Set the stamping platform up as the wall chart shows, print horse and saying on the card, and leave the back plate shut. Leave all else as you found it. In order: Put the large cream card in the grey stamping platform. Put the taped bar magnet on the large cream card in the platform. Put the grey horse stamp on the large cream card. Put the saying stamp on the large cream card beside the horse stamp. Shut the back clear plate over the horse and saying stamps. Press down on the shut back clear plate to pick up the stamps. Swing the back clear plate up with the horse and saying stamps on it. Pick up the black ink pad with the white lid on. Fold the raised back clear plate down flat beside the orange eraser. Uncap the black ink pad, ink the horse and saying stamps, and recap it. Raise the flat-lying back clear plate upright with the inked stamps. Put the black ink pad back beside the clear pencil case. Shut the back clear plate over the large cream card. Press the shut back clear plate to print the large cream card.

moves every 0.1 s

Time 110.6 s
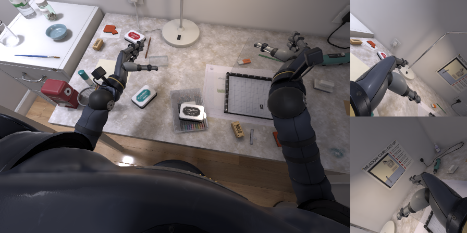C567 R579580346471517594596498529096t515488623i521606624m504606625r487607622l472604602e599617234 L479601352587512547546510412096t515512623i521394624m504394625r487393622l472396602e420620236

hold
R500497500 L500497500
R500490500e500491500 L500490500e500491500
R500482500e500482499 L500483500e500482500
R500479499e500478499 L500479500e500477499
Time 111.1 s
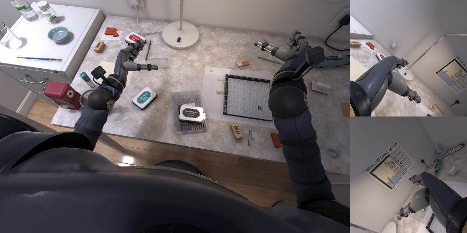C567 R579580346471516594596498529096t515488623i521606624m504606625r487607622l472604602e599618234 L479600352587512547546510412096t515512623i521394624m504394625r487393622l472396602e420621236

R500483499e500481498 L500483499e500480499
R500489500e500488499 L500489500e500487499
hold
hold
hold
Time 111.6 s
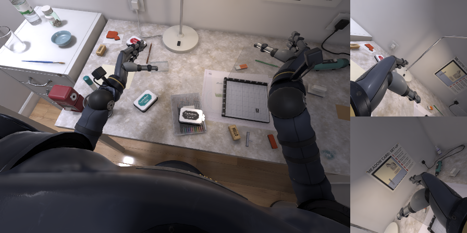C567 R579580346471517594596498529096t515488623i521606624m504606625r487607622l472604602e599617233 L479601352587512547546509412096t515512623i521394624m504394625r487393622l472396602e420620236

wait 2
Lm500501500
Li498500500m500515500r500508501l500501501
Li496500500m500547485r500538496l502520507
Li495500500m501556465r502563471l505552499
Lm502544453r502555450l507563472
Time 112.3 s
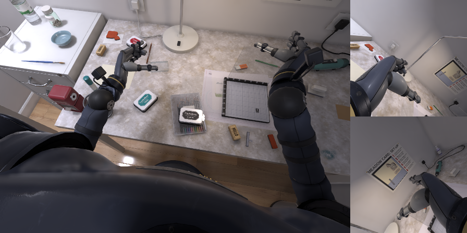C567 R579580346471517594596498529096t515488623i521606624m504606625r487607622l472604602e599617234 L479601352587512547546510412081t515512623i518394624m504437612r487431617l473418609e420620236

Li498500500m502519463r502529451l505544452
Lr501506471l502515459
Ll500500480
Lm500500498r501499497
Rm500499500 Lm500500499r500500498l501500498
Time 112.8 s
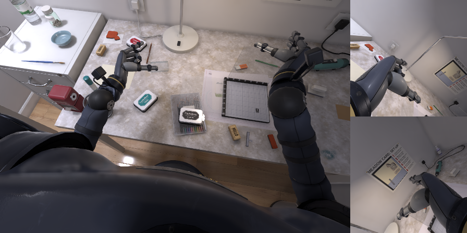C567 R579580346471517594596498529096t515488623i521606624m504606625r487607622l472604602e599617234 L479601352587512547546509412072t515512623i516395624m506456575r490460567l478461561e420620236

Ri498500500m500485500r500492501l500499501 Lr500500499
Ri496500500m500453485r500462496l502480507
Ri495500500m501444465r502437471l505448499
Rm502456453r502445450l507437472
Ri498500500m502481463r502471450l505456452
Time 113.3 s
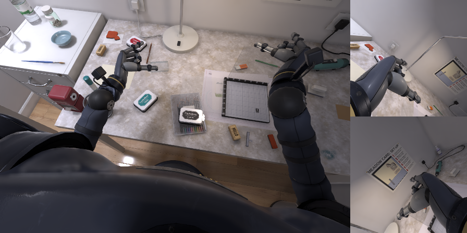C567 R579580346471517594596498529074t515488623i516605624m505549594r489546596l476554602e599617234 L479601352587512547546510412072t515512623i516395624m506456574r490460566l479461560e420620236

Rr501494471l502485459
Rl500500480
Rm500500498r501501497
R498501500499499499500t500508501i499492501m500500499l501500498 L500501501500502502500t500492501i499508501
R494503501497496497500t500512501i499489501 L499502502500505507500t500488501i499511501
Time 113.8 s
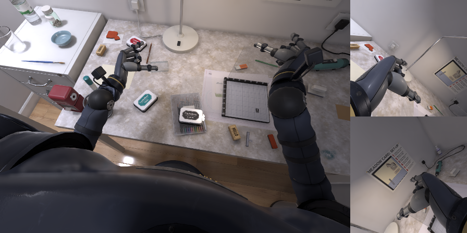C566 R578580346471517594595497530070t515489623i515604624m506544574r490540566l478539560e599617234 L479601352588513546545510411070t515511623i515396624m506456574r490460566l479461560e419619237

R491505501496494495500t500513501i500488501 L498503504500508511500t500488501i500512501
R490506502496494494500t500511498i500487492 L497504506500510513500t500490498i500513492
R490506502495493494500t500511492i500487487 L497504507500511514500t500489492i500513487
R489506502494493494500t501514483i501488483 L498504506500512515500t501487484i501512483
R488506501494492494500t501516492i500494501m500500499r500500499l500500499 L498504506500512515500t501487491i500504499
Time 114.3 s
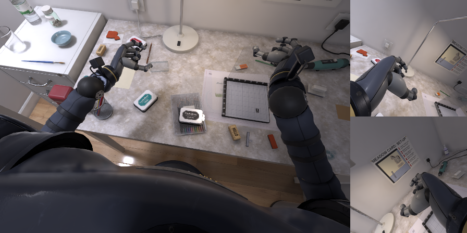C567 R573584347463529588591491541037t516511617i515581613m506544574r491541566l479539560e604614235 L478604354589534530525519405037t516490617i515419613m506456574r490460566l479461560e397607252

R488506502494492493500t499500497i500500498m500499500r499500500l500501500 L498504506500511515500t500485496i501511498m500500498r500499498l500499498
R488506502494492493500t499500496i500499498m500499500l500501500 L498504506500511515500t499498495i500501497m500501500r500499500l500499500
R488507502494492493500t500507496i502489492m500500499r500500499l500500499e513489507 L499504506500512515500t499494496i501509494m500500499r500500499l500500499
R488507502494492493500t499498497i500500496m500501500r500499500l500499500e513489508 L499504506501512514500t501487494i502513494m500500497r500500497l500500498
R488507502494492494500t500501501i500498499 L499504505502513513500t500504500i500498498m500500501r500501501l500501501
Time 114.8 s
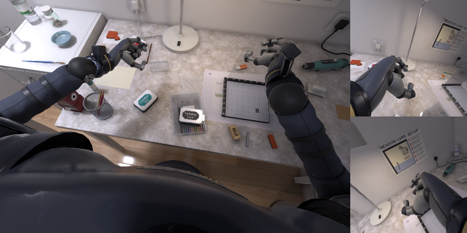C567 R566588348455543578582485555023t516520610i516573609m506543573r490540565l479539559e610609239 L477607357581558512498522403019t515477609i517430608m506456573r490460565l479461558e381584271

R488507502494492494500t500496497i499506499m500500501r500500501l500500501 L498504505502513512500t500508498i499492499
R488506502495492493500 L497503505502511510500t500512499m500500502r500500502l500500502
R488506502496491493500 L498503504502510508500
R487507502496491493500 L499503503503510508500
R487507502496491493500 L499502504503511508500i500499500
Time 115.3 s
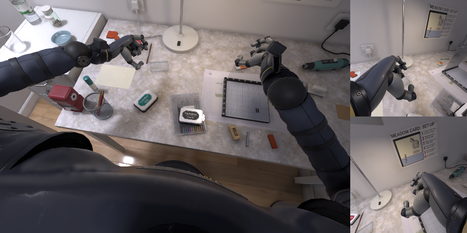C567 R559592348450555566570481569030t516516607i516579608m506544574r490540566l478539560e614605243 L476610359570572499474524406030t516484607i516422607m506457574r490460566l478461560e378567284

R486507502496490492500 L500503503502511508500
R486507503496489492500 L500503503502511508500
R485508503496488492500 L500503503503511507500
R484509502497488491500 L500502503503510507500
R484509502497488491500e506488513 L500503503502510508500
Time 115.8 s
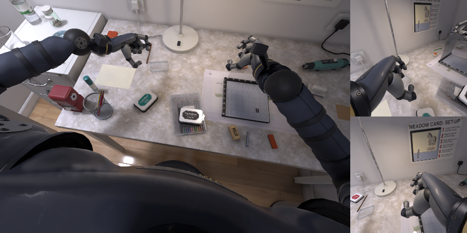C567 R551597349447568552551476583030t516516607i516579608m506544574r490540566l478539560e616600249 L475612360558581490453523415031t516485607i516422607m506457574r490460566l478461560e380569288

R484509503497488491500 L500503504503511508500
R484508503497488491500 L500504504503512508500
R484508503497488492500 L500505504503513508500
R485508503497489492500 L500505504504514508500
R485508502498489492500 L499504504504514507500
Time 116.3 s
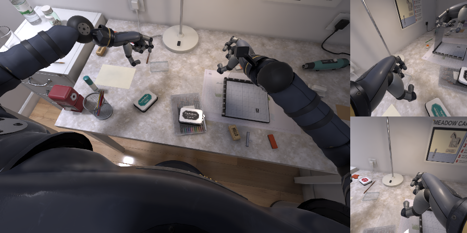C567 R542602350450578536528475593030t516516607i516579608m506544574r490540566l478539560e617595257 L475614362542589483432519430031t516485607i516422607m506457574r490460566l478461560e386573294

R485507502498489493500 L499504504504513505500
R485508502499489493500 L499504504504512504500
R485508502500488492500 L499504503503512504500
R484509502500488492500 L500504503503512504500
R483509502500488492500 L500504503503512504500
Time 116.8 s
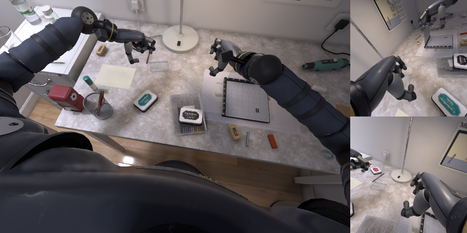C567 R534607351455586525504474596030t516516607i516579608m506544574r490540566l478539560e615591264 L474617364530593481416517449031t516485607i516422607m506457574r490460566l478461560e391577299

R482510502500487492500 L499504503504512504500e509500511
R482509503500486492500 L499504503504512504500
R483509502500487492500 L499504503504512504500
R484509502500488493500 L500504503503512505500
R484509502500488493500 L499505503504513504500
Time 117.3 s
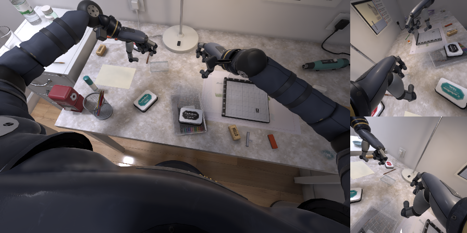C567 R525613352464592515477475594030t516516607i516579608m506544574r490540566l478539560e612587273 L473619365518597482405512470031t516485607i516422607m506457574r490460566l478461560e396577305

R484508502500488493500 L499505504505515503500
R484508502501488493500e492490516 L499506504505515501500
R484509502501488494500e491491515 L499505504505514500500
R483509501502488494500e490493514 L498505503504513499500
R482509501502488494500 L498505503504513499500
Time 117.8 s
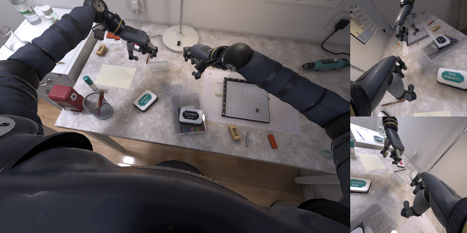C567 R516618352473596509453478586030t516516607i516579608m506544574r490540566l478539560e607583281 L472622368512598486401512497031t516485607i516422607m506457574r490460566l478461560e402579309

R482510502502487493500 L498505503504513499500
R481511502502486493500 L498505503504512499500
R482510502502487494500 L498505503504512499500
R483509501502488494500 L498505503504513498500
R485508501502489494500 L498504503504512498500
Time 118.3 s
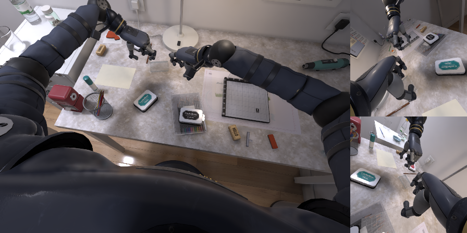C567 R507623353483598508432482571030t516516607i516579608m506544574r490540566l478539560e599579289 L471625370512599491403514522031t516485607i516422607m506457574r490460566l478461560e407580313

R486508501502490495500 L499504503504511499500
R488506501502491496500 L499504502503509500500
R490505500502493497500 L499503502503508499500
R493504500501495498500 L499501501502505499500
hold
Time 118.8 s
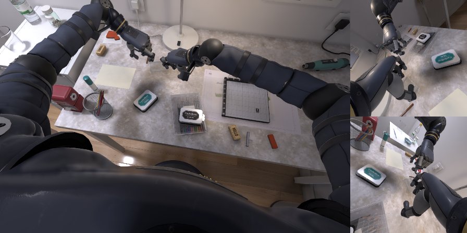C567 R501627354488599508421486559030t516516607i516579608m506544574r490540566l478539560e593578292 L470627371513599495408514537031t516485607i516422607m506457574r490460566l478461560e411580315

hold
hold
B502500504
B507500516
B515500533
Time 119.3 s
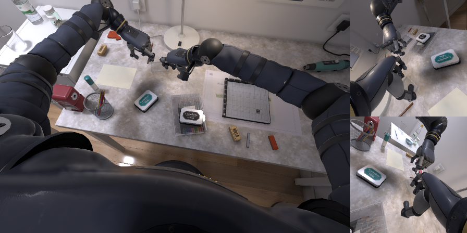C566 R501626354488599509420486559030t516516607i516579608m506544574r490540566l478539560e593578293 L470626371513599495408514538031t516485607i516422607m506457574r490460566l478461560e411580316

R498501502 L498502502 B522501548
B528501560
R498501501 L498501501 B531502567
B532502569
B530502565
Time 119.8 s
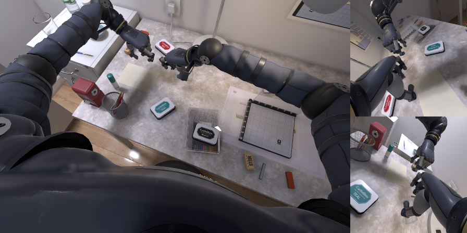C567 R500627354488599508420486559030t516516607i516579608m506544574r490540566l478539560e592578293 L470627371513599495408514537031t516485607i516422607m506457574r490460566l478461560e411580315

B526502557
B521501546
B515501530
B507500513
R503499499 L503499499
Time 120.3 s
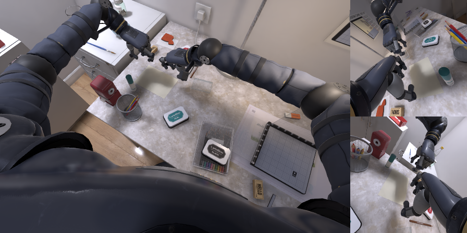C567 R501627353489599508420486559030t516516607i516579608m506544574r490540566l478539560e593578292 L470627371514599495408515537031t516485607i516422607m506457574r490460566l478461560e411580314

hold
hold
R499500500
hold
hold
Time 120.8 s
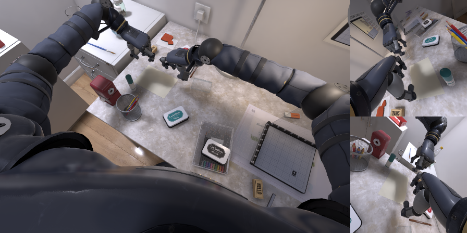C567 R501627354489599508420486559030t516516607i516579608m506544574r490540566l478539560e593578292 L470627371513599495408514537031t516485607i516422607m506457574r490460566l478461560e411580315

L500499499
hold
hold
R494515503500501499500 L495515504500501501500
R489530506499501499500 L491530508500502501500
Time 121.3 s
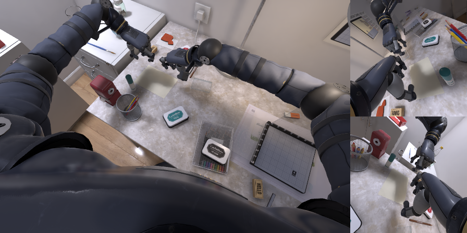C566 R500629355489599509421486559030t516516607i516579608m506544574r490540566l478539560e591579293 L469629372513599495408514538031t516485607i516422607m506457574r490460566l478461560e412581316

R487540508499502499500 L490539510500502501500
R488540508499502498500 L491541509501502502500
R492538504499501498500 L495539505502502503500
R497533502499501498500 L499533501502501503500
R500525500499500498500 L500524500
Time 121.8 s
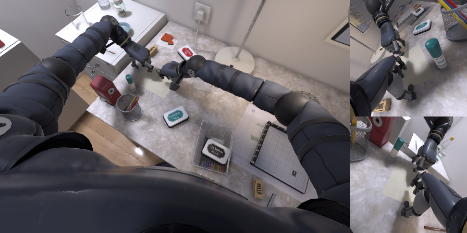C567 R495649357492600506422490562030t516516607i516579608m506544574r490540566l478539560e580587292 L466649375509599496409510541031t516485607i516422607m506457574r490460566l478461560e422586318

R500517500 L500517500501500502500
R500511500 L500511500
R500508500 L500508499
hold
R500503500
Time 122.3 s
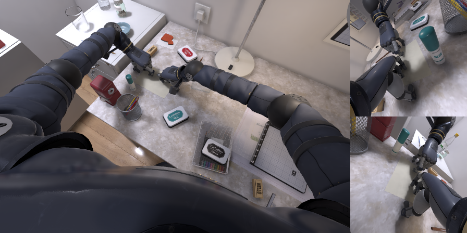C566 R495655358493600505421491561030t516516607i516579608m506544574r490540566l478539560e577589292 L466655375508600497409508541031t516484607i516422607m506457574r490460566l478461560e424587318

R498503501 L502502499
R496503502 L504502498
R495503503 L505502497
R495503503 L505502497
R497503503t501499501
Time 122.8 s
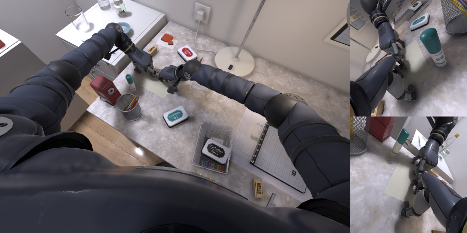C566 R493655359494600505421492561031t515515607i516579608m506544574r490540566l478539560e575589293 L467655374507600497409508541031t515485607i516422607m506457574r490460566l478461560e423588318

hold
R498503501t501500500 Lt501499500
hold
hold
R499502500501500501500 L502502499499500498500
R499502500501500502500t500501500 L502501500
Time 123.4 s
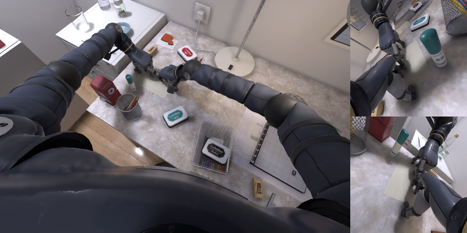C566 R493654359493600506421491561032t516515607i516579608m506544574r490540566l478539560e575589293 L467654374508600497409509541031t516485607i516422607m506457574r490460566l478461560e423588318

R499501500501500502500 L502500500499500498500t501498499
R499500500501500502500e503499500 L502499499498500497500
R499499501502500503500t501502500 L501498499498500496500
R499498501503500504500 L501497500498500496500
R499497500503500505500t500502499 L502496500498500495500
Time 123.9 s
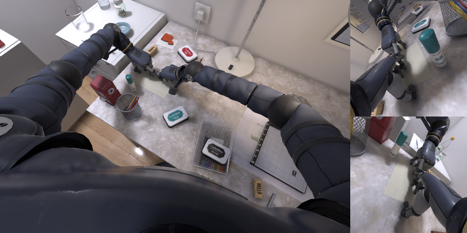C567 R493654359489599509422486561032t516514608i516579608m506544574r490540566l478539560e578589292 L467654374513599494410515541031t516485607i516422607m506457574r490460566l478461560e424588318

R499495499504500505500 L503494500498500495500
R499490499504500505500t500503499 L502490499497500494500
R498483500504500506500t500503499 L502484500497500494500
R498472500503500505500 L502473499498500495500
R498463500502500503500t500503498 L502464499498500497500e483490499
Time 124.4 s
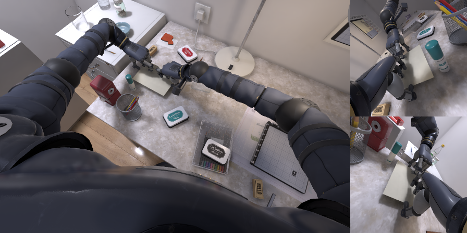C567 R493645358481597515424476560032t516515608i516579608m506544574r490540566l478539560e583590289 L467645374522597490411524540031t516485607i516422607m506457574r490460566l478461560e423586318

R498458501502500502500 L502460499499500497500t499498499
R499458500502500502500t500503498 L504459498
R508461493501498502500t500503498 L513463490499498498500
R520467486501496502500e531482496 L523468480498496498500
R530475479501494502500 L533477471499494498500
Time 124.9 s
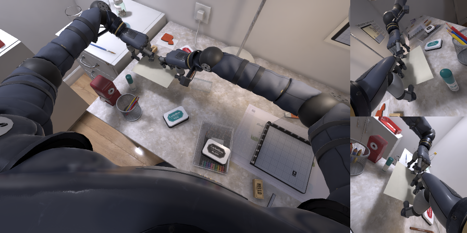C567 R500626354478596517422472556030t516516607i516579608m506544574r490540566l478539560e594583289 L473626369525596490410527535031t516485607i516422607m506457574r490460566l478461560e413583315

R536483475501492502500 L539484465499493498500
R538487472500492501500 L541487462499493498500t500497498e482507482
R538487473500492501500 L541488462499492498500e485504485
R538488473500492502500t499502499 L540489462499492497500
R537488473500492502500 L540489462499492497500
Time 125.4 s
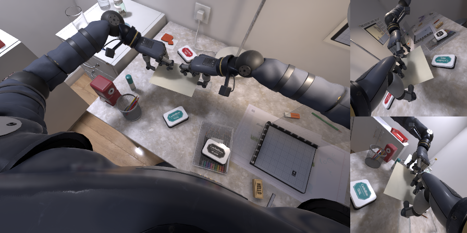C567 R521621340474596514416471545030t516516607i516579608m506544574r490540566l478539560e616576277 L492620351528596493407529522031t516485607i516422607m506457574r490460566l478461560e404586306

R536488474500492501500 L540488463499493498500t500497498
R533488476500492501500 L538489466500493498500
R526491480500493501500 L531491472500494498500
R518493485499495501500 L523493478499496498500
R508496492499497501500t501503498 L514495487499498498500
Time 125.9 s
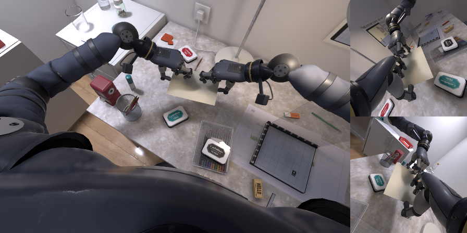C566 R537616330472595512411470535031t515515607i516579608m506544574r490540566l478539560e628572263 L507616338530595496405530513030t516484607i516422607m506457574r490460566l478461560e404588304

Lt501497499
L504499498
hold
R496498499
Lt500497498
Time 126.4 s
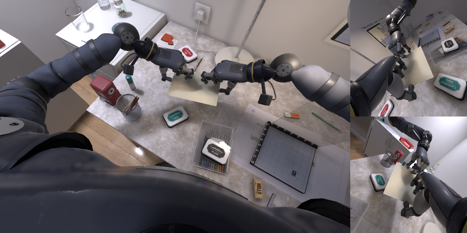C567 R537616329472595511411470535031t516515607i516579608m506544574r490540566l478539560e628572262 L507616337530595496406530512031t516485607i516422607m506457574r490460566l478461560e404588304

R499498493 L507499491
R504499480 L512500478
R507499472 L515499470
R507498473 L514498470
R503498481 L511498479t499497498
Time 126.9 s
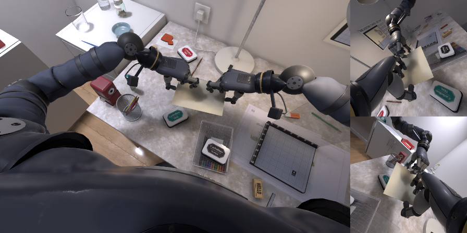C566 R542616319472595511411470535031t516515607i516579608m506544574r490540566l478539560e633570254 L512616327530595496405530513031t516484607i516422607m506457574r490460566l478461560e403590303

R499499492 L506500490
hold
L503499498
Rt500503498
B500500499
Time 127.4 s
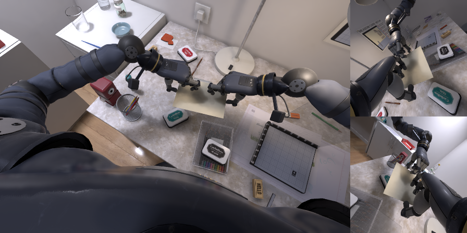C567 R542616318472595511411470535031t516515607i516579608m506544574r490540566l478539560e634570252 L512616326530595496405530512030t515484607i516422607m506457574r490460566l478461560e403590302

B500500493
B500500482
B500500469
L505499498 B500500457
R498498499 B500500447
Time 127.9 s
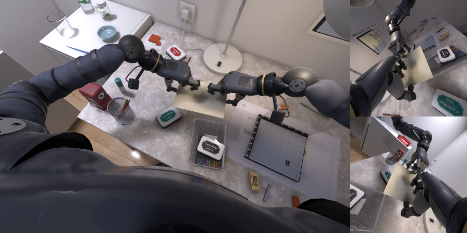C567 R542616318472595511411470535031t516515607i516579608m506544574r490540566l478539560e633570254 L512616326530595496406530512030t515484607i516422607m506457574r490460566l478461560e402590300

L505498498t501497498 B500500438
L505498498 B500500431
R496499499 B500500426
B500500423
B500500423
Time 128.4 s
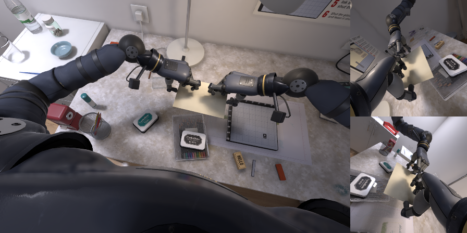C567 R542616318472595511411470535030t516516607i516579608m506544574r490540566l478539560e633570255 L512616326530595496405530512031t516484607i516422607m506457574r490460566l478461560e401590300

B500500425
B500500429
Lt499497498 B500500434
B500500443
B500500453
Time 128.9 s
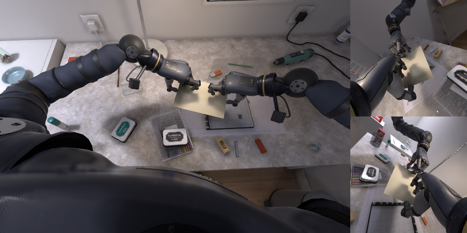C567 R542616318472595511411470535030t516516607i516579608m506544574r490540566l478539560e633570253 L512616326530595496405530512030t516484607i516422607m506457574r490460566l478461560e402590301

B500500464
B500500476
L502499498 B500500489
R494499501t499503498
hold
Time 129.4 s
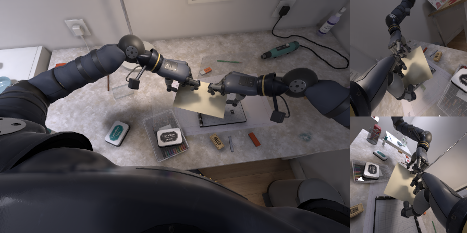C567 R542616318472595511411470535030t516516607i516579608m506544574r490540566l478539560e634570251 L512616326530595496405530512030t515484607i516422607m506457574r490460566l478461560e404590303

L503498498
hold
Lt501498498
Rt501503499
hold
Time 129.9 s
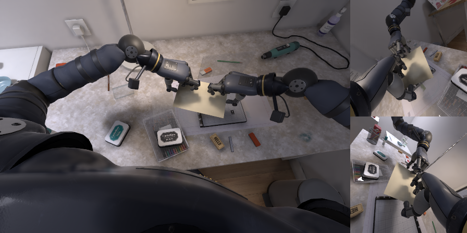C567 R542616318472595511411470535030t515516607i516579608m506544574r490540566l478539560e634570251 L512616326530595496405530512031t516484607i516422607m506457574r490460566l478461560e404590303

Lt500498499
hold
R497499500t500503498 L504499498
R506503506500497500500 L513503501500497500500
R519509513500493500500 L524509504500493500500
R529514519500490500500 L534514507500491500500
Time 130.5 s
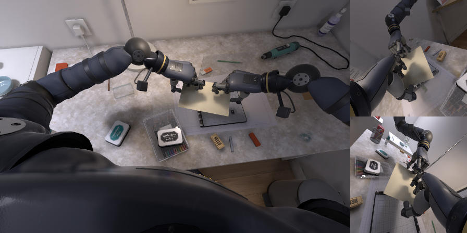C566 R548619322472596509409470529030t516516607i516579608m506544574r490540566l478539560e634571252 L518619327530596498405530506031t516485607i516422607m506457574r490460566l478461560e407592304

R534517523500489500500 L539517509500489500500
R535519524499488500500 L541517510500488500500t500497498
R535518523499488499500t500502498 L541518510500488500500
R535518523500488499500 L542518510501488500500t499497498
R535518523500488499500 L542518509501488500500t499497498
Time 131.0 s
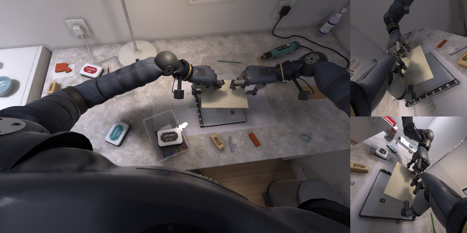C567 R569629334472596503405472510030t516516607i516579608m506544574r490540566l478539560e629576259 L538629334527596504405528486030t516484607i516422607m506457574r490460566l478461560e425602306

R530523521500489499500 L538521508500489500500
R523527517500490498500 L532526507500491501500
R512530510e483506521 L521529504500494501500
R501531504500497498500 L510530501500497501500
R495529500500499496500t500501499 L504528500500499503500
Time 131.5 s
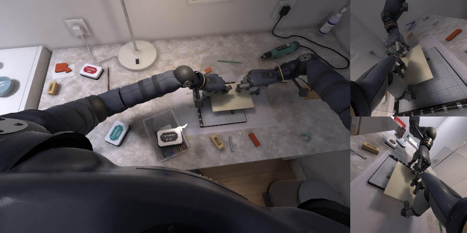C567 R578644340475597500403475499030t516516607i516579608m506544574r490540566l478539560e619580270 L548645336523597506406524475030t515484607i516422607m506457574r490460566l478461560e438609303

R494525499500499494500 L504523499500500504500t501498499
R495516499500499494500 L504515500499500505500
R495508500500500495500 L504508500499500505500
R496504500500500495500 L504502500499500504500
R496503499500500496500 L503501500499500503500t500498499
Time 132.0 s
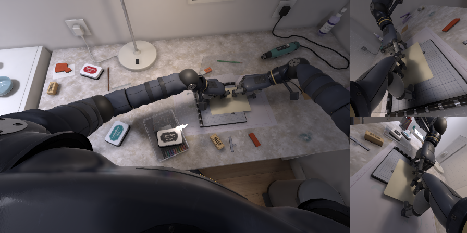C567 R578651340485599499401485499031t516515607i516579608m506544574r490540566l478539560e617582271 L548651336514599504404515475030t516484607i516422607m506457574r490460566l478461560e442609303

R496502500500500497500 L502501500499500503500
R496501500500499498500 L502501500
R497501500
L502500500t500499499
R499500500500500500500 L500500500
R502500501 L497500499
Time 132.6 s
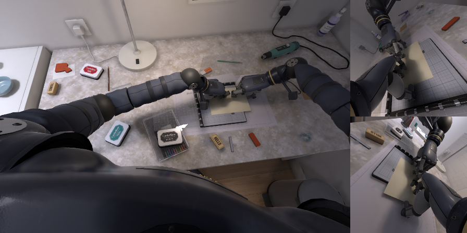C566 R579652340488599500401488499030t516516607i516579608m506544574r490540566l478539560e617581271 L548652336512599503404512475030t516483607i516422607m506457574r490460566l478461560e444609304

R504500501 L495500499t499500499
R506499501t500499500 L493499499
R505495501 L494496500
R503491500t500498501 L497491500t500502500
R502484500500500501500 L499484500
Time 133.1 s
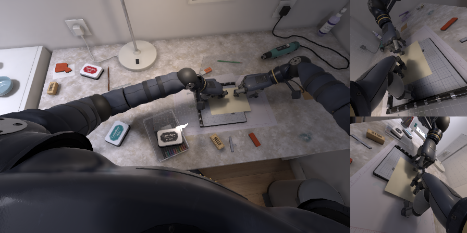C567 R581650341488599500401488499030t516516607i516579608m506544574r490540566l478539560e618581271 L545650336512599503404513475029t515483606i516422607m506457574r490460566l478461560e441609303

R501478500500500502500 L499478500501500499500
R500476500500500502500 L500476500501500498500
R499478500500500502500e507490498 L500478500500500498500t500501500
R499485500 L500485500
L500494500500500499500
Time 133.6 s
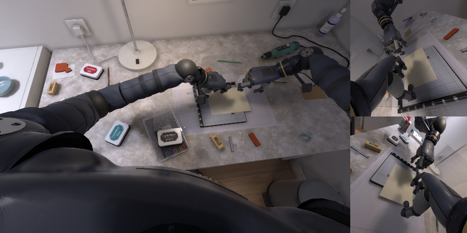C567 R581639341485599500401485499031t516516607i516579608m506544574r490540566l478539560e621576270 L545640336515599504404515475030t515484607i516422607m506457574r490460566l478461560e440607306

hold
R500500500
Rt499498502i499502504 L500499500t501498499i500502500
R499497499t499493510i499510515 L500486498t501495499i500505500
R497494499t499486516i499518517 L500470497
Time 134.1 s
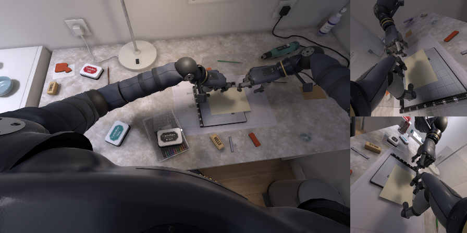C567 R581639340485599500401485499038t515511613i514586618m506544574r490540566l478539560e622576269 L545635335516599504404516475026t516481606i516425607m506457574r490460566l478461560e439606306

R496491499500500499500t498484514 L499456495t500495499i500505499l501500499
R496491498t500488507 L498449494t500501500i500501500l501500500
R496492498500500499500t502496502 L487450495500498501500t500497500i500505499l501500499
R496492499t501498500 L475455496500496502500t500502501i500499501l500500501
R496491499500500499500 L462464499500495501500t500497500i500504499l500500499
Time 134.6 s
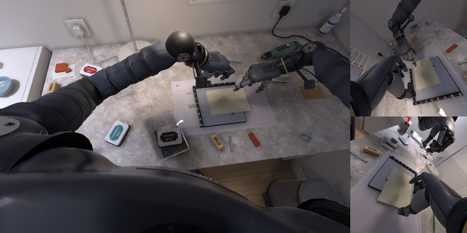C567 R578634340486599500401486499058t516498624i515597625m506544574r490540566l478539560e623574269 L538610333514599505405515472022t516479606i517429607m506457574r490460566l479461559e437599313

R495491498 L454474501500494501500t500501500i499498500l500500501
R495491498500500499500 L449491501499494502500i500498500
R495489498500500499500 L448508500499494502500
R495488498500500499500 L450522500499494502500
R494488498500500499500 L453529501500494502500
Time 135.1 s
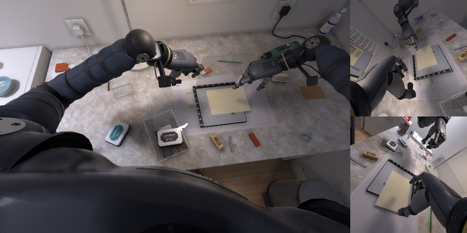C567 R576628339488599500401488498059t515497624i515597626m506544574r490540566l478539560e625572268 L511612333511599506409513461023t516479606i517427607m506457574r490460566l479461560e414596305

R494489498500500499500 L455531501500494502500
R495489498500500498500 L455531501500494502500
R495488498e503491501 L452520504500494502500
R495489498500500499500 L448507508500493502500
R494494498 L447501512500493502500
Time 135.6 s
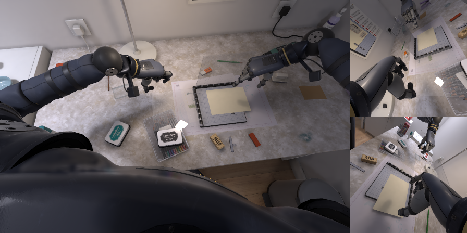C567 R573623338491600500400491499059t515497624i515597626m506544574r490540566l478539560e626569268 L485622336507599507414510450023t516479606i517427607m506457574r490460566l479461560e390587289

R494500497500500499500 L448502516500493502500
R494504498500500498500 L449504520500493502500
R494505498 L450504521500493502500
R494504498500500499500 L450504521500493502500
R494504497500500499500 L449504521500493502500
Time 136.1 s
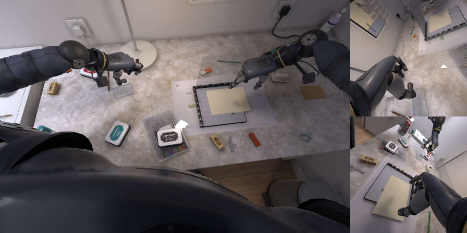C567 R570625336493600500400493499059t515497624i515597626m506544574r490540566l478539560e626569268 L457624346503600508421507439023t516479606i517427607m506457574r490460566l479461560e376564280

R494504497500500499500 L449505521500493502500
R494504498500500498500 L449505521500493502500
R494506498 L449504521500493502500
R495508498500500499500 L449504521500493502500
R495509498500500499500 L450504521500493503500
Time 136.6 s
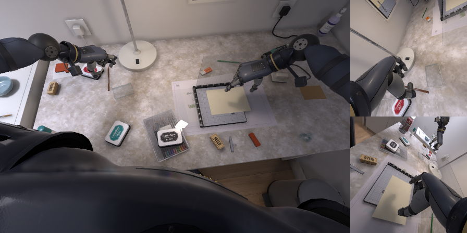C567 R567628335496600500400496499059t515497624i515597626m506544574r490540566l478539560e625570268 L430626357498600508429505430023t516479606i517427607m506457574r490460566l479461560e372548277

R495509498 L450505521500492503500
R495510498500500499500 L449505521500492502500
R496510498 L449505520500493502500
R496509498500500499500 L449504520500493502500
R496509498500500499500 L450504521501493502500
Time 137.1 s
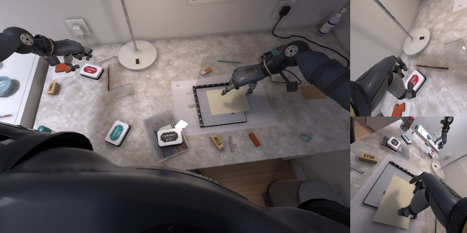C567 R565633334498600500400498499059t515497624i515597626m506544574r490540566l478539560e624572269 L402629369494600507440502420023t516479606i517427607m506457574r490460566l479461560e372548277

R496508499500500499500 L450504521501493502500
R497506499 L449504521500493502500
R497505499500500499500 L449504522500493503500
R497505499 L449505521500493503500
R497505499 L453507520500493502500
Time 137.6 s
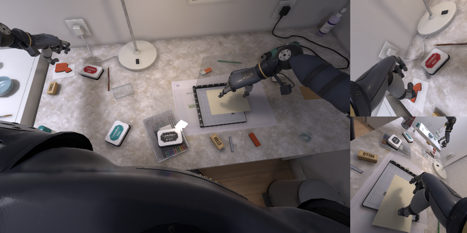C567 R563636334499600499400499499059t515497624i515597626m506544574r490540566l478539560e623574269 L374631380490599507450501413023t516479606i517427607m506457574r490460566l479461560e375561281

R498505499 L459511517500494502500
R498505499500500499500 L474517511500496502500
R498505499 L490521505
L498516501
R500501499
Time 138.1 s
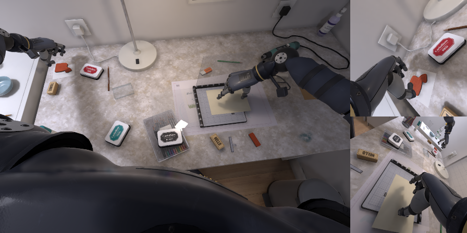C567 R562639333500600499400500499059t515497624i515597626m506544574r490540566l478539560e622575269 L365640383488599506454500411023t516479606i517427607m506457574r490460566l479461560e382572288

hold
hold
R500510500e499501501
R501521500
R501523501
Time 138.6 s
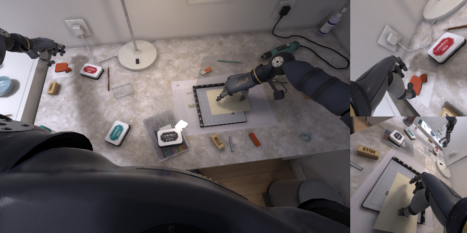C567 R562644333500600499400500499059t515497624i515597626m506544574r490540566l478539560e622576270 L365639384488599506454500411023t516479606i517427607m506457574r490460566l479461560e382572288

R500520501
R500514500
R500509499
R501506499
R500505499
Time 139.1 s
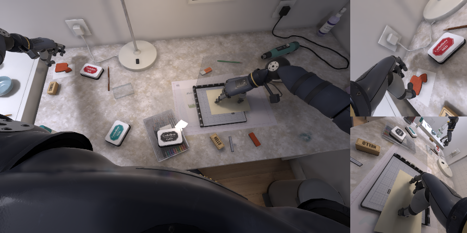C566 R562648334499600500400499499059t515496624i514597625m506544574r490540566l478539560e620579270 L365639384488599506454500411023t516479606i517427607m506457574r490460566l479461560e382572289

R496505500500500499500t500500501i501499500
R492505501
R488505501
R487505501
R487505501t500503500
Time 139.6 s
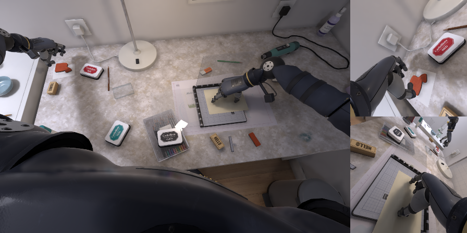C566 R557648335499600500400499499061t515494624i515597625m506544574r490540566l478539560e618580272 L365639384488599506454500411023t516479606i517427607m506457574r490460566l479461560e382572289

R488505501t500504500
R488505501
R487505501t500504501
R487505501t500504501
R488505501e494499507
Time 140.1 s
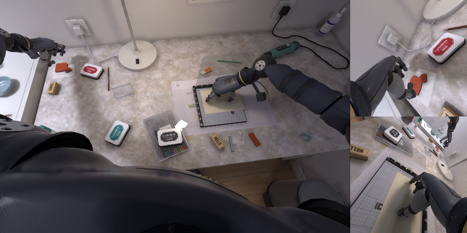C566 R551648336499600500400499499060t515495624i515597625m506544574r490540566l478539560e616581274 L365639384488599506454500411023t516479606i517427607m506457574r490460566l479461560e382572289

R489505501t500505501
R491506501
R492506501
R494506500
R497506500
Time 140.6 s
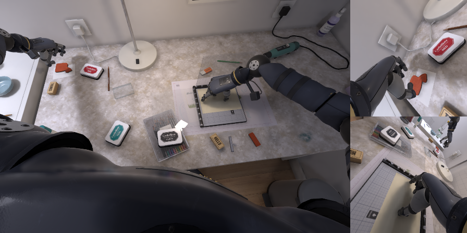C566 R547649336500600500400500499060t515496624i515597625m506544574r490540566l478539560e613581277 L365639384488599506454500411023t516479606i517427607m506457574r490460566l479461560e382572289

R499505499
R500500499i500499500
R501493499
R501482498t501504500
R502474494t500499499
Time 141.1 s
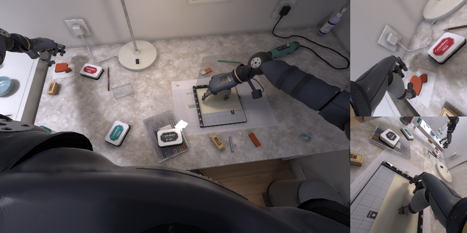C567 R547644335500600500400500499054t515501625i515597625m506544574r490540566l478539560e614579276 L365640383488599506454500411023t516479606i517427607m506457574r490460566l479461560e382572288

R506478479t500497499
R511487462e527489474
R514492453
R514493450
R514494450500499501500t500499500
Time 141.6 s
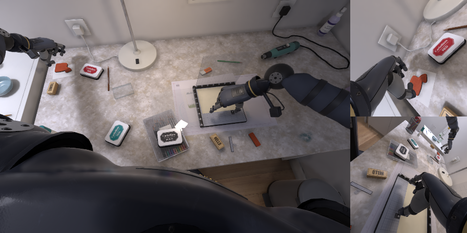C567 R553637314500600500400500499058t515498624i515597625m506544574r490540566l478539560e628573262 L365639384488599506454500411023t516479606i517427607m506457574r490460566l479461560e382572288

R514495450
R513495454499499500500
R512495458
R510496466
R507497475
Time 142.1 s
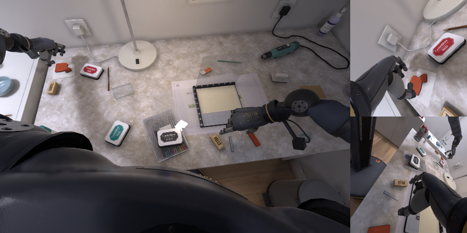C566 R560634292500600500400500498058t515497624i515597625m506544574r490540566l478539560e637568243 L365639384488599506454500411023t516479606i517427607m506457574r490460566l479461560e382572288

R503499487
R501500496
hold
hold
R497501516e497501515
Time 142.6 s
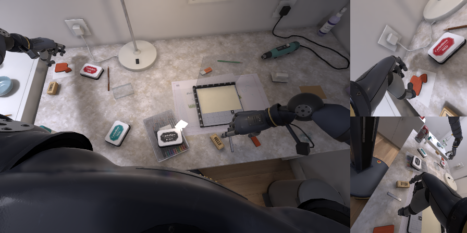C567 R560634290500600500400500498058t515497624i515597625m506544574r490540566l478539560e638567240 L365639384488599506454500411023t516479606i517427607m506457574r490460566l479461560e382572288

R495502533
R492503545
R491504550
R491504551500501500500
R491503552
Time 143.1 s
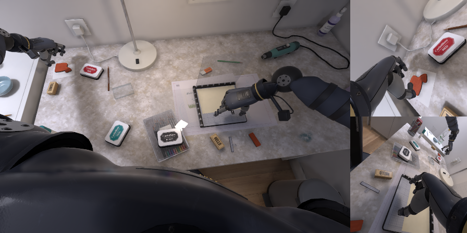C567 R556636315500600499400500498058t515497624i515597625m506544574r490540566l478539560e630572258 L365639384488599506454500411023t516479606i517427607m506457574r490460566l479461560e382572288

R491503552e476505538
R492505549
R494513537
R496522523
R498526510
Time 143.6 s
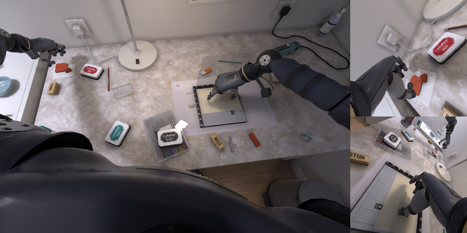C567 R552644335500600499400500498058t515497624i515597625m506544574r490540566l478539560e618577274 L365640383488599506454500411023t516479606i517427607m506457574r490460566l479461560e382572288

R500523502
R501517499
R500510500
R500506500
R500506499
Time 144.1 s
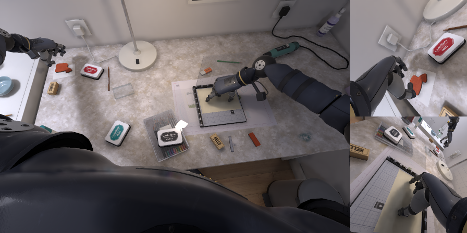C566 R552649336499600500400499498059t515496624i516596625m506544574r490540566l478539560e615581275 L365640384488599506454500411023t516479606i517427607m506457574r490460566l479461560e382572289

R498506499500501499500i499501500
R495506499
R493506499
R493506499t500502501
R493506499t500504501
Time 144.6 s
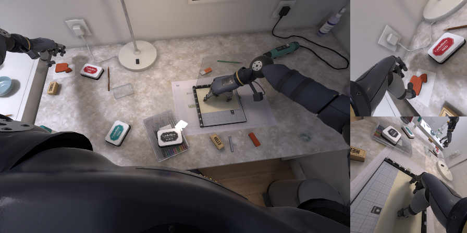C566 R549649336499600500400499499061t515494624i515596625m506544574r490540566l478539560e615581275 L365640384488599506454500411023t516479606i517427607m506457574r490460566l479461560e382572289

R494506499
R495506499t500504501
R497505498i500502500
R498501498t500505501
R499494498i500503500e503493502
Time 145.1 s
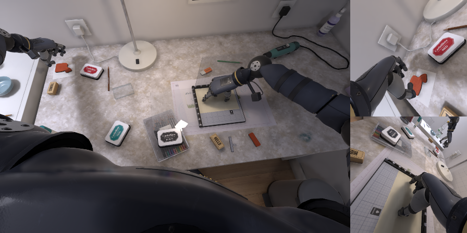C567 R548648335499600500400499499058t515497625i514597626m506544574r490540566l478539560e614581275 L365640384488599506454500411023t516479606i517427607m506457574r490460566l479461560e382572288

R500483498i501502500e506488502
R502475495t500503501i500495501r500500499l501500499
R506478479t500509501i501487502m500500497r500500497l501500497
R510486463500499500500t500500499i500498501m500500499r500500499l501500500
R513491454t500507500i500494501m500500498r500500499l500500499
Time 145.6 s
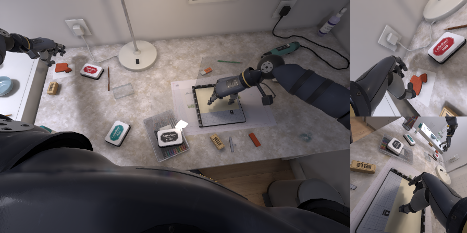C567 R551639324500600500400500498049t515504625i515592627m506544573r490540565l479539559e622575270 L365640384488599506454500411023t516479606i517427607m506457574r490460566l479461560e382572288

R514493451t500492498i500507498m500500502r500500502l500500502
R513494450499499500500t500493499l500500501e525488463
R513494451e522486464
R512494455t500497500
R511496458
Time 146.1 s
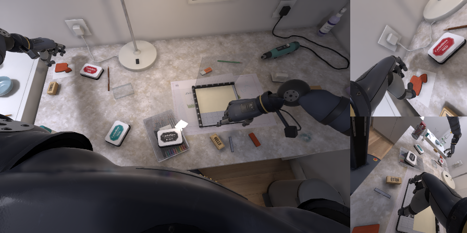C567 R558635299501600500400501498059t515497624i515597625m506544574r490540566l479539560e635569250 L365640384488599506454500411023t516479606i517427607m506457574r490460566l479461560e382572288

R509497467
R507497476500499501500
R504498487
hold
hold
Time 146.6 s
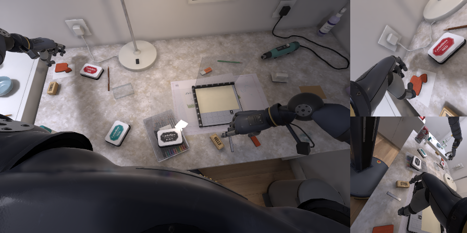C567 R560634290500600500400500497058t515497625i515597625m506544574r490540566l479539560e638566240 L365639384488599506454500411023t516479606i517427607m506457574r490460566l479461560e382572288

hold
Rt500506500i500492498
Rt500510495i500487491
Rt500511492i500487488
Rt500511486i501489485
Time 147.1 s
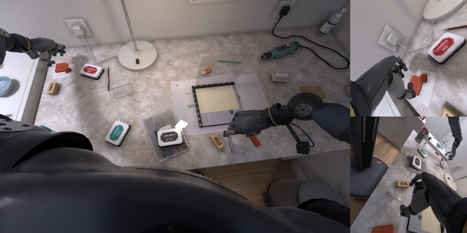C567 R560634290500600500400500497040t515508619i515582615m506544574r490540566l479539560e638566240 L365639384488599506454500411023t516479606i517427607m506457574r490460566l479461560e382572288

Rt501510486i501490490
Rt501512489i501490494
Rt501512494i501491498
Rt501507498i501495500
Ri501496500
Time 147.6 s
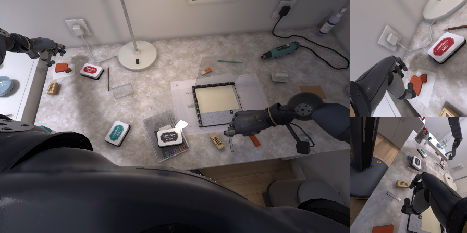C567 R560634290500600500400500497018t517523606i517569608m506544574r490540566l479539560e638566240 L365639384488599506454500411023t516479606i517427607m506457574r490460566l479461560e382572288

hold
Ri500498500
Rt500503500
hold
Rt500503499i501495499m500500499r500500499l500500499
R500506500t500501500i500499500m500500499r500500499l501500500
R500517500i500501500m500501500r499500500l501500500
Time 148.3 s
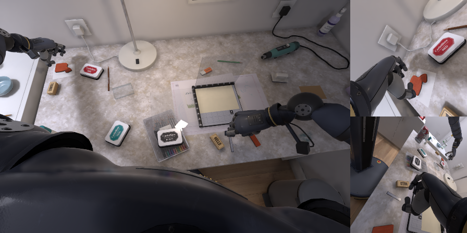C567 R560635290500600500400500497012t517527606i518565607m506543574r490540566l479539559e638567240 L365639384488599506454500411023t516479606i517427607m506457574r490460566l479461560e382572288

R500525499m500500501r500500501l500500501
R500527499
R500526500
R500524500
R500522499
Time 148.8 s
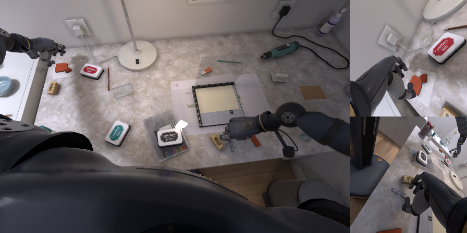C567 R560649290500600500400500497014t517527607i517567608m506544575r490540567l479539560e636573242 L365639384488599506454500411023t516479606i517427607m506457574r490460566l479461560e382572288

R500519500
R500514500e498503505
R500509500e499501504
R501505500500500499500
hold
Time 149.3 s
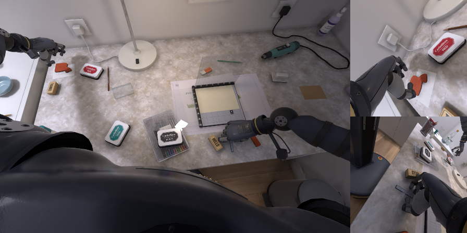C567 R560655290500600500400500497014t517527606i518567607m506544575r490540567l479539560e635575243 L365639384488599506454500411023t516479606i517427607m506457574r490460566l479461560e382572288

hold
hold
Rt501504500i500496501
Rt500505500
Ri500496501
Rt500503500i500495501
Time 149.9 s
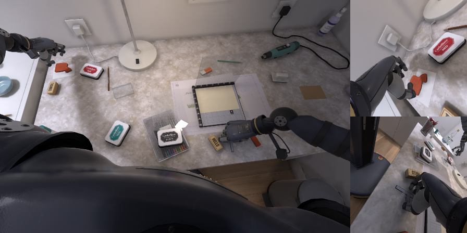C567 R560655290500600500400500497008t517531607i518564607m506543575r490540567l479539560e635575243 L365639384488599506454500411023t516479606i517427607m506457574r490460566l479461560e382572288

hold
Rt500501500i500495500
Rt500502500i500495500
Rt500502500i500495500
Rt500503500i500496501
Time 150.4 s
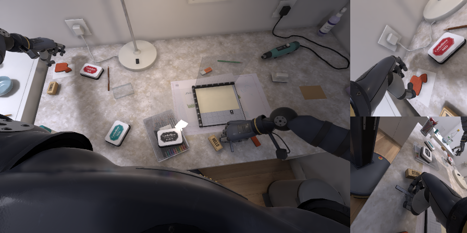C567 R560655290500600500400500497002t517534607i518557607m506543575r490540567l479539560e635575243 L365639384488599506454500411023t516479606i517427607m506457574r490460566l479461560e382572288

Rt500503500i500496501
Rt500499499i500499500
Rt501501498i501498498m500500498r500500498l500500498
Rt501503497i501497497m500500497r500500497l501500497
Rm500500497
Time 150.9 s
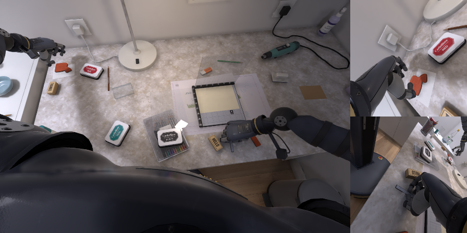C567 R560655290500600500400500497000t518534606i519556607m506543572r490540564l479539558e635575243 L365639384488599506454500411023t516479606i517427607m506457574r490460566l479461560e382572288

Rt500503499i500497499m500500497r500500497l501501497
R500499499m500500497r500500497
R500496499m500500497l500500498
R500489500t500503499i501496499m500500497r500500497l500500498
R500481500
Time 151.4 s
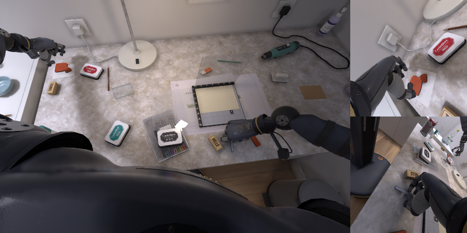C567 R560652290500600500400500497000t518534606i519556608m506544568r490540560l479540555e635574243 L365639384488599506454500411023t516479606i517427607m506457574r490460566l479461560e382572288

R498474503t500504498m500500497r500501497l500501498
R495468510
R489472521
R480484534i500495497m500501498r499501499l500501499
R475494543500499500500
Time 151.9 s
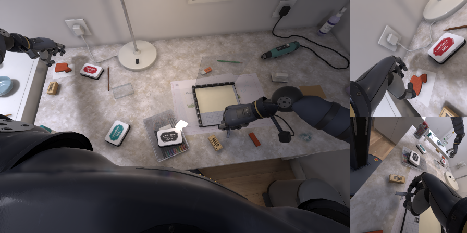C566 R554640301500600500400500497000t517534606i519555608m506544565r490541558l478541553e634572250 L365639384488599506454500411023t516479606i517427607m506457574r490460566l479461560e382572288

R474497546
R475498544e475507542
R476498541e475504539
R481502532
R489509519
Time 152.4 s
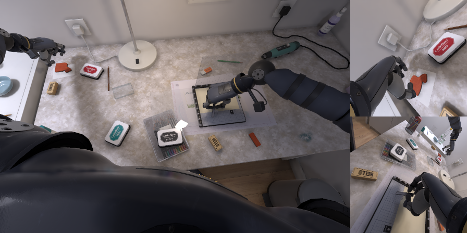C567 R542640322500600500400500496001t517534606i519555608m506545564r490542558l478541552e621576270 L365639383488599506454500411023t516479606i517427607m506457574r490460566l479461560e382572288

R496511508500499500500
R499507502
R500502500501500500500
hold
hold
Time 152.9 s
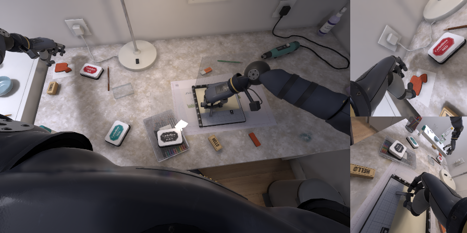C567 R541643323500600500400500495001t517534606i519555608m506545564r490542558l478541552e619578272 L365639384488599506454500411023t516479606i517427607m506457574r490460566l479461560e382572288

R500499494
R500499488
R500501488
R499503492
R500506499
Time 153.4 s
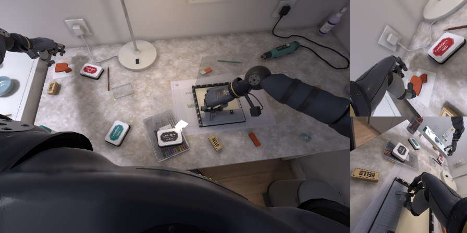C566 R541643319500600500400500495001t517534606i519555608m506545564r490542558l478541552e620578270 L365639384488599506454500411023t516479606i517427607m506457574r490460566l479461560e382572288

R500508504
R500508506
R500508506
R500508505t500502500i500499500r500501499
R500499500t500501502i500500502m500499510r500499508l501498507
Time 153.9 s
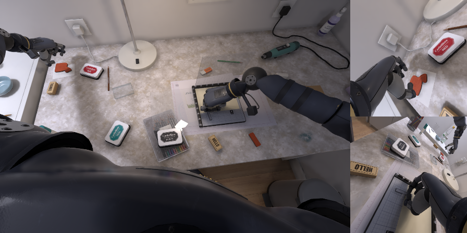C567 R541648321500600500400500495000t518538605i519551606m506544564r490542558l478541552e618580271 L365639384488599506454500411023t516479606i517427607m506457574r490460566l479461560e382572288

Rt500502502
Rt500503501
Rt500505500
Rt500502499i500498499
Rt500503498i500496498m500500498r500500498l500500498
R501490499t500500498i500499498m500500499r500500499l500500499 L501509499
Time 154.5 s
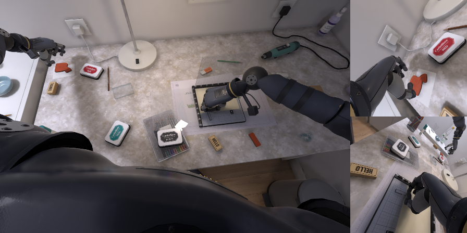C567 R541646321500600500400500495000t517540607i519552608m506543573r490541565l479539559e619580271 L365639384488599506454500411023t516479606i517427607m506457574r490460566l479461560e382572288

R502476499t500492500i499508500 L501522497
R510467499500504502500t500488499i498517500m500500502r500500502l500500501 L501528496
R522465498500509503500t500486500i498517501 L500526498500499500500
R535467497499513505500t500489501 L501521499
R542469495499515506500t500494501e528480463 L501516500
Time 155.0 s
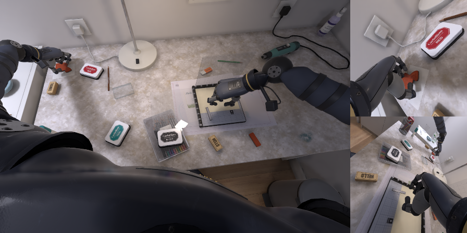C567 R550630320496600500400496507015t517526606i517569608m507543574r490541566l478539559e628573263 L366652382488599506455500411023t516479606i517427607m506457574r490460566l479461560e386579290

R543471495499516506500 L501511500
R540473496500515505500 L500507500
R533478496499512505500 L500504500
R525483497499510504500
R515491499500506502500
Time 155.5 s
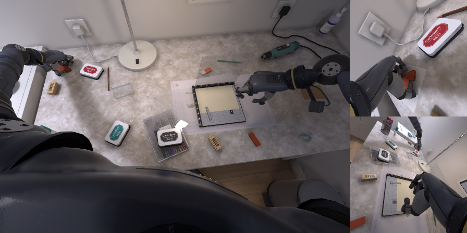C566 R568617318487599502406487531018t517524606i517570608m506543574r490541566l478539559e638564245 L366655383488599506455500411023t516479606i517427607m506457574r490460566l479461560e388581292

hold
R500500500 Li499500501
hold
Lt501499500i500501501
Lt501495500i500504501
hold
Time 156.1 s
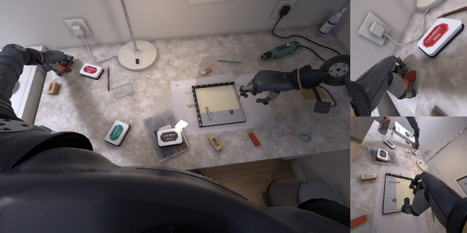C566 R570616318487599502406487533018t517524606i517570608m506543574r490541566l478539559e638564244 L366655383488599506455500411020t517477606i517429607m506457574r490460566l479461560e388581292

Li500504500
Lt500498500i500504500
Li500504501
Lt500498500i500504501
Lt500497500i500504501
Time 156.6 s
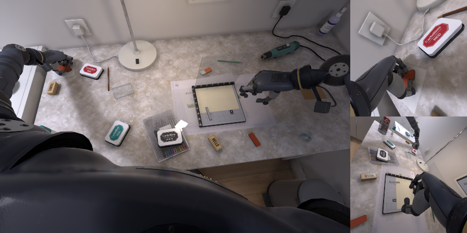C566 R570616318487599502406487533018t517524606i517570608m506543574r490541566l478539559e638564244 L366655383488599506455500411013t517473606i517434607m506457574r490460566l479461560e388581292

Lt500497500i500504500
Lt500500499i500501500l500500499
L499502499t501497498i501504498m500500498r500500498l500500498
Lt501493497i501507497m500500497r500500497l501500497
Lm500500497
Lt500492497i501508497m500500497r500500497l501499497
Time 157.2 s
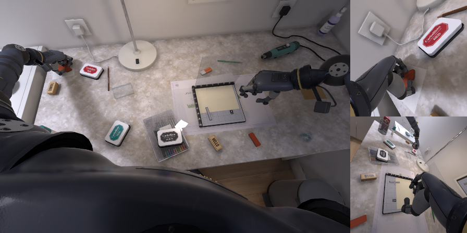C566 R570616318487599502406487533018t517524606i517570608m506543574r490541566l478539559e638564244 L365655383488599506455500411012t517472606i518435607m506457571r490460563l479461557e388581292

Lm500500497r500500497
Lm500500497l500500498
Lm500500497r500500497l500500498
hold
R500497501 L500499500m500500497r500499497l500499498
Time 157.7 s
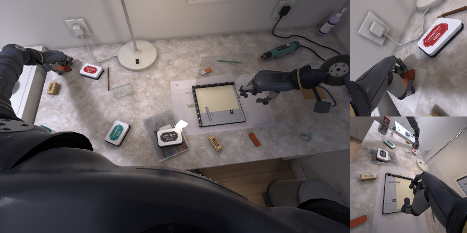C566 R570616318487599502406487533018t517524606i517570608m506543574r490541566l478539559e638564244 L365655383488599506455500411011t517472606i518435607m506457567r490460559l479460554e388581292

R500490501e500489501 L500492500e500491500
R500482500e500480501 L500483500m500500497l500499498e500482500
R500476499e500476500 L500475500e499476499
R500474499e500477500 L500473499m500499498r499499499l500499498e497476498
R500475500e500478500 L500475500e498477498
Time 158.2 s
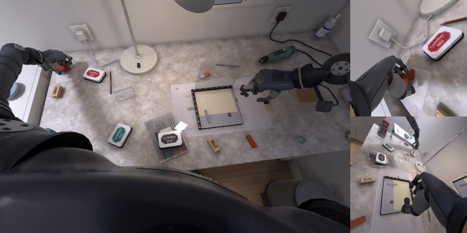C566 R570615318487599502406487533018t517524606i517570608m506543574r490541566l478539559e638563244 L365654382488599506455500411011t517472607i518435607m506456563r490459557l478459552e387580291

R500479500e500480500 L500480500e500479500
R500480500e500480500 L500480500m500499500r500499499e500479500
R500480500e500479501 L500479500e500480500
R500481500e500480501 L500480500e501481500
R500486500e499482500 L500486500e503483502
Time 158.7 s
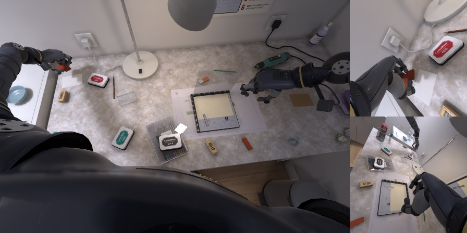C567 R570615318487599502406487533018t517524606i517570608m506543574r490541566l478539559e638562244 L365654382488599506455500411012t517472607i518435607m506455563r490458556l478458551e387580291

R500493500e499489500 L500493500e504490503
hold
hold
hold
hold
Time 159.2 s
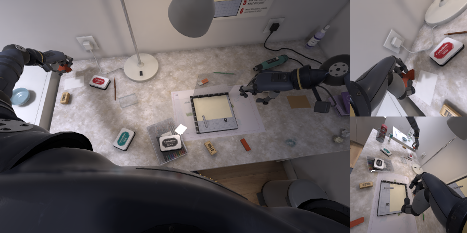C567 R570616318487599502406487533018t517524606i517570608m506543574r490541566l478539559e638563244 L365656382488599506455500411012t517472607i518435607m506455563r490458556l478458551e388581292

hold
Rt500498503i499503504
Rt501490512i498513513
Rt500477517i498527516
Rt499470514i499530511
Rt498474505i500519503
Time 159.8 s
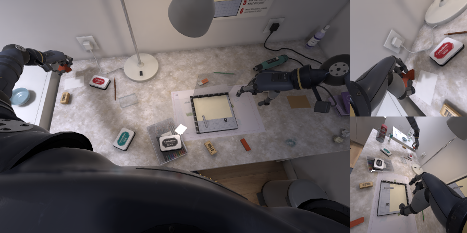C567 R570616318487599502406487533052t517503624i514596625m506543574r490541566l478539559e638563244 L365656382488599506455500411012t517472607i518435607m506455563r490458556l478458551e388581292

Rt498485500i501509499
hold
hold
hold
R499500498502500503500t500507501i500492501 L514495494497500496500
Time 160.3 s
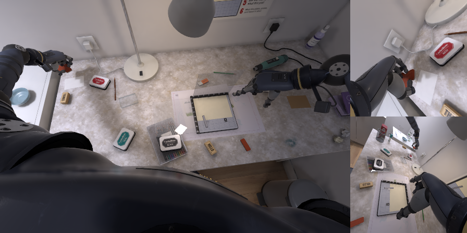C567 R570616318486599502406486533070t515489623i515603625m506543574r490541566l478539559e638563244 L366655382488599505455500411012t517472607i518435607m506455563r490458556l478458551e388581292

R497499497505501505500t500509501i500488501 L529491487493500492500
R496498495507501506500 L539488480490500489500
R496498495507501507500t500506500 L544486478489500487500
R496499495507501508500t499505500 L546485478488500486500
R496499496508501508500t500506500i500498500m500500499r500500499 L546486479488500485500e491487493
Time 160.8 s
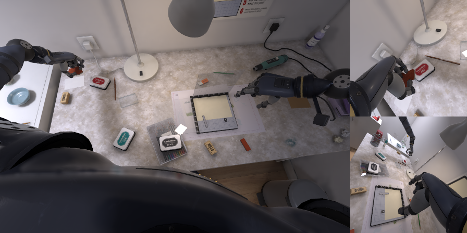C566 R567615316474595515410470532052t515500624i515591626m506543574r490541566l478539559e639564237 L389648371510599487454493411012t517472607i518435607m506455563r490458556l478458551e381575284

R495499496509500508500t500502500i500501500m499500500r500499500 L546487479488500485500
R495499495509500508500t500501500 L546487478488500486500
R494499494508500508500 L547486478488500486500
R495499495508501508500 L546486478488500486500
R495499495509501509500m501500500r500501500 L546487479488500486500
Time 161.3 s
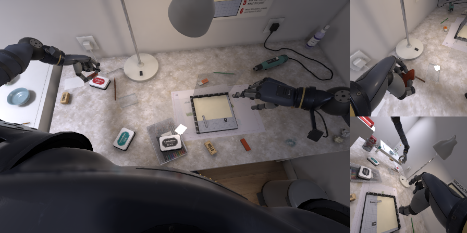C567 R564614314460587530416453526051t515502624i515592626m506543574r490540566l478539559e640566229 L415641359534588466452486414012t517472607i518435607m506455563r490458556l478458551e378570281

R495499495509501509500 L546487479488500485500
R494499495508501508500 L547487478488500485500
R494500495508500508500 L546488478488500486500e501503500
R494500496509500508500e494516487 L546488478488500486500e501504501
R495500496509501508500e492520486 L547488479488500486500
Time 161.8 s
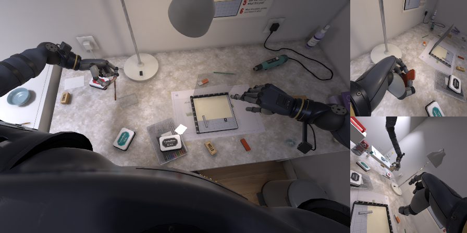C567 R560614312448574543425437518051t515502624i515592626m507543574r490540566l478539559e638572222 L441634347555567449447480417012t517472607i518435607m506455563r490458556l478458551e378572280

R494500495508501509500e491522485 L548488480488499487500
R494499495508501509500e489523486 L548488482488497488500
R494499496509501508500e486526485 L549488484487495489500
R495500496509500508500e484527485 L549488486487494489500
R495500496508501508500e482528485 L550489489487493490500
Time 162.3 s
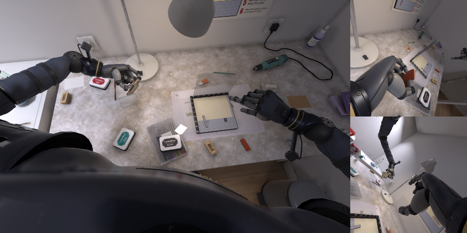C567 R557613310439557554436423508051t515502624i515592626m507543574r490540566l478539559e632584214 L468626338571540442448473419012t517472607i518435607m506455563r490458556l478458551e381578281

R494500496508501508500e479529486 L551489490487493492500
R494500496509501508500e477529487 L552489490487492492500
R494500496509501509500e474529488 L552489490487492492500
R494500496508500509500e472529489 L551489490486492492500
R493500496508500508500e471527490 L551489490486492492500
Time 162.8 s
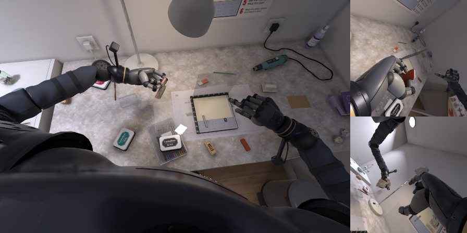C567 R554612308432538563449414496051t515502624i515592626m507543574r490540566l478539559e619600207 L496619333583514445454459421012t517472607i518435607m506455563r490458556l478458551e388587284

R494500496508501507500e471525492 L551489490487492492500
R494500497507501507500e471523493 L552489490487491492500
R495500497506500506500e474519496 L552489489487491492500
R496500497506500505500e478515498 L551489489487492492500
R497500498505500504500e482512498 L549489490487493492500
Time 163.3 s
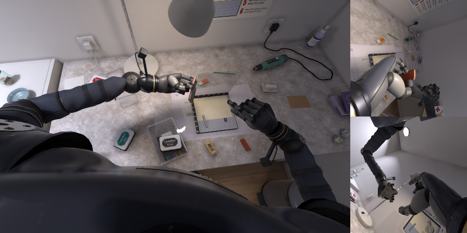C567 R551611307429521568459410485051t515502624i515592626m507543574r490540566l478539559e605611204 L524612328590488458458447426012t517472607i518435607m506455563r490458556l478458551e399596291

R497500499503500504500 L545490491488493493500
R498500499502500503500 L535492492491494495500
L525494494493496496500e516471542
L513497498496497498500e511474532
Le504486514
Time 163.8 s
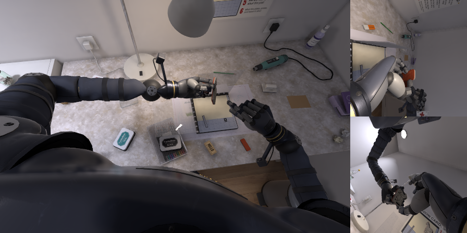C567 R550611306429517568462409483051t515502624i515592626m507543574r490540566l478539559e600613203 L539608325592476468460441430012t517472607i518435607m506455563r490458556l478458551e409589308

L499502500
hold
hold
hold
R491501508499502501500e486509504
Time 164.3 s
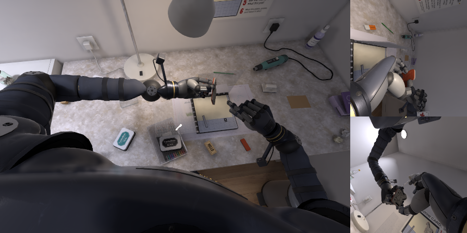C567 R550611307429518568462409484051t515502624i515592626m507543574r490540566l478539559e601613203 L539609325592477468460441430012t517472607i518435607m506455563r490458556l478458551e409589309

R482503516498503502500e474516509
R478504520498503502500 Le500499501
R480505520499502501500
R484504517
R489503512
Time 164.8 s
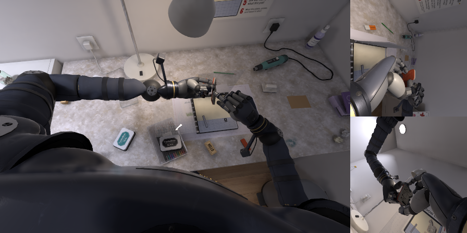C567 R540613316431517570464408487051t515502624i515592626m507543574r490540566l478539559e590620210 L539609325592477468460441430012t517472607i518435607m506455563r490458556l478458551e409588309

R494502506
hold
R499500500
hold
Rt500505500i500496500
hold
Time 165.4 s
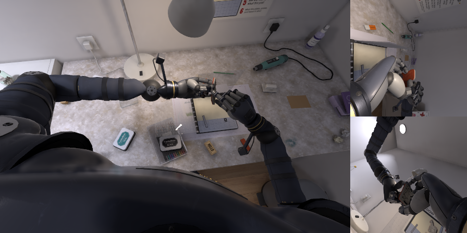C567 R539613317431517570464408487049t515504624i515592625m507543574r490540566l478539559e589621212 L539609325592477467460441430012t518472607i518435607m506455563r490458556l478458551e409588309

Rt500505500i500495500
Rt500505500i500495500
Rt500505500i500494500
Rt500505500i500494500
Rt500504500i500494500 Lt499495497i501506499r500499500
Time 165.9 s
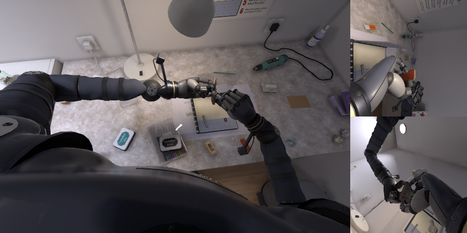C567 R539613318431517570464408487038t515511624i515585625m507543574r490540566l478539559e589621212 L539609325592476467460441430012t518472607i518435607m506455563r490458556l478458551e409588309

Rt500504500i500495500 Lt499496497i501504499
Ri500495500
Rt500503500i500495500 Li501505499
Rt500498500i500495500
Rt500501500i500498500
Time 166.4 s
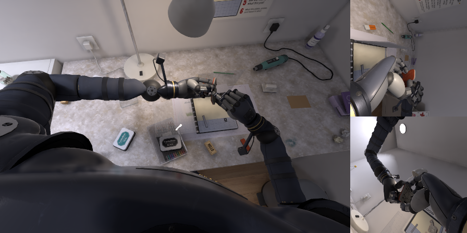C567 R539613318431517570464408487034t515512624i515579625m507543574r490540566l478539559e589621212 L539609325592477468460441430012t517471606i518435608m506455563r490457556l478458551e409588309

Rt500508499i500493499m500500498r500500498l501500499 Li501506498
Rt501515499i501489499m500500497r500500497l501500497
Rt501515498i501487498m500500497
Rt501516498i501485498m500500497r500500497 Lt500495497
Rm500500497r500500497l500500498
Rm500500497l500500498 Li501507497
Rm500500497r500500497l500501498
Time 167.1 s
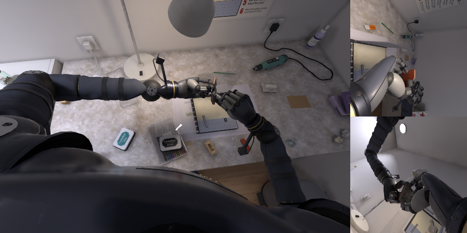C567 R539613318431517570463408487031t515515624i515578625m507544568r490540561l479540555e589621212 L539609325592477468460441430012t517472606i518435608m506455563r490457556l478458551e409588309

Lt500496498i501505498
Rm500500497r500501497l500501498 Lt500499499i500502499
Lt500501500i500499500
Rm500500497r500501498l500501498 Lt500502500i500498500
Lt500504501i500496500
Rm500501498r500501498l500501498 Lt499505500i499496500
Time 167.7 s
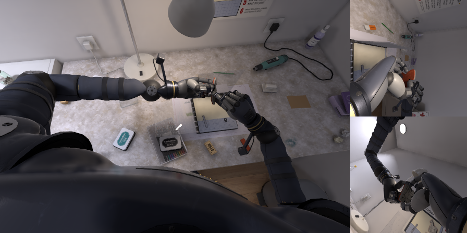C567 R539613318431517570464408487031t515515624i515578625m507544564r490541557l478541552e589621212 L539609325592477468460441430016t517474607i518432608m506455563r490457556l478458551e409588309

Lt499507501i499493500m500501505r500502503l500502504
Lt499505500m500502507r500501503l500501503
Lt500503500m500501508r500502506l501502506
Lt500501499m500500506l500500504
Lm500500505
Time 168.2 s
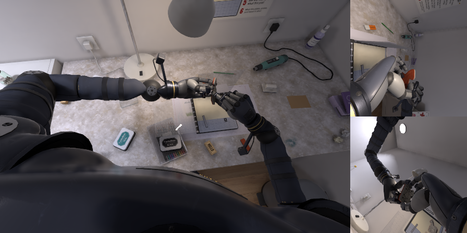C567 R539613318431517570464408487032t515515624i515578625m507545563r490542556l478542551e589621212 L539609325592477468460441430025t516480607i517426608m506456572r490459562l478460557e409588309

Lr500500502l500500502
R501500499 L499500500r500500502
R508499493499500499500 L493502502r500500502
R515498487499500498500 L485504505r500500502l501500501
R516499487499500495500 L479506507
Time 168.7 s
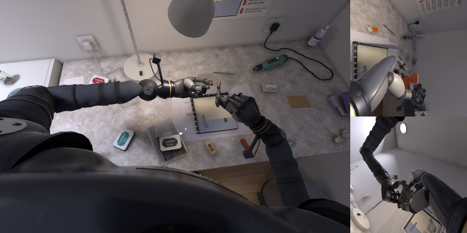C567 R543613314432520570461408488032t515515624i515578625m507545563r490542556l478542551e592619209 L534610327592477468460441430025t516480606i517426608m506457574r490459565l479460559e407594301

R513506496499499490500 L474506509
R511512507497498485500e527488510 L473506510r500501501l500501501
R511516512496497483500 L477506510
R510516512496497482500 L484504507
R509515511497498482500 L492502503
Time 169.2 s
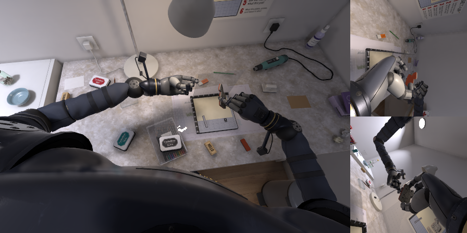C567 R549621318438542566437423490032t515515624i515578625m507545563r490542556l478542551e604613213 L523613331592477468460441430025t516480606i517426608m506457574r490460566l479461560e402602286

R509515510497498482500
R510515511496498483500
R510515511496497483500
R509515511496497482500e521484520
R509515511497498482500e519484520
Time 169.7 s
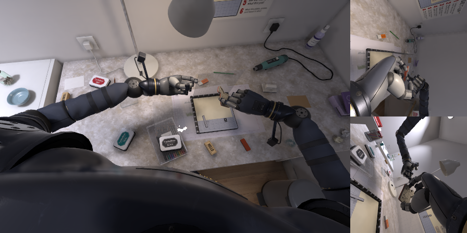C567 R555630324453565560416446491032t515515624i515578625m507545563r490542556l478542551e615606222 L523613331592477468460441430025t516480606i517426608m506457574r490460566l479461560e402602286

R509515511497498482500
R508515511496498483500
R508516511496498483500
R508516511496497482500
R508515511497497482500
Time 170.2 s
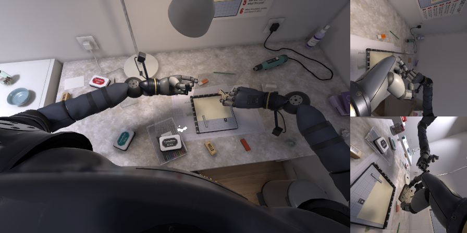C567 R560640330474580554404476489032t515515624i515578625m507545563r490542556l478542551e620601234 L523613331592477468460441430025t516480606i517426608m506457574r490460566l479461560e402602286

R508517511497498482500
R508522512497498483500
R507528513497498485500
R503535513498499491500
R500537511499500496500
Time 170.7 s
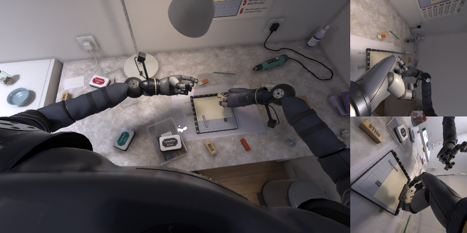C567 R564655336493587549401499487032t515515624i515578625m507545563r490542556l478542551e617601245 L523613331592477468460441430025t516480606i517426608m506457574r490460566l479461560e402602286

R499531508
R499522506
R499511502
R500503500
hold
hold
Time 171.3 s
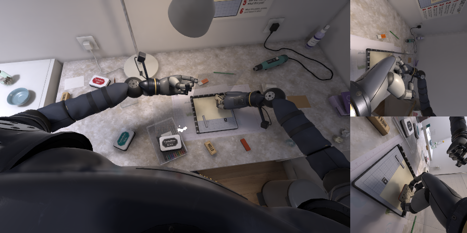C567 R564663338493587549401500487031t515515624i515578625m507545563r490542556l478542551e613604247 L523613331592477468460441430025t516480606i517426608m506457574r490460566l479461560e402602286

R500508500
R500517500
R500518500
R501513500
R500509500
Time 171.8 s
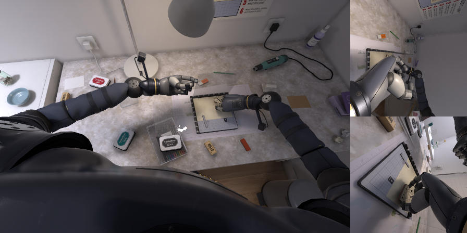C567 R564670338493587549401500487031t515515624i515578625m507545563r490542556l478542551e610606248 L523613331592477468460441430025t516480606i517426608m506457574r490460566l479461560e402602286

R500506500
hold
hold
hold
Rt500508499i501493499r500501500
Rt500499500i500499500r500500499
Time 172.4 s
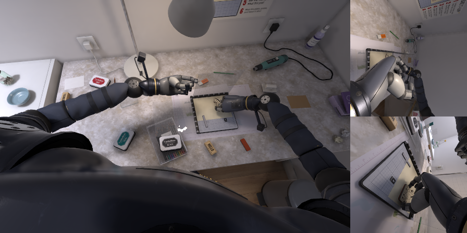C566 R564671339493587550401500487032t514515624i515578625m507545563r490542556l478542551e609607248 L523613331592477468460441430025t516480606i517426608m506457574r490460566l479461560e402602286

Rt500498500i500502500r500499500
Rt500497500i500503500r500499500 L500500500
Rt500497500i500504500
Rt500495500i500507500m500499503r500499502l500499501
Rt501496500i501508500m500500506r500501504l501498505
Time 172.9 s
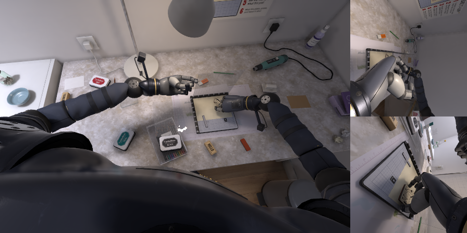C567 R564671339493587550401499487039t514509624i514583625m507544564r490541557l478541551e609607248 L523613331592477468460441430025t516480606i517426608m506457574r490460566l479461560e402602286

Ri501508500m500498507r500499505l500499504
Ri501506500m500500506l501498504
Rm500500505r500499506l500499504
Rm500501504l501499504
hold
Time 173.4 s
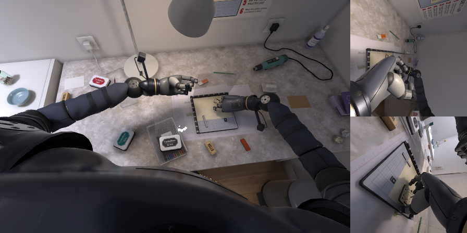C567 R564671339493587549401500487044t514507624i515589625m507544573r490540565l479539558e609607248 L523613331592477468460441430025t516480606i517426608m506457574r490460566l479461560e402602286

Rt501499500i501500501l500500502
R500500499t502500500l500500501
R500499499i502499501r500500501
R500499500t501500500i501499500
R500496500t499500500i501498500
R500491500t499500500i500498500
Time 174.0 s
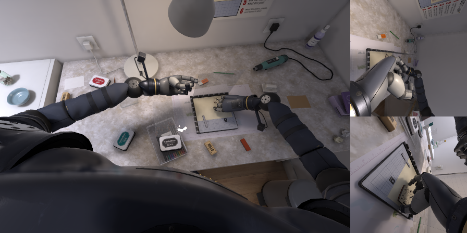C567 R564670338493587549401500487043t515507624i516588626m507544574r490540566l479539559e610607247 L523613331592477468460441430025t516480606i517426608m506457574r490460566l479461560e402602286

R501482500
R501474498
R503469492i499499499
R507466484e522483486
R514469475499499500500i499500500
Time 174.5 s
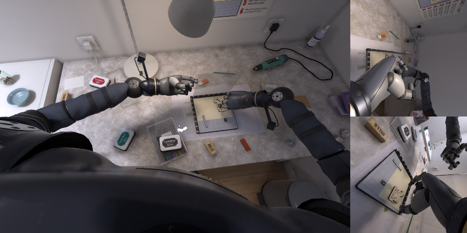C567 R566655333494587549401500487043t515507624i515586625m507544574r490540566l479539559e617601244 L523613331592477468460441430025t516480606i517426608m506457574r490460566l479461560e402602286

R521476466
R522489461495497499500
R519501463489494497500
R515509466485492496500
R514512468484492496500
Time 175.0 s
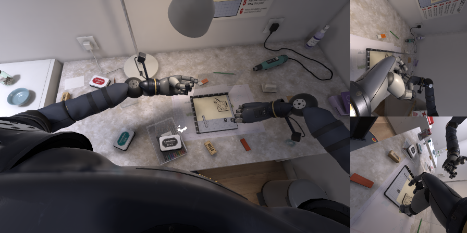C567 R576653313494594534402502478043t515507624i515587626m507544574r490540566l479539559e627592233 L523613331592477468460441430025t516480606i517426608m506457574r490460566l479461560e402602286

R513512467484492496500
R513512467484492496500
R513512468485492496500
R512511471486492496500
R509509475488493497500
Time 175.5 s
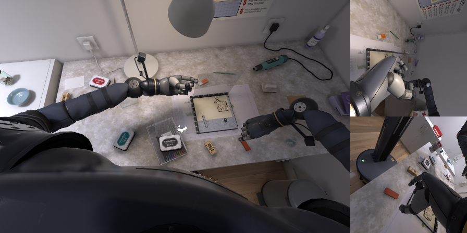C567 R583659296498600507407501463043t515507624i515587626m507544574r490540566l479539559e629590233 L523613331592477468460441430025t516480606i517426608m506457574r490460566l479461560e402602286

R507507481490495498500
R505504488493497498500
R502502495
hold
hold
hold
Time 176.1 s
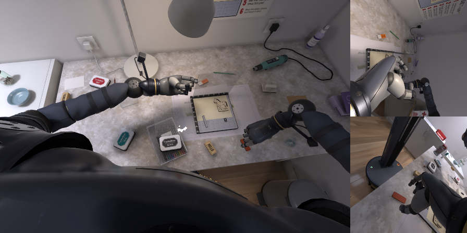C567 R585661291500600499408500460043t515507624i515587626m507544574r490540566l479539559e628590234 L523613331592477468460441430025t516480606i517426608m506457574r490460566l479461560e402602286

Ri500501500
Rt500495500i500506500
Rt500488501i500512500
Rt500483499i500516498
Rt500485498i501513498
hold
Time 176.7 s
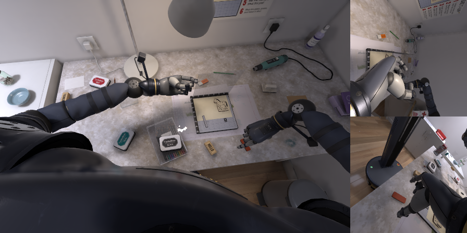C567 R585661291500600499408500460069t515490624i515604624m507544574r490540566l479539559e628590234 L523613331592477468460441430025t516480606i517426608m506457574r490460566l479461560e402602286

Rt500496499
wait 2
Lt500501501i499499502
Lt501505509i498493510
Lt501515516i497481516
Lt500525516i499475514
Lt499525508i501481506
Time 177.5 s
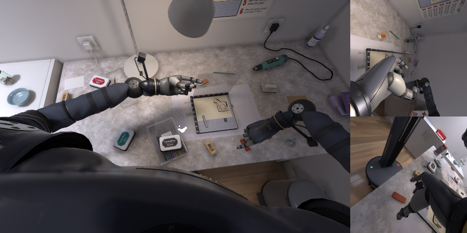C567 R585661291500600499408500460072t515488623i515606624m507544574r490540566l479539559e628590234 L523613331592477468460441430048t517494622i514406624m506457574r490460566l479461560e402602286

Lt500517502i502489500
Lt499507499i501496499
Lt499503499
Li500497499
hold
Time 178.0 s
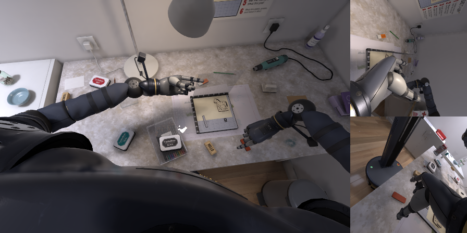C567 R585661291500600499408500460072t515488623i515606624m507544574r490540566l479539559e628590234 L523613331592477468460441430071t516511623i515395624m506457574r490460566l479461560e402602286

hold
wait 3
Rt500505501i499495501
Rt500512502i499489502
Rt500511501i500489501
Rt500511499i500487495
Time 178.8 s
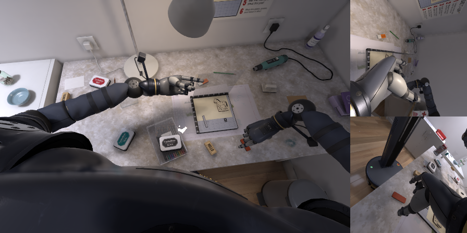C567 R585661291500600499408500460057t515498625i515596626m507544574r490540566l479539559e628590234 L523613331592477468460441430072t515512623i515394624m506457574r490460566l479461560e402602286

Rt500510493i500489491
Rt500511488i501487483
Rt500512484i501489487
Rt501511487i502489491
Rt501508494i500501500
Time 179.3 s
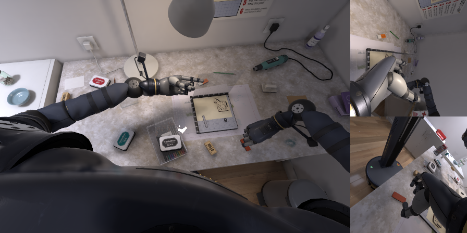C567 R585661291500600499408500460030t516515609i516576608m507544574r490540566l479539559e628590234 L523613331592477468460441430072t515512623i515394624m506457574r490460566l479461560e402602286

Rt500504497i500498498m500500499r500500499l500500499
Rt500505499i500497499m499500500r499500500l501500500
Rt500502499r500500499
Rt501504499i501494499m500500498r500500498l500501498
Rt500498500i500500501m500499500r500500499l500500499
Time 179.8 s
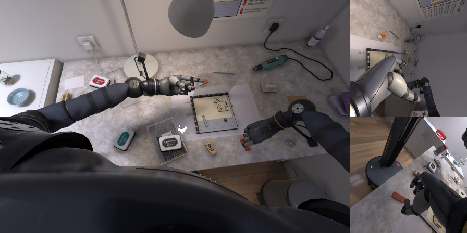C567 R585661291500600499408500460021t516521606i517571607m506544574r490540565l479539559e628590234 L523613331592477468460441430072t515512623i515394624m506457574r490460566l479461560e402602286

Rt500498500i500499500m500500501r500500501l500500501
Rt500501500i500497500m500499500r499500500l500500501
R500503500i500500501m500500501r500500501l500500501
R500514501i500498500m501500500
R500524501i499502500m500500501
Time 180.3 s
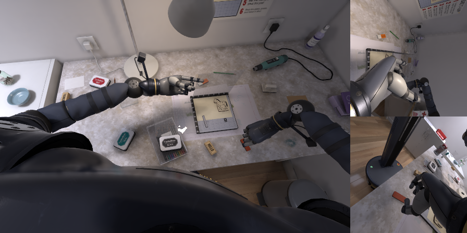C566 R585663291500600499408500460019t516523606i517570608m506543574r490540566l479539559e628591234 L523613331592477468460441430072t515512623i515394624m506457574r490460566l479461560e402602286

R500528501i500501500
R500527500
R500523500
R500518500
R499512500
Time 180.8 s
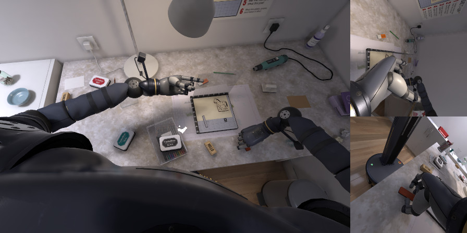C567 R585676292500600499408499460019t517523606i517571608m506543574r490540566l479539559e623597237 L523613331592477468460441430072t515512623i515394624m506457574r490460566l479461560e402602286

R500507500
hold
hold
hold
R500501500500499500500t501504500i501495500
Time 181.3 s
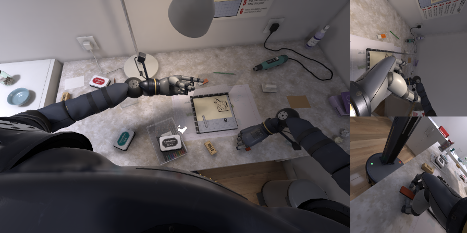C567 R585678292500600499408500460019t517523606i517571607m506543574r490540566l479539559e622597237 L523613331592477468460441430072t515512623i515394624m506457574r490460566l479461560e402602286

hold
Rt501504500
Ri500496501
Rt500502501i500496501
Ri500496501
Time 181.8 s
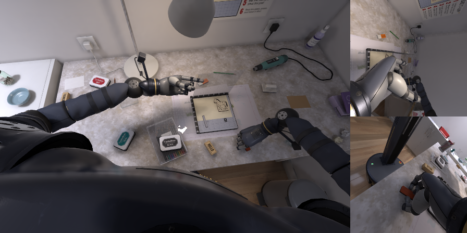C566 R585678292500600499409500459010t517528607i518563608m506543574r490540566l479539559e622597237 L523613331592477468460441430072t515512623i515394624m506457574r490460566l479461560e402602286

Rt500503500i500495500
Rt500504500i500495500
R501501500t500501499i500498499
Rt501504498i501496498m500500498r500500498l500500498
Rt501507496i502493496m500500497r500500497l501500497
Rm500500497
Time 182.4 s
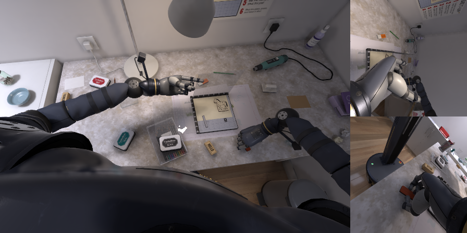C567 R585678292500600499409500459007t518530606i519562607m506543572r490540564l479539557e622597237 L523613331592477468460441430072t515512623i515394624m506457574r490460566l479461560e402602286

Rt500509496i501491496m500500497r500500497l501501497
Rm500500497r500500497
Rm500500497l500500498 Lt500498501i500501500
R500497500m500500497r500500497l500500498 L500501500501501500500t500489502i500509502
R500491500 L499501501502502500500i500511502
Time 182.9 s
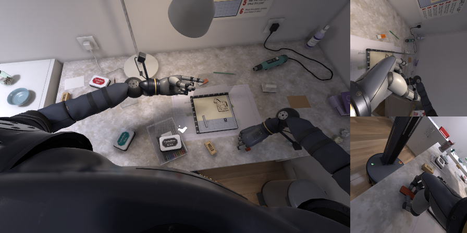C567 R585677292500600499409500459007t518530607i518562608m506543568r490540560l479540554e622597237 L523613331591477467459442430063t515506624i515399625m506457574r490460566l479461560e402602286

R500481500m500500497r500501497l500501498 L498502501503503500500t500492501
R500472500 L498502500503504500500t499496500i499505500
R495465502502500502500t500508496m500500497l500501498 L498503500504504500500t499497500i499504500
R489460505505500504500m500501498r499501499 L497503501505505500500t500498500i500502500
R481463508508499508500e510488494 L497504501506506500500t500492501i500508501m500500498r500499498l500499498
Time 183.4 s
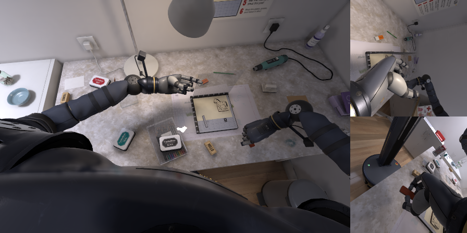C567 R582660293496600505409498459007t518530607i518562608m506544564r490541557l478541551e627592234 L521615331588480458454447429052t515499625i515408626m506457574r490460566l479461560e404605285

R475472511511499511500 L496504502507506500500t500499500i500502500m500499500r500499500l501500500
R471479513513499512500m500501499r500501499l500501500 L496504501507506501500t500493500i500507500m500500498r500500499l501500499
R470481513514499513500 L496503501507507501500t500501500i500499500m500500501r500500501l500500501
R470481513514498513500 L497504501507507500500t500493500i500506500m500500499r500500499l500500499
R470482513514498513500 L497504502507507500500t500504499i500495499m500500502r500500501l500500501
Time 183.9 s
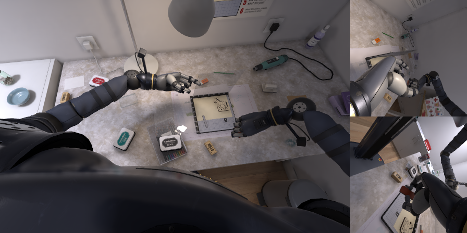C567 R565648301474592528412488455008t518530607i518562608m506545563r490542556l478542551e628591231 L519617331582487445445456429042t515493625i515415626m506456573r490460565l479461559e407606286

R470482514514498513500 L496504502507507500500t500504499i500495499m500500501
R470481513514499513500 L496505502508507500500
R470481513514499512500 L496505501508507500500
R469482513514498512500 L496504501507508500500
R470482514514498513500 L496504501507507501500
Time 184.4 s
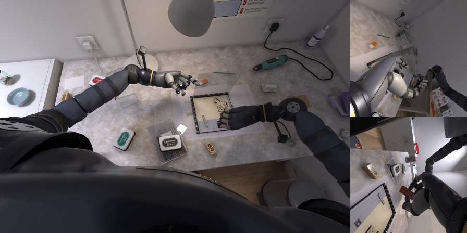C566 R548637309453574548417481448008t518530607i518562608m506545563r490542556l478542551e623597231 L517620331574495433436466431051t515498624i515408625m506456574r490460566l479461560e410607289

R470483514514499513500 L497504501507507501500
R470482514514499513500 L497503501507507500500
R469482513514498512500 L497503501506506500500
R470483513513498512500 L497503500506505500500
R472485512512499511500e481515507 L498503500505505500500
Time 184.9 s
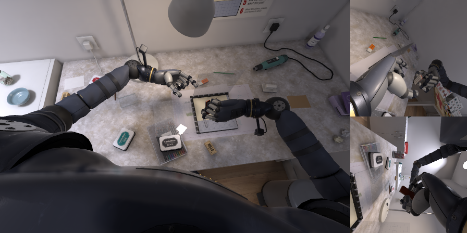C567 R531627317437547562423476440008t518530607i518562608m506545563r490542556l478542551e613607232 L515622331566504425429474435051t515498624i515408625m506456574r490460566l479461560e413606292

R477487510510499509500 L498503501504504500500
R483490508508499507500 L498502501503503501500
R489494505505500505500 L499501500503502500500
L500500500501501500500
hold
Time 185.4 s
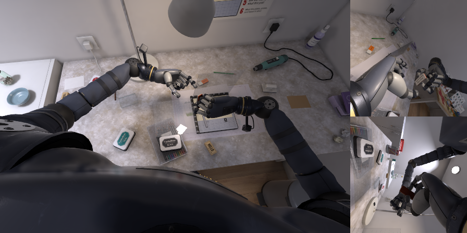C567 R524623320433535566426475438008t518530607i518562608m506545563r490542556l478542551e607612234 L514623332563507423426476437051t515498624i515408625m506456574r490460566l479461560e414606293

hold
R500500500501499500500
R500500500504498497500 L501501500497502503500
R500500500507497493500 L503501499493504507500
R501500500509496490500 L504501499491504509500
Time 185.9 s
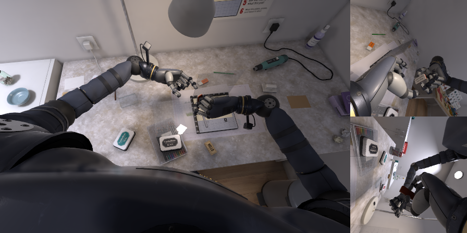C567 R525623320433534566427485434008t518530607i518562608m506545563r490542556l478542551e608611235 L515623331560506420426467442051t515498624i515408625m506456574r490460566l479461560e415605296

R501499500511495488500 L505500500490505510500
R501499500512494488500 L505500500490506511500
R500500500512494488500 L505501500490506511500
R500500499511494488500 L505501500489505511500
R501500499511495487500 L505501500489505511500
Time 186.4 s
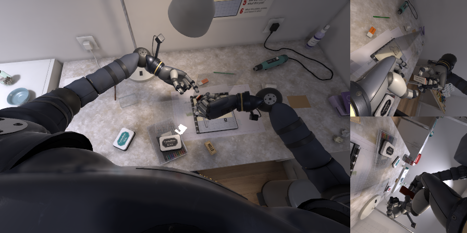C567 R525623320434535567434516426008t518530607i518562608m506545563r490542556l478542551e611608240 L517623331551500414430442458051t515498624i515408625m506456574r490460566l479461560e419601304

R500500500512495487500 L505501499489506511500
R500499500512494488500 L505501499490506511500
R501500499510494489500 L505501499490505511500
R501499500509495490500 L505501499490505511500
R500500500508497492500 L504501500491505510500
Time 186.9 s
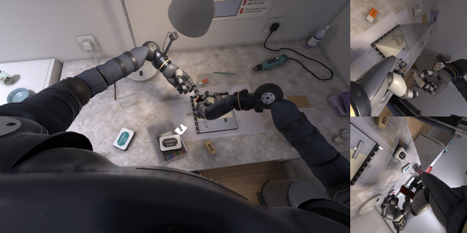C567 R525623320435535567448543427008t518530607i518562608m506545563r490542556l478542551e614605244 L520624330543492410440423478051t515498624i515408625m506456574r490460566l479461560e427598311

R500499500506498494500 L504500498492505508500
L507499487e503498503
L511498477
L510497475500500500500
L508497480
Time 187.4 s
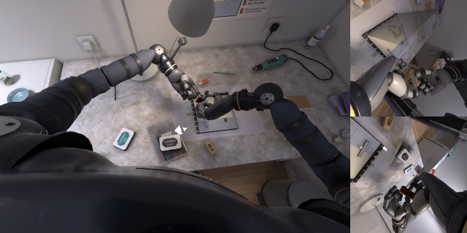C566 R525622320435535568450548428008t518530607i518562608m506545563r490542556l478542551e614604244 L524623322540489409444419485051t515498624i515408625m506456574r490460566l479461560e428598312

L504498489
hold
L500500500
L500500500
Lt500495500i500505500
Lt500494500i500506500
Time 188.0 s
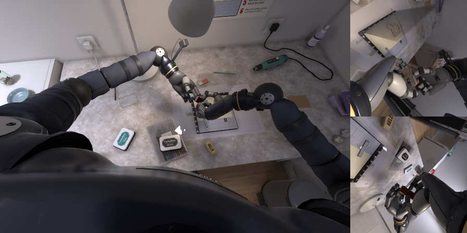C567 R525622320435535568450548428008t518530607i518562608m506545563r490542556l478542551e614604244 L525622320540489409444419485048t515496624i515411625m506456574r490460566l479461560e428598311

Rt499507497i502490495r500501499 Lt500494500
Lt500495500i500506500
Lt500495500i500506500
Lt500495500
Lt500496500i501500500
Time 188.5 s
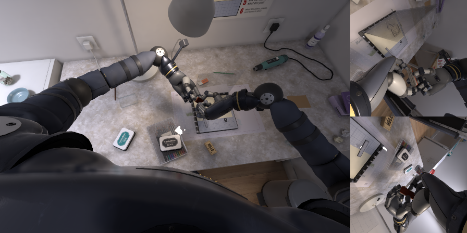C567 R525622320435535568450548428008t517531607i518562608m506545563r490543556l478542551e614604244 L525623320540489409444419485037t515488624i515417625m506456574r490460566l479461560e428598311

Lt500497500i500499500
Lt500499500i500503500
Lt501495500i500510500m500500499r500500498l500500499
Lt501489499i501515499m500500497r500500497l501500497
Lt501487499i501516499
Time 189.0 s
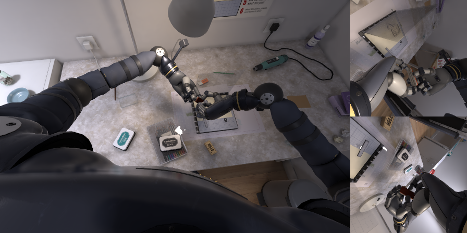C567 R525622320435535568450548428008t517531607i518562608m506545563r490543556l478542551e614604244 L525623320540489409444419485035t515487624i515418625m506456572r490460564l479461558e428598311

Lt501486498i501516498m500500497r500500497
Rt500506497i501492496 Lm500500497r500500497l501500497
Rt500502499i500497499 Lm500500497
Rt500499500i500501500 Lm500500497r500500497
Rt500497500i500502500 Lm500500497r500500497l500500498
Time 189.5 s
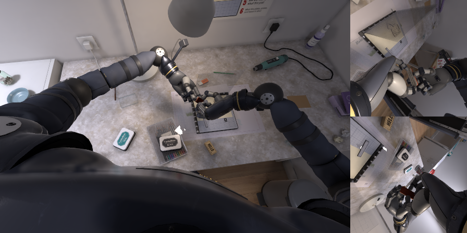C567 R525622320435535568450548428009t517530607i518563608m506545563r490543556l478542551e614604244 L525623320540489409444419485034t515486624i514419625m506456568r491460560l480461555e428598311

Rt500496501i500504500
Rt500495500i500504500 Lm500500497r500499497l500499498
Rt500495500i499506500m500499505r500498504l501498503
Rt500497499m500499506r500499504l500499503 Lt501486498i502514498m500500497l500499499
Rm500500506r500498507l501498505 Lt500490499i501509499m500499498r499499499l500499499
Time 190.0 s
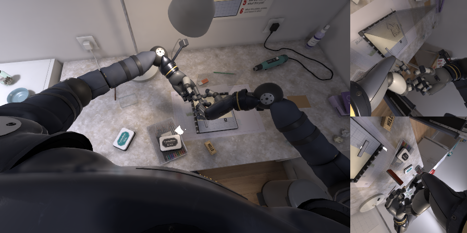C567 R525622320435535568450548428018t517524607i517570608m506544568r490542559l478541554e614604244 L525622320540489409444419485011t516472622i516435623m506456564r491459557l479460552e428598311

Rm500500506l500499503 Lt499504502i499497502m500500510r499501509l500501507
Rm500500505r500500504l500500502 Lt499503502i499497502
Rm500499504r500500502l500500502 Lt499502502i499498502l500501507
Rr500500502 Lt500497501i500503501
Rm500500501 Lt500495500i500504500
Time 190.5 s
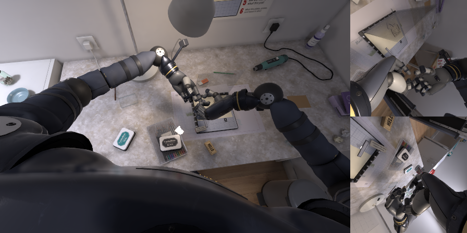C567 R525622320435535568450548428018t517524606i517570608m506543574r490541565l478540558e614604244 L525622320540489409444419485011t515471625i515435626m506456574r490460566l479461560e428598311

Rr500500502l500500501 Lt500494500i500505500
Rl500500501 Lt500495500i500506500
Lt500496500i500505500
Lt500496500i501506500
Rl501499501 Lt500496500i501506500
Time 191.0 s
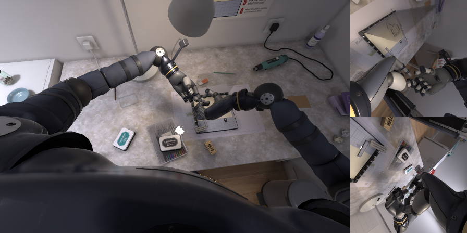C567 R525622320435535568450548428018t517524606i517570608m506544574r490541566l478540559e614604244 L525622320540489409444419485000t515465624i516443626m506456574r490460566l479461560e428598311

Rr500499500 Lt500496500i501506500
Lt500495500i501506499
R503498497 L498500503t499495500i500504499
R513493486 L492502512502501500500t500495500
R520490478498502501500 L487505518504502500500t500495498i501506498r500500499l500500499
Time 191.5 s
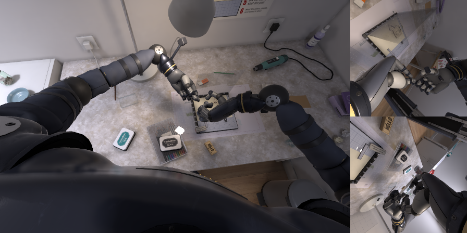C567 R529621316436535568450548428018t517524606i517570608m506544574r490540566l479539560e617603242 L522623323539491409444419484000t515460625i516448626m506456574r490460566l479461560e428598311

R519493480494506502500 L484507513507503500500t501490496i502512496m500500497r500500497l500500498
R513499486490509504500 L483509505511505500500t502486494i503517494l501500497
R507504494487511505500 L481510500513506500500m500500497r500500497l501499497
R502506498486513505500 L481511497514507499500m500500497r500500497
R501507500487513505500 L481511496514507499500i502513495m500500497r500500497l501499498
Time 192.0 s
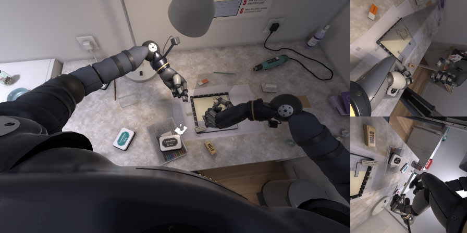C567 R534622311446545571433528431018t517524606i517570608m506544574r490540566l479539560e621600233 L512629325530511405441424473000t515460624i517451625m506456570r490460562l479460556e423595312

R501507500487512505500 L482510495514507500500t501488496i501510496m500500497r500500497l500500498
R501507500487512504500 L482510495514507500500t501489497i501509497m500500497r500499497l500500498
R501507500487513504500 L482511495514507500500t501492498i501505498m500500497r500499498l500499498
R501507500487513505500 L481511495514507500500t501494499i501502500m500500501r500499501l500500501
R501506500486513505500 L481511495514507500500t502485495i502512495
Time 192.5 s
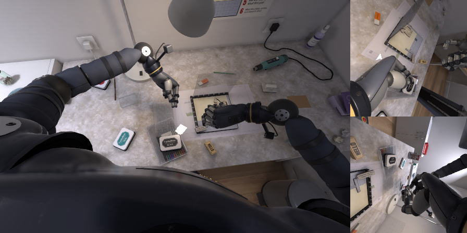C567 R535626311458559569417506445018t517524606i517570608m506544574r490540566l479539560e620601230 L502636322518536408437433461000t515459625i517449626m506456567r490459560l478460554e415593309

R501507500486512505500 L482510494514506500500t502483494i503515494m500500499r500499499l500500499
R501507501487512505500 L482510494514506499500m500500497
R501507501487513505500 L481511495514507499500r500499497
R501507500487513505500 L481511495514507500500m500499497r500499498l500499498
R501507501487512504500 L481510494514507500500i495507497r500499498
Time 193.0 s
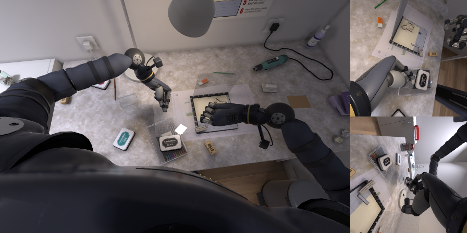C567 R536630311468572561407486467018t517524606i517570608m506544574r490540566l479539560e618603228 L492643320507559419431445453000t513450622i524457623m506456564r490458557l478459552e406590304

R501506501487512504500 L482511494514507500500m500499498
R502506501487513505500 L482511494514507500500t503505502i494496501
R502507501487513505500 L482511494514506500500t506507503i498495501m500501504r500501503l501501503e481489490
R502507501487513505500 L481511493514506499500m500502507r500502506l501502505
R501507501487512505500 L481511494514507499500m500501508r500502507l501502506
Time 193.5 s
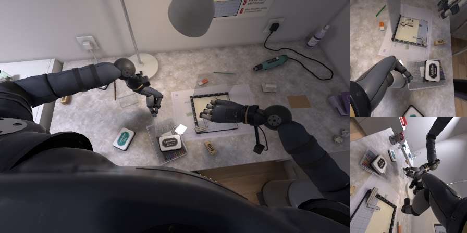C567 R537634311474583548404473494018t517524606i517570608m506544574r490540566l479539560e616605227 L481649317499578437425458449000t508454623i518455624m506457568r490459561l479460555e396585298

R501507501487512504500 L481511494514507500500m500500506r500501505
R502508501487513504500 L484511494514507500500m500500504r500500503l500500503
R503508501487513505500 L489508494514507500500r500500502l500500502
R502507501487512505500 L496504494514507500500m500500502
R502507501486512505500 L502500494513507499500r500500501
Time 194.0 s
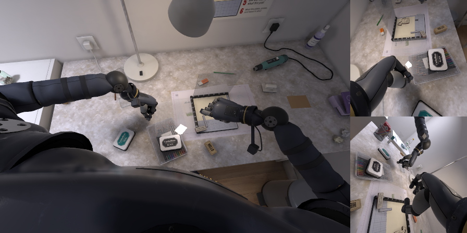C566 R538639312475591532409467524018t517524606i517570608m506544574r490540566l479539560e614607226 L475654315492591460418471450000t508454623i518455624m506457574r490460565l479461559e389581292

R502508502486513505500 L508498495513508499500
R502508502487513505500 L512496496513508500500
R503507501487512504500 L516494496513508500500
R503507501487512504500 L517493496513508500500
R502508502487513505500 L517493496513509500500
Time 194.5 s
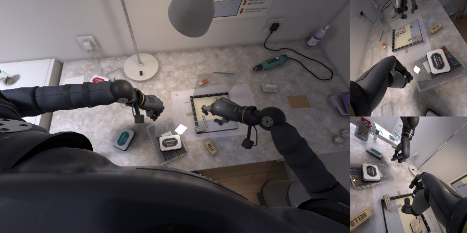C567 R539643312472595514421469552018t517524606i517570608m506544574r490540566l479539560e611610225 L482652314488598485411483458000t508454623i518455624m506456574r490460566l479461559e390584292

R502508502487513505500 L517493496513509499500
R503508501487512504500 L516493495514508499500
R503508501487512504500 L516494495514508500500
R503508501487513505500 L516494495513508500500
R503508501487513505500 L517493496513508499500
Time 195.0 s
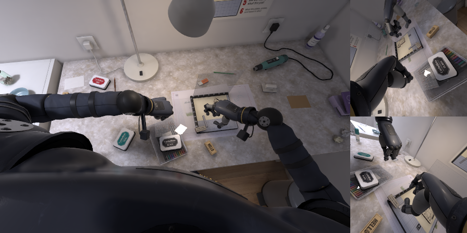C567 R541648312465594498438479576018t517524606i517570608m506544574r490540566l479539560e607612224 L491648313489599512405493469000t508454623i518455624m506456574r490460566l479461559e394590292

R503508502486512505500 L516493496513508499500
R503509501486512504500 L516494496513508500500
R503509501487512504500 L515495496512508500500
R502508501488512504500e490506498 L514495497511508500500
R502507501489511504500 L512496497510507500500
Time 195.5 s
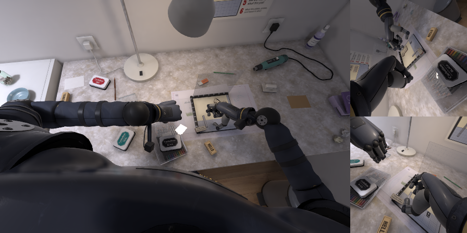C567 R542652312456588484458495591018t517524606i517570608m506544574r490540566l479539560e603615224 L500645312492593535402498483000t508454623i518455624m506456574r490460566l479461559e399596291

R502505500491508503500 L510497497508505499500
R502504500494505502500 L507497498506503499500
L503498499503502500500
R500501500499501500500
hold
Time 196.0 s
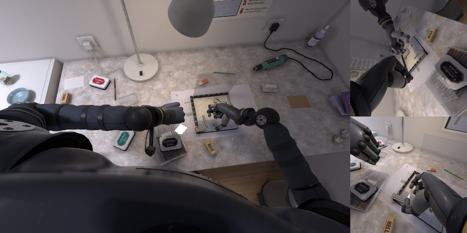C567 R542653312452586481465502594018t517524606i517570608m506544574r490540566l479539560e602616224 L502644311494591542401500487000t508454623i518455624m506456574r490460566l479461559e401598291

hold
L500500500
Rt501499502i500502503
Rt501493511i498510512
Rt501480517i498524516
Rt501470515i499531512
Rt500473507i501521505
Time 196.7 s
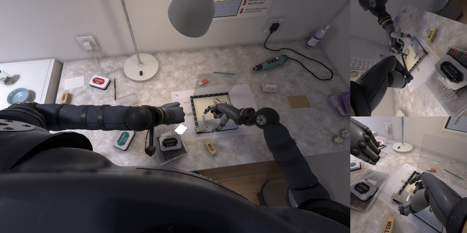C567 R542653312452586481465502594057t518500625i515600625m506544574r490540566l479539560e602616224 L502644311494591542401500487000t508454623i518455624m506456574r490460566l479461559e401598291

Rt498484500i501511499
Rt497493498i500503499
hold
hold
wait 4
Rt500508501i500497501
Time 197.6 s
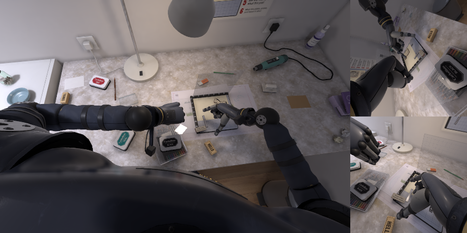C567 R542653312452586481465502594071t515488623i515606624m506544574r490540566l479539560e602616224 L502644311494591542401500487000t508454623i518455624m506456574r490460566l479461559e401598291

Rt500517502i500489502
Rt500516501i500487501
Rt500513500i500486500
Rt500511500i500489500
Rt500513500i500487500
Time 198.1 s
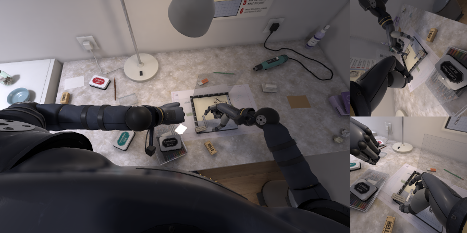C567 R542653312452586481465502594041t515510624i515587625m506544574r490540566l479539560e602616224 L502644311494591542401500487000t508454623i518455624m506456574r490460566l479461559e401598291

Rt500515500i500487500
Ri500488500
Rt500498500i500499500
Rt500503499i500494499m500500499r500500499l500500499
Rt500502500i500495500m500500501r500501500l500501500
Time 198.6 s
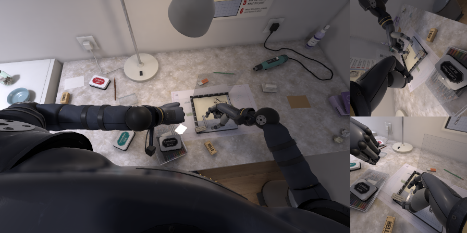C567 R542653312452586481465502594024t515520624i515574625m506544573r490540566l479539559e602616224 L502644311494591542401500487000t508454623i518455624m506456574r490460566l479461559e401598291

Rt500504500i500495500l500501500
Rt500499500i500500501m500500501l500500501
Rt500506499i501495499m500500499r500500499l500500499
Rt500501500i500498500m500501500r500499500l500499500
Rt500505499i500495499m500500499r500500499
Rt499499501i499501501m500500501r500500501
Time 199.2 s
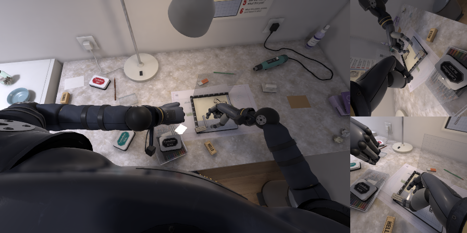C567 R542653312452586481465502594017t515525624i516569625m506544574r490540566l479539559e602616224 L502644311494591542401500487000t508454623i518455624m506456574r490460566l479461559e401598291

R498508499
R496518499
R496523498t500499500
R496523498
R495521497
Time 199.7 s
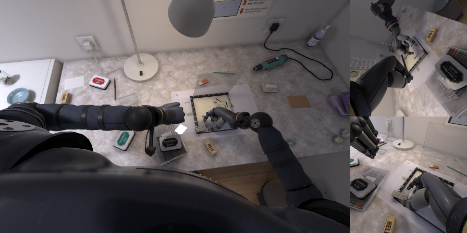C567 R540662311452585480465502594018t515524625i515570626m506543574r490540566l479539560e599617223 L502644311494591542401500487000t508454623i518455624m506456574r490460566l479461559e401598291

R493519497
R493516497
R494512498
R496508498
R497505499
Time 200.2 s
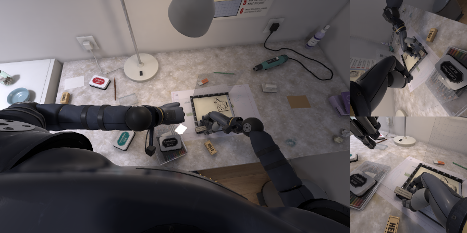C567 R537670310452586480465502594018t515524625i515570626m506543574r490540566l479539560e596619223 L502644311494591542401500487000t508454623i518455624m506456574r490460566l479461559e401598291

R498503499
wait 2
Ri500499499
hold
Rt500506500i500493500
Ri500496500
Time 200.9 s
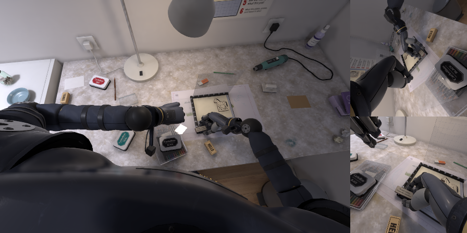C567 R537671310452586481465502594014t515526625i515567626m506543575r490540566l479539560e595619222 L502644311494591542401500487000t508454623i518455624m506456574r490460566l479461559e401598291

Ri500496500
Rt500505500i500494500
Rt500504500i500495500
Rt500504500i500495500
Rt501504498i501495498m500500499r500500499
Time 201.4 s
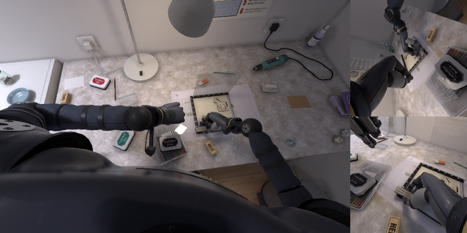C567 R537670310452586481465501594008t515530625i515563626m506543575r490540566l479539560e595619222 L502644311494591542401500487000t508454623i518455624m506456574r490460566l479461559e401598291

Rt501509497i502491497m500500497r500500497l501501498
Rt501507498i501493498
Ri500494498m500500497r500500497l501500497
Rm500500497r500500497l500500497
Ri501494498m500500497
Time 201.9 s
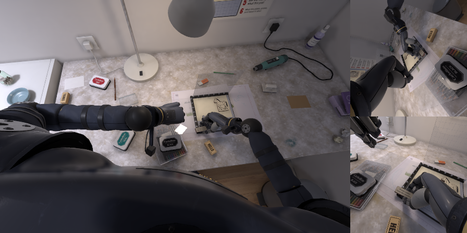C567 R537671310452586481465502594008t515531624i515562625m506544570r490540562l479539556e595619222 L502644311494591542401500487000t508454623i518455624m506456574r490460566l479461559e401598291

Rm500500497r500500497l500500498
Rm500500497r500500497l500501498
hold
Rm500500497r499501498
hold
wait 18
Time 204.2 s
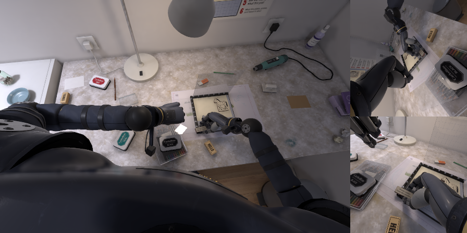C567 R537671310452586481465502594007t515531624i516563625m507544565r490541559l478540553e595619222 L502644311494591542401500487000t508454623i518454624m506456574r490460566l479461559e401598291

R500497500
R500493500
R500488500
R502485500501500499500
R510486502501502496500
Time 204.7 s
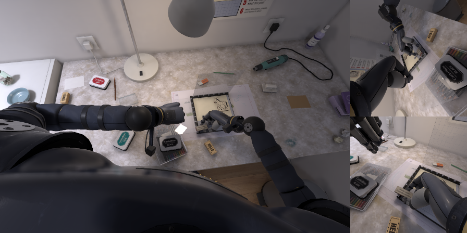C567 R538665310453586481465501594007t515531624i516563625m507544565r490541559l478540553e597619222 L502644311494591542401500487000t508454623i518454624m506456574r490460566l479461559e401598291

R519488504502504493500
R528493507503507490500
R534497508503508488500
R536499508504508487500
R536499508504508487500
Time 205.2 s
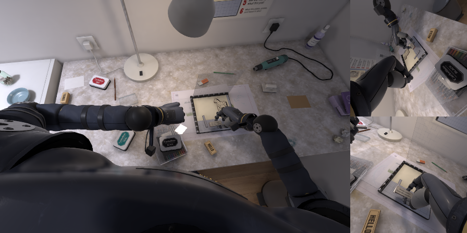C567 R555663314470595492478501598007t515531624i516563625m507544565r490541559l478540553e601616219 L502644311494591542401500487000t508454623i518454624m506456574r490460566l479461559e401598291

R534500508503508487500t500507498r500501499l500501499
R529502507503507489500t500506498
R517510504502504493500t501507498
R507515501501502497500t501506499
R501511500
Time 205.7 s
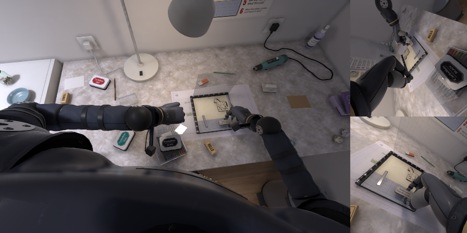C567 R565667317482598497487500599008t515531624i516563625m507544565r490542558l478541552e601616218 L502644311494591542401500487000t508454623i518454624m506456574r490460566l479461559e401598291

R501504500500500499500
Rt500506498
hold
hold
hold
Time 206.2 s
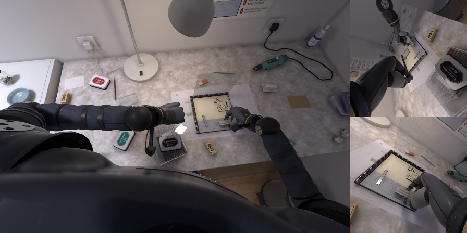C567 R566668317483599497487500599008t515531624i516563625m507544565r490542558l478541552e601616218 L502644311494591542401500487000t508454623i518454624m506456574r490460566l479461559e401598291

hold
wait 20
R500503500
R500505500
R499506500
R500506500
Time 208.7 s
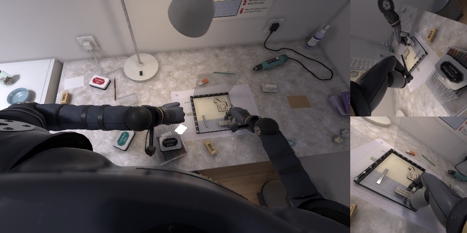C567 R566670317483598497487500599008t515531624i516563625m507544565r490542558l478541552e600616218 L502644311494591542401500487000t508454623i518454624m506456574r490460566l479461559e401598291

R500506500
R500504500
R500502500t502506499
R500502500t502507498
Rt502509498i501492498m500501499
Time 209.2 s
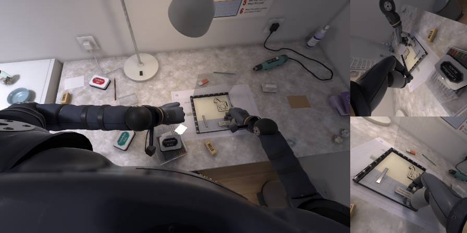C566 R566671317483599498487500599008t515531624i516563625m507544565r490542558l478541552e600617218 L502644311494591542401500487000t508454623i518454624m506456574r490460566l479461559e401598291

Rt502510498i501491498r500501499l500500499
Rt501511497i501489497m500501498
Rt502513496i502488496r500501498
R500500500i502487496
Rt501513496
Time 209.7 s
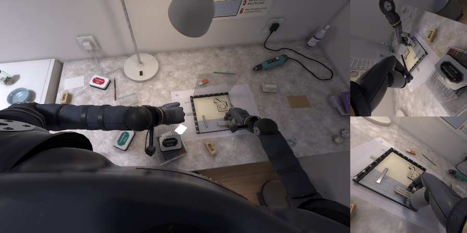C567 R566671317483599497487500599007t516531624i515562625m507545563r490543556l478541551e600617218 L502644311494591542401500487000t508454623i518454624m506456574r490460566l479461559e401598291

hold
hold
Rt500508498i501492498 Lt507505502i499493502
R500501500t500501500i500499500 Lt507518504i498481504
R500502499t500499500i500501500 Lt505534503i497465503
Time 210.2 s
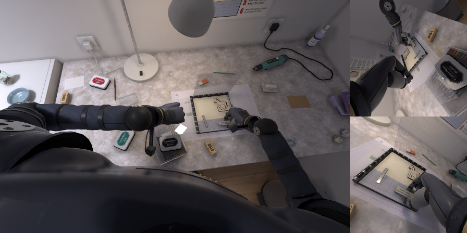C567 R566671317483599498487500599008t515531624i515563626m507545563r490543556l478541551e600617218 L502644311494591542401500487000t510461624i517448626m506456574r490460566l479461559e401598291

Rt500497500i500503500 Lt505535503i497454502
R500502499500500500500t501496500i500504500 Lt503529499i499470498
Rt500493500i500507500m500500502r500499501l500499501 Li500485497
Rt500492500i500508500m500501504r500499502l501499504
Rt500492500i500508500m500498507r500498506l501499503
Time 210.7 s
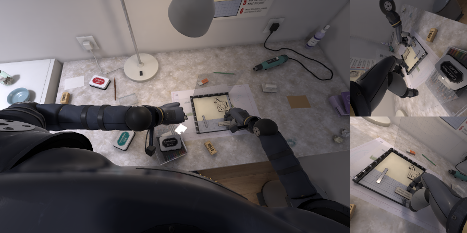C567 R566671317483599498487500599018t516525624i515570625m507545566r490542558l478540553e600617218 L502644311494591542401500487048t515496625i515410625m506456574r490460566l479461559e401598291

Rt499493500m500498508r500499504l501498504
Rt499495501r500497504l501499505
Rt499500500i500501500m500500504r500499505
Rt500508499i500493499m500500501r500500503l500500502
R500501499t500514498i501487498m500500497r500502499l500501498
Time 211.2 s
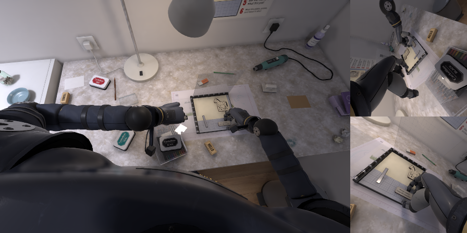C566 R566671317483599498487500599018t515524624i515570625m507543573r490540564l479539559e600617218 L502644311494591542401500487049t515497625i515410625m506456574r490460566l479461559e401598291

Rt501516497i501486497r500500497l501500497
R500499500t500496501i500504501m500500502r500500502l500500501
R500498500t500490502i499508502m500500502r500500502l500500502
R500495500t499489502i499509502r500501503l500500502
R500491500t499495501i499503501m500501501r500500502l500500501
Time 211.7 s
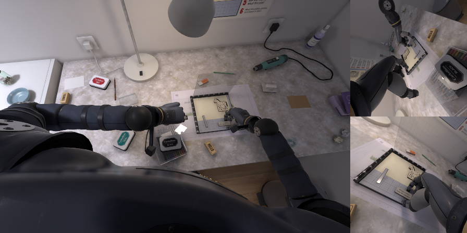C567 R566670317483598498487500599021t515522625i515572626m507543573r490541565l478539559e600616217 L502644311494591542401500487049t515497625i515410625m506456574r490460566l479461559e401598291

R504486501t500499500 L505501500
R512481502t500501500i500499500 L518504501
R519476504 L532507502
R525471509501500501500t500501500 L542509503
R527468516502500503500 L547509504
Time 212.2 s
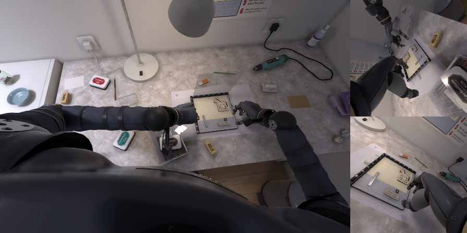C567 R574657320482598499487499599020t515522625i515571626m507544574r490540566l478539559e607612219 L516647312494591542401500487049t515497625i515410625m506456574r490460566l479461559e413606293

R523467526504499505500 L548509503
R518468533506499507500 L548509503
R515469536506499507500 L547509503
R515469536506500507500 L547509503e547508504
R516469536506500507500 L548510503e546505503
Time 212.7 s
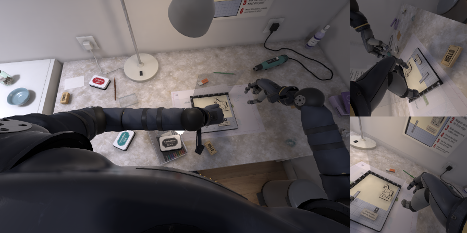C567 R583640338470595508487487598020t515522625i515571626m507544574r490540566l478539559e613608231 L542652314494591542401499487049t515497625i515410625m506456574r490460566l479461559e439614296

R515470535507499507500 L547509503e545503501
R514472532506499506500 L542509502e541502499
R512475528505500505500 L536507503
R509480522504500504500 L528505502
R506487515503500503500 L519503501
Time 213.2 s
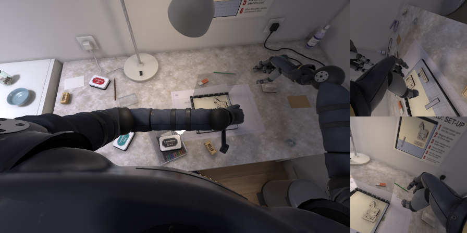C567 R589627353461590516487477596020t515522625i515571626m507544574r490540566l478539559e614604244 L562656316494591541401499487049t515497625i515410625m506456574r490460566l479461559e460614295

R502494507 L509501500
L502500500
hold
hold
hold
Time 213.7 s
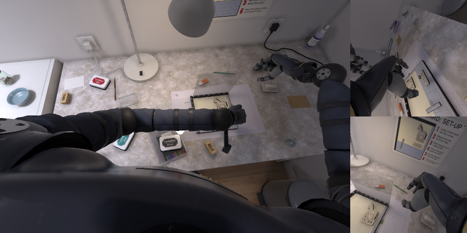C567 R590626354460590517487476596020t515522625i515571626m507544574r490540566l478539559e614604245 L563656316494591542401500487049t515497625i515410625m506456574r490460566l479461559e462614295

L500512500
L500523500
L500527499
L500523499
L499519499
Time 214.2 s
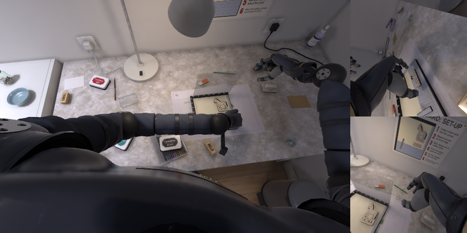C567 R589626354460590517487476596020t515522625i515571626m507544574r490540566l478539559e613604245 L563668316494591542401500487049t515497625i515410625m506456574r490460566l479461559e462616292

L499514499
L500509500
L501505500
L500503500
hold
hold
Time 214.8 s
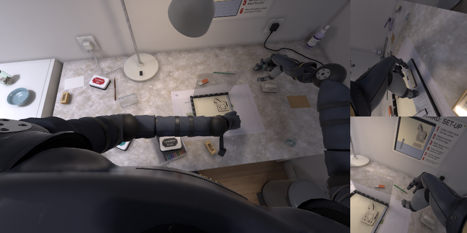C566 R590626354460590517487476596020t515522625i515571626m507544574r490540566l478539559e614604245 L563671316494591542401500487050t514498625i515410625m506456574r490460566l479461559e463617291

Lt500496500i500506500
hold
Li500506500
Lt501496500i500506500
Lt501496500i500506500
Lt501496500i500506500
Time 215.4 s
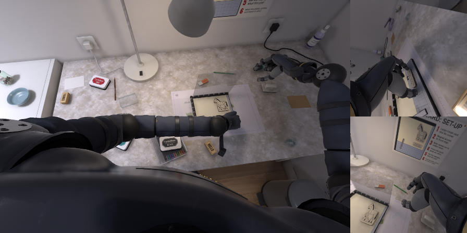C566 R590626354460590517487476596020t515522625i515571626m507544574r490540566l478539559e614604245 L563671316495591542401500487043t514494624i514417625m506456574r490460566l479461559e463617291

Lt501496500i500506500
Lt501496500i501505500
Lt501496500i501505500
Lt501500500i501501500
Lt501495500i501506500m500500499
Lt502489500i502511499m500500497r500500497l500500497
Lt502485499i502515498l501500497
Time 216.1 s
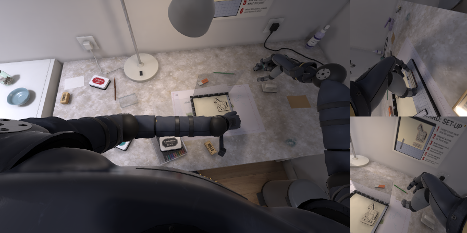C567 R589626354460590517487476596020t515522625i515571626m507544574r490540566l478539559e614604245 L563671316495591542401500487037t514491624i515422625m506456572r490460564l478461558e463617291

Lm500500497r500500497
L499500500t501484499i501515498m500500497r500500497l501499498
L499497500t501489500i501511499m500500497l501499498
L499494502t501493500i501508500m500500497r500500497l500500498
L500492505m500500497r500499498l500499498
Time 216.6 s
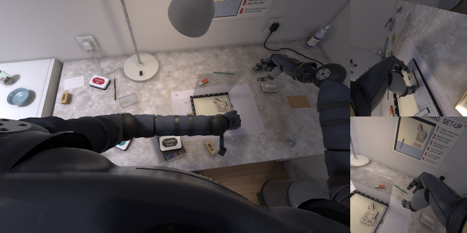C567 R589626354460590517487476596020t515522625i515571626m507544574r490540566l478539559e613604245 L563669316494591542401500487026t515484624i516429625m506456568r490460560l479460554e462617291

L500493512t501494499i501506499
L501495521t501493499i501507499
L501498526t501492499i501508498e503490515
L501499525t501490499i501509498m500499499r499499499l500500499
L500499517i501510498m500499498r499499498
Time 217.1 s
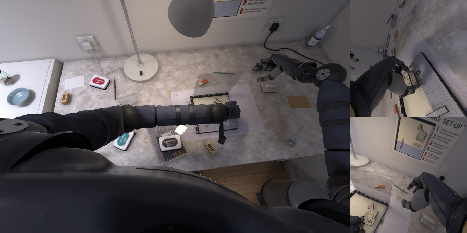C567 R590626354460590517487476596020t515522625i515571626m507544574r490540566l478539559e613604245 L564668327494591542401500487026t515484624i516430625m506456566r490458559l479459553e463613297

L500499507t500494499i500505499l500500498
Lt500496499i500504499l500500499
hold
Ll500500501
L501501500m500500501
L503502499500498500500t500494500i500505499
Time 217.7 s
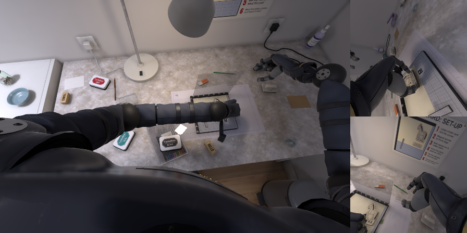C567 R589626354460590517487476596020t515522625i515571626m507544574r490540566l478539559e613604245 L564668328494591542401500487027t515484624i515430625m506455565r490458557l478459552e464612298

L504503499t501493500i501507499m500500499l501500499
L504503499500498500500t501491499i501508498r500499499
L503504500t501493499i501506499m500500498l500499499
L502504500t500496499i500503499
Lm500500501
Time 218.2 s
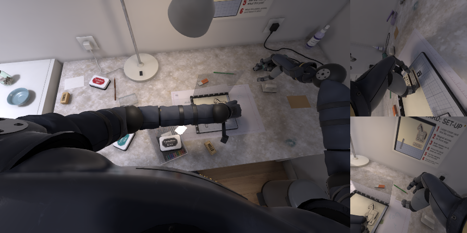C567 R589626354460590517487476596020t515522625i515571626m507544574r490540566l478539559e613604245 L565670328493591541401500484027t515484624i515430625m506455563r490457557l478458551e466613296

L500501499r500500501l501501501
Lt500495500i500504500
Lt501494500i501506499
Lt501492500i501507499m500500499r500500499l500500499
Lt501494499i501505499m500501500r500500499l500499500
Lt500501500i500495500m500501504r500500502l500500502
Lt501509500i500484501m500502508r500502507l501502506
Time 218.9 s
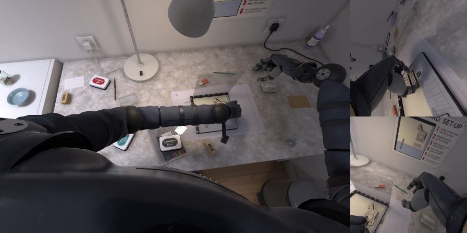C567 R589626354460590517487476596020t515522625i515571626m507544574r490540566l478539559e613604245 L566670328493591541401500484026t514484624i515430625m506456565r490457557l478459552e466613296

Lt501512500i500481500m500500509r500501505l500502504
Lt501513500i500483500
Lt501510500i500493500r500500502l500500502
Lt500504500i500498500
Lt499500500r500500502
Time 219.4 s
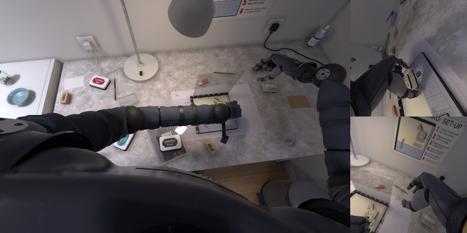C567 R589626354460590517487476596020t515522625i515571626m507544574r490540566l478539559e613604245 L566670328493591541401500484051t515499624i515410626m506456574r490459564l478461558e466613296

Lt500498500r500500502l501500502
L500499500t500498500
Lr500501501
L499498500r500501501
L499498500
L500497501
L500494500
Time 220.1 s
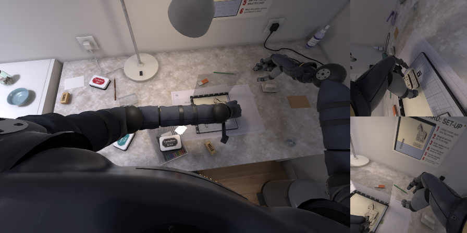C567 R590626354460590517487476596020t515522625i515571626m507544574r490540566l478539559e613604245 L565669328493591541401500484049t515497624i515410625m506456574r490460566l479461560e466613296

L500490500
L497483498
L492476496
L486474492500497499500
L480476488498493496500
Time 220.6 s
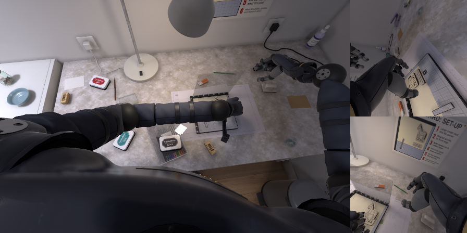C567 R589626354460590517487476596020t515522625i515571626m507544574r490540566l478539559e613604245 L562659326493591541402501483049t515497624i515410625m506456574r490460566l479461560e462613298

L476483487496489494500
L476492488494487493500
L477499489494486492500
L477501489494485492500e477511481
L477500489494485492500
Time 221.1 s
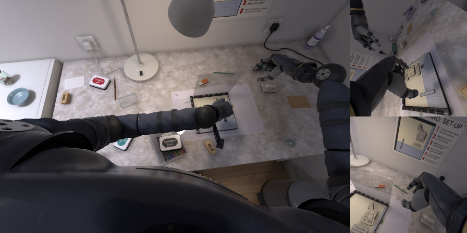C567 R589626354460590517487476596020t515522625i515571626m507544574r490540566l478539559e613604245 L550655319498595531409511459049t515497624i515410625m506456574r490460566l479461560e449619289

L477500490494485492500
L477500489494485492500
L477500489494485492500
L476500489494485492500
L476501489494485492500
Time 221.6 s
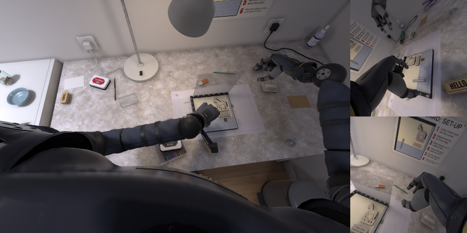C567 R589626354460590517487476596020t515522625i515571626m507544574r490540566l478539559e614604245 L538655313506598520427518434049t515497624i515410625m506456574r490460566l479461560e437623276

L477501489494485492500
L477500488494485492500
L477500488494485492500
L477501489494485492500
L476501489494485491500
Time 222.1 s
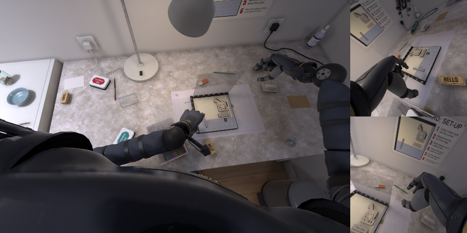C567 R590626354460590517487476596020t515522625i515571626m507544574r490540566l478539559e614604245 L525655307517598512451519415049t515497624i515410625m506456574r490460566l479461560e427623260

L476500488494486491500e480494474
L476500488494486492500e481493475
L477501489494485492500e484493473
L477501489494485492500
L477500488494485492500
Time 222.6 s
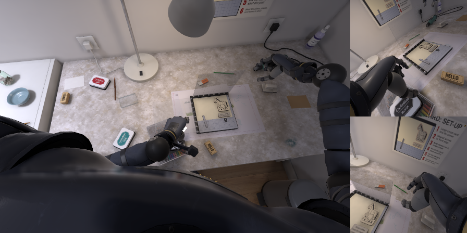C567 R589626354460590517487476596020t515522625i515571626m507544574r490540566l478539559e614604245 L513655300530595507479514403049t515497624i515410625m506456574r490460566l479461560e417620245

L476501488494485492500
L476501488494485492500
L478500489494486492500
L479501489495487493500
L482501491496488494500
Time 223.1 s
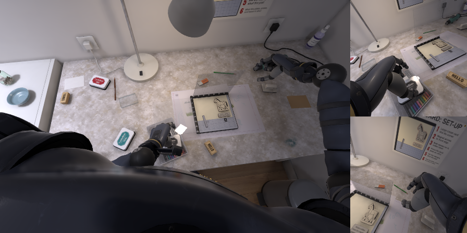C567 R590626354460590517487476596020t515522625i515571626m507544574r490540566l478539559e614604245 L502655294542590507507505400049t515497624i515410625m506456574r490460566l479461560e410613230

L486501493496491495500
L492500496498494497500e494493494
L497500498e497497499
Le499499500
hold
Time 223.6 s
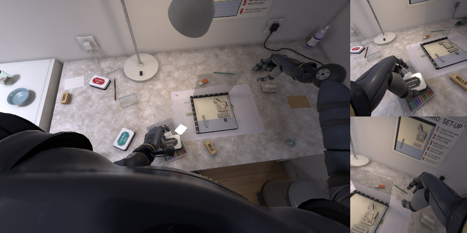C567 R590626354460590517487476596020t515522625i515571626m507544574r490540566l478539559e613604245 L498655292546588508517501401049t515497624i515410625m506456574r490460566l479461560e407610226

hold
Rt500499500i500501500
Rt500492501i500510501
Rt500483502i499519501
Rt500473500i500529499
Rt501477499i501525497
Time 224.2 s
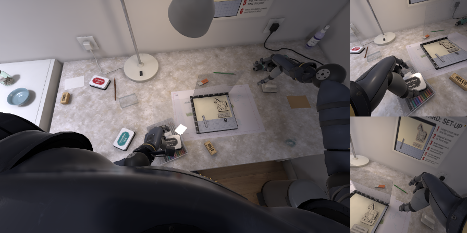C567 R589626354460590517487476596053t515502626i514596626m507544574r490540566l478539559e613604245 L498655292546588508517501401049t515497624i515410625m506456574r490460566l479461560e407610226

Rt500482497i501515497
Rt500490497
hold
hold
R494500505t500511501i500492501
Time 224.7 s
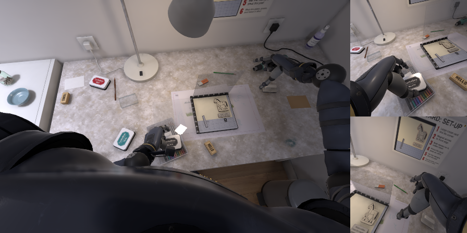C567 R589626355460590517487476596071t515488623i515605624m507544574r490540566l478539559e613604245 L498655292546588508517501401049t515497624i515410625m506456574r490460566l479461560e407610226

R488500510t500516500i500489501
R487500511t500517497i500488501
R490499509t500513490i500487492
R494499505t501512484i500487486
Rt501510486i501488483
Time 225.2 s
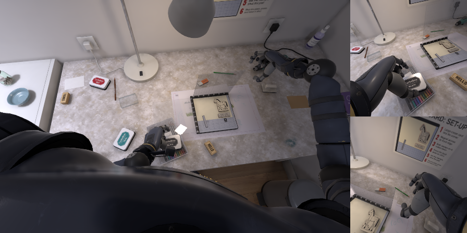C567 R584626359460590517487476596035t516513612i516582615m507544574r490540566l478539559e611605250 L498655292546588508517501401049t515497624i515410625m506456574r490460566l479461560e408610226

R500500500t501512491i501490489
Rt500510497i501489496
Rt500501499i500499498
Rt500503499i500497498m500500499r500500498l501500499
Rt500501500i500497500m500500501r499500500l501500500
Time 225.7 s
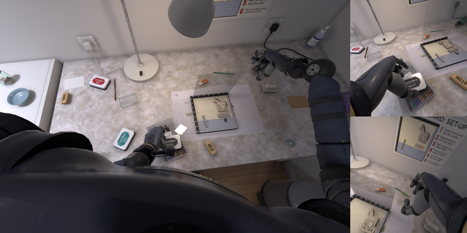C567 R584626359460590517487476596022t517522606i517573607m507544573r490540565l479539559e611605250 L498655292546588508517501401049t515497624i515410625m506456574r490460566l479461560e408610226

R492500499t500502500r499500500
R480500497t500502500i500497501r500500501l500500501
R471500496i500499499m499500500
R469500496t500499500i500499500
R473500497t500499500i500498500
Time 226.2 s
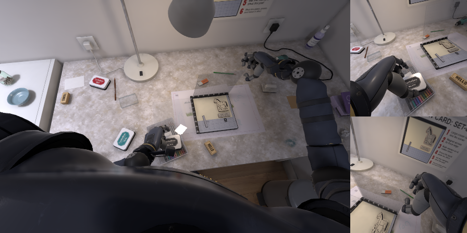C567 R572626357460590517487476596018t517524606i517569607m506544574r490540566l479539560e608607249 L498655292546588508517501401049t515497624i515410625m506456574r490460566l479461560e408610226

R479500497i500500501
R488500494502500498500t500501500
R496500488505501496500i500501500
R501501486507502496500
R502502486507501497500
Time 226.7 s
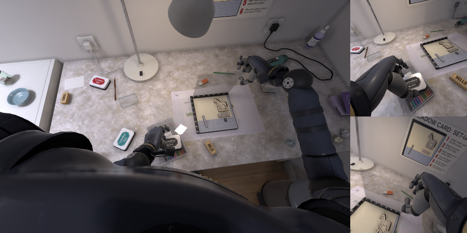C566 R568626353465590525488469594017t516524606i517569608m506544574r490540566l479539560e606610244 L498655292546588508517501401049t515497624i515410625m506456574r490460566l479461560e407610226

R501502487507501498500
R501502489507501498500
R501503489506501499500
R502504487506500500500
R502505486505500500500
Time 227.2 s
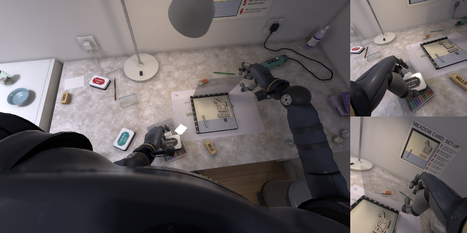C567 R569628346467587536488459590017t516524606i517569608m506544574r490540566l479539560e607612233 L498655292546588508517501401049t515497624i515410625m506456574r490460566l479461560e408610226

R502505487504500500500
R501507486503500500500
R501510484
R502515479e501500477
R504521473498500500500e503497473
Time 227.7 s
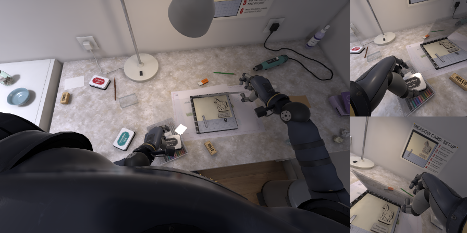C567 R571633337467586539488456589017t516524606i517569608m506544574r490540566l479539560e608612221 L498655292546588508517501401049t515497624i515410625m506456574r490460566l479461560e408610226

R504528469e504494470
R504532469e504492470
R503536472499499500500t501501500e504492475
R503538476e505491482
R502539480e507491489
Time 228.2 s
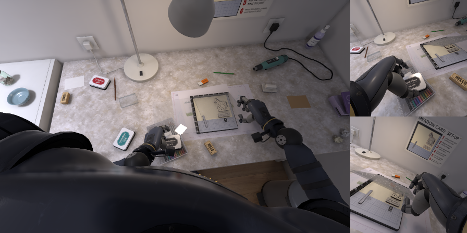C566 R573652322467587537488458590017t517524606i517569608m506544574r490540566l479539560e610608207 L498655292546588508516501401049t515497624i515410625m506456574r490460566l479461560e407610226

R502539484
R501535488
R501528492
R501522495t500501500
R500519496
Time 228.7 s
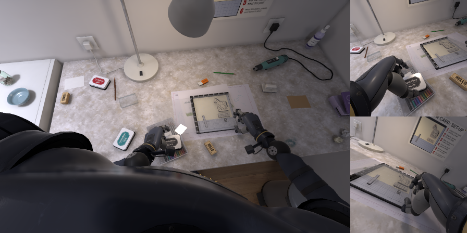C567 R573668317467587537488458590017t517525607i517569608m506544574r490540566l479539560e616604209 L498655292546588508517501401049t515497624i515410625m506456574r490460566l479461560e407610226

R500515497
R501512497
R501509497
R501506496
R501504495
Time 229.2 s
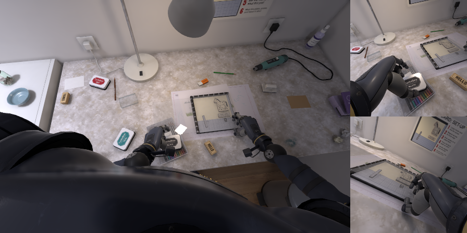C567 R574673315467587537488458590016t517525606i517570608m506544574r490540566l479539560e620600215 L498655292546588508517501401049t515497624i515410625m506456574r490460566l479461560e408610226

R501503493
R500501492i500499500
R500500492
R501500494
Rt499499500
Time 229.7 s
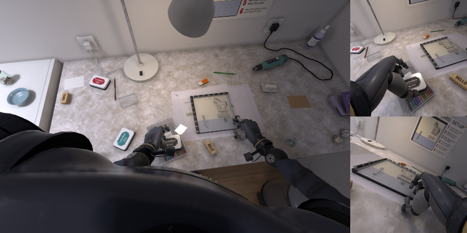C566 R574674312467587536488458590016t517526606i517569608m506544574r490540566l479539560e621599213 L498655292546588508517501401049t515497624i515410625m506456574r490460566l479461560e408610226

hold
hold
R499486501
R497473504501500500500
R493476515503501499500
R489487528504502498500
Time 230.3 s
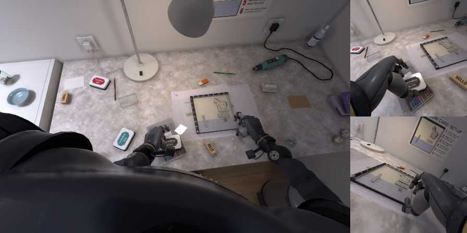C566 R573666315468587538488456589017t516525606i517569608m506544574r490540566l479539560e614604206 L498655292546588508517501401049t515497624i515410625m506456574r490460566l479461560e407610226

R487495536505502498500t501500500
R487498539506502498500
R486499538506502498500
R485498537506502498500
R485497536506502498500
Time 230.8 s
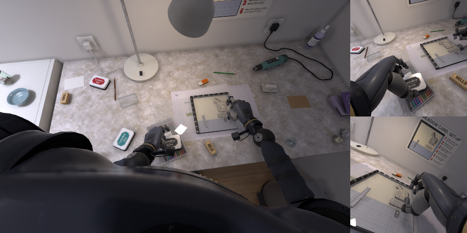C567 R565664335472583548489448585017t517525606i517569608m506544574r490540566l479539560e598617216 L498655292546589508517501401049t515497624i515410625m506456574r490460566l479461560e407610226

R486499535505501498500
R489504527504501498500
R494508518503501499500
R497511508
R500511502
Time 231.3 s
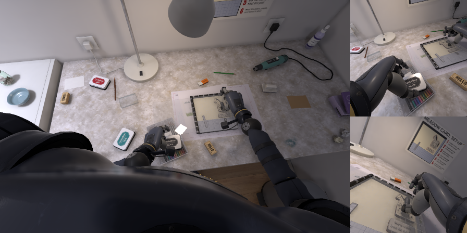C567 R561667348475581554489443581017t517525606i517569608m506544574r490540566l479539560e594620228 L498655292546588508517501401049t515497624i515410625m506456574r490460566l479461560e408610226

R500510499
R499512498
R499512499t498497501
L500501502499500500500
R498511500501500500500t497495502
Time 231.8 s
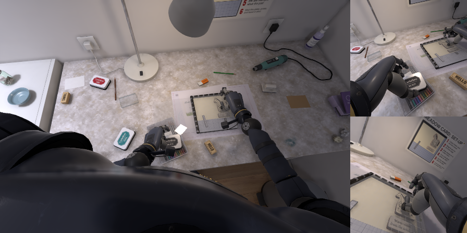C566 R562667348475581553490444582013t519529605i517569608m506544574r490540566l479539560e595619230 L498655292546588508517501401049t515497624i515410625m506456574r490460566l479461560e408610227

Rt496494502 L501500502
Rt496493502
Rt495492502
Rt495491502
Rt494491502
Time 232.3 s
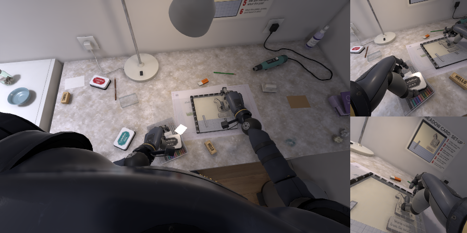C566 R562667348475581553490443582014t519528606i517569608m506544574r490540566l479539560e595620230 L498655292546588508517500401049t515497624i515410625m506456574r490460566l479461560e408610227

R497510499t494491502
R497502499t494490502
R498494497t494490502
R501490488500498500500t495490502
R505489478499498501500t497495500
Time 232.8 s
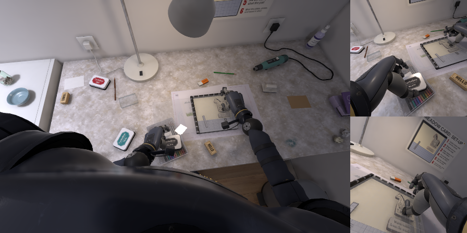C567 R561665345475582552489445583023t513519608i517569608m506544574r490540566l479539560e592621225 L498655291546588508517500401049t515497624i515410625m506456574r490460566l479461560e407610225

R510493467497498502500t502504499
R513500461495498502500t504507499
R514503459493498502500
R514504459493499503500
R513504459493498503500
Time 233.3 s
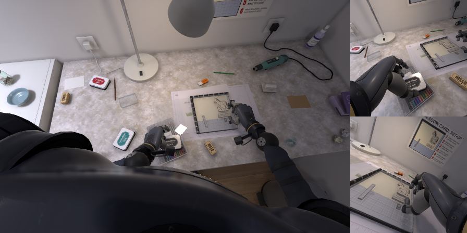C567 R568665325471586543489452587017t516524607i517569608m506544574r490540566l479539560e602614209 L498655292546588508517500401049t515497624i515410625m506456574r490460566l479461560e407610226

R512505460494498502500
R510509469495498502500
R506515481
R504518493498500501500 L500500501
R501519500
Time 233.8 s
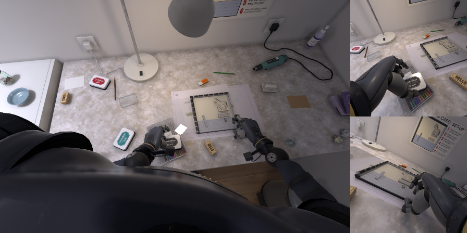C567 R572671311467588536488459590017t517524607i517569608m506544574r490540566l479539560e616602207 L498655292546589508517500401049t515497624i515410625m506456574r490460566l479461560e407610226

R499512505
R500505506
R499501505t500500499
R499501505
Rt500501499
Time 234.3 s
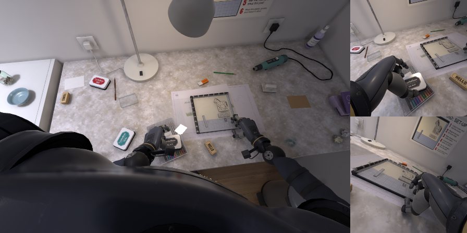C566 R572674314467588535488459591017t517524606i517569608m506544574r490540566l479539560e618602212 L498655292546588508517500401049t515497624i515410625m506456574r490460566l479461560e407610226

hold
hold
hold
R499500501
R499500502
R499500502
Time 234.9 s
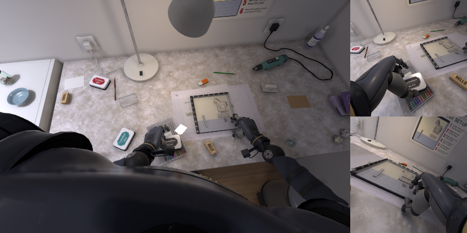C566 R572674314467588535488460591017t517525606i517569608m506544574r490540566l479539560e617603212 L498655292546588508517500401049t515497624i515410625m506456574r490460566l479461560e407610226

Rt499500501
hold
hold
R499498502
R499496502t499501500
R499493503
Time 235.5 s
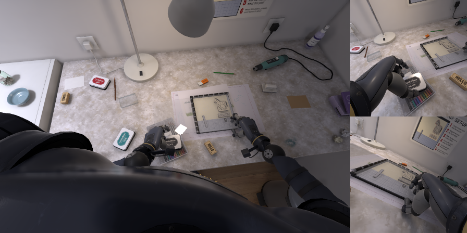C567 R572673315467588535488460591018t517524607i517569608m506544574r490540566l479539560e616604211 L498655292546588508517500401049t515497624i515410625m506456574r490460566l479461560e407610226

R499491504
R499488503t500502499e486509489
R500486503e485510487
R499482504t501502499e486509489
R499478506t501502499
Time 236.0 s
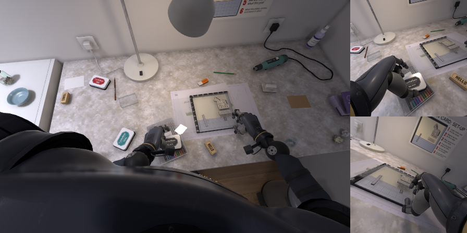C566 R571665317467588535488459591017t516524607i517569608m506544574r490540566l479539560e610608206 L498655292546588508517500401049t515497624i515410625m506456574r490460566l479461560e407610226

R499474508
R499470510
R499465513t501502499
R498462517500500499500
R497462521t501502499
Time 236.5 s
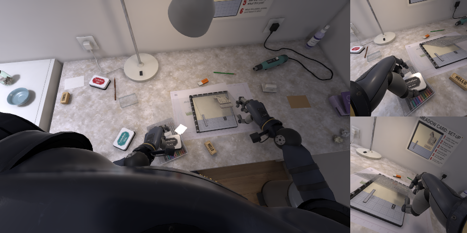C566 R570647323468588535488459590016t517525606i517569608m506544574r490540566l479539560e605611206 L498655292546588508517500401049t515497624i515410625m506456574r490460566l479461560e407610226

R497464525
R497467528
R496469530t500501500
R496472532
R496476533499500501500
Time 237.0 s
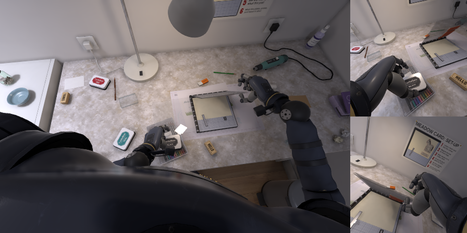C567 R569631339468588535488459591016t518525606i517569608m506544574r490540566l479539560e604615222 L498655292546588508517500401049t515497624i515410625m506456574r490460566l479461560e407610226

R496482530496499504500
R497488526493497508500t500501501
R498493522490496511500t500500501
R499496519489495513500
R500499518488495514500t499500500
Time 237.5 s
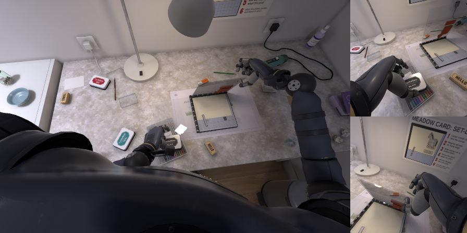C567 R566626351450585518487472595016t518526607i517569608m506544574r490540566l479539560e605612241 L498655292546588508517500401049t515497624i515410625m506456574r490460566l479461560e407610226

R502500518487496513500t499500500
R503502518487497513500
R504504519487498513500
R505506519487499513500t500499500
R505506518488499512500
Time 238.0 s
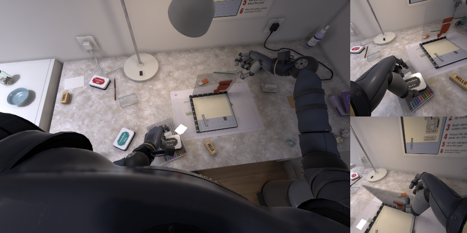C567 R567627360430571496487493599016t517525607i517569608m506544574r490540566l479539560e603607258 L498655292546588508517500401049t515497624i515410625m506456574r490460566l479461560e407610226

R504505515491499510500
R502503511494500507500
R501502505497500504500
hold
hold
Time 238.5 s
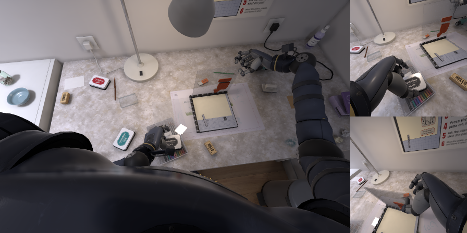C567 R568628364424564490486500599017t517525607i517569608m506544574r490540566l479539560e600604266 L498655292546588508517500401049t515497624i515410625m506456574r490460566l479461560e407610226

hold
Lt500504500i500496500
Lt500507500i500493500
hold
hold
L500501500
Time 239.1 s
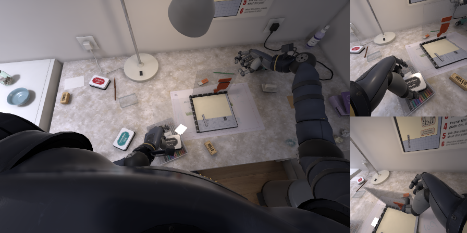C567 R568628364424564490486500599017t517525607i517569608m506544574r490540566l479539560e600604266 L498655292546588508517500401059t515503624i515403625m506456574r490460566l479461560e407610226

L500508499
L499516498500501499500
L499518498
L499517500500501500500
L500514500
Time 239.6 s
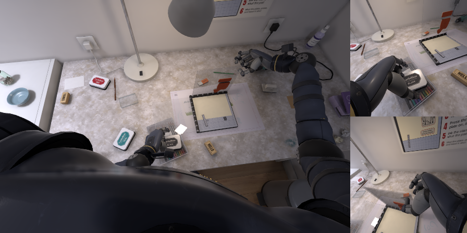C567 R568628364424564490486500599017t517525607i517569608m506544574r490540566l479539560e600604266 L498662291547588507515500401059t515504624i515403625m506456574r490460566l479461560e407610226

L500512500
L500511500
L500510500
L500506500
hold
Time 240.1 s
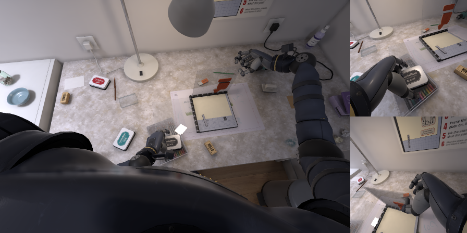C567 R568628364424564490486500599017t517525607i517569608m506544574r490540566l479539560e600604266 L497668291547588507515500401059t515504624i515403625m506456574r490460566l479461560e409610225

hold
Lt500495500i500504500
Li500505500
Lt500495500i500505500
Lt500495500i500505500
Lt500495500i500505500
Lt500495500i500505500
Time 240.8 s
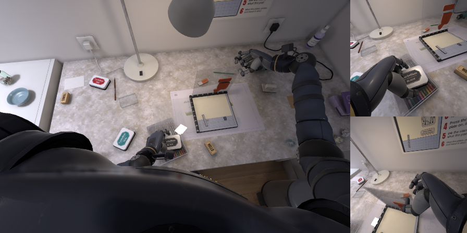C567 R568628364424564490486500599017t517525607i517569608m506544574r490540566l479539560e600604266 L497668291547588507515500401048t515496624i515411625m506456574r490460566l479461560e409610225

Lt500495500i500505500
Lt500495500i500505500
Lt500496500i500505500
Lt499500500i500501500
Lt500492500i500508500m500500499r500500499l500500499
Lt501483499i501516499m500500497r500500497l500500497
Lt502477497i502522497
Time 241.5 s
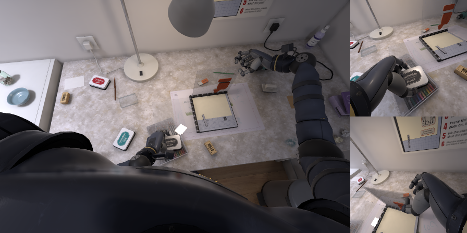C567 R568628364424564490486500599017t517525607i517569608m506544574r490540566l479539560e600604266 L497668291547588507515500401039t515491624i515417625m506456572r490460564l479461558e409610225

Lm500500497r500500497l501500497
Lt501477497i502523497m500500497r500500497l501499498
Lm500500497l501499498
Lm500500497r500500497l500500498
L500499500m500500497r500500497l500500498
L500494500
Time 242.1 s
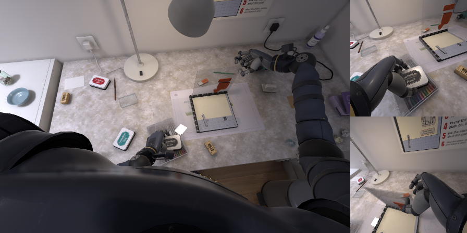C567 R568628364424564490486500599017t517525607i517569608m506544574r490540566l479539560e600604266 L497668291547588507515500401039t515490624i515417625m506456567r490460560l479460554e409610225

L500488501t502477497m500500497r500499497l500499498
L501480504
L503474508e498502509
L507467514499500496500m500499498r500499499l500499498e499504515
L511464517497499491500e500506518
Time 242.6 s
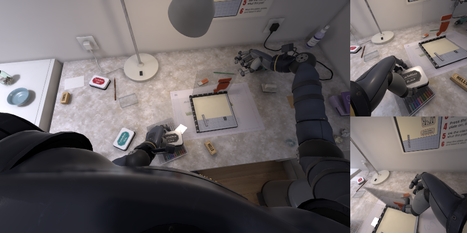C566 R568628364424564490486500599017t517525607i517569608m506544574r490540566l479539560e600604266 L499656295548587507515499401039t515490624i515417625m506456564r490459557l478459552e408611229

L516469517495499486500
L520476516495499483500r499499499
L520479515495499482500
L519480513494499482500
L516481510494499481500
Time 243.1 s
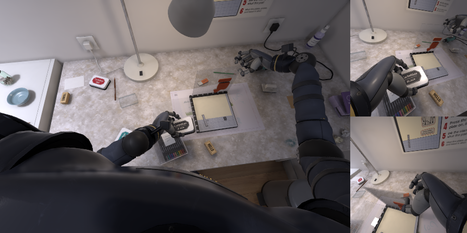C567 R568628364424564490486500599017t517525607i517569608m506544574r490540566l479539560e600604266 L510642303572570500515485402039t515490624i515417625m506455563r490458556l478458551e409614237

L514481508494499481500
L514481508494499482500
L516480509494499482500e502503511
L517481510494499481500e504504511
L518481511494499481500e506505510
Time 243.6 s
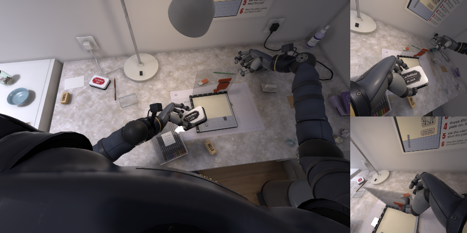C567 R568628364424564490486500599017t517525607i517569608m506544574r490540566l479539560e600604266 L519630307591541496509470405039t515490624i515417625m506455563r490458556l478458551e410616242

L518481510494498482500e509506509
L518481510494498482500e511506508
L518481510494499481500e512507508
L519482511494499482500e514508508
L519482511494499482500
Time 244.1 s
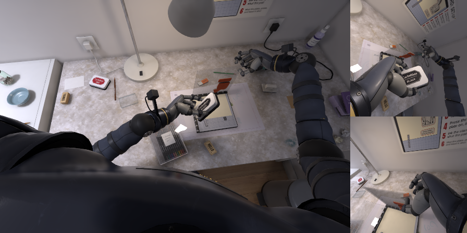C567 R568628364424564490486500599017t517525607i517569608m506544574r490540566l479539560e600604266 L529619313600507495499458409039t515490624i515417625m506455563r490458556l478458551e417620247

L519481510494499482500
L519481509494499482500
L520481510494499482500
L519482510495498482500
L517484509495498484500
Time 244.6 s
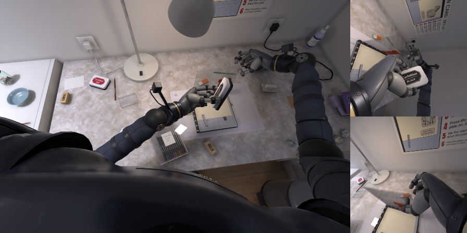C567 R568628363424564490486500599017t517525607i517569608m506544574r490540566l479539560e600604266 L540607319596473499485451414039t515490624i515417625m506455563r490458556l478458551e427624251

L514487506496499488500
L510490504497500491500
L505495502498500495500
hold
hold
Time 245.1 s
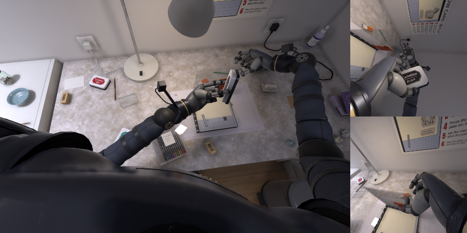C567 R568628363424564490486500599017t517525607i517569608m506544574r490540566l479539560e600604266 L544603321591459501479450416039t515490624i515417625m506455563r490458556l478458551e433625252

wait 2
R501499499 B500500501
R502499499500501500500 L499500501 B500500503
R503500498 L497500501500499500500 B500500506
R503501498 L496500501 B500500508
R504500497500501500500 L496499501500499500500 B500500510
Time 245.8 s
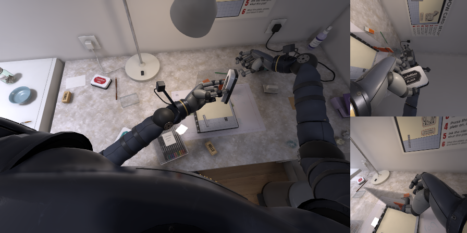C567 R569628363424564490487500599017t517524607i517569608m506544574r490540566l479539560e600604265 L543603322591460502480450416039t515490624i515417625m506455563r490458556l478458551e432625252

R506500496 L496499501 B500500512
R509500495500502500500 L497500501500499499500 B501500514
R511499494500502500500 L497500501 B501500516
R512500493500503500500 L497500501500499500500 B501500517
R514500492500503500500 L497500501 B500500518
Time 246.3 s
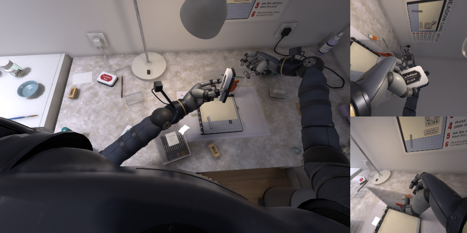C567 R574628360424564493491500600017t517524607i517569608m506544574r490540566l479539560e603605261 L541603322591459503481450416039t515490624i515417625m506455563r490458556l478458551e432625250

R516500490500503500500 L498500500500499500500 B500500520
R517499489500503500500 L498499501 B500500521
R517500488500504500500 L498499501500499500500 B501500522
R518500488500504500500 L498500501 B501500523
R519500487500504500500 B501500524
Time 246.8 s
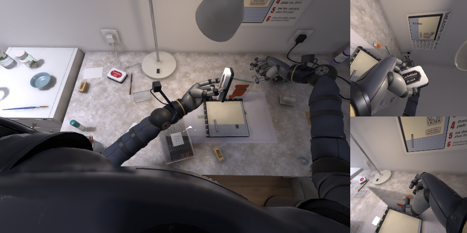C567 R583628355423564499498500600017t517524607i517569608m506544574r490540566l479539560e607606253 L540603323591459505482450415039t515490624i515417625m506455563r490458556l478458551e432625249

R520500486500504500500 L498500500 B500500524
R521500485500505500500 B500500524
R520500483500505500500 B501500524
R520499483500505500500 L500500500 B501500524
R520500484499504500500 B501500524
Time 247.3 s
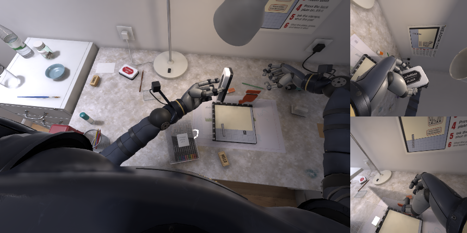C567 R594628347424564506507500600017t517524607i517569608m506544574r490540566l479539560e612606243 L540603323591459505482450415039t515490624i515417625m506455563r490458556l478458551e431625250

R520500484500504500500 B501500523
R519500483500504500500 B500500522
R518500482500504500500 L501499500 B500500522
R518500483500504500500 L501499499 B501500521
R517500484500504500500 L502500499 B501500519
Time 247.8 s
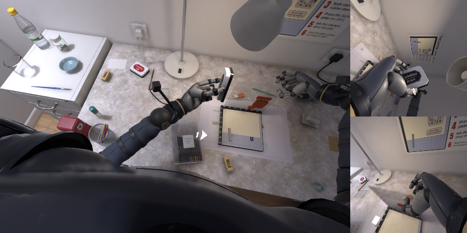C566 R605628338425565511515500599017t517524607i517569608m506544574r490540566l479539560e615606233 L540603323591459505482450415039t515490624i515417625m506455563r490458556l478458551e432625250

R516500485500504500500 B500500517
R514500485500504500500 L502500499500501500500 B500500516
R513500485500504501500 L502499498 B500500515
R512500486500503501500 L503499499 B501500513
R510500488500503500500 L503500499500501500500 B501500511
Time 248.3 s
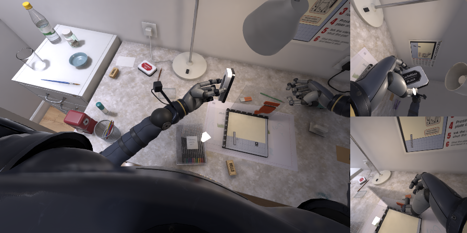C566 R613628330425564517522500598017t517524607i517569608m506544574r490540566l479539560e617605224 L541603322591459504481450416039t515490624i515417625m506455563r490458556l478458551e432625250

R510500490 L503500499 B500500508
R508500491500502500500 L503500499500501500500 B500500506
R506499492500502500500 L503499498 B500500504
R504500494 L503499498500501500500 B500500503
R504500496500501500500 L503500499500501500500
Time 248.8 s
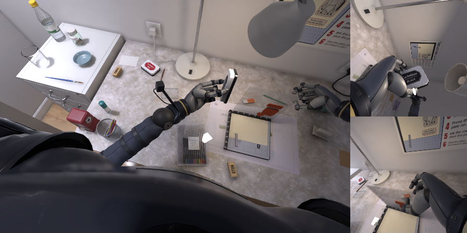C566 R617628326426564520525500597017t517524607i517569608m506544574r490540566l479539560e617604220 L543603322591459502480450416039t515490624i515417625m506455563r490458556l478458551e433625251

R503500497 L503500499
R502500497 L502500499500501500500
L501500499
hold
R500500500
hold
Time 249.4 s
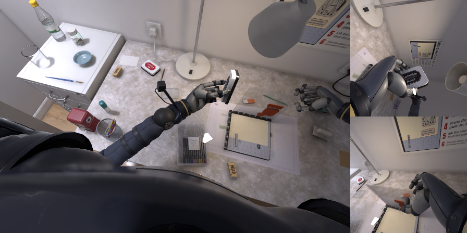C567 R618628325426564520526500597017t517524607i517569608m506544574r490540566l479539560e617604218 L544603321591460501479450416039t515490624i515417625m506455563r490458556l478458551e433625252

hold
hold
L500501500
R500499500e501502500 L500503500e500504500
Re503505499 L500507500e500508500
R500499500e504507499 L500510500e500511500
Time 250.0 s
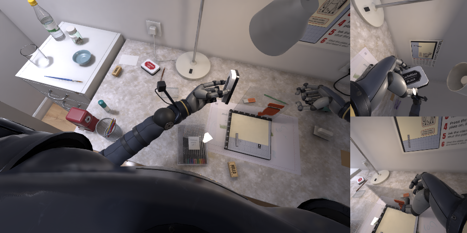C567 R618626325426564520526500597017t517524607i517569608m506544574r490540566l479539560e618603218 L544603321591460501479450416039t515490624i515417625m506455563r490458556l478458551e433625252

Re504509499 L500513500e500514500
Re505511499 L500516500e500517499
Re506512499 L500518500e500519499
Re506513500 L500519500e500520500
Re506514500 L499520500e500520500
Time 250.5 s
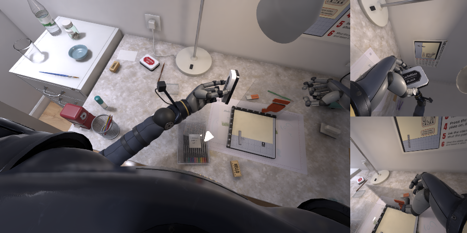C567 R618616325426564520526500597017t517524607i517569608m506544574r490540566l479539560e620599218 L544603321591460501479450416039t515490624i515417625m506455563r490458556l478458551e433624252

Re507513500 L499520500e500521500
Re507513500 L500519500e500521500
Re506513501 L500518500e501520500
Re505512501 L500517500e500517499
R500500500e504509501 L500515500e500514500
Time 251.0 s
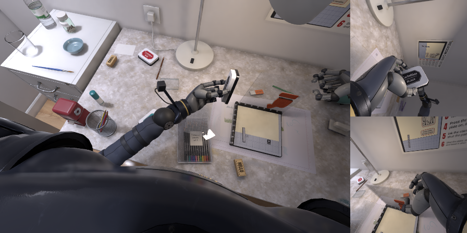C567 R618606325426564520526500597017t517524607i517569608m506544574r490540566l479539560e623596218 L544603321591460501479450416039t515490624i515417625m506455563r490458556l478458551e433625252

Re504507501 L500512500e500512500
L500508500e500509500
R500501500 L500504500e500505500
hold
hold
R499500500
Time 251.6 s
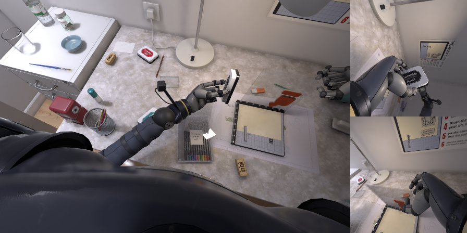C567 R618603325426564520526500597017t517524607i517569608m506544574r490540566l479539560e625595218 L544603321591460501479450416039t515490624i515417625m506455563r490458556l478458551e433625252

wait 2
Ri500501501
Rt501496506i499506508
Rt502488515i497519516
Rt501475517i498530515
Rt498471511i500526508
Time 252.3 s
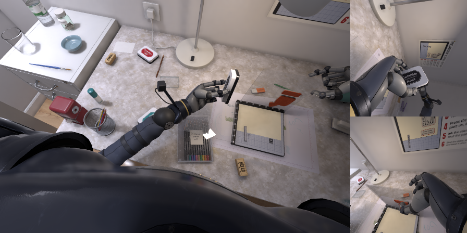C567 R618603325426564520526500597047t518507623i514595625m506544574r490540566l479539560e625595218 L544603321591460501479450416039t515490624i515417625m506455563r490458556l478458551e433625252

Rt499477503i501514501
Rt498488499i501506498
Rt498494499
Rt498497499i500503499
R500500500
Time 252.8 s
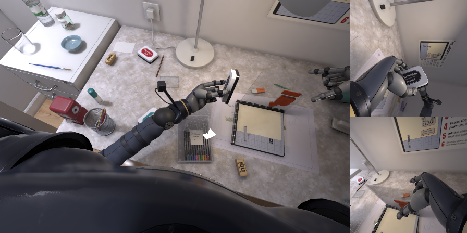C567 R618603325426564520526500597070t515488623i515603625m506544574r490540566l479539560e625595218 L544603321591460501479450416039t515490624i515417625m506455563r490458556l478458551e433625252

hold
Rt500505501i500497501
Rt500513501i500489501
Rt500515501i500488501
Rt500513500i500488500
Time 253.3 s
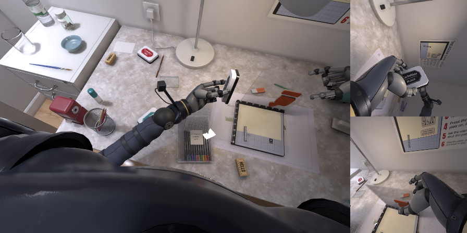C567 R618603325426564520526500597052t515502624i515594625m506544574r490540566l479539560e625595218 L544603321591460501479450416039t515490624i515417625m506455563r490458556l478458551e433625252

Rt500512500i500488500
Rt500513500i500487500
Rt500514500i500488500
Rt500512500i500488500
Rt500509500i499488500
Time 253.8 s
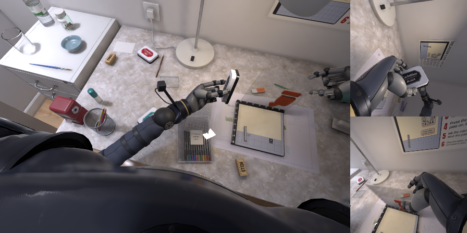C567 R618603325426564520526500597025t515520624i515575625m506544574r490540566l479539560e625595218 L544603321591460501479450416039t515490624i515417625m506455563r490458556l478458551e433625252

Rt500508500i499488500
Rt500508500i500495500
Rt500503500i500495500
Rt500504500i500497500
Rt500502499i500494499r500500499
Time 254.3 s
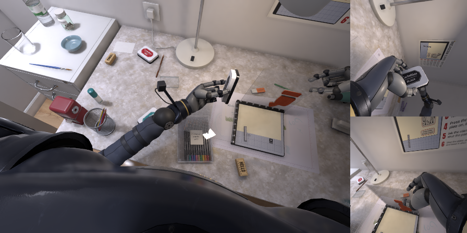C567 R618603325426564520526500597012t515528625i515566626m506544574r490540566l479539560e625595218 L544603321591460501479450416039t515490624i515417625m506455563r490458556l478458551e433625252

Rt500501500i500498500r500501500
R504507495503500500500t500501500r500501500
R509516488507499501500r500500501
R509523487508499501500r500499500 L500500499
R507525491508499500500
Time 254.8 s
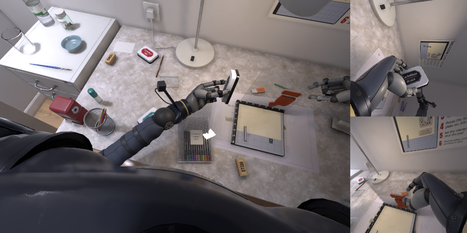C566 R621610321425562525525491596010t515529624i515565626m506544574r490540566l479539560e621600215 L544603321591460501479450416039t515490624i515417625m506455563r490458556l478458551e433625252

R503527496508499499500
R500529499507500498500
R500529500507500498500
R500528500507500498500
R500528502506500498500
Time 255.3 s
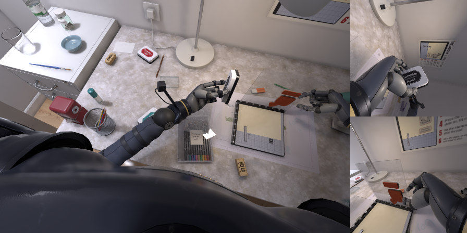C567 R621625321427560533524477594010t515529624i515565626m506544574r490540566l479539560e612608215 L544603321591460501479450416039t515490624i515417625m506455563r490458556l478458551e433625252

R501527505504500498500
R502521510498500500500
R503514513491500501500
R504509512485501500500
R503506511482501501500
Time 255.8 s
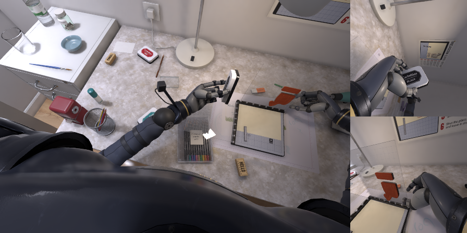C567 R623635326427564525525490596011t515529625i515565626m506544574r490540566l479539560e612608221 L544603321591460501479450416039t515490624i515417625m506455563r490458556l478458551e433625252

R503505511481501502500
R503505510481500502500
R503506510481500502500
R502505510481500502500
R502507509481499502500i500498499
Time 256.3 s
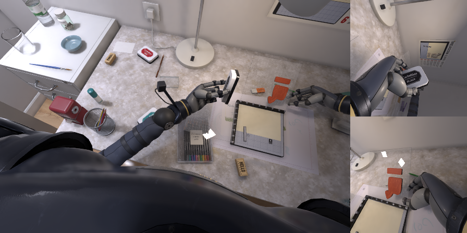C567 R624638330424565502524526594011t515529624i515566626m506544574r490540566l479539560e620601234 L544603321591460501479450416039t515490624i515417625m506455563r490458556l478458551e433625252

R502508508482499502500
R501509507483499502500
R501509506485499501500
R501509505487499501500
R500508504490500501500i500498500
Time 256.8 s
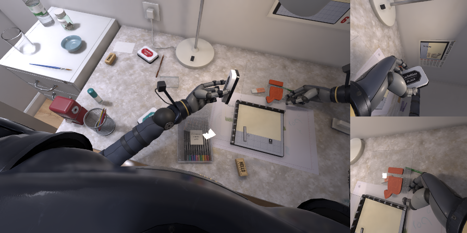C567 R624644333422559482521552583011t515529624i515565625m506544574r490540566l479539560e620595250 L544603321591460501479450416039t515490624i515417625m506455563r490458556l478458551e433625252

R500507502492500500500 Lt500477497r500499500
R500507501494499500500
R501506500
R503503499499500500500
R505501498499500500500
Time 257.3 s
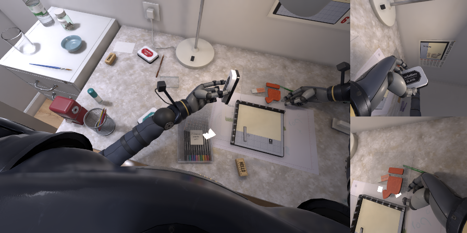C567 R625646333421557477520559579010t515529624i515564625m506544574r490540566l479539560e619593256 L544603321591460501479450416039t513490624i515417625m506455563r490457556l478458551e433625252

R507500497 Lt503477497
R511497497 L500500500
R516493496r500501500
R515487493503500499500i500501500
R511482489507500497500
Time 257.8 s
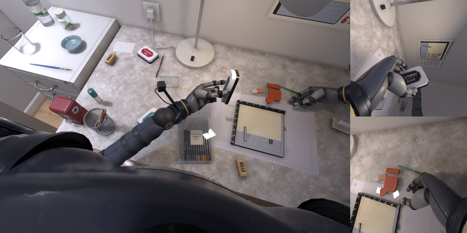C567 R632643330422559479521556580010t515529624i515564625m506544574r490540566l479539560e621590256 L544603321591460501479450416039t514490624i515417625m506455563r490457556l478458551e433625252

R506479485511500495500
R502478483513499495500
R499479484514499495500
R498479485514499495500
R498480484514499495500
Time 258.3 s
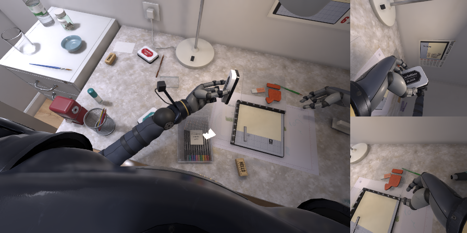C567 R633632323429570494524533591010t515529624i515564625m506544574r490540566l479539560e626594234 L544603321591460501479450416039t514490624i515417625m506455563r490457556l478458551e433625252

R498480484514500495500e504499461
R498481484513500495500
R498480484513499495500
R498480484514499495500
R499481484514499495500
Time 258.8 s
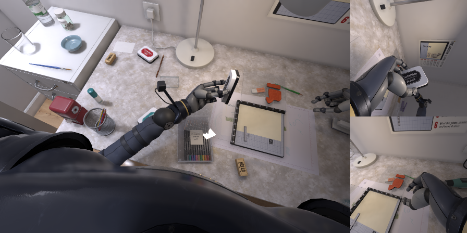C567 R632621315437576512525506597010t515529624i515564625m506544574r490540566l479539560e626593215 L544603321591460501479450416039t514490624i515417625m506455563r490457556l478458551e433625252

R499487489509499497500
hold
R500500500
hold
hold
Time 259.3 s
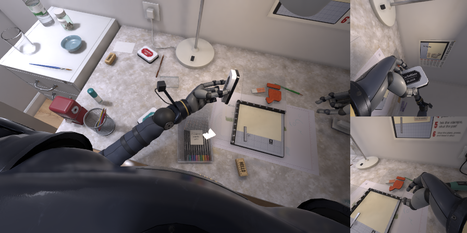C567 R632619313438577516525500597010t515529624i515564625m506544574r490540566l479539560e625594210 L544603321591460501479450416039t514490624i515417625m506455563r490457556l478458551e433625252

hold
Rt500499500i500502500
Rt500493502i500509502m500500507
Rt500479502i502522502m499509529
Rt500470501i505533501m499536547
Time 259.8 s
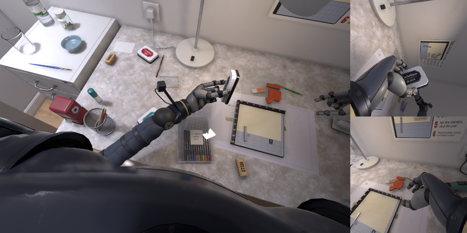C567 R632619313438577516525500597031t515517627i516579628m505546592r490540566l479539560e625594210 L544603321591460501479450416039t514490624i515417625m506455563r490457556l478458551e433625252

Rt501469498m498559542
Rt501479497i506520497m501554522
Rt500487496i504510497m502526504
Rt499494498m502511499
Lt503477497
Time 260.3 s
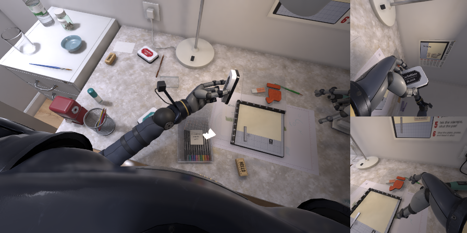C567 R632619313438577516525500597096t515489623i523606624m506603625r490540566l479539560e625594210 L544603321591460501479450416039t514490624i515417625m506455563r490457556l478458551e433625252

hold
Rt500499500
R495499500500501502500t500506501i500493501m500494500
R483497500498502507500m500494500
R470495501497503512500m500494500
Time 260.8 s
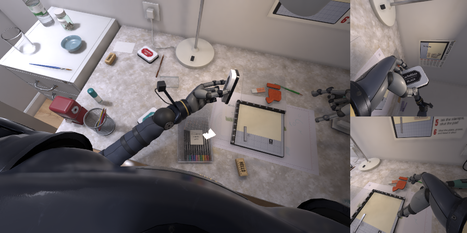C567 R627618313433573516527504596092t515493624i523599625m506601625r490540566l479539560e624594209 L544603321591460501479450416039t515490624i515417625m506455563r490457556l478458551e433625252

R461494501496503516500
R458494501495504517500
R457494501495504518500
R456494501496505518500
R456494501496505518500
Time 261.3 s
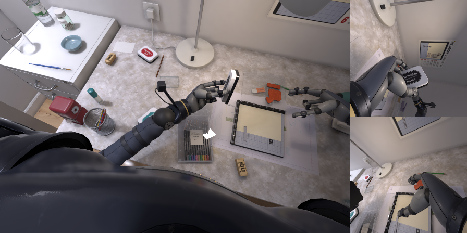C567 R604614313415549517530521593090t515494624i523599625m506599625r490540566l479539560e619600206 L544603321591460501479450416039t515490624i515417625m506455563r490457556l478458551e433625252

R456494500495504518500
R455494500495504519500
R455494501495504519500
R456494501495504518500
R457494500496504517500
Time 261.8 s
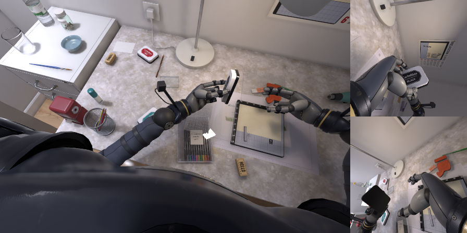C567 R579610314404520520527540588090t515494624i523599625m506599625r490540566l479539560e611606204 L544603321591460501479450416039t515490624i515417625m506455563r490457556l478458551e433625252

R458494500496504517500
R463495500496504515500
R471496500497503512500
R480498500498502508500
R491499500
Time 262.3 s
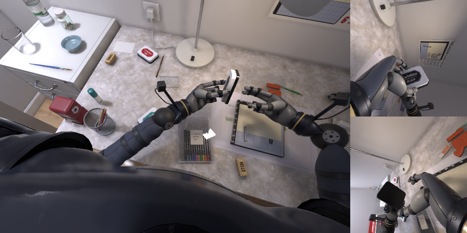C567 R564607314403500525521550584090t515494624i523599625m506599625r490540566l479539560e602612202 L544603321591460501479450416039t515490624i515417625m506455563r490457556l478458551e433625252

hold
hold
R500500500
R495500501
R485500504
R477500506
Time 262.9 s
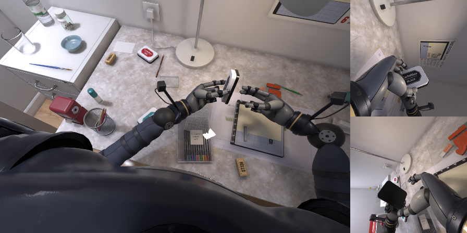C567 R561607315403500525522550584090t515494624i523599625m506599625r490540566l479539560e601613203 L544603321591460501479450416039t515490624i515417625m506455563r490457556l478458551e433625252

R474500507
R475499507
R480500505
R486500503 Lt500477497
hold
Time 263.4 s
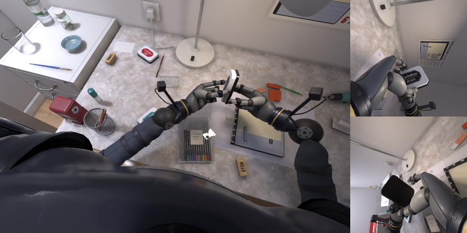C567 R549607317403500525521550584090t515494624i523599625m506599625r490540566l479539560e597616206 L544603321591460501479450416039t515490624i515417625m506455563r490457556l478458551e433625252

hold
R500500500
hold
Rt500507500i500494500m500494500
hold
Rt500507500i500494500 Lt503477497
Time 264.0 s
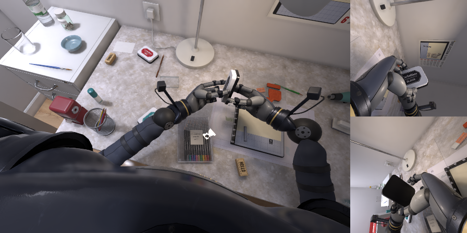C567 R549607318403500525522550584080t515499624i523594625m506595625r490540566l479539560e597616207 L544603321591460501479450416039t514490624i515417625m506455563r490457556l478458551e433625252

Rt500507500i500494500m500495500
Rt500507500i500494500m500495500
Rt500507500i500494500m500495500
Rt500501500i501494500m500495500
Ri500499500m500495500
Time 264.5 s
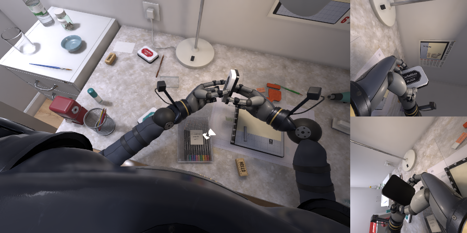C567 R549607318403500525522550584068t515504624i524587625m506587625r490540566l479539560e597616207 L544603321591460501479450416039t515490624i515417625m506455563r490457556l478458551e433625252

Rm500495500
Rt500505500i500498500m500499500
Rt501517500i500492500m500495499r500500498l500500498
Rt501529498i499487500m500490499r500500497
Rt502533496i499484499m500486498l501500497
R501500500r500500497l501501497
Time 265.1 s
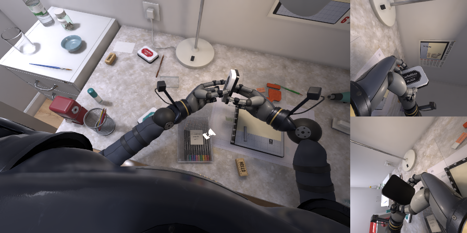C567 R549607318403500525522550584064t515507624i524586625m506586625r490540563l479539557e597616207 L544603321591460501479450416039t515490624i515417625m506455563r490457556l478458551e433625252

R503500499i499483499m500485498r500500497 L499500500
R506500498l501500498 L497500501
R511500497r500500497l500500498 L493499502
R516500496 L490499502
R520499495r500500497l500500498 L487500503
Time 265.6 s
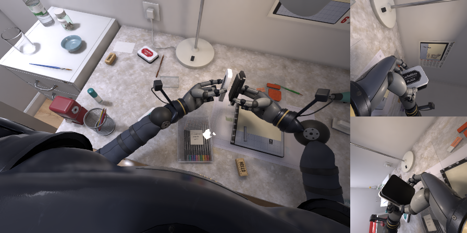C567 R555607316403500525522550584064t515507624i524586625m506586625r490540559l479540554e599615205 L541603322591460501479450416039t515490624i515417625m506455563r490457556l478458551e430625253

R519499495 L487500503
R511500497r500501498l500501498 L492500502
hold
hold
R507501502500499495500r499501499l500501499
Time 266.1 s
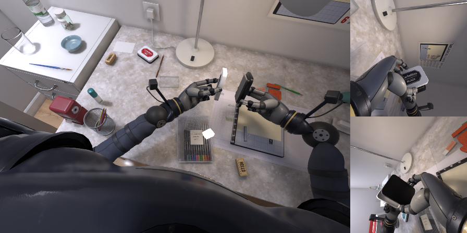C567 R559607315403501525522550584064t515507624i524586625m506586625r490541557l478541552e601613203 L538603323591459501479450416039t515490624i515417625m506455563r490457556l478458551e426623254

R514504505500497489500
R519505507500495485500
R521506508499495483500m499485497r500501499
R523506508499495482500
R522506507500495482500
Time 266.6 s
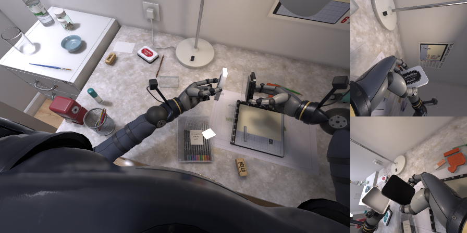C567 R570611319406529516528543586064t515507624i524586625m506586625r490542556l478542551e612607210 L538603323591460501479450416039t515490624i515417625m506455563r490457556l478458551e426624254

R522506507500495482500
R522506507499495482500
R522506508499495482500
R522506508500495482500
R521506507500495482500
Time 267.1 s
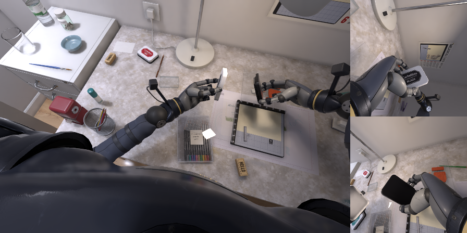C567 R582616322419559508533533589064t515507624i524586625m506586625r490542556l478542551e621600218 L538603323591460501479450416039t515490624i515417625m506455563r490457556l478458551e426624254

R521506507499495482500
R521506508499495482500
R521507508500495482500
R520507507500495482500
R520506507500495482500
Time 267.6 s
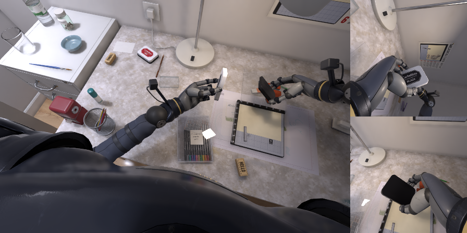C567 R594620326443582501533523591064t515507624i524586626m506586625r490542556l478542551e626594225 L538603323591460501479450416039t515490624i515417625m506455563r490457556l478458551e426624254

R520506507499495482500
R520507507499495482500
R520508507500495482500
R520508507500495482500 Lt500478497
R520507507500495482500
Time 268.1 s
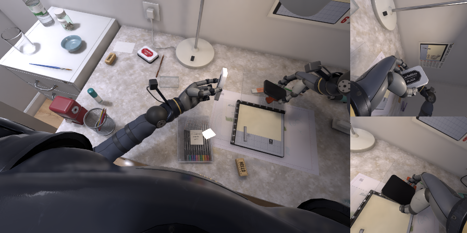C567 R607625330473596496530513594064t515507624i524586626m506586625r490542556l478542551e628591231 L538603323591460501479450416039t515490624i515417625m506455563r490457556l478458551e426624254

R520508507500495483500
R519512507500495483500
R516516506500496484500
R510523503500498490500
R504529500500499496500
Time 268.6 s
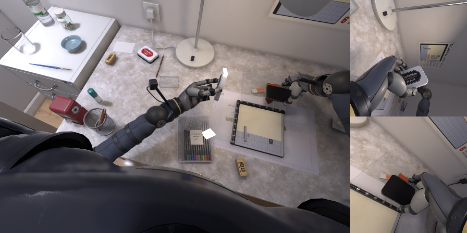C567 R616635333498600494526506596064t515507624i524586626m506586625r490542556l478542551e627591233 L538603323591460501479450416039t514490624i515417625m506455563r490457556l478458551e426624254

R501527498
R500518499
R499512499
R499508500
Lt502478497
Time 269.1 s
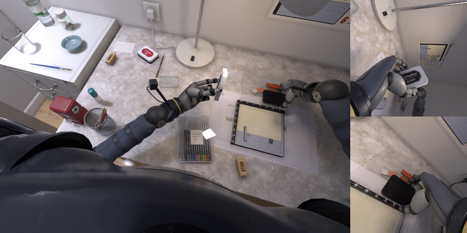C566 R616641333499600495526505596064t515506624i524585626m506585625r490542556l478542551e626594233 L538603323591459501479450416039t514490624i515417625m506455563r490457556l478458551e427624254

hold
hold
R499505499m501487498r500501500
R499501500
R500497502
R502496510
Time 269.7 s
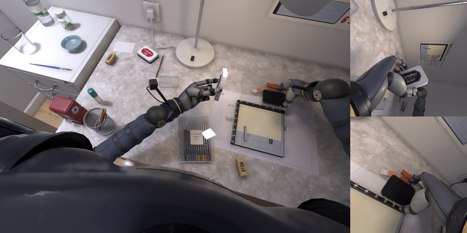C567 R616640333499600494526506596064t515506624i524585626m507585625r490543556l478542551e626594233 L538603323591460501479450416039t514490624i515417625m506455563r490457556l478458551e426624254

R505496518
R505499520
R504502518
R503504511
R501505504
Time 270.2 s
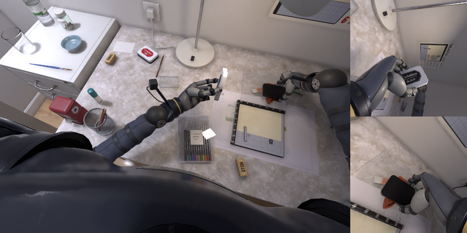C567 R618641342498600494526506596064t515506624i524585626m507585625r490543556l478542551e623595241 L538603323591460501479450416039t514490624i515417625m506455563r490457556l478458551e426624254

R500506500
R500507499
L500501501
hold
hold
Rt504532495i498485498m499487498
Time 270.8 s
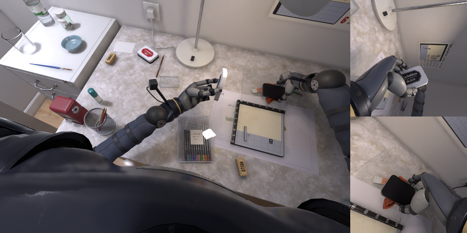C566 R618642342498600495526505596064t515506624i524585626m507585625r490543556l478542551e623596241 L538603323591459501479450416039t514490624i515417625m506455563r490457556l478458551e426623254

R500501500
R501497502
R503496510
R505497518
R505499521
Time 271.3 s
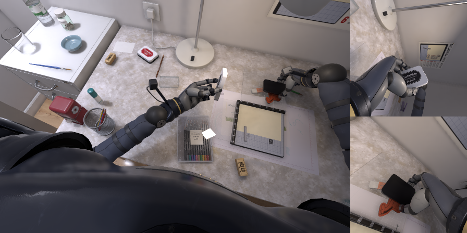C567 R620641347498600494526506596064t517507624i523586625m506586625r490543556l478542551e622596245 L538603323591460501479450416039t514490624i515417625m506455563r490457556l478458551e426623254

R505501519t500531496i499483499m500486498
R503504512 Lt503478497
R502506504
R501506500
R500507499
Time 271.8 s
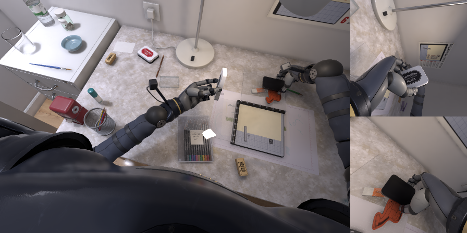C566 R621642352498600495526505596064t516506624i523585625m506585625r490543556l478542551e620596251 L538603323591459501479450416039t516490624i515417625m506455563r490457556l478458551e426624254

hold
hold
R501507499
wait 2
R500493499 L502500501
R499479498499500501500 L503500500t500478497
R493473495500502506500 L503500499
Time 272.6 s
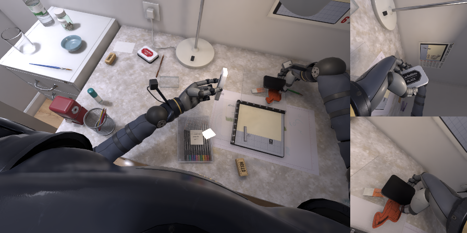C567 R620638351498600494526506596064t515506624i523585625m506585625r490543556l478542551e620595250 L538603323591460501479450416039t516490624i515417625m506455563r490457556l478458551e426624254

R485475490501504512500 L502500498
R480481486501504516500 L502500499
R480486486500505517500 L503500500
R479490486500505518500 L503500500
R478490486500505518500 L502500499
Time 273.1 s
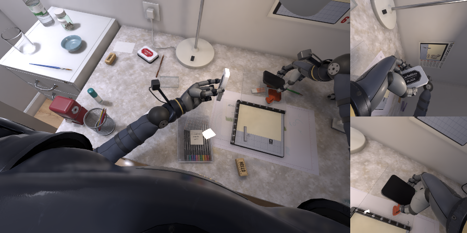C567 R610629345470595497531513594064t515506624i523585625m506585625r490543556l478542551e622595244 L540603322591459501479450416039t515490624i515417625m506455563r490457556l478458551e428624253

R478490485500505518500 L502500499
R478490485500505518500 L502500499
R479491485500505518500e500504483 L502500499
R479491486501505518500e500504482 L502500499
R478491485501505518500e497507482 L503500499
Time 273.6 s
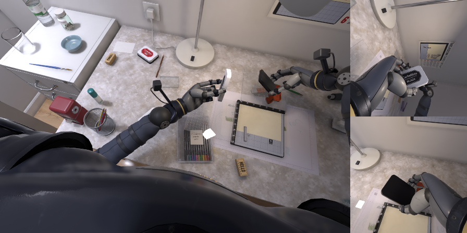C567 R597623337441581502534523591064t515506624i523585625m506585625r490543556l478542551e622598235 L541603322591460501479450416039t515490624i515417625m506455563r490457556l478458551e429624253

R477491485500505518500
R477491485500505519500 L502499500
R477491486501504519500 L502499500
R477492485501504518500
R477492485500505518500 L501500499
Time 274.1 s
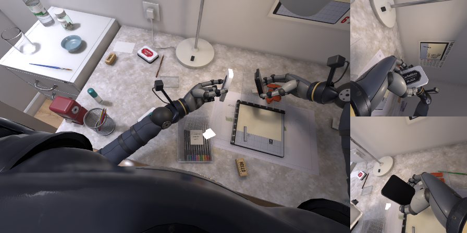C567 R584617329418557509533534588064t515506624i523585625m506585625r490543556l478542551e618603225 L542603322591460501479450416039t515490624i515417625m506455563r490457556l478458551e431625253

R477492485500505518500 L501500499
R477491485501505518500
R477492485501505518500 L501500500
R476492485500505518500 L501500500
R476492485500505518500 L501500499
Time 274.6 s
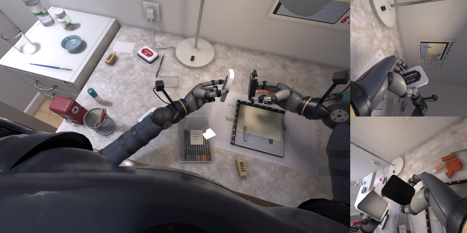C567 R571612321405527518528544585064t515506624i523585625m506585625r490543556l478542551e610610213 L543603321591460501479450416039t515490624i515417625m506455563r490457556l478458551e432625252

R475492486501505517500 L501500499
R475492487501504516500
R474493490500503514500 L501500500
R474496496500502509500 L502500500
R476498502500501504500
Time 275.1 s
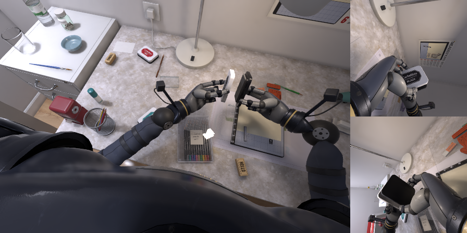C566 R557607316403501525522550584064t515506624i523585625m506585625r490543556l478542551e598615205 L543603321591459501479450416039t515490624i515417625m506455563r490457556l478458551e432625252

R480499504 L501500500
R484500504 L501500500
R491500502
hold
hold
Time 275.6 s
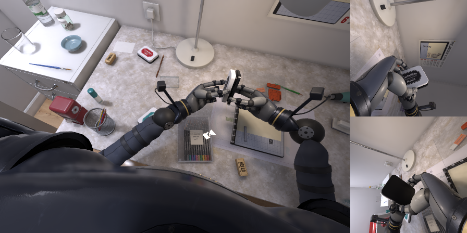C567 R550607317403500525522550584064t515506624i523585625m506585625r490543556l478542551e595617206 L544603321591460501479450416039t515490624i515417625m506455563r490457556l478458551e433625252

R498500501 L501500500
R496500501 L502500499
R494500501 L502500499
R494500501 L502500499
R494500501 L503500499
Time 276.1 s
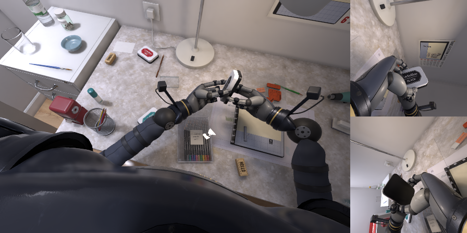C567 R549607318403500525522550584064t514506624i523585625m506586626r490543556l478542551e595618207 L544603321591459501479450416039t516490624i515417625m506455563r490457556l478458551e434625252

R494500501 L504500499
R494499501
hold
R497500500 L502500498
R500500499 L501500498
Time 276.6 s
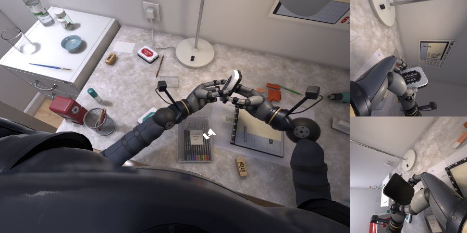C567 R548607318403500525522550584064t514506624i523585625m506586626r490543556l478542551e594618207 L544603321592460501479450416039t516490624i515417625m506455563r490457556l478458551e434625252

R501500499 L500500499t499478497
R502500499 L499500500
L499500500
R500500500500500500500
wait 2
Rt501516499i500492500m500493499
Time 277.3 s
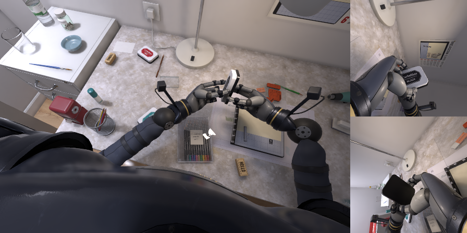C567 R549607318403500525522550584065t514506624i524586625m506586626r490543556l478542551e595617207 L544603321591460501479450416039t514490624i515417625m506455563r490457556l478458551e433625252

Rt501500500i500499500m500499500
Rt500498500i500502500m500501500
Rt500497500i500503500m500503500
Rt500497500i500504500m500504500
Rt500493500i500507500m500508500r500499502l500499501
Rt501488500i500513500m500513500r500500504l501497503
Rt501491500r500499504l501498505
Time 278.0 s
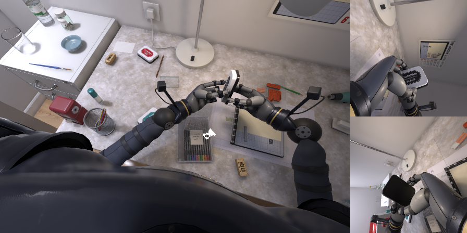C567 R549607318403500525522550584084t514497624i524595626m506595626r490542558l478540552e595618207 L544603321591460501479450416039t514490624i515417625m506455563r490457556l478458551e433625252

Ri500506500r500497504l500499503
Rr500497504l500500502
Rr500499504l500500502 Lt503478497
Rr500501504
Rr500500502
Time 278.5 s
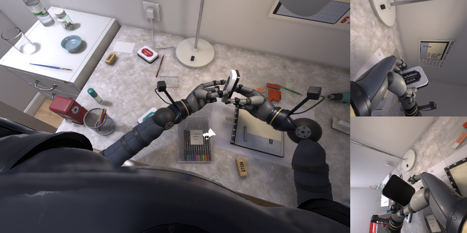C567 R549607318403500525522550584094t515492624i524601626m506601626r490540564l478539557e595618207 L544603321591460501479450416039t514490624i515417625m506455563r490457556l478458551e433625252

Rr500500502l500500502
R508500498 L498500500
R523500494 L496500501
R537502493500499499500l501500501e515490492 L495499501
R545506496499497496500e520488499 L495499501
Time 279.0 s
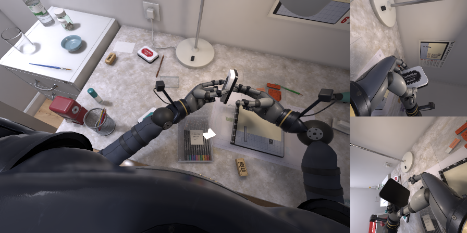C567 R558607316403501525522550584094t515492624i524601626m506602626r490540566l478539559e599615205 L543603321591460501479450416039t515490624i515417625m506455563r490457556l478458551e432625252

R549510501498495492500 L495500501
R549513507497494489500 L495500502
R549515509497493487500 L495500502
R548516510497492487500 L495500502
R548515509496492487500 L495500501
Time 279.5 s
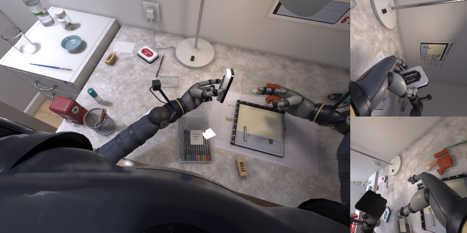C567 R584615318403521513522550584094t515492624i524601626m506602626r490540566l479539559e613607213 L540603322591460501479450416039t515490624i515417625m506455563r490457556l478458551e429624253

R548515509496493487500 L495500501
R548516509496493487500 L495500501
R547516509496493487500 L496500501
R547516510497493486500 L497500501
R547516509497493486500 L497500501
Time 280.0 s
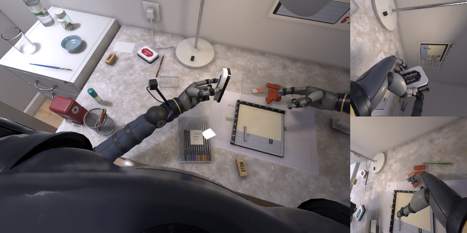C567 R610624323410543498522550584094t515492624i524601626m506602626r490540566l479539559e623598227 L538603323591460501479450416039t515490624i515417625m506455563r490457556l478458551e426623254

R545515509497493487500 L496499501
R542513508497494488500 L496499501
R536511507497495490500 L496500500
R528509505497496492500 L496500500
R517506503498497494500
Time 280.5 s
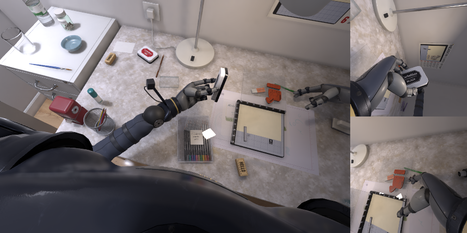C567 R631632327421559485522551583094t515492624i524601626m506602626r490540566l479539559e626591243 L536603323591460501479450416039t515490624i515417625m506455563r490457556l478458551e424623254

hold
R501501500
R500500500
hold
Rm500499500
Ri498501500m499483498
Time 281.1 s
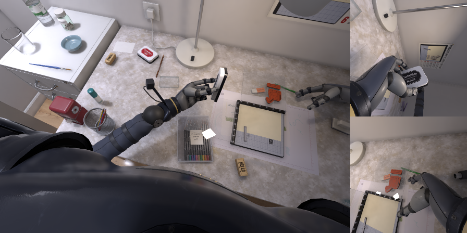C567 R633633327423561484523550583094t515492624i524601626m506601626r490540566l479539559e626590245 L536603323591460501479450416039t515490624i515417625m506455563r490457556l478458551e424623254

Rt500498500i495503499m498457484
Rt500496499i493504498m499447461
Ri494503498m501461454
Ri496502499m502483465
Rm501496484
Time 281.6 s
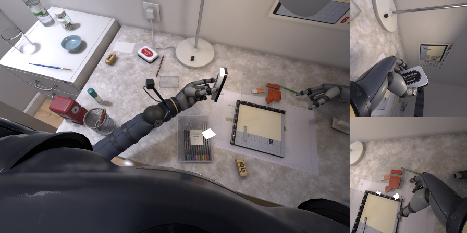C567 R633633327423561484523550583070t515488623i516603625m506544577r490540566l479539559e626590245 L536603323591460501479450416039t515490624i515417625m506455563r490457556l478458551e424623254

hold
Rm500500498
Rt500508501i500491501
Rt500511501i500489501
Rt500513501i500488501
Rt500512500i500487500
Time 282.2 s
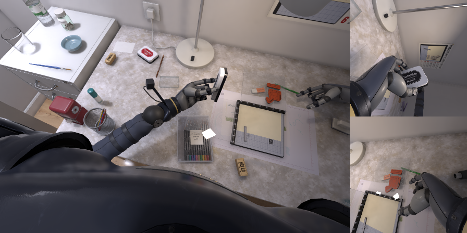C567 R633633327423561484523550583056t515498624i515594625m506544574r490540566l479539559e626590245 L536603323591460501479450416039t515490624i515417625m506455563r490457556l478458551e424623254

Rt500512500i500486500
Rt500513500i500487500
Rt500513500i500487500
Rt500511500i500488500
Rt500509500i500488500
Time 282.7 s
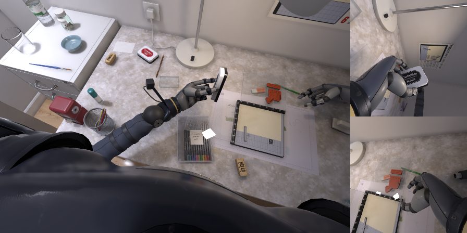C567 R633633327423561484523550583027t515517624i515574625m506544574r490540566l479539559e626590245 L536603323591460501479450416039t515490624i515417625m506455563r490457556l478458551e424623254

Rt500509500i500493500
Rt500509500i500496500
Rt500501500i500497500
Rt500509498i501487497m500500498r500500498l500500499
Rt500501500i500498500m500500501r499500500l500500501
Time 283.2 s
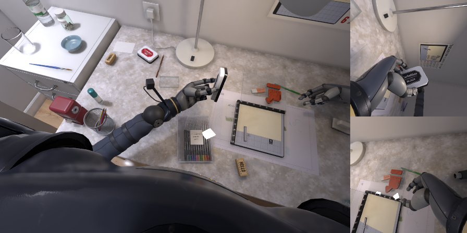C567 R633633327423561484523550583013t515526624i516564625m506544574r490540566l479539559e626590245 L536603323591460501479450416039t515490624i515417625m506455563r490457556l478458551e424623254

Rt501513497i501491497m500500499r500500498l500500499
Rt500500501i499505502m500500501r500500501l500500501
Rt500505499i500495499m500500499r500500499l500500499
Rt499495502i499506502m500500501r500500501l500500501
R499506502498500501500
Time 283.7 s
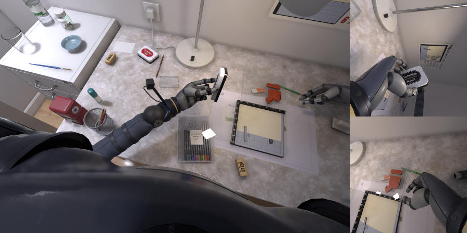C567 R633633327423561484523550583004t515533624i516559624m506544573r490540565l479539559e626590245 L536603323591460501479450416039t515490624i515417625m506455563r490457556l478458551e424623254

R498517506495500502500
R495524508493500502500
R494525508494500501500
R493521506496500500500
R492517503
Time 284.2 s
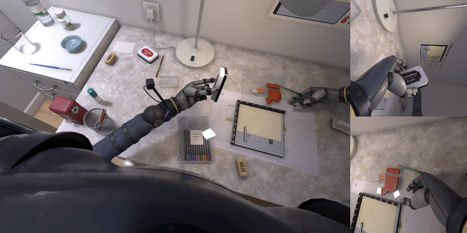C567 R631644330421557479521559578010t515529625i515564626m506544574r490540566l479539560e622590255 L536603323591460501479450416039t515490624i515417625m506455563r490457556l478458551e424623254

R491511502
R492506502
R493502502
R494501501
R495501501 L500500501
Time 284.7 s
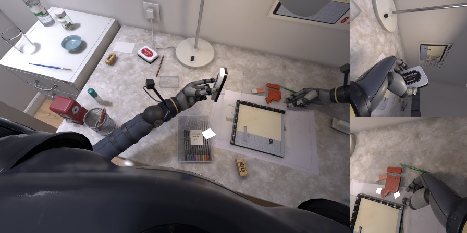C566 R627646331421558479522558578010t515529625i515563625m506544574r490540566l479539560e621592255 L536603323591460501479450416039t515490624i515417625m506455563r490457556l478458551e424623255

hold
R499501500500500501500i499503500
R499501500
hold
R499500500
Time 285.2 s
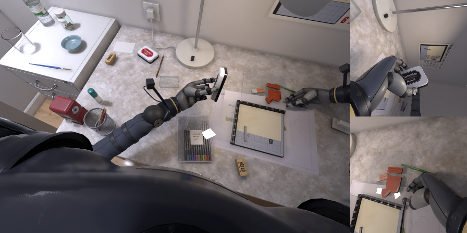C566 R627646332421558479522558578010t515529625i515563625m506544574r490540566l479539560e620592255 L536603323591460501479450416039t515490624i515417625m506455563r490457556l478458551e424623255

R498498500500500501500i499504501r500500501
R498495500501502502500
R498492500504503504500
R499491499506504506500
R500490498508505507500i500497499
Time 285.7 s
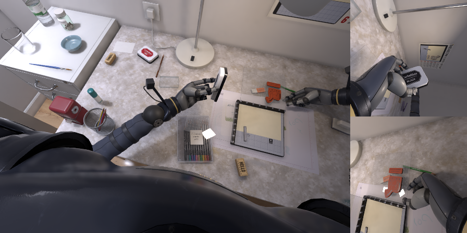C567 R625643331416553486522555580013t515529625i514570626m506544574r490540567l479539560e621594251 L535603323591460501479450416039t515490624i515417625m506455563r490457556l478458551e423623255

R499490497510506506500i501495499r500500499
R499490495513505504500i501494499
R498490493516503501500i501493499
R497489492518501499500
R497490492518501497500i501492498
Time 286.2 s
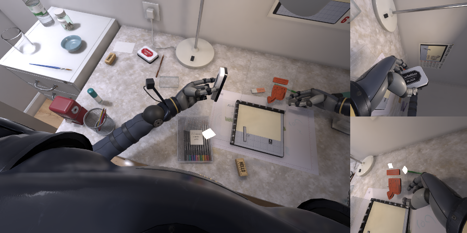C567 R625638329414551505525533591012t515529625i515567626m506544574r490540566l479539560e620600237 L535603323591460501479450416039t515490624i515417625m506455563r490457556l478458551e423623255

R496491492518501496500
R495492491518500495500i501493498
R495493491518499494500
R495493489518499493500i501495499
R494493487517500493500
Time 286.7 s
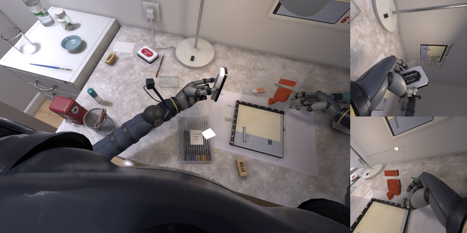C567 R623635325421556523527498596010t515529625i515563625m506544574r490540566l479539560e615606224 L535603323591460501479450416039t515490624i515417625m506455563r490457556l478458551e423623255

R494491486516500493500
R494489485513500492500i500497500
R495486487508500492500i500498500
R496483491503501493500i500499500
R498483495500501495500
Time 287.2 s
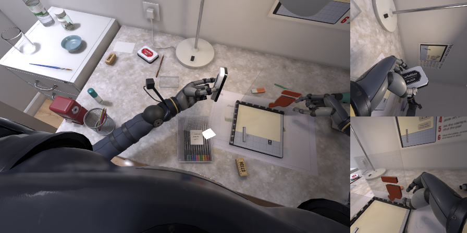C567 R621628319429562534526479594009t515529625i515562625m506544574r490540566l479539560e610609213 L536603323591460501479450416039t515490624i515417625m506455563r490457556l478458551e424623255

R499484496499501497500i500501500e508492490
R499485497499500498500
R498486497
R498487498500500499500i499501500
R499487498499501498500
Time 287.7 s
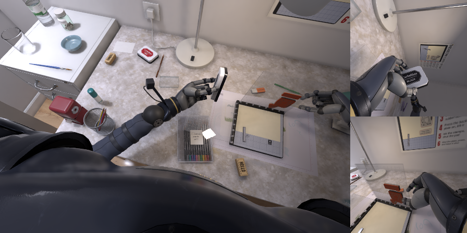C567 R620620318432565533526479594010t515529625i515563625m506544574r490540566l479539560e613606209 L536603323591460501479450416039t515490624i515417625m506455563r490457556l478458551e424623255

R499488497499501498500i499502500
R499491497500500498500i500501500
R500493498500500498500
R500494499
R499496499
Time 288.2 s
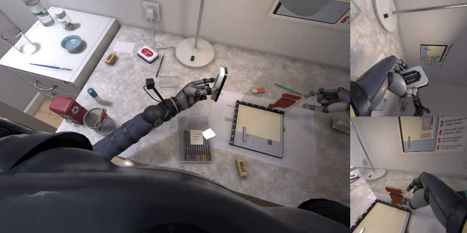C567 R620616317434568533526479594010t515529625i515565625m506544574r490540566l479539560e615604207 L536603323591460501479450416039t515490624i515417625m506455563r490457556l478458551e424623255

hold
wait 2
Rt500499500i499502501
Rt500490501i499512502
Rt500476502i499525502
Rt500467500i499535499
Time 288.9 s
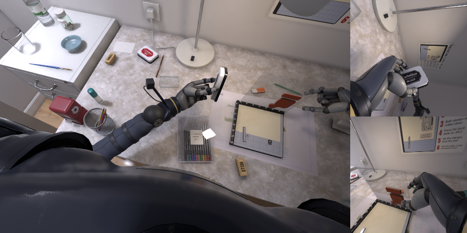C567 R620616316434568533526479594034t515514627i514582628m506544574r490540566l479539560e615604206 L536603323591460501479450416039t515490624i515417625m506455563r490457556l478458551e424623255

Rt501469497i501527497
Rt500480496i501518496
Rt500490497
hold
hold
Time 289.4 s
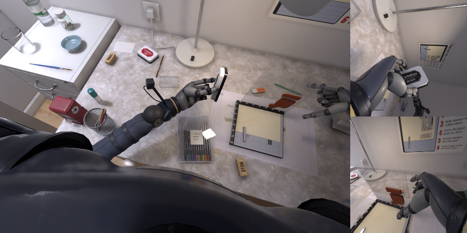C567 R620616316434568533526479594072t515488623i515606623m506544574r490540566l479539560e615604206 L536603323591460501479450416039t515490624i515417625m506455563r490457556l478458551e424623255

hold
R500500500 L499498500
Re499495500 L499495500e499494501
Re498492500 L500491500e499489501
R500501500e496491501 L500488500e500486501
Re495491501 L500486500e500485500
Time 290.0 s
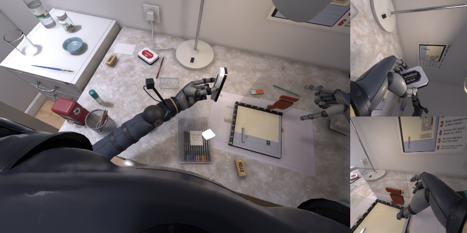C567 R620620317434567533526479594072t515488623i515606623m506544574r490540566l479539560e614605206 L535603323591460501479450416039t515490624i515417625m506455563r490457556l478458551e423623255

Re494489501 L500483500e500483500
Re493487502 L500481499e500481500
Re493486502 L500480499e500479500
Re493485503 L500479500e500479500
Re493485503 L500480500e500479500
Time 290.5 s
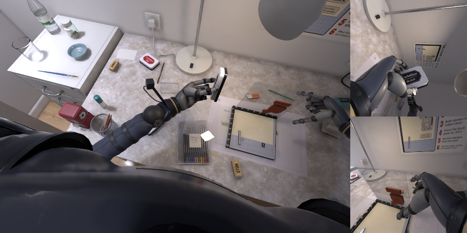C567 R620630317434567533526479594072t515488623i515606623m506544574r490540566l479539560e610608208 L535603323591460501479450416039t515490624i515417625m506455563r490457556l478458551e423623255

Re494486503 L500480500e500480500
Re494487503 L500482500e500482500
R500499499e495488503 L500483500e500484501
Re496490502 L500486500e500486500
Re497492502 L500489500e500489500
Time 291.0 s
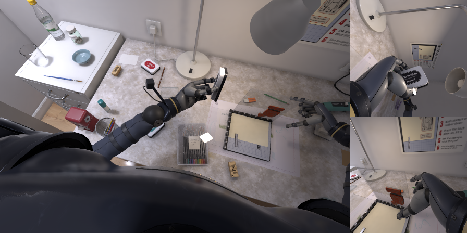C567 R620639316434568533526479594072t515488623i515606623m506544574r490540566l479539560e607610209 L536603323591460501479450416039t515490624i515417625m506455563r490457556l478458551e423623255

L500492500e500492500
hold
hold
hold
R499499501
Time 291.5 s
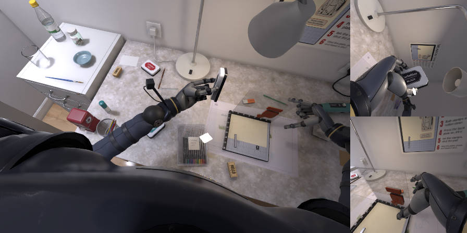C567 R620641316434568533526479594072t515488623i515606623m506544574r490540566l479539560e607611210 L536603323591460501479450416039t515490624i515417625m506455563r490457556l478458551e423623255

R498499502 B500500499
R498499502 L501499499 B500500496
R498500502500499499500 L502499499500501500500 B500500493
R498500503 L504499499 B500500490
R497500505500499500500 L505500499500501500500 B500500488
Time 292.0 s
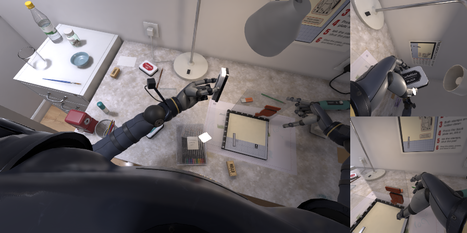C567 R619641318434568533525479594072t515488623i515606623m506544574r490540566l479539560e607611211 L537603323591460500478450416039t515490624i515417625m506455563r490457556l478458551e424623255

R495499507500498500500 L504500498500501500500 B499500486
R493500509500498500500 L503500499500501500500 B499500485
R492500510500498500500 L502500499500501500500 B500500484
R491499512500497500500 L502500499 B500500483
R490500513499497500500 B499500483
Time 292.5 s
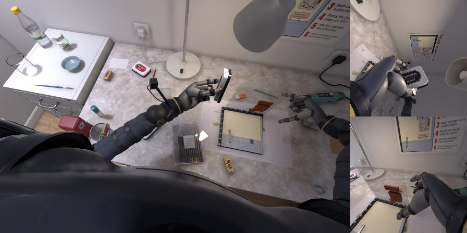C567 R615641323433568529520479596072t515488623i515606623m506544574r490540566l479539560e607612216 L538603322591459499477450417039t515490624i515417625m506455563r490457556l478458551e424623256

R489500513500497500500 B499500483
R489499512500497500500 L500499499t503478497 B500500484
R489499512500497500500 B500500485
R489500513500497500500 L498500501 B500500487
R490500512500497500500 L497500501 B500500489
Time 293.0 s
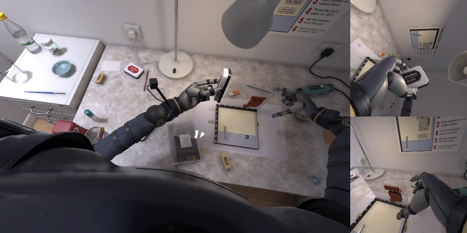C567 R609641330431568525515479597072t515488623i515606623m506544574r490540566l479539560e607612222 L538603322591460499477450417039t516490624i515417625m506455563r490457556l478458551e424623256

R490499510500498500500 L497500501 B500500491
R492500508500498500500 L497499501500499500500 B499500493
R493500506 L496499501
R494499505500499500500 L496499501500499500500
R495499505500499500500 L496500501500499500500 B500500500
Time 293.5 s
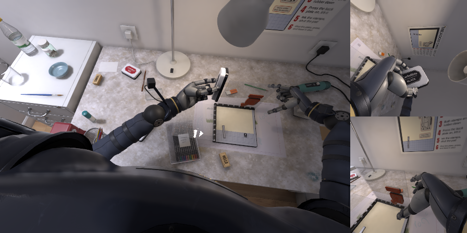C566 R605641334430568523512479597072t515488623i515606623m506544574r490540566l479539560e607613226 L536603323592460500478450416039t516490624i515417625m506455563r490457556l478458551e423623256

R496500504500499500500 L497500501500499500500 B500500499
R497500502500499500500 Lt500478497 B500500498
R499500501 L501499499 B500500497
R499500501 B500500496
R498500502 L501500500 B500500496
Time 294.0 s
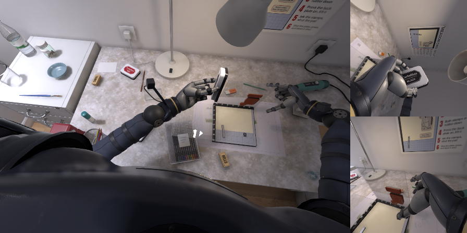C567 R604641335430568522511479597072t515488623i515606623m506544574r490540566l479539560e606613228 L536603323592460501478450416039t515490624i515417625m506455563r490457556l478458551e424623255

R497500503500499500500 L501500500 B500500495
R497500503 B500500494
R497500503500499500500 L501500499 B500500494
R496499504 L501500499500501500500 B500500494
R495499504500499500500 L501500500 B500500493
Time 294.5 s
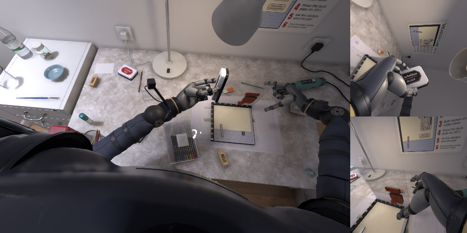C566 R602641337430568521510479597072t515488623i515606623m506544574r490540566l479539560e606613230 L536603323592460500478450416039t515490624i515417625m506455563r490457556l478458551e424623255

R494500504500498500500 B500500492
R495500505 L501500500 B500500492
R495500506500499500500 B500500492
R494500506500499500500 B499500492
R493500505500498500500 B499500491
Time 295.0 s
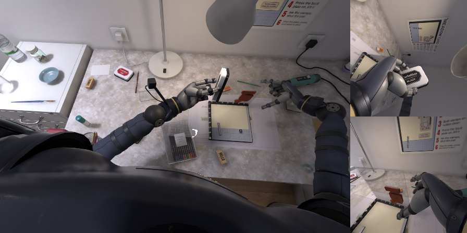C567 R599641339429568519507480598072t515488623i515606623m506544574r490540566l479539560e605613233 L537603323592460500478450417039t515490624i515417625m506455563r490457556l478458551e424623255

R493499505 L500499499 B500500491
R493499506500498500500 B500500491
R493500507 B500500491
R493500507500498500500 B500500491
R493500506 L500500500 B500500491
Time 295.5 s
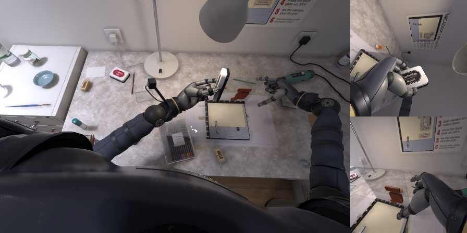C567 R595641343428568516503480598072t515488623i515606623m506544574r490540566l479539560e604613236 L537603323592460500478450416039t515490624i515417625m506455563r490457556l478458551e424623255

R493500506500498500500 B500500491
R492500505 B500500491
R492500506501498500500 B499500492
R492500506 B499500492
R493499505500498500500 B500500493
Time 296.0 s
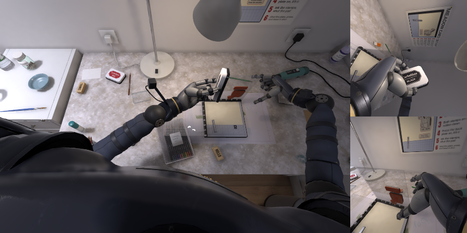C566 R591641346428568515500479598072t515488623i515606623m506544574r490540566l479539560e603613240 L537603323592460500478450416039t515490624i515417625m506455563r490457556l478458551e424623255

R494499505 L499500500 B500500493
R494500506500499500500 L499500501 B500500493
R494500505500499500500 B500500494
R494500504 L499499500 B500500495
R494500503500498500500 B500500495
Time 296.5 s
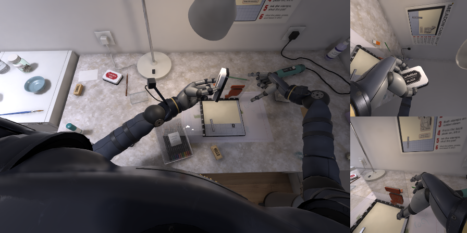C567 R588641348428568513498479598072t515488623i515606623m506544574r490540566l479539560e602613243 L537603323592460500478450416039t515490624i515417625m506455563r490457556l478458551e424623256

R495500503 L499500500 B500500495
R496500503 L499500500 B500500496
R497500503 L498500500500499500500
R497499502500499499500 B500500498
R497499502 L499499500
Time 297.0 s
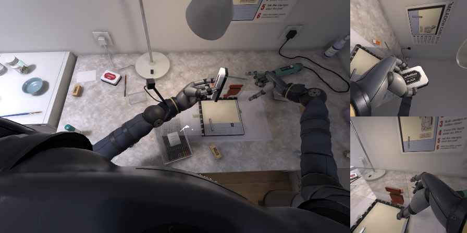C567 R586641350428568511496479598072t515488623i515606623m506544574r490540566l479539560e602613245 L536603323592460501479450416039t515490624i515417625m506455563r490457556l478458551e424623255

R498500501
R497500502 L499500500 B500500499
R495500503500499501500 L500500500 B500500496
R495500503 L502500499 B499500491
R495500503500499500500 L505500498500501500500 B499500488
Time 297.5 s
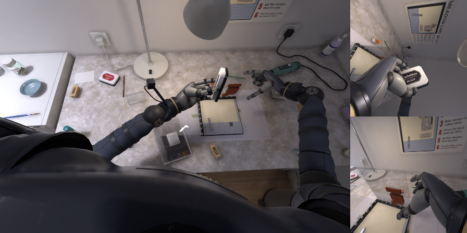C567 R584641351427568510495479598072t515488623i515606623m506544574r490540566l479539560e601613247 L536603323592460500478450416039t515490624i515417625m506455563r490457556l478458551e424623254

R495500504500498500500 L506500497500502500500 B500500486
R492499506500498500500 L505499499 B500500485
R491500507500498500500 L503500501500501500500 B500500484
R489500507500498500500 B500500485
R489499507500498500500 L499500499 B499500487
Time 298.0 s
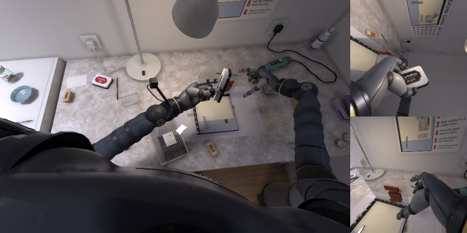C567 R579641354427568508491479597072t515488623i515606623m506544574r490540566l479539560e599613251 L538603322592460498476450417039t515490624i515417625m506455563r490457556l478458551e424623256

R489499507500498500500 L497500500500499500500 B499500491
R490500505500498500500 L495500501 B500500495
R491500505500498499500 L495500502500499500500
R493500505500498499500 L495500502500498500500
R494500503 L496499501
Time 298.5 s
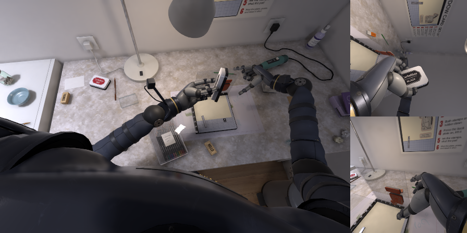C567 R574641357427568505487480597072t515488623i515606623m506544574r490540566l479539560e597612254 L536603323592460501479450416039t515490624i515417625m506455563r490457556l478458551e424623255

R497500501 L498499500
hold
hold
hold
hold
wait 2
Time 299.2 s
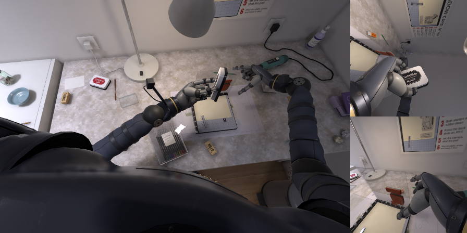C567 R574641357427568505487479597072t515488623i515606623m506544574r490540566l479539560e597612255 L536603323592460501479450416039t515490624i515417625m506455563r490457556l478458551e424623255

hold
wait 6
L494506496502500506500
L489513491504501511500
L485517488505501515500
L483518487506501517500t500478497
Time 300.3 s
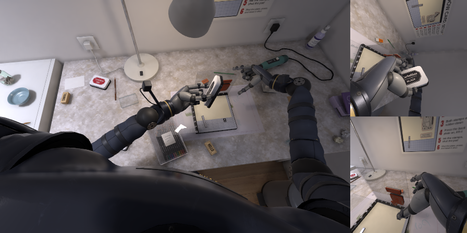C567 R574641357427568505487479597072t515488623i515606623m506544574r490540566l479539560e597612255 L531609319597476498487452413039t515490624i515417625m506455563r490457556l478458551e419621252

L483520486506501518500
L484520486506501518500
L484520486506501518500
L484520486506502518500
L484520486506502518500
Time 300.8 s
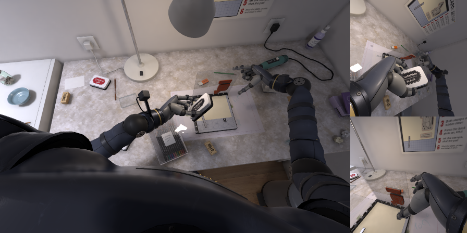C567 R574641357427568505487479597072t515488623i515606623m506544574r490540566l479539560e597612255 L522621312599511495499459409039t514490624i515417625m506455563r490457556l478458551e410616245

L485520486506501518500
L485520486506501518500e492494488
L485520486506501518500e493493489
L485520486506501518500
L486520485506501518500
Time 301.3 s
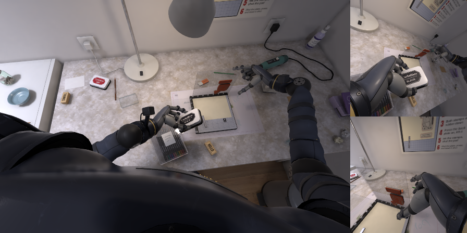C567 R574641357427568505487479597072t515488623i515606623m506544574r490540566l479539560e597612255 L513634304590544496510471405039t514490624i515417625m506455563r490457556l478458551e406613238

L487520486506501518500
L487520487506501519500t503478498
L486521486506501519500
L485521484506501518500e500495484
L485521484505501518500e501495484
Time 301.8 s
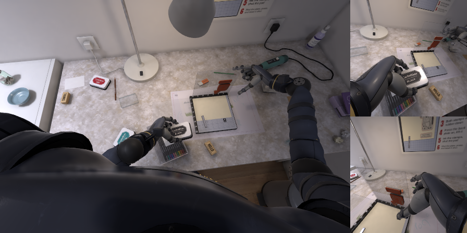C567 R574641357427568505487479597072t515488623i515606623m506544574r490540566l479539560e597612255 L505646297570571501515486402039t515490625i515417625m506455563r490457556l478458551e407610228

L485521485505501518500
L487521485506502518500
L488522486506502517500
L491525490504501512500
L495529494502500507500e506501494
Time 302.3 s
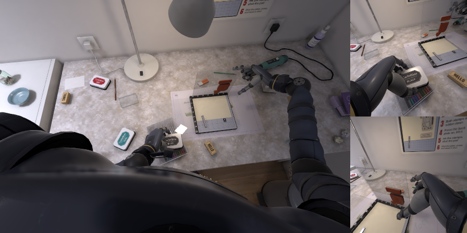C566 R574641357427568505487479597072t515488623i515606623m506544574r490540566l479539560e597612255 L498659290548588506515499401039t515490625i515417625m506455563r490457556l478458551e410609220

L498526498
L500519500
L500513501
L500508500
hold
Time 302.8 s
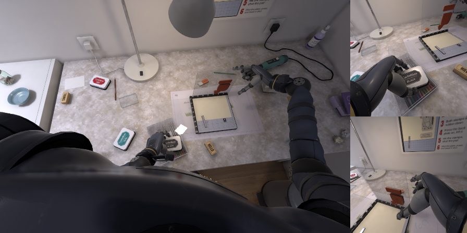C567 R574641357427568505487479597072t515488623i515606623m506544574r490540566l479539560e597612255 L498668290546588507515500401039t515490625i515417625m506455563r490457556l478458551e412610219

hold
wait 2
Lt501483498i502517498
Lt500494500i500506500
Lt500501500i500499500
Lt500502500i500498500
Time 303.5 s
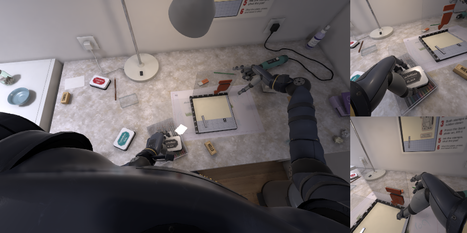C567 R574641357427568505487479597072t515488623i515606623m506544574r490540566l479539560e597612255 L498668290546588507515500401041t515491625i515416625m506455563r490457556l478458551e412610219

Lt500503500i500497500
Lt500504500i500496500
Lt500511500i500489500m500501505r500502503l500502504
Lm500501506r500503504l500501503
Lm500500506r500501505l501502506
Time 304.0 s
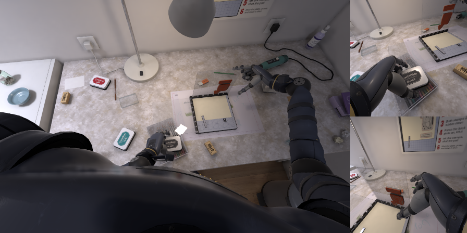C567 R574641357427568505487479597072t515488623i515606623m506544574r490540566l479539560e597612255 L498668290546588507515500401058t515503625i515404626m506456568r490459559l478460553e412610219

Lm500500506r500500503l501501503
Lm500500505r500500502l500500502
Lm500501504r500500502l500500502
Lr500500502
Lm500500501r500500502
L500499500r500500502l501500502
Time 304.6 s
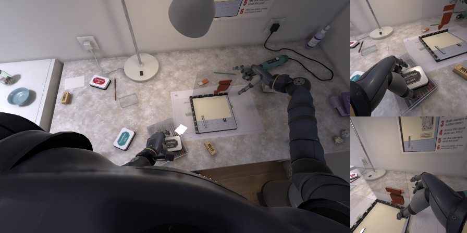C567 R574641357427568505487479597072t515488623i515606623m506544574r490540566l479539560e597612255 L498668290546588507515500401059t515504625i515403625m506456574r490459564l478461558e412610219

L500493500r500500502
L500485500
L500477500
L499473503501502500500r500501501
L495476513503507501500e481498522
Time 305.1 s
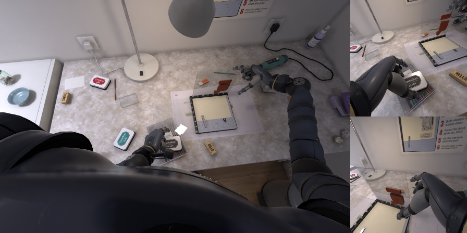C566 R574641357427568505487479597072t515488623i515606623m506544574r490540566l479539560e597612255 L497657291547588507513501401059t515504625i515403625m506456574r490460566l479461559e410609219

L490482524506512502500e471497539
L487487530507515502500
L487489531507516501500
L488489531507516501500
L488489530507516502500
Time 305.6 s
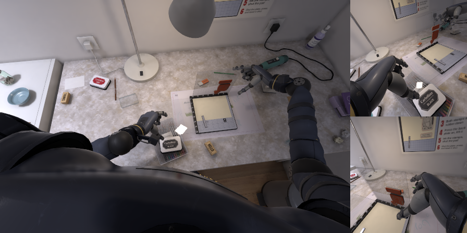C567 R574641357427568505487479597072t515488623i515606623m506544574r490540566l479539560e597612255 L491650307545589505484514402059t515504625i515403625m506456574r490460566l479461559e394604242

L488489530507516502500
L488489530507516501500
L487489530507516501500
L487489530507516502500
L488488530507516502500
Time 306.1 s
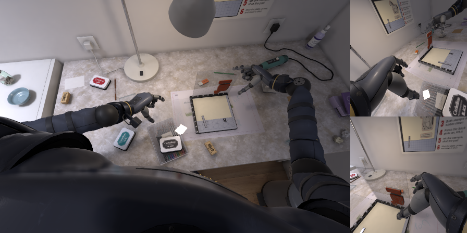C567 R574641357427568505487479597072t515488623i515606623m506544574r490540566l479539560e597612255 L484645323543590504456525414059t515504625i515403625m506456574r490460566l479461559e382589266

L488489530507516501500
L489490528507515501500
L490490525506513501500
L491492520505510501500
L493494515504507501500
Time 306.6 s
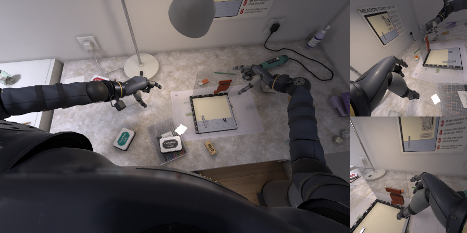C567 R574641357427568505487479597072t515488623i515606623m506544574r490540566l479539560e597612254 L479640336542591504436532430059t515504625i515403625m506456574r490460566l479461559e379572282

L496497508502504501500
hold
hold
hold
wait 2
L501500500
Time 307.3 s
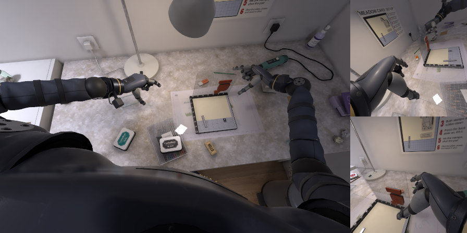C567 R574641357427568505487479597072t515488623i515606623m506544574r490540566l479539560e597612255 L478639337541591504435533432059t515504625i515403625m506456574r490460566l479461559e379569285

hold
hold
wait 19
R504487501501501495500t500510502i500489502
R507475503501502490500t500516501i500482498
R506473503502503487500t500516498i500483497 L500499499
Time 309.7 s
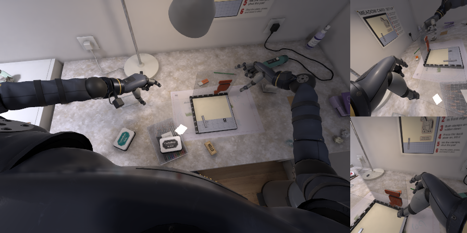C567 R576636358432573507487479597059t515496624i515595625m506544574r490540566l479539560e600611254 L478639337541591504435533432059t515504625i515403625m506456574r490460566l479461559e379569285

R501479503502504485500t500512494i500487489
R499482503502504483500t501511487i501488485
R497483503502503483500t501510485i501489487
R489486501502502486500t501511488i501490493
R480490499501502490500t501511494i501495499
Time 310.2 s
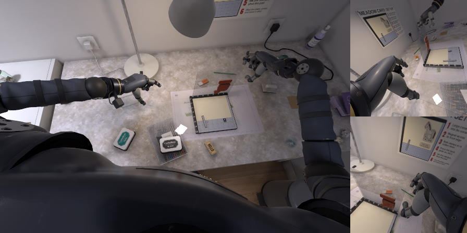C567 R575627359456589513487479597029t516515609i516575608m506544574r490540566l479539560e604609253 L478639337541591504435533432059t515504625i515403625m506456574r490460566l479461559e379569285

R476495497t500505498i500498499m500500499l500500499
R478498496501501498500t500502499i500497500m499500500l501500500 L500500500
R488500492504501498500t500501500m499500500
R497501486507501497500t500502499m500500501
R502502483508501496500
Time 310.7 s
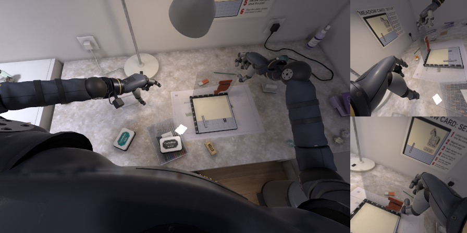C567 R567626356463591519488475596020t516522607i517570608m506544574r490540566l479539559e602612248 L478639337541591504435533432059t515504625i515403625m506456574r490460566l479461559e379569285

R502501484508501497500t501504499i501495498m501500499l500500499
R502501487507500498500t501509498i502489496m500500497r500500497l500500498
R501502489506500499500t500501500i500498499m500500499r500500501l499500500
R501503489506501499500t500499501i499504502m500500501r500500501l500500501
R501503489506501499500
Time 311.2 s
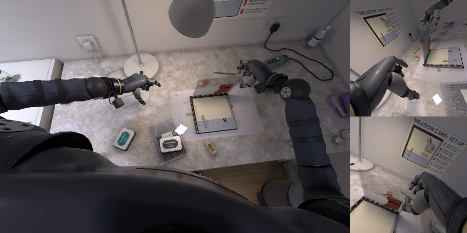C567 R568627349467589532488463592013t517526606i518566607m506543573r490540566l478539559e603615236 L478639337541591504435533432059t515504625i515403625m506456574r490460566l479461559e379569285

R502504488506500500500
R502505487504500500500i500501500
R501506487503500500500
R501506487503500500500
R502510483501500500500
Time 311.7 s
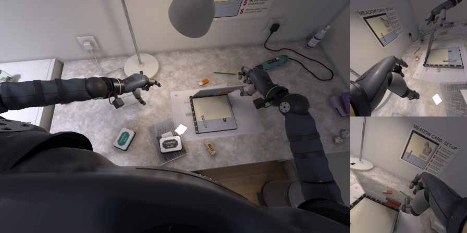C567 R569630343468586539489456589017t517525607i517569608m506544574r490540566l479539560e603615226 L478639337541591504435533432059t515504625i515403625m506456574r490460566l479461559e379569285

R503515478499500500500
R503522473498500500500
R503527470
R504531471499500500500
R504534473
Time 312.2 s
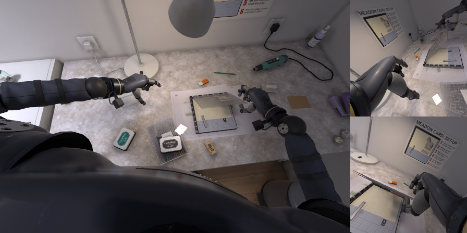C566 R571642329468587537489457590017t517525607i517569608m506544574r490540566l479539560e605612211 L478639337541591504435533432059t515504625i515403625m506456574r490460566l479461559e379569285

R503537476e504493480
R502538480e505493486
R501537485e508493494
R501534488e511492501
R501529492500499500500e512492506
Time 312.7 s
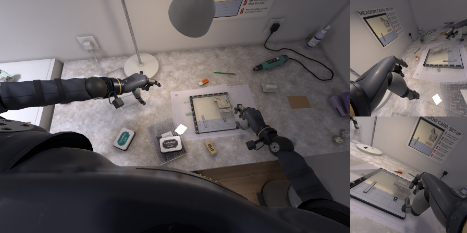C567 R572661319468587537489458590017t517525607i517569608m506544574r490540566l479539560e609608205 L478639337541591504435533432059t515504625i515403625m506456574r490460566l479461559e379569285

R501524494
R501519496
R500515497
R500512497t500500499
R500510497
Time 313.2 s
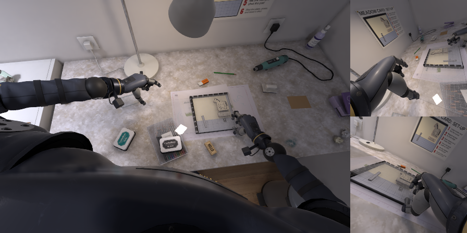C567 R572671316468587537488457590017t517525607i517569608m506544574r490540566l479539560e616604211 L478639337541591504435533432059t515504625i515403625m506456574r490460566l479461559e379569285

R502507496
R502504496
R501503494
R500502493
R500501492
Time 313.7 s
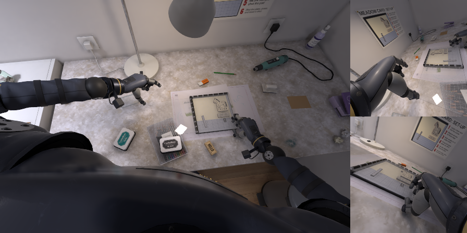C567 R573674314468587537488458590017t517525606i517569608m506544574r490540566l479539560e620600214 L478639337541591504435533432059t515504625i515403625m506456574r490460566l479461559e379569285

R501500492
R500500495t500500501
hold
Rt500499501
hold
R500499500
R499490501
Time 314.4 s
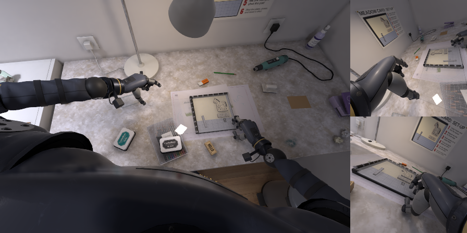C567 R573674312468587537488458590017t517525607i517569608m506544574r490540566l479539560e621599212 L478639337541591504435533432059t515504625i515403625m506456574r490460566l479461559e379569285

R498479502
R497477506501501500500
R495484518502501499500
R491491532504501498500
R488497540505502498500
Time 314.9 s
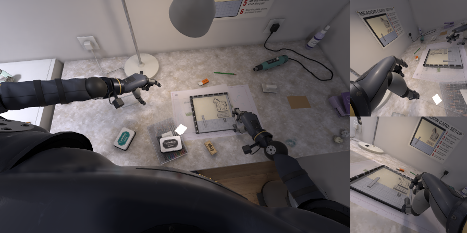C566 R570665320469586540488455589017t517524607i517569608m506544574r490540566l479539560e606611206 L478639337541591504435533432059t515504625i515403625m506456574r490460566l479461559e379569285

R487499540505502498500
R487498538505501498500
R486498537505501498500
R486498538505502498500
R487498538505502498500
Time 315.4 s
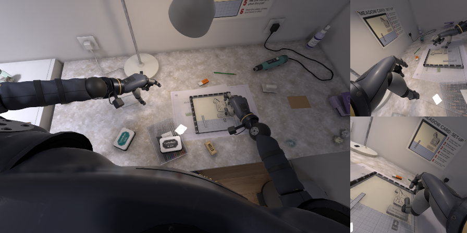C566 R563664341473583548489448585017t517524607i517569608m506544574r490540566l479539560e593620221 L478639337541591504435533432059t515504625i515403625m506456574r490460566l479461559e379569285

R488498537505501498500
R489501531504501499500
R493508519503501499500
R497513508
R500512502
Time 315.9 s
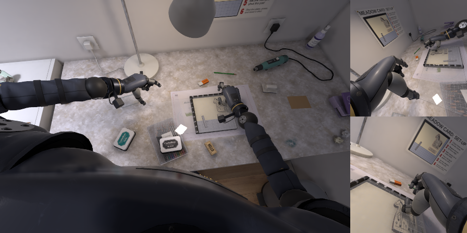C567 R558667354476581554489443581017t517524607i517569608m506544574r490540566l479539560e591621235 L478639337541591504435533432059t515504625i515403625m506456574r490460566l479461559e379569285

R501510500
R500513499t499500500
R499514499
Rt498498501
Rt497496501
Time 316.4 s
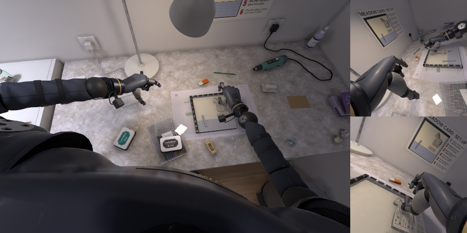C566 R560668356476581553490444582013t520529605i517569608m506544574r490540566l479539560e592620237 L478639338542591504435533432059t515504625i515403625m506456574r490460566l479461559e380569286

Rt496494502
Rt495493502
Rt494492502
Rt493492502
R496512500t492491502
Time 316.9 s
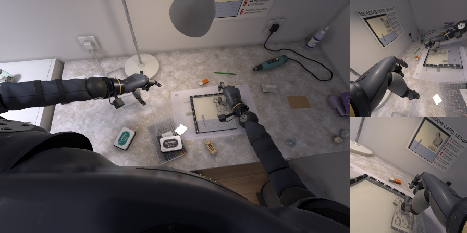C566 R560667356476582552490444582013t520528605i517569608m506544574r490540566l479539560e591621237 L479639338542591504435533432059t515504625i515403625m506456574r490460566l479461559e380569286

R496510500
R496503500t492491502
R496497496t491490502
R499492487t492490502 L502500502
R502490475t495492501
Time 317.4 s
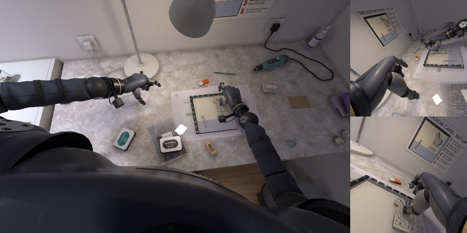C567 R559666352476582552490445583021t512521607i517569608m506544574r490540566l479539560e588622231 L478639337541591504435533432059t515504625i515403625m506456574r490460566l479461559e379569284

R504491466t500497500
R503497466t505504499
R502506477t506506499
R501512488t505506499
R500513496
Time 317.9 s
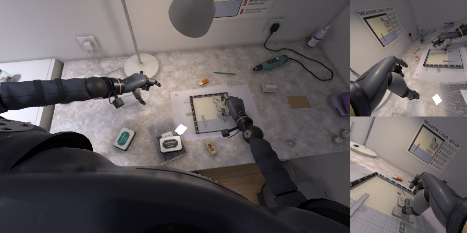C566 R561666339476581554489443581019t516523606i517569608m506544574r490540566l479539560e593620219 L478639337541591504435533432059t515504625i515403625m506456574r490460566l479461559e379569285

R500511499t501502499
R499513499
R499514500
Rt499497502
Rt498495502
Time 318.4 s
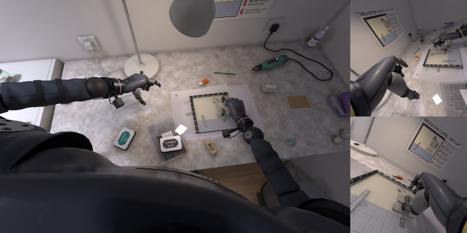C566 R562668339476581553489444582013t519529604i517569608m506544574r490540566l479539560e595620221 L479639338542591504435533432059t515504625i515403625m506456574r490460566l479461559e380569286

Rt497494503
Rt496493503 L501501502
Rt496492503
Rt495492503
Rt495491502
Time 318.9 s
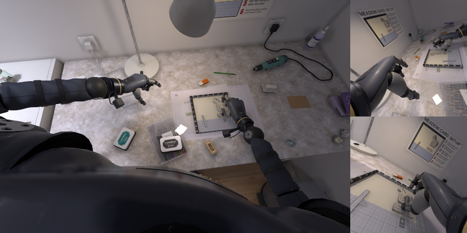C566 R562668339476582552490444582013t519528606i517569608m506544574r490540566l479539560e594620221 L479639337542591504435533432059t515504625i515403625m506456574r490460566l479461559e380569286

Rt494491502
R496512501t494490502
Rt493490502
Rt493489502
Rt493489501
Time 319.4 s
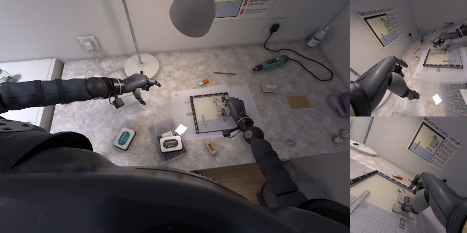C566 R562667339476582552490444582014t519527606i517569608m506544574r490540566l479539560e593620220 L479639337542591504435533432059t515504625i515403625m506456574r490460566l479461559e380569286

R497510500
R497503500t493489501
R497492501t493488501
R497478501e489503492
R502467497502499501500t498496500e489502488
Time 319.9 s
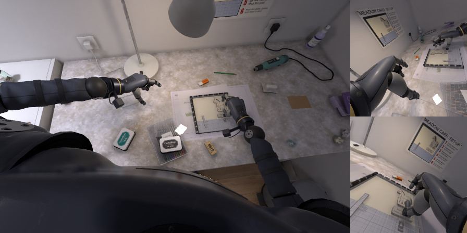C567 R561663338476582553490444582025t512517607i517569608m506544574r490540566l479539560e588622217 L478639337541591504435533432059t515504625i515403625m506456574r490460566l479461559e379569285

R514466486498497501500t504506500e505495483
R525471476494495501500t505508499e526487481
R534476470492495501500t504507499e541478479
R538481468491494501500e548469479
R538482467491494502500t501502500e550463481
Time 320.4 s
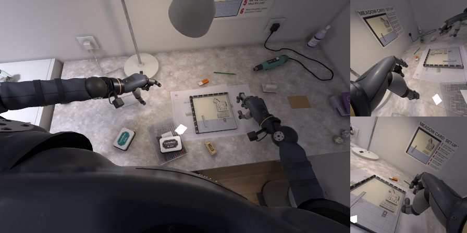C567 R574649326471586542484453587018t516524606i517569608m506544574r490540566l479539560e602614207 L478639337541591504435533432059t515504625i515403625m506456574r490460566l479461559e379569285

R536482467491494502500e546460482
R533483469491494501500e538461484
R530484474492495501500e529466487
R524489479493496501500e519474490
R516493486495497501500
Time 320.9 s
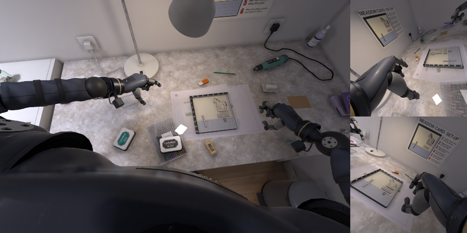C567 R591640310466590525476465591017t517525606i517569608m506544574r490540566l479539560e620595198 L478639337541591504435533432059t515504625i515403625m506456574r490460566l479461559e379569285

R508496493
hold
hold
hold
hold
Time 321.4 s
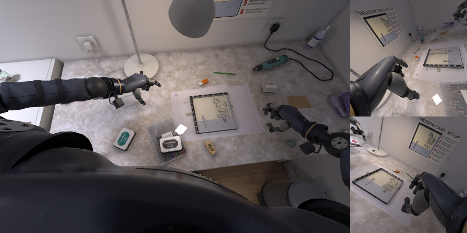C567 R593639308465591523475467591017t517525606i517569608m506544574r490540566l479539560e621593198 L478639337541591504435533432059t515504625i515403625m506456574r490460566l479461559e379569285

hold
hold
hold
hold
hold
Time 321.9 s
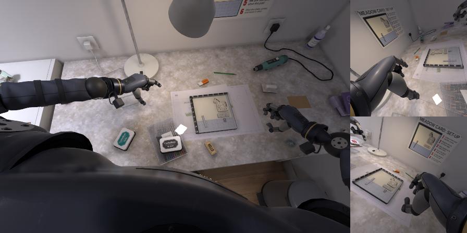C567 R593639308465591523475467591017t517525606i517569608m506544574r490540566l479539560e621593198 L478639337541591504435533432059t515504625i515403625m506456574r490460566l479461559e379569285

done
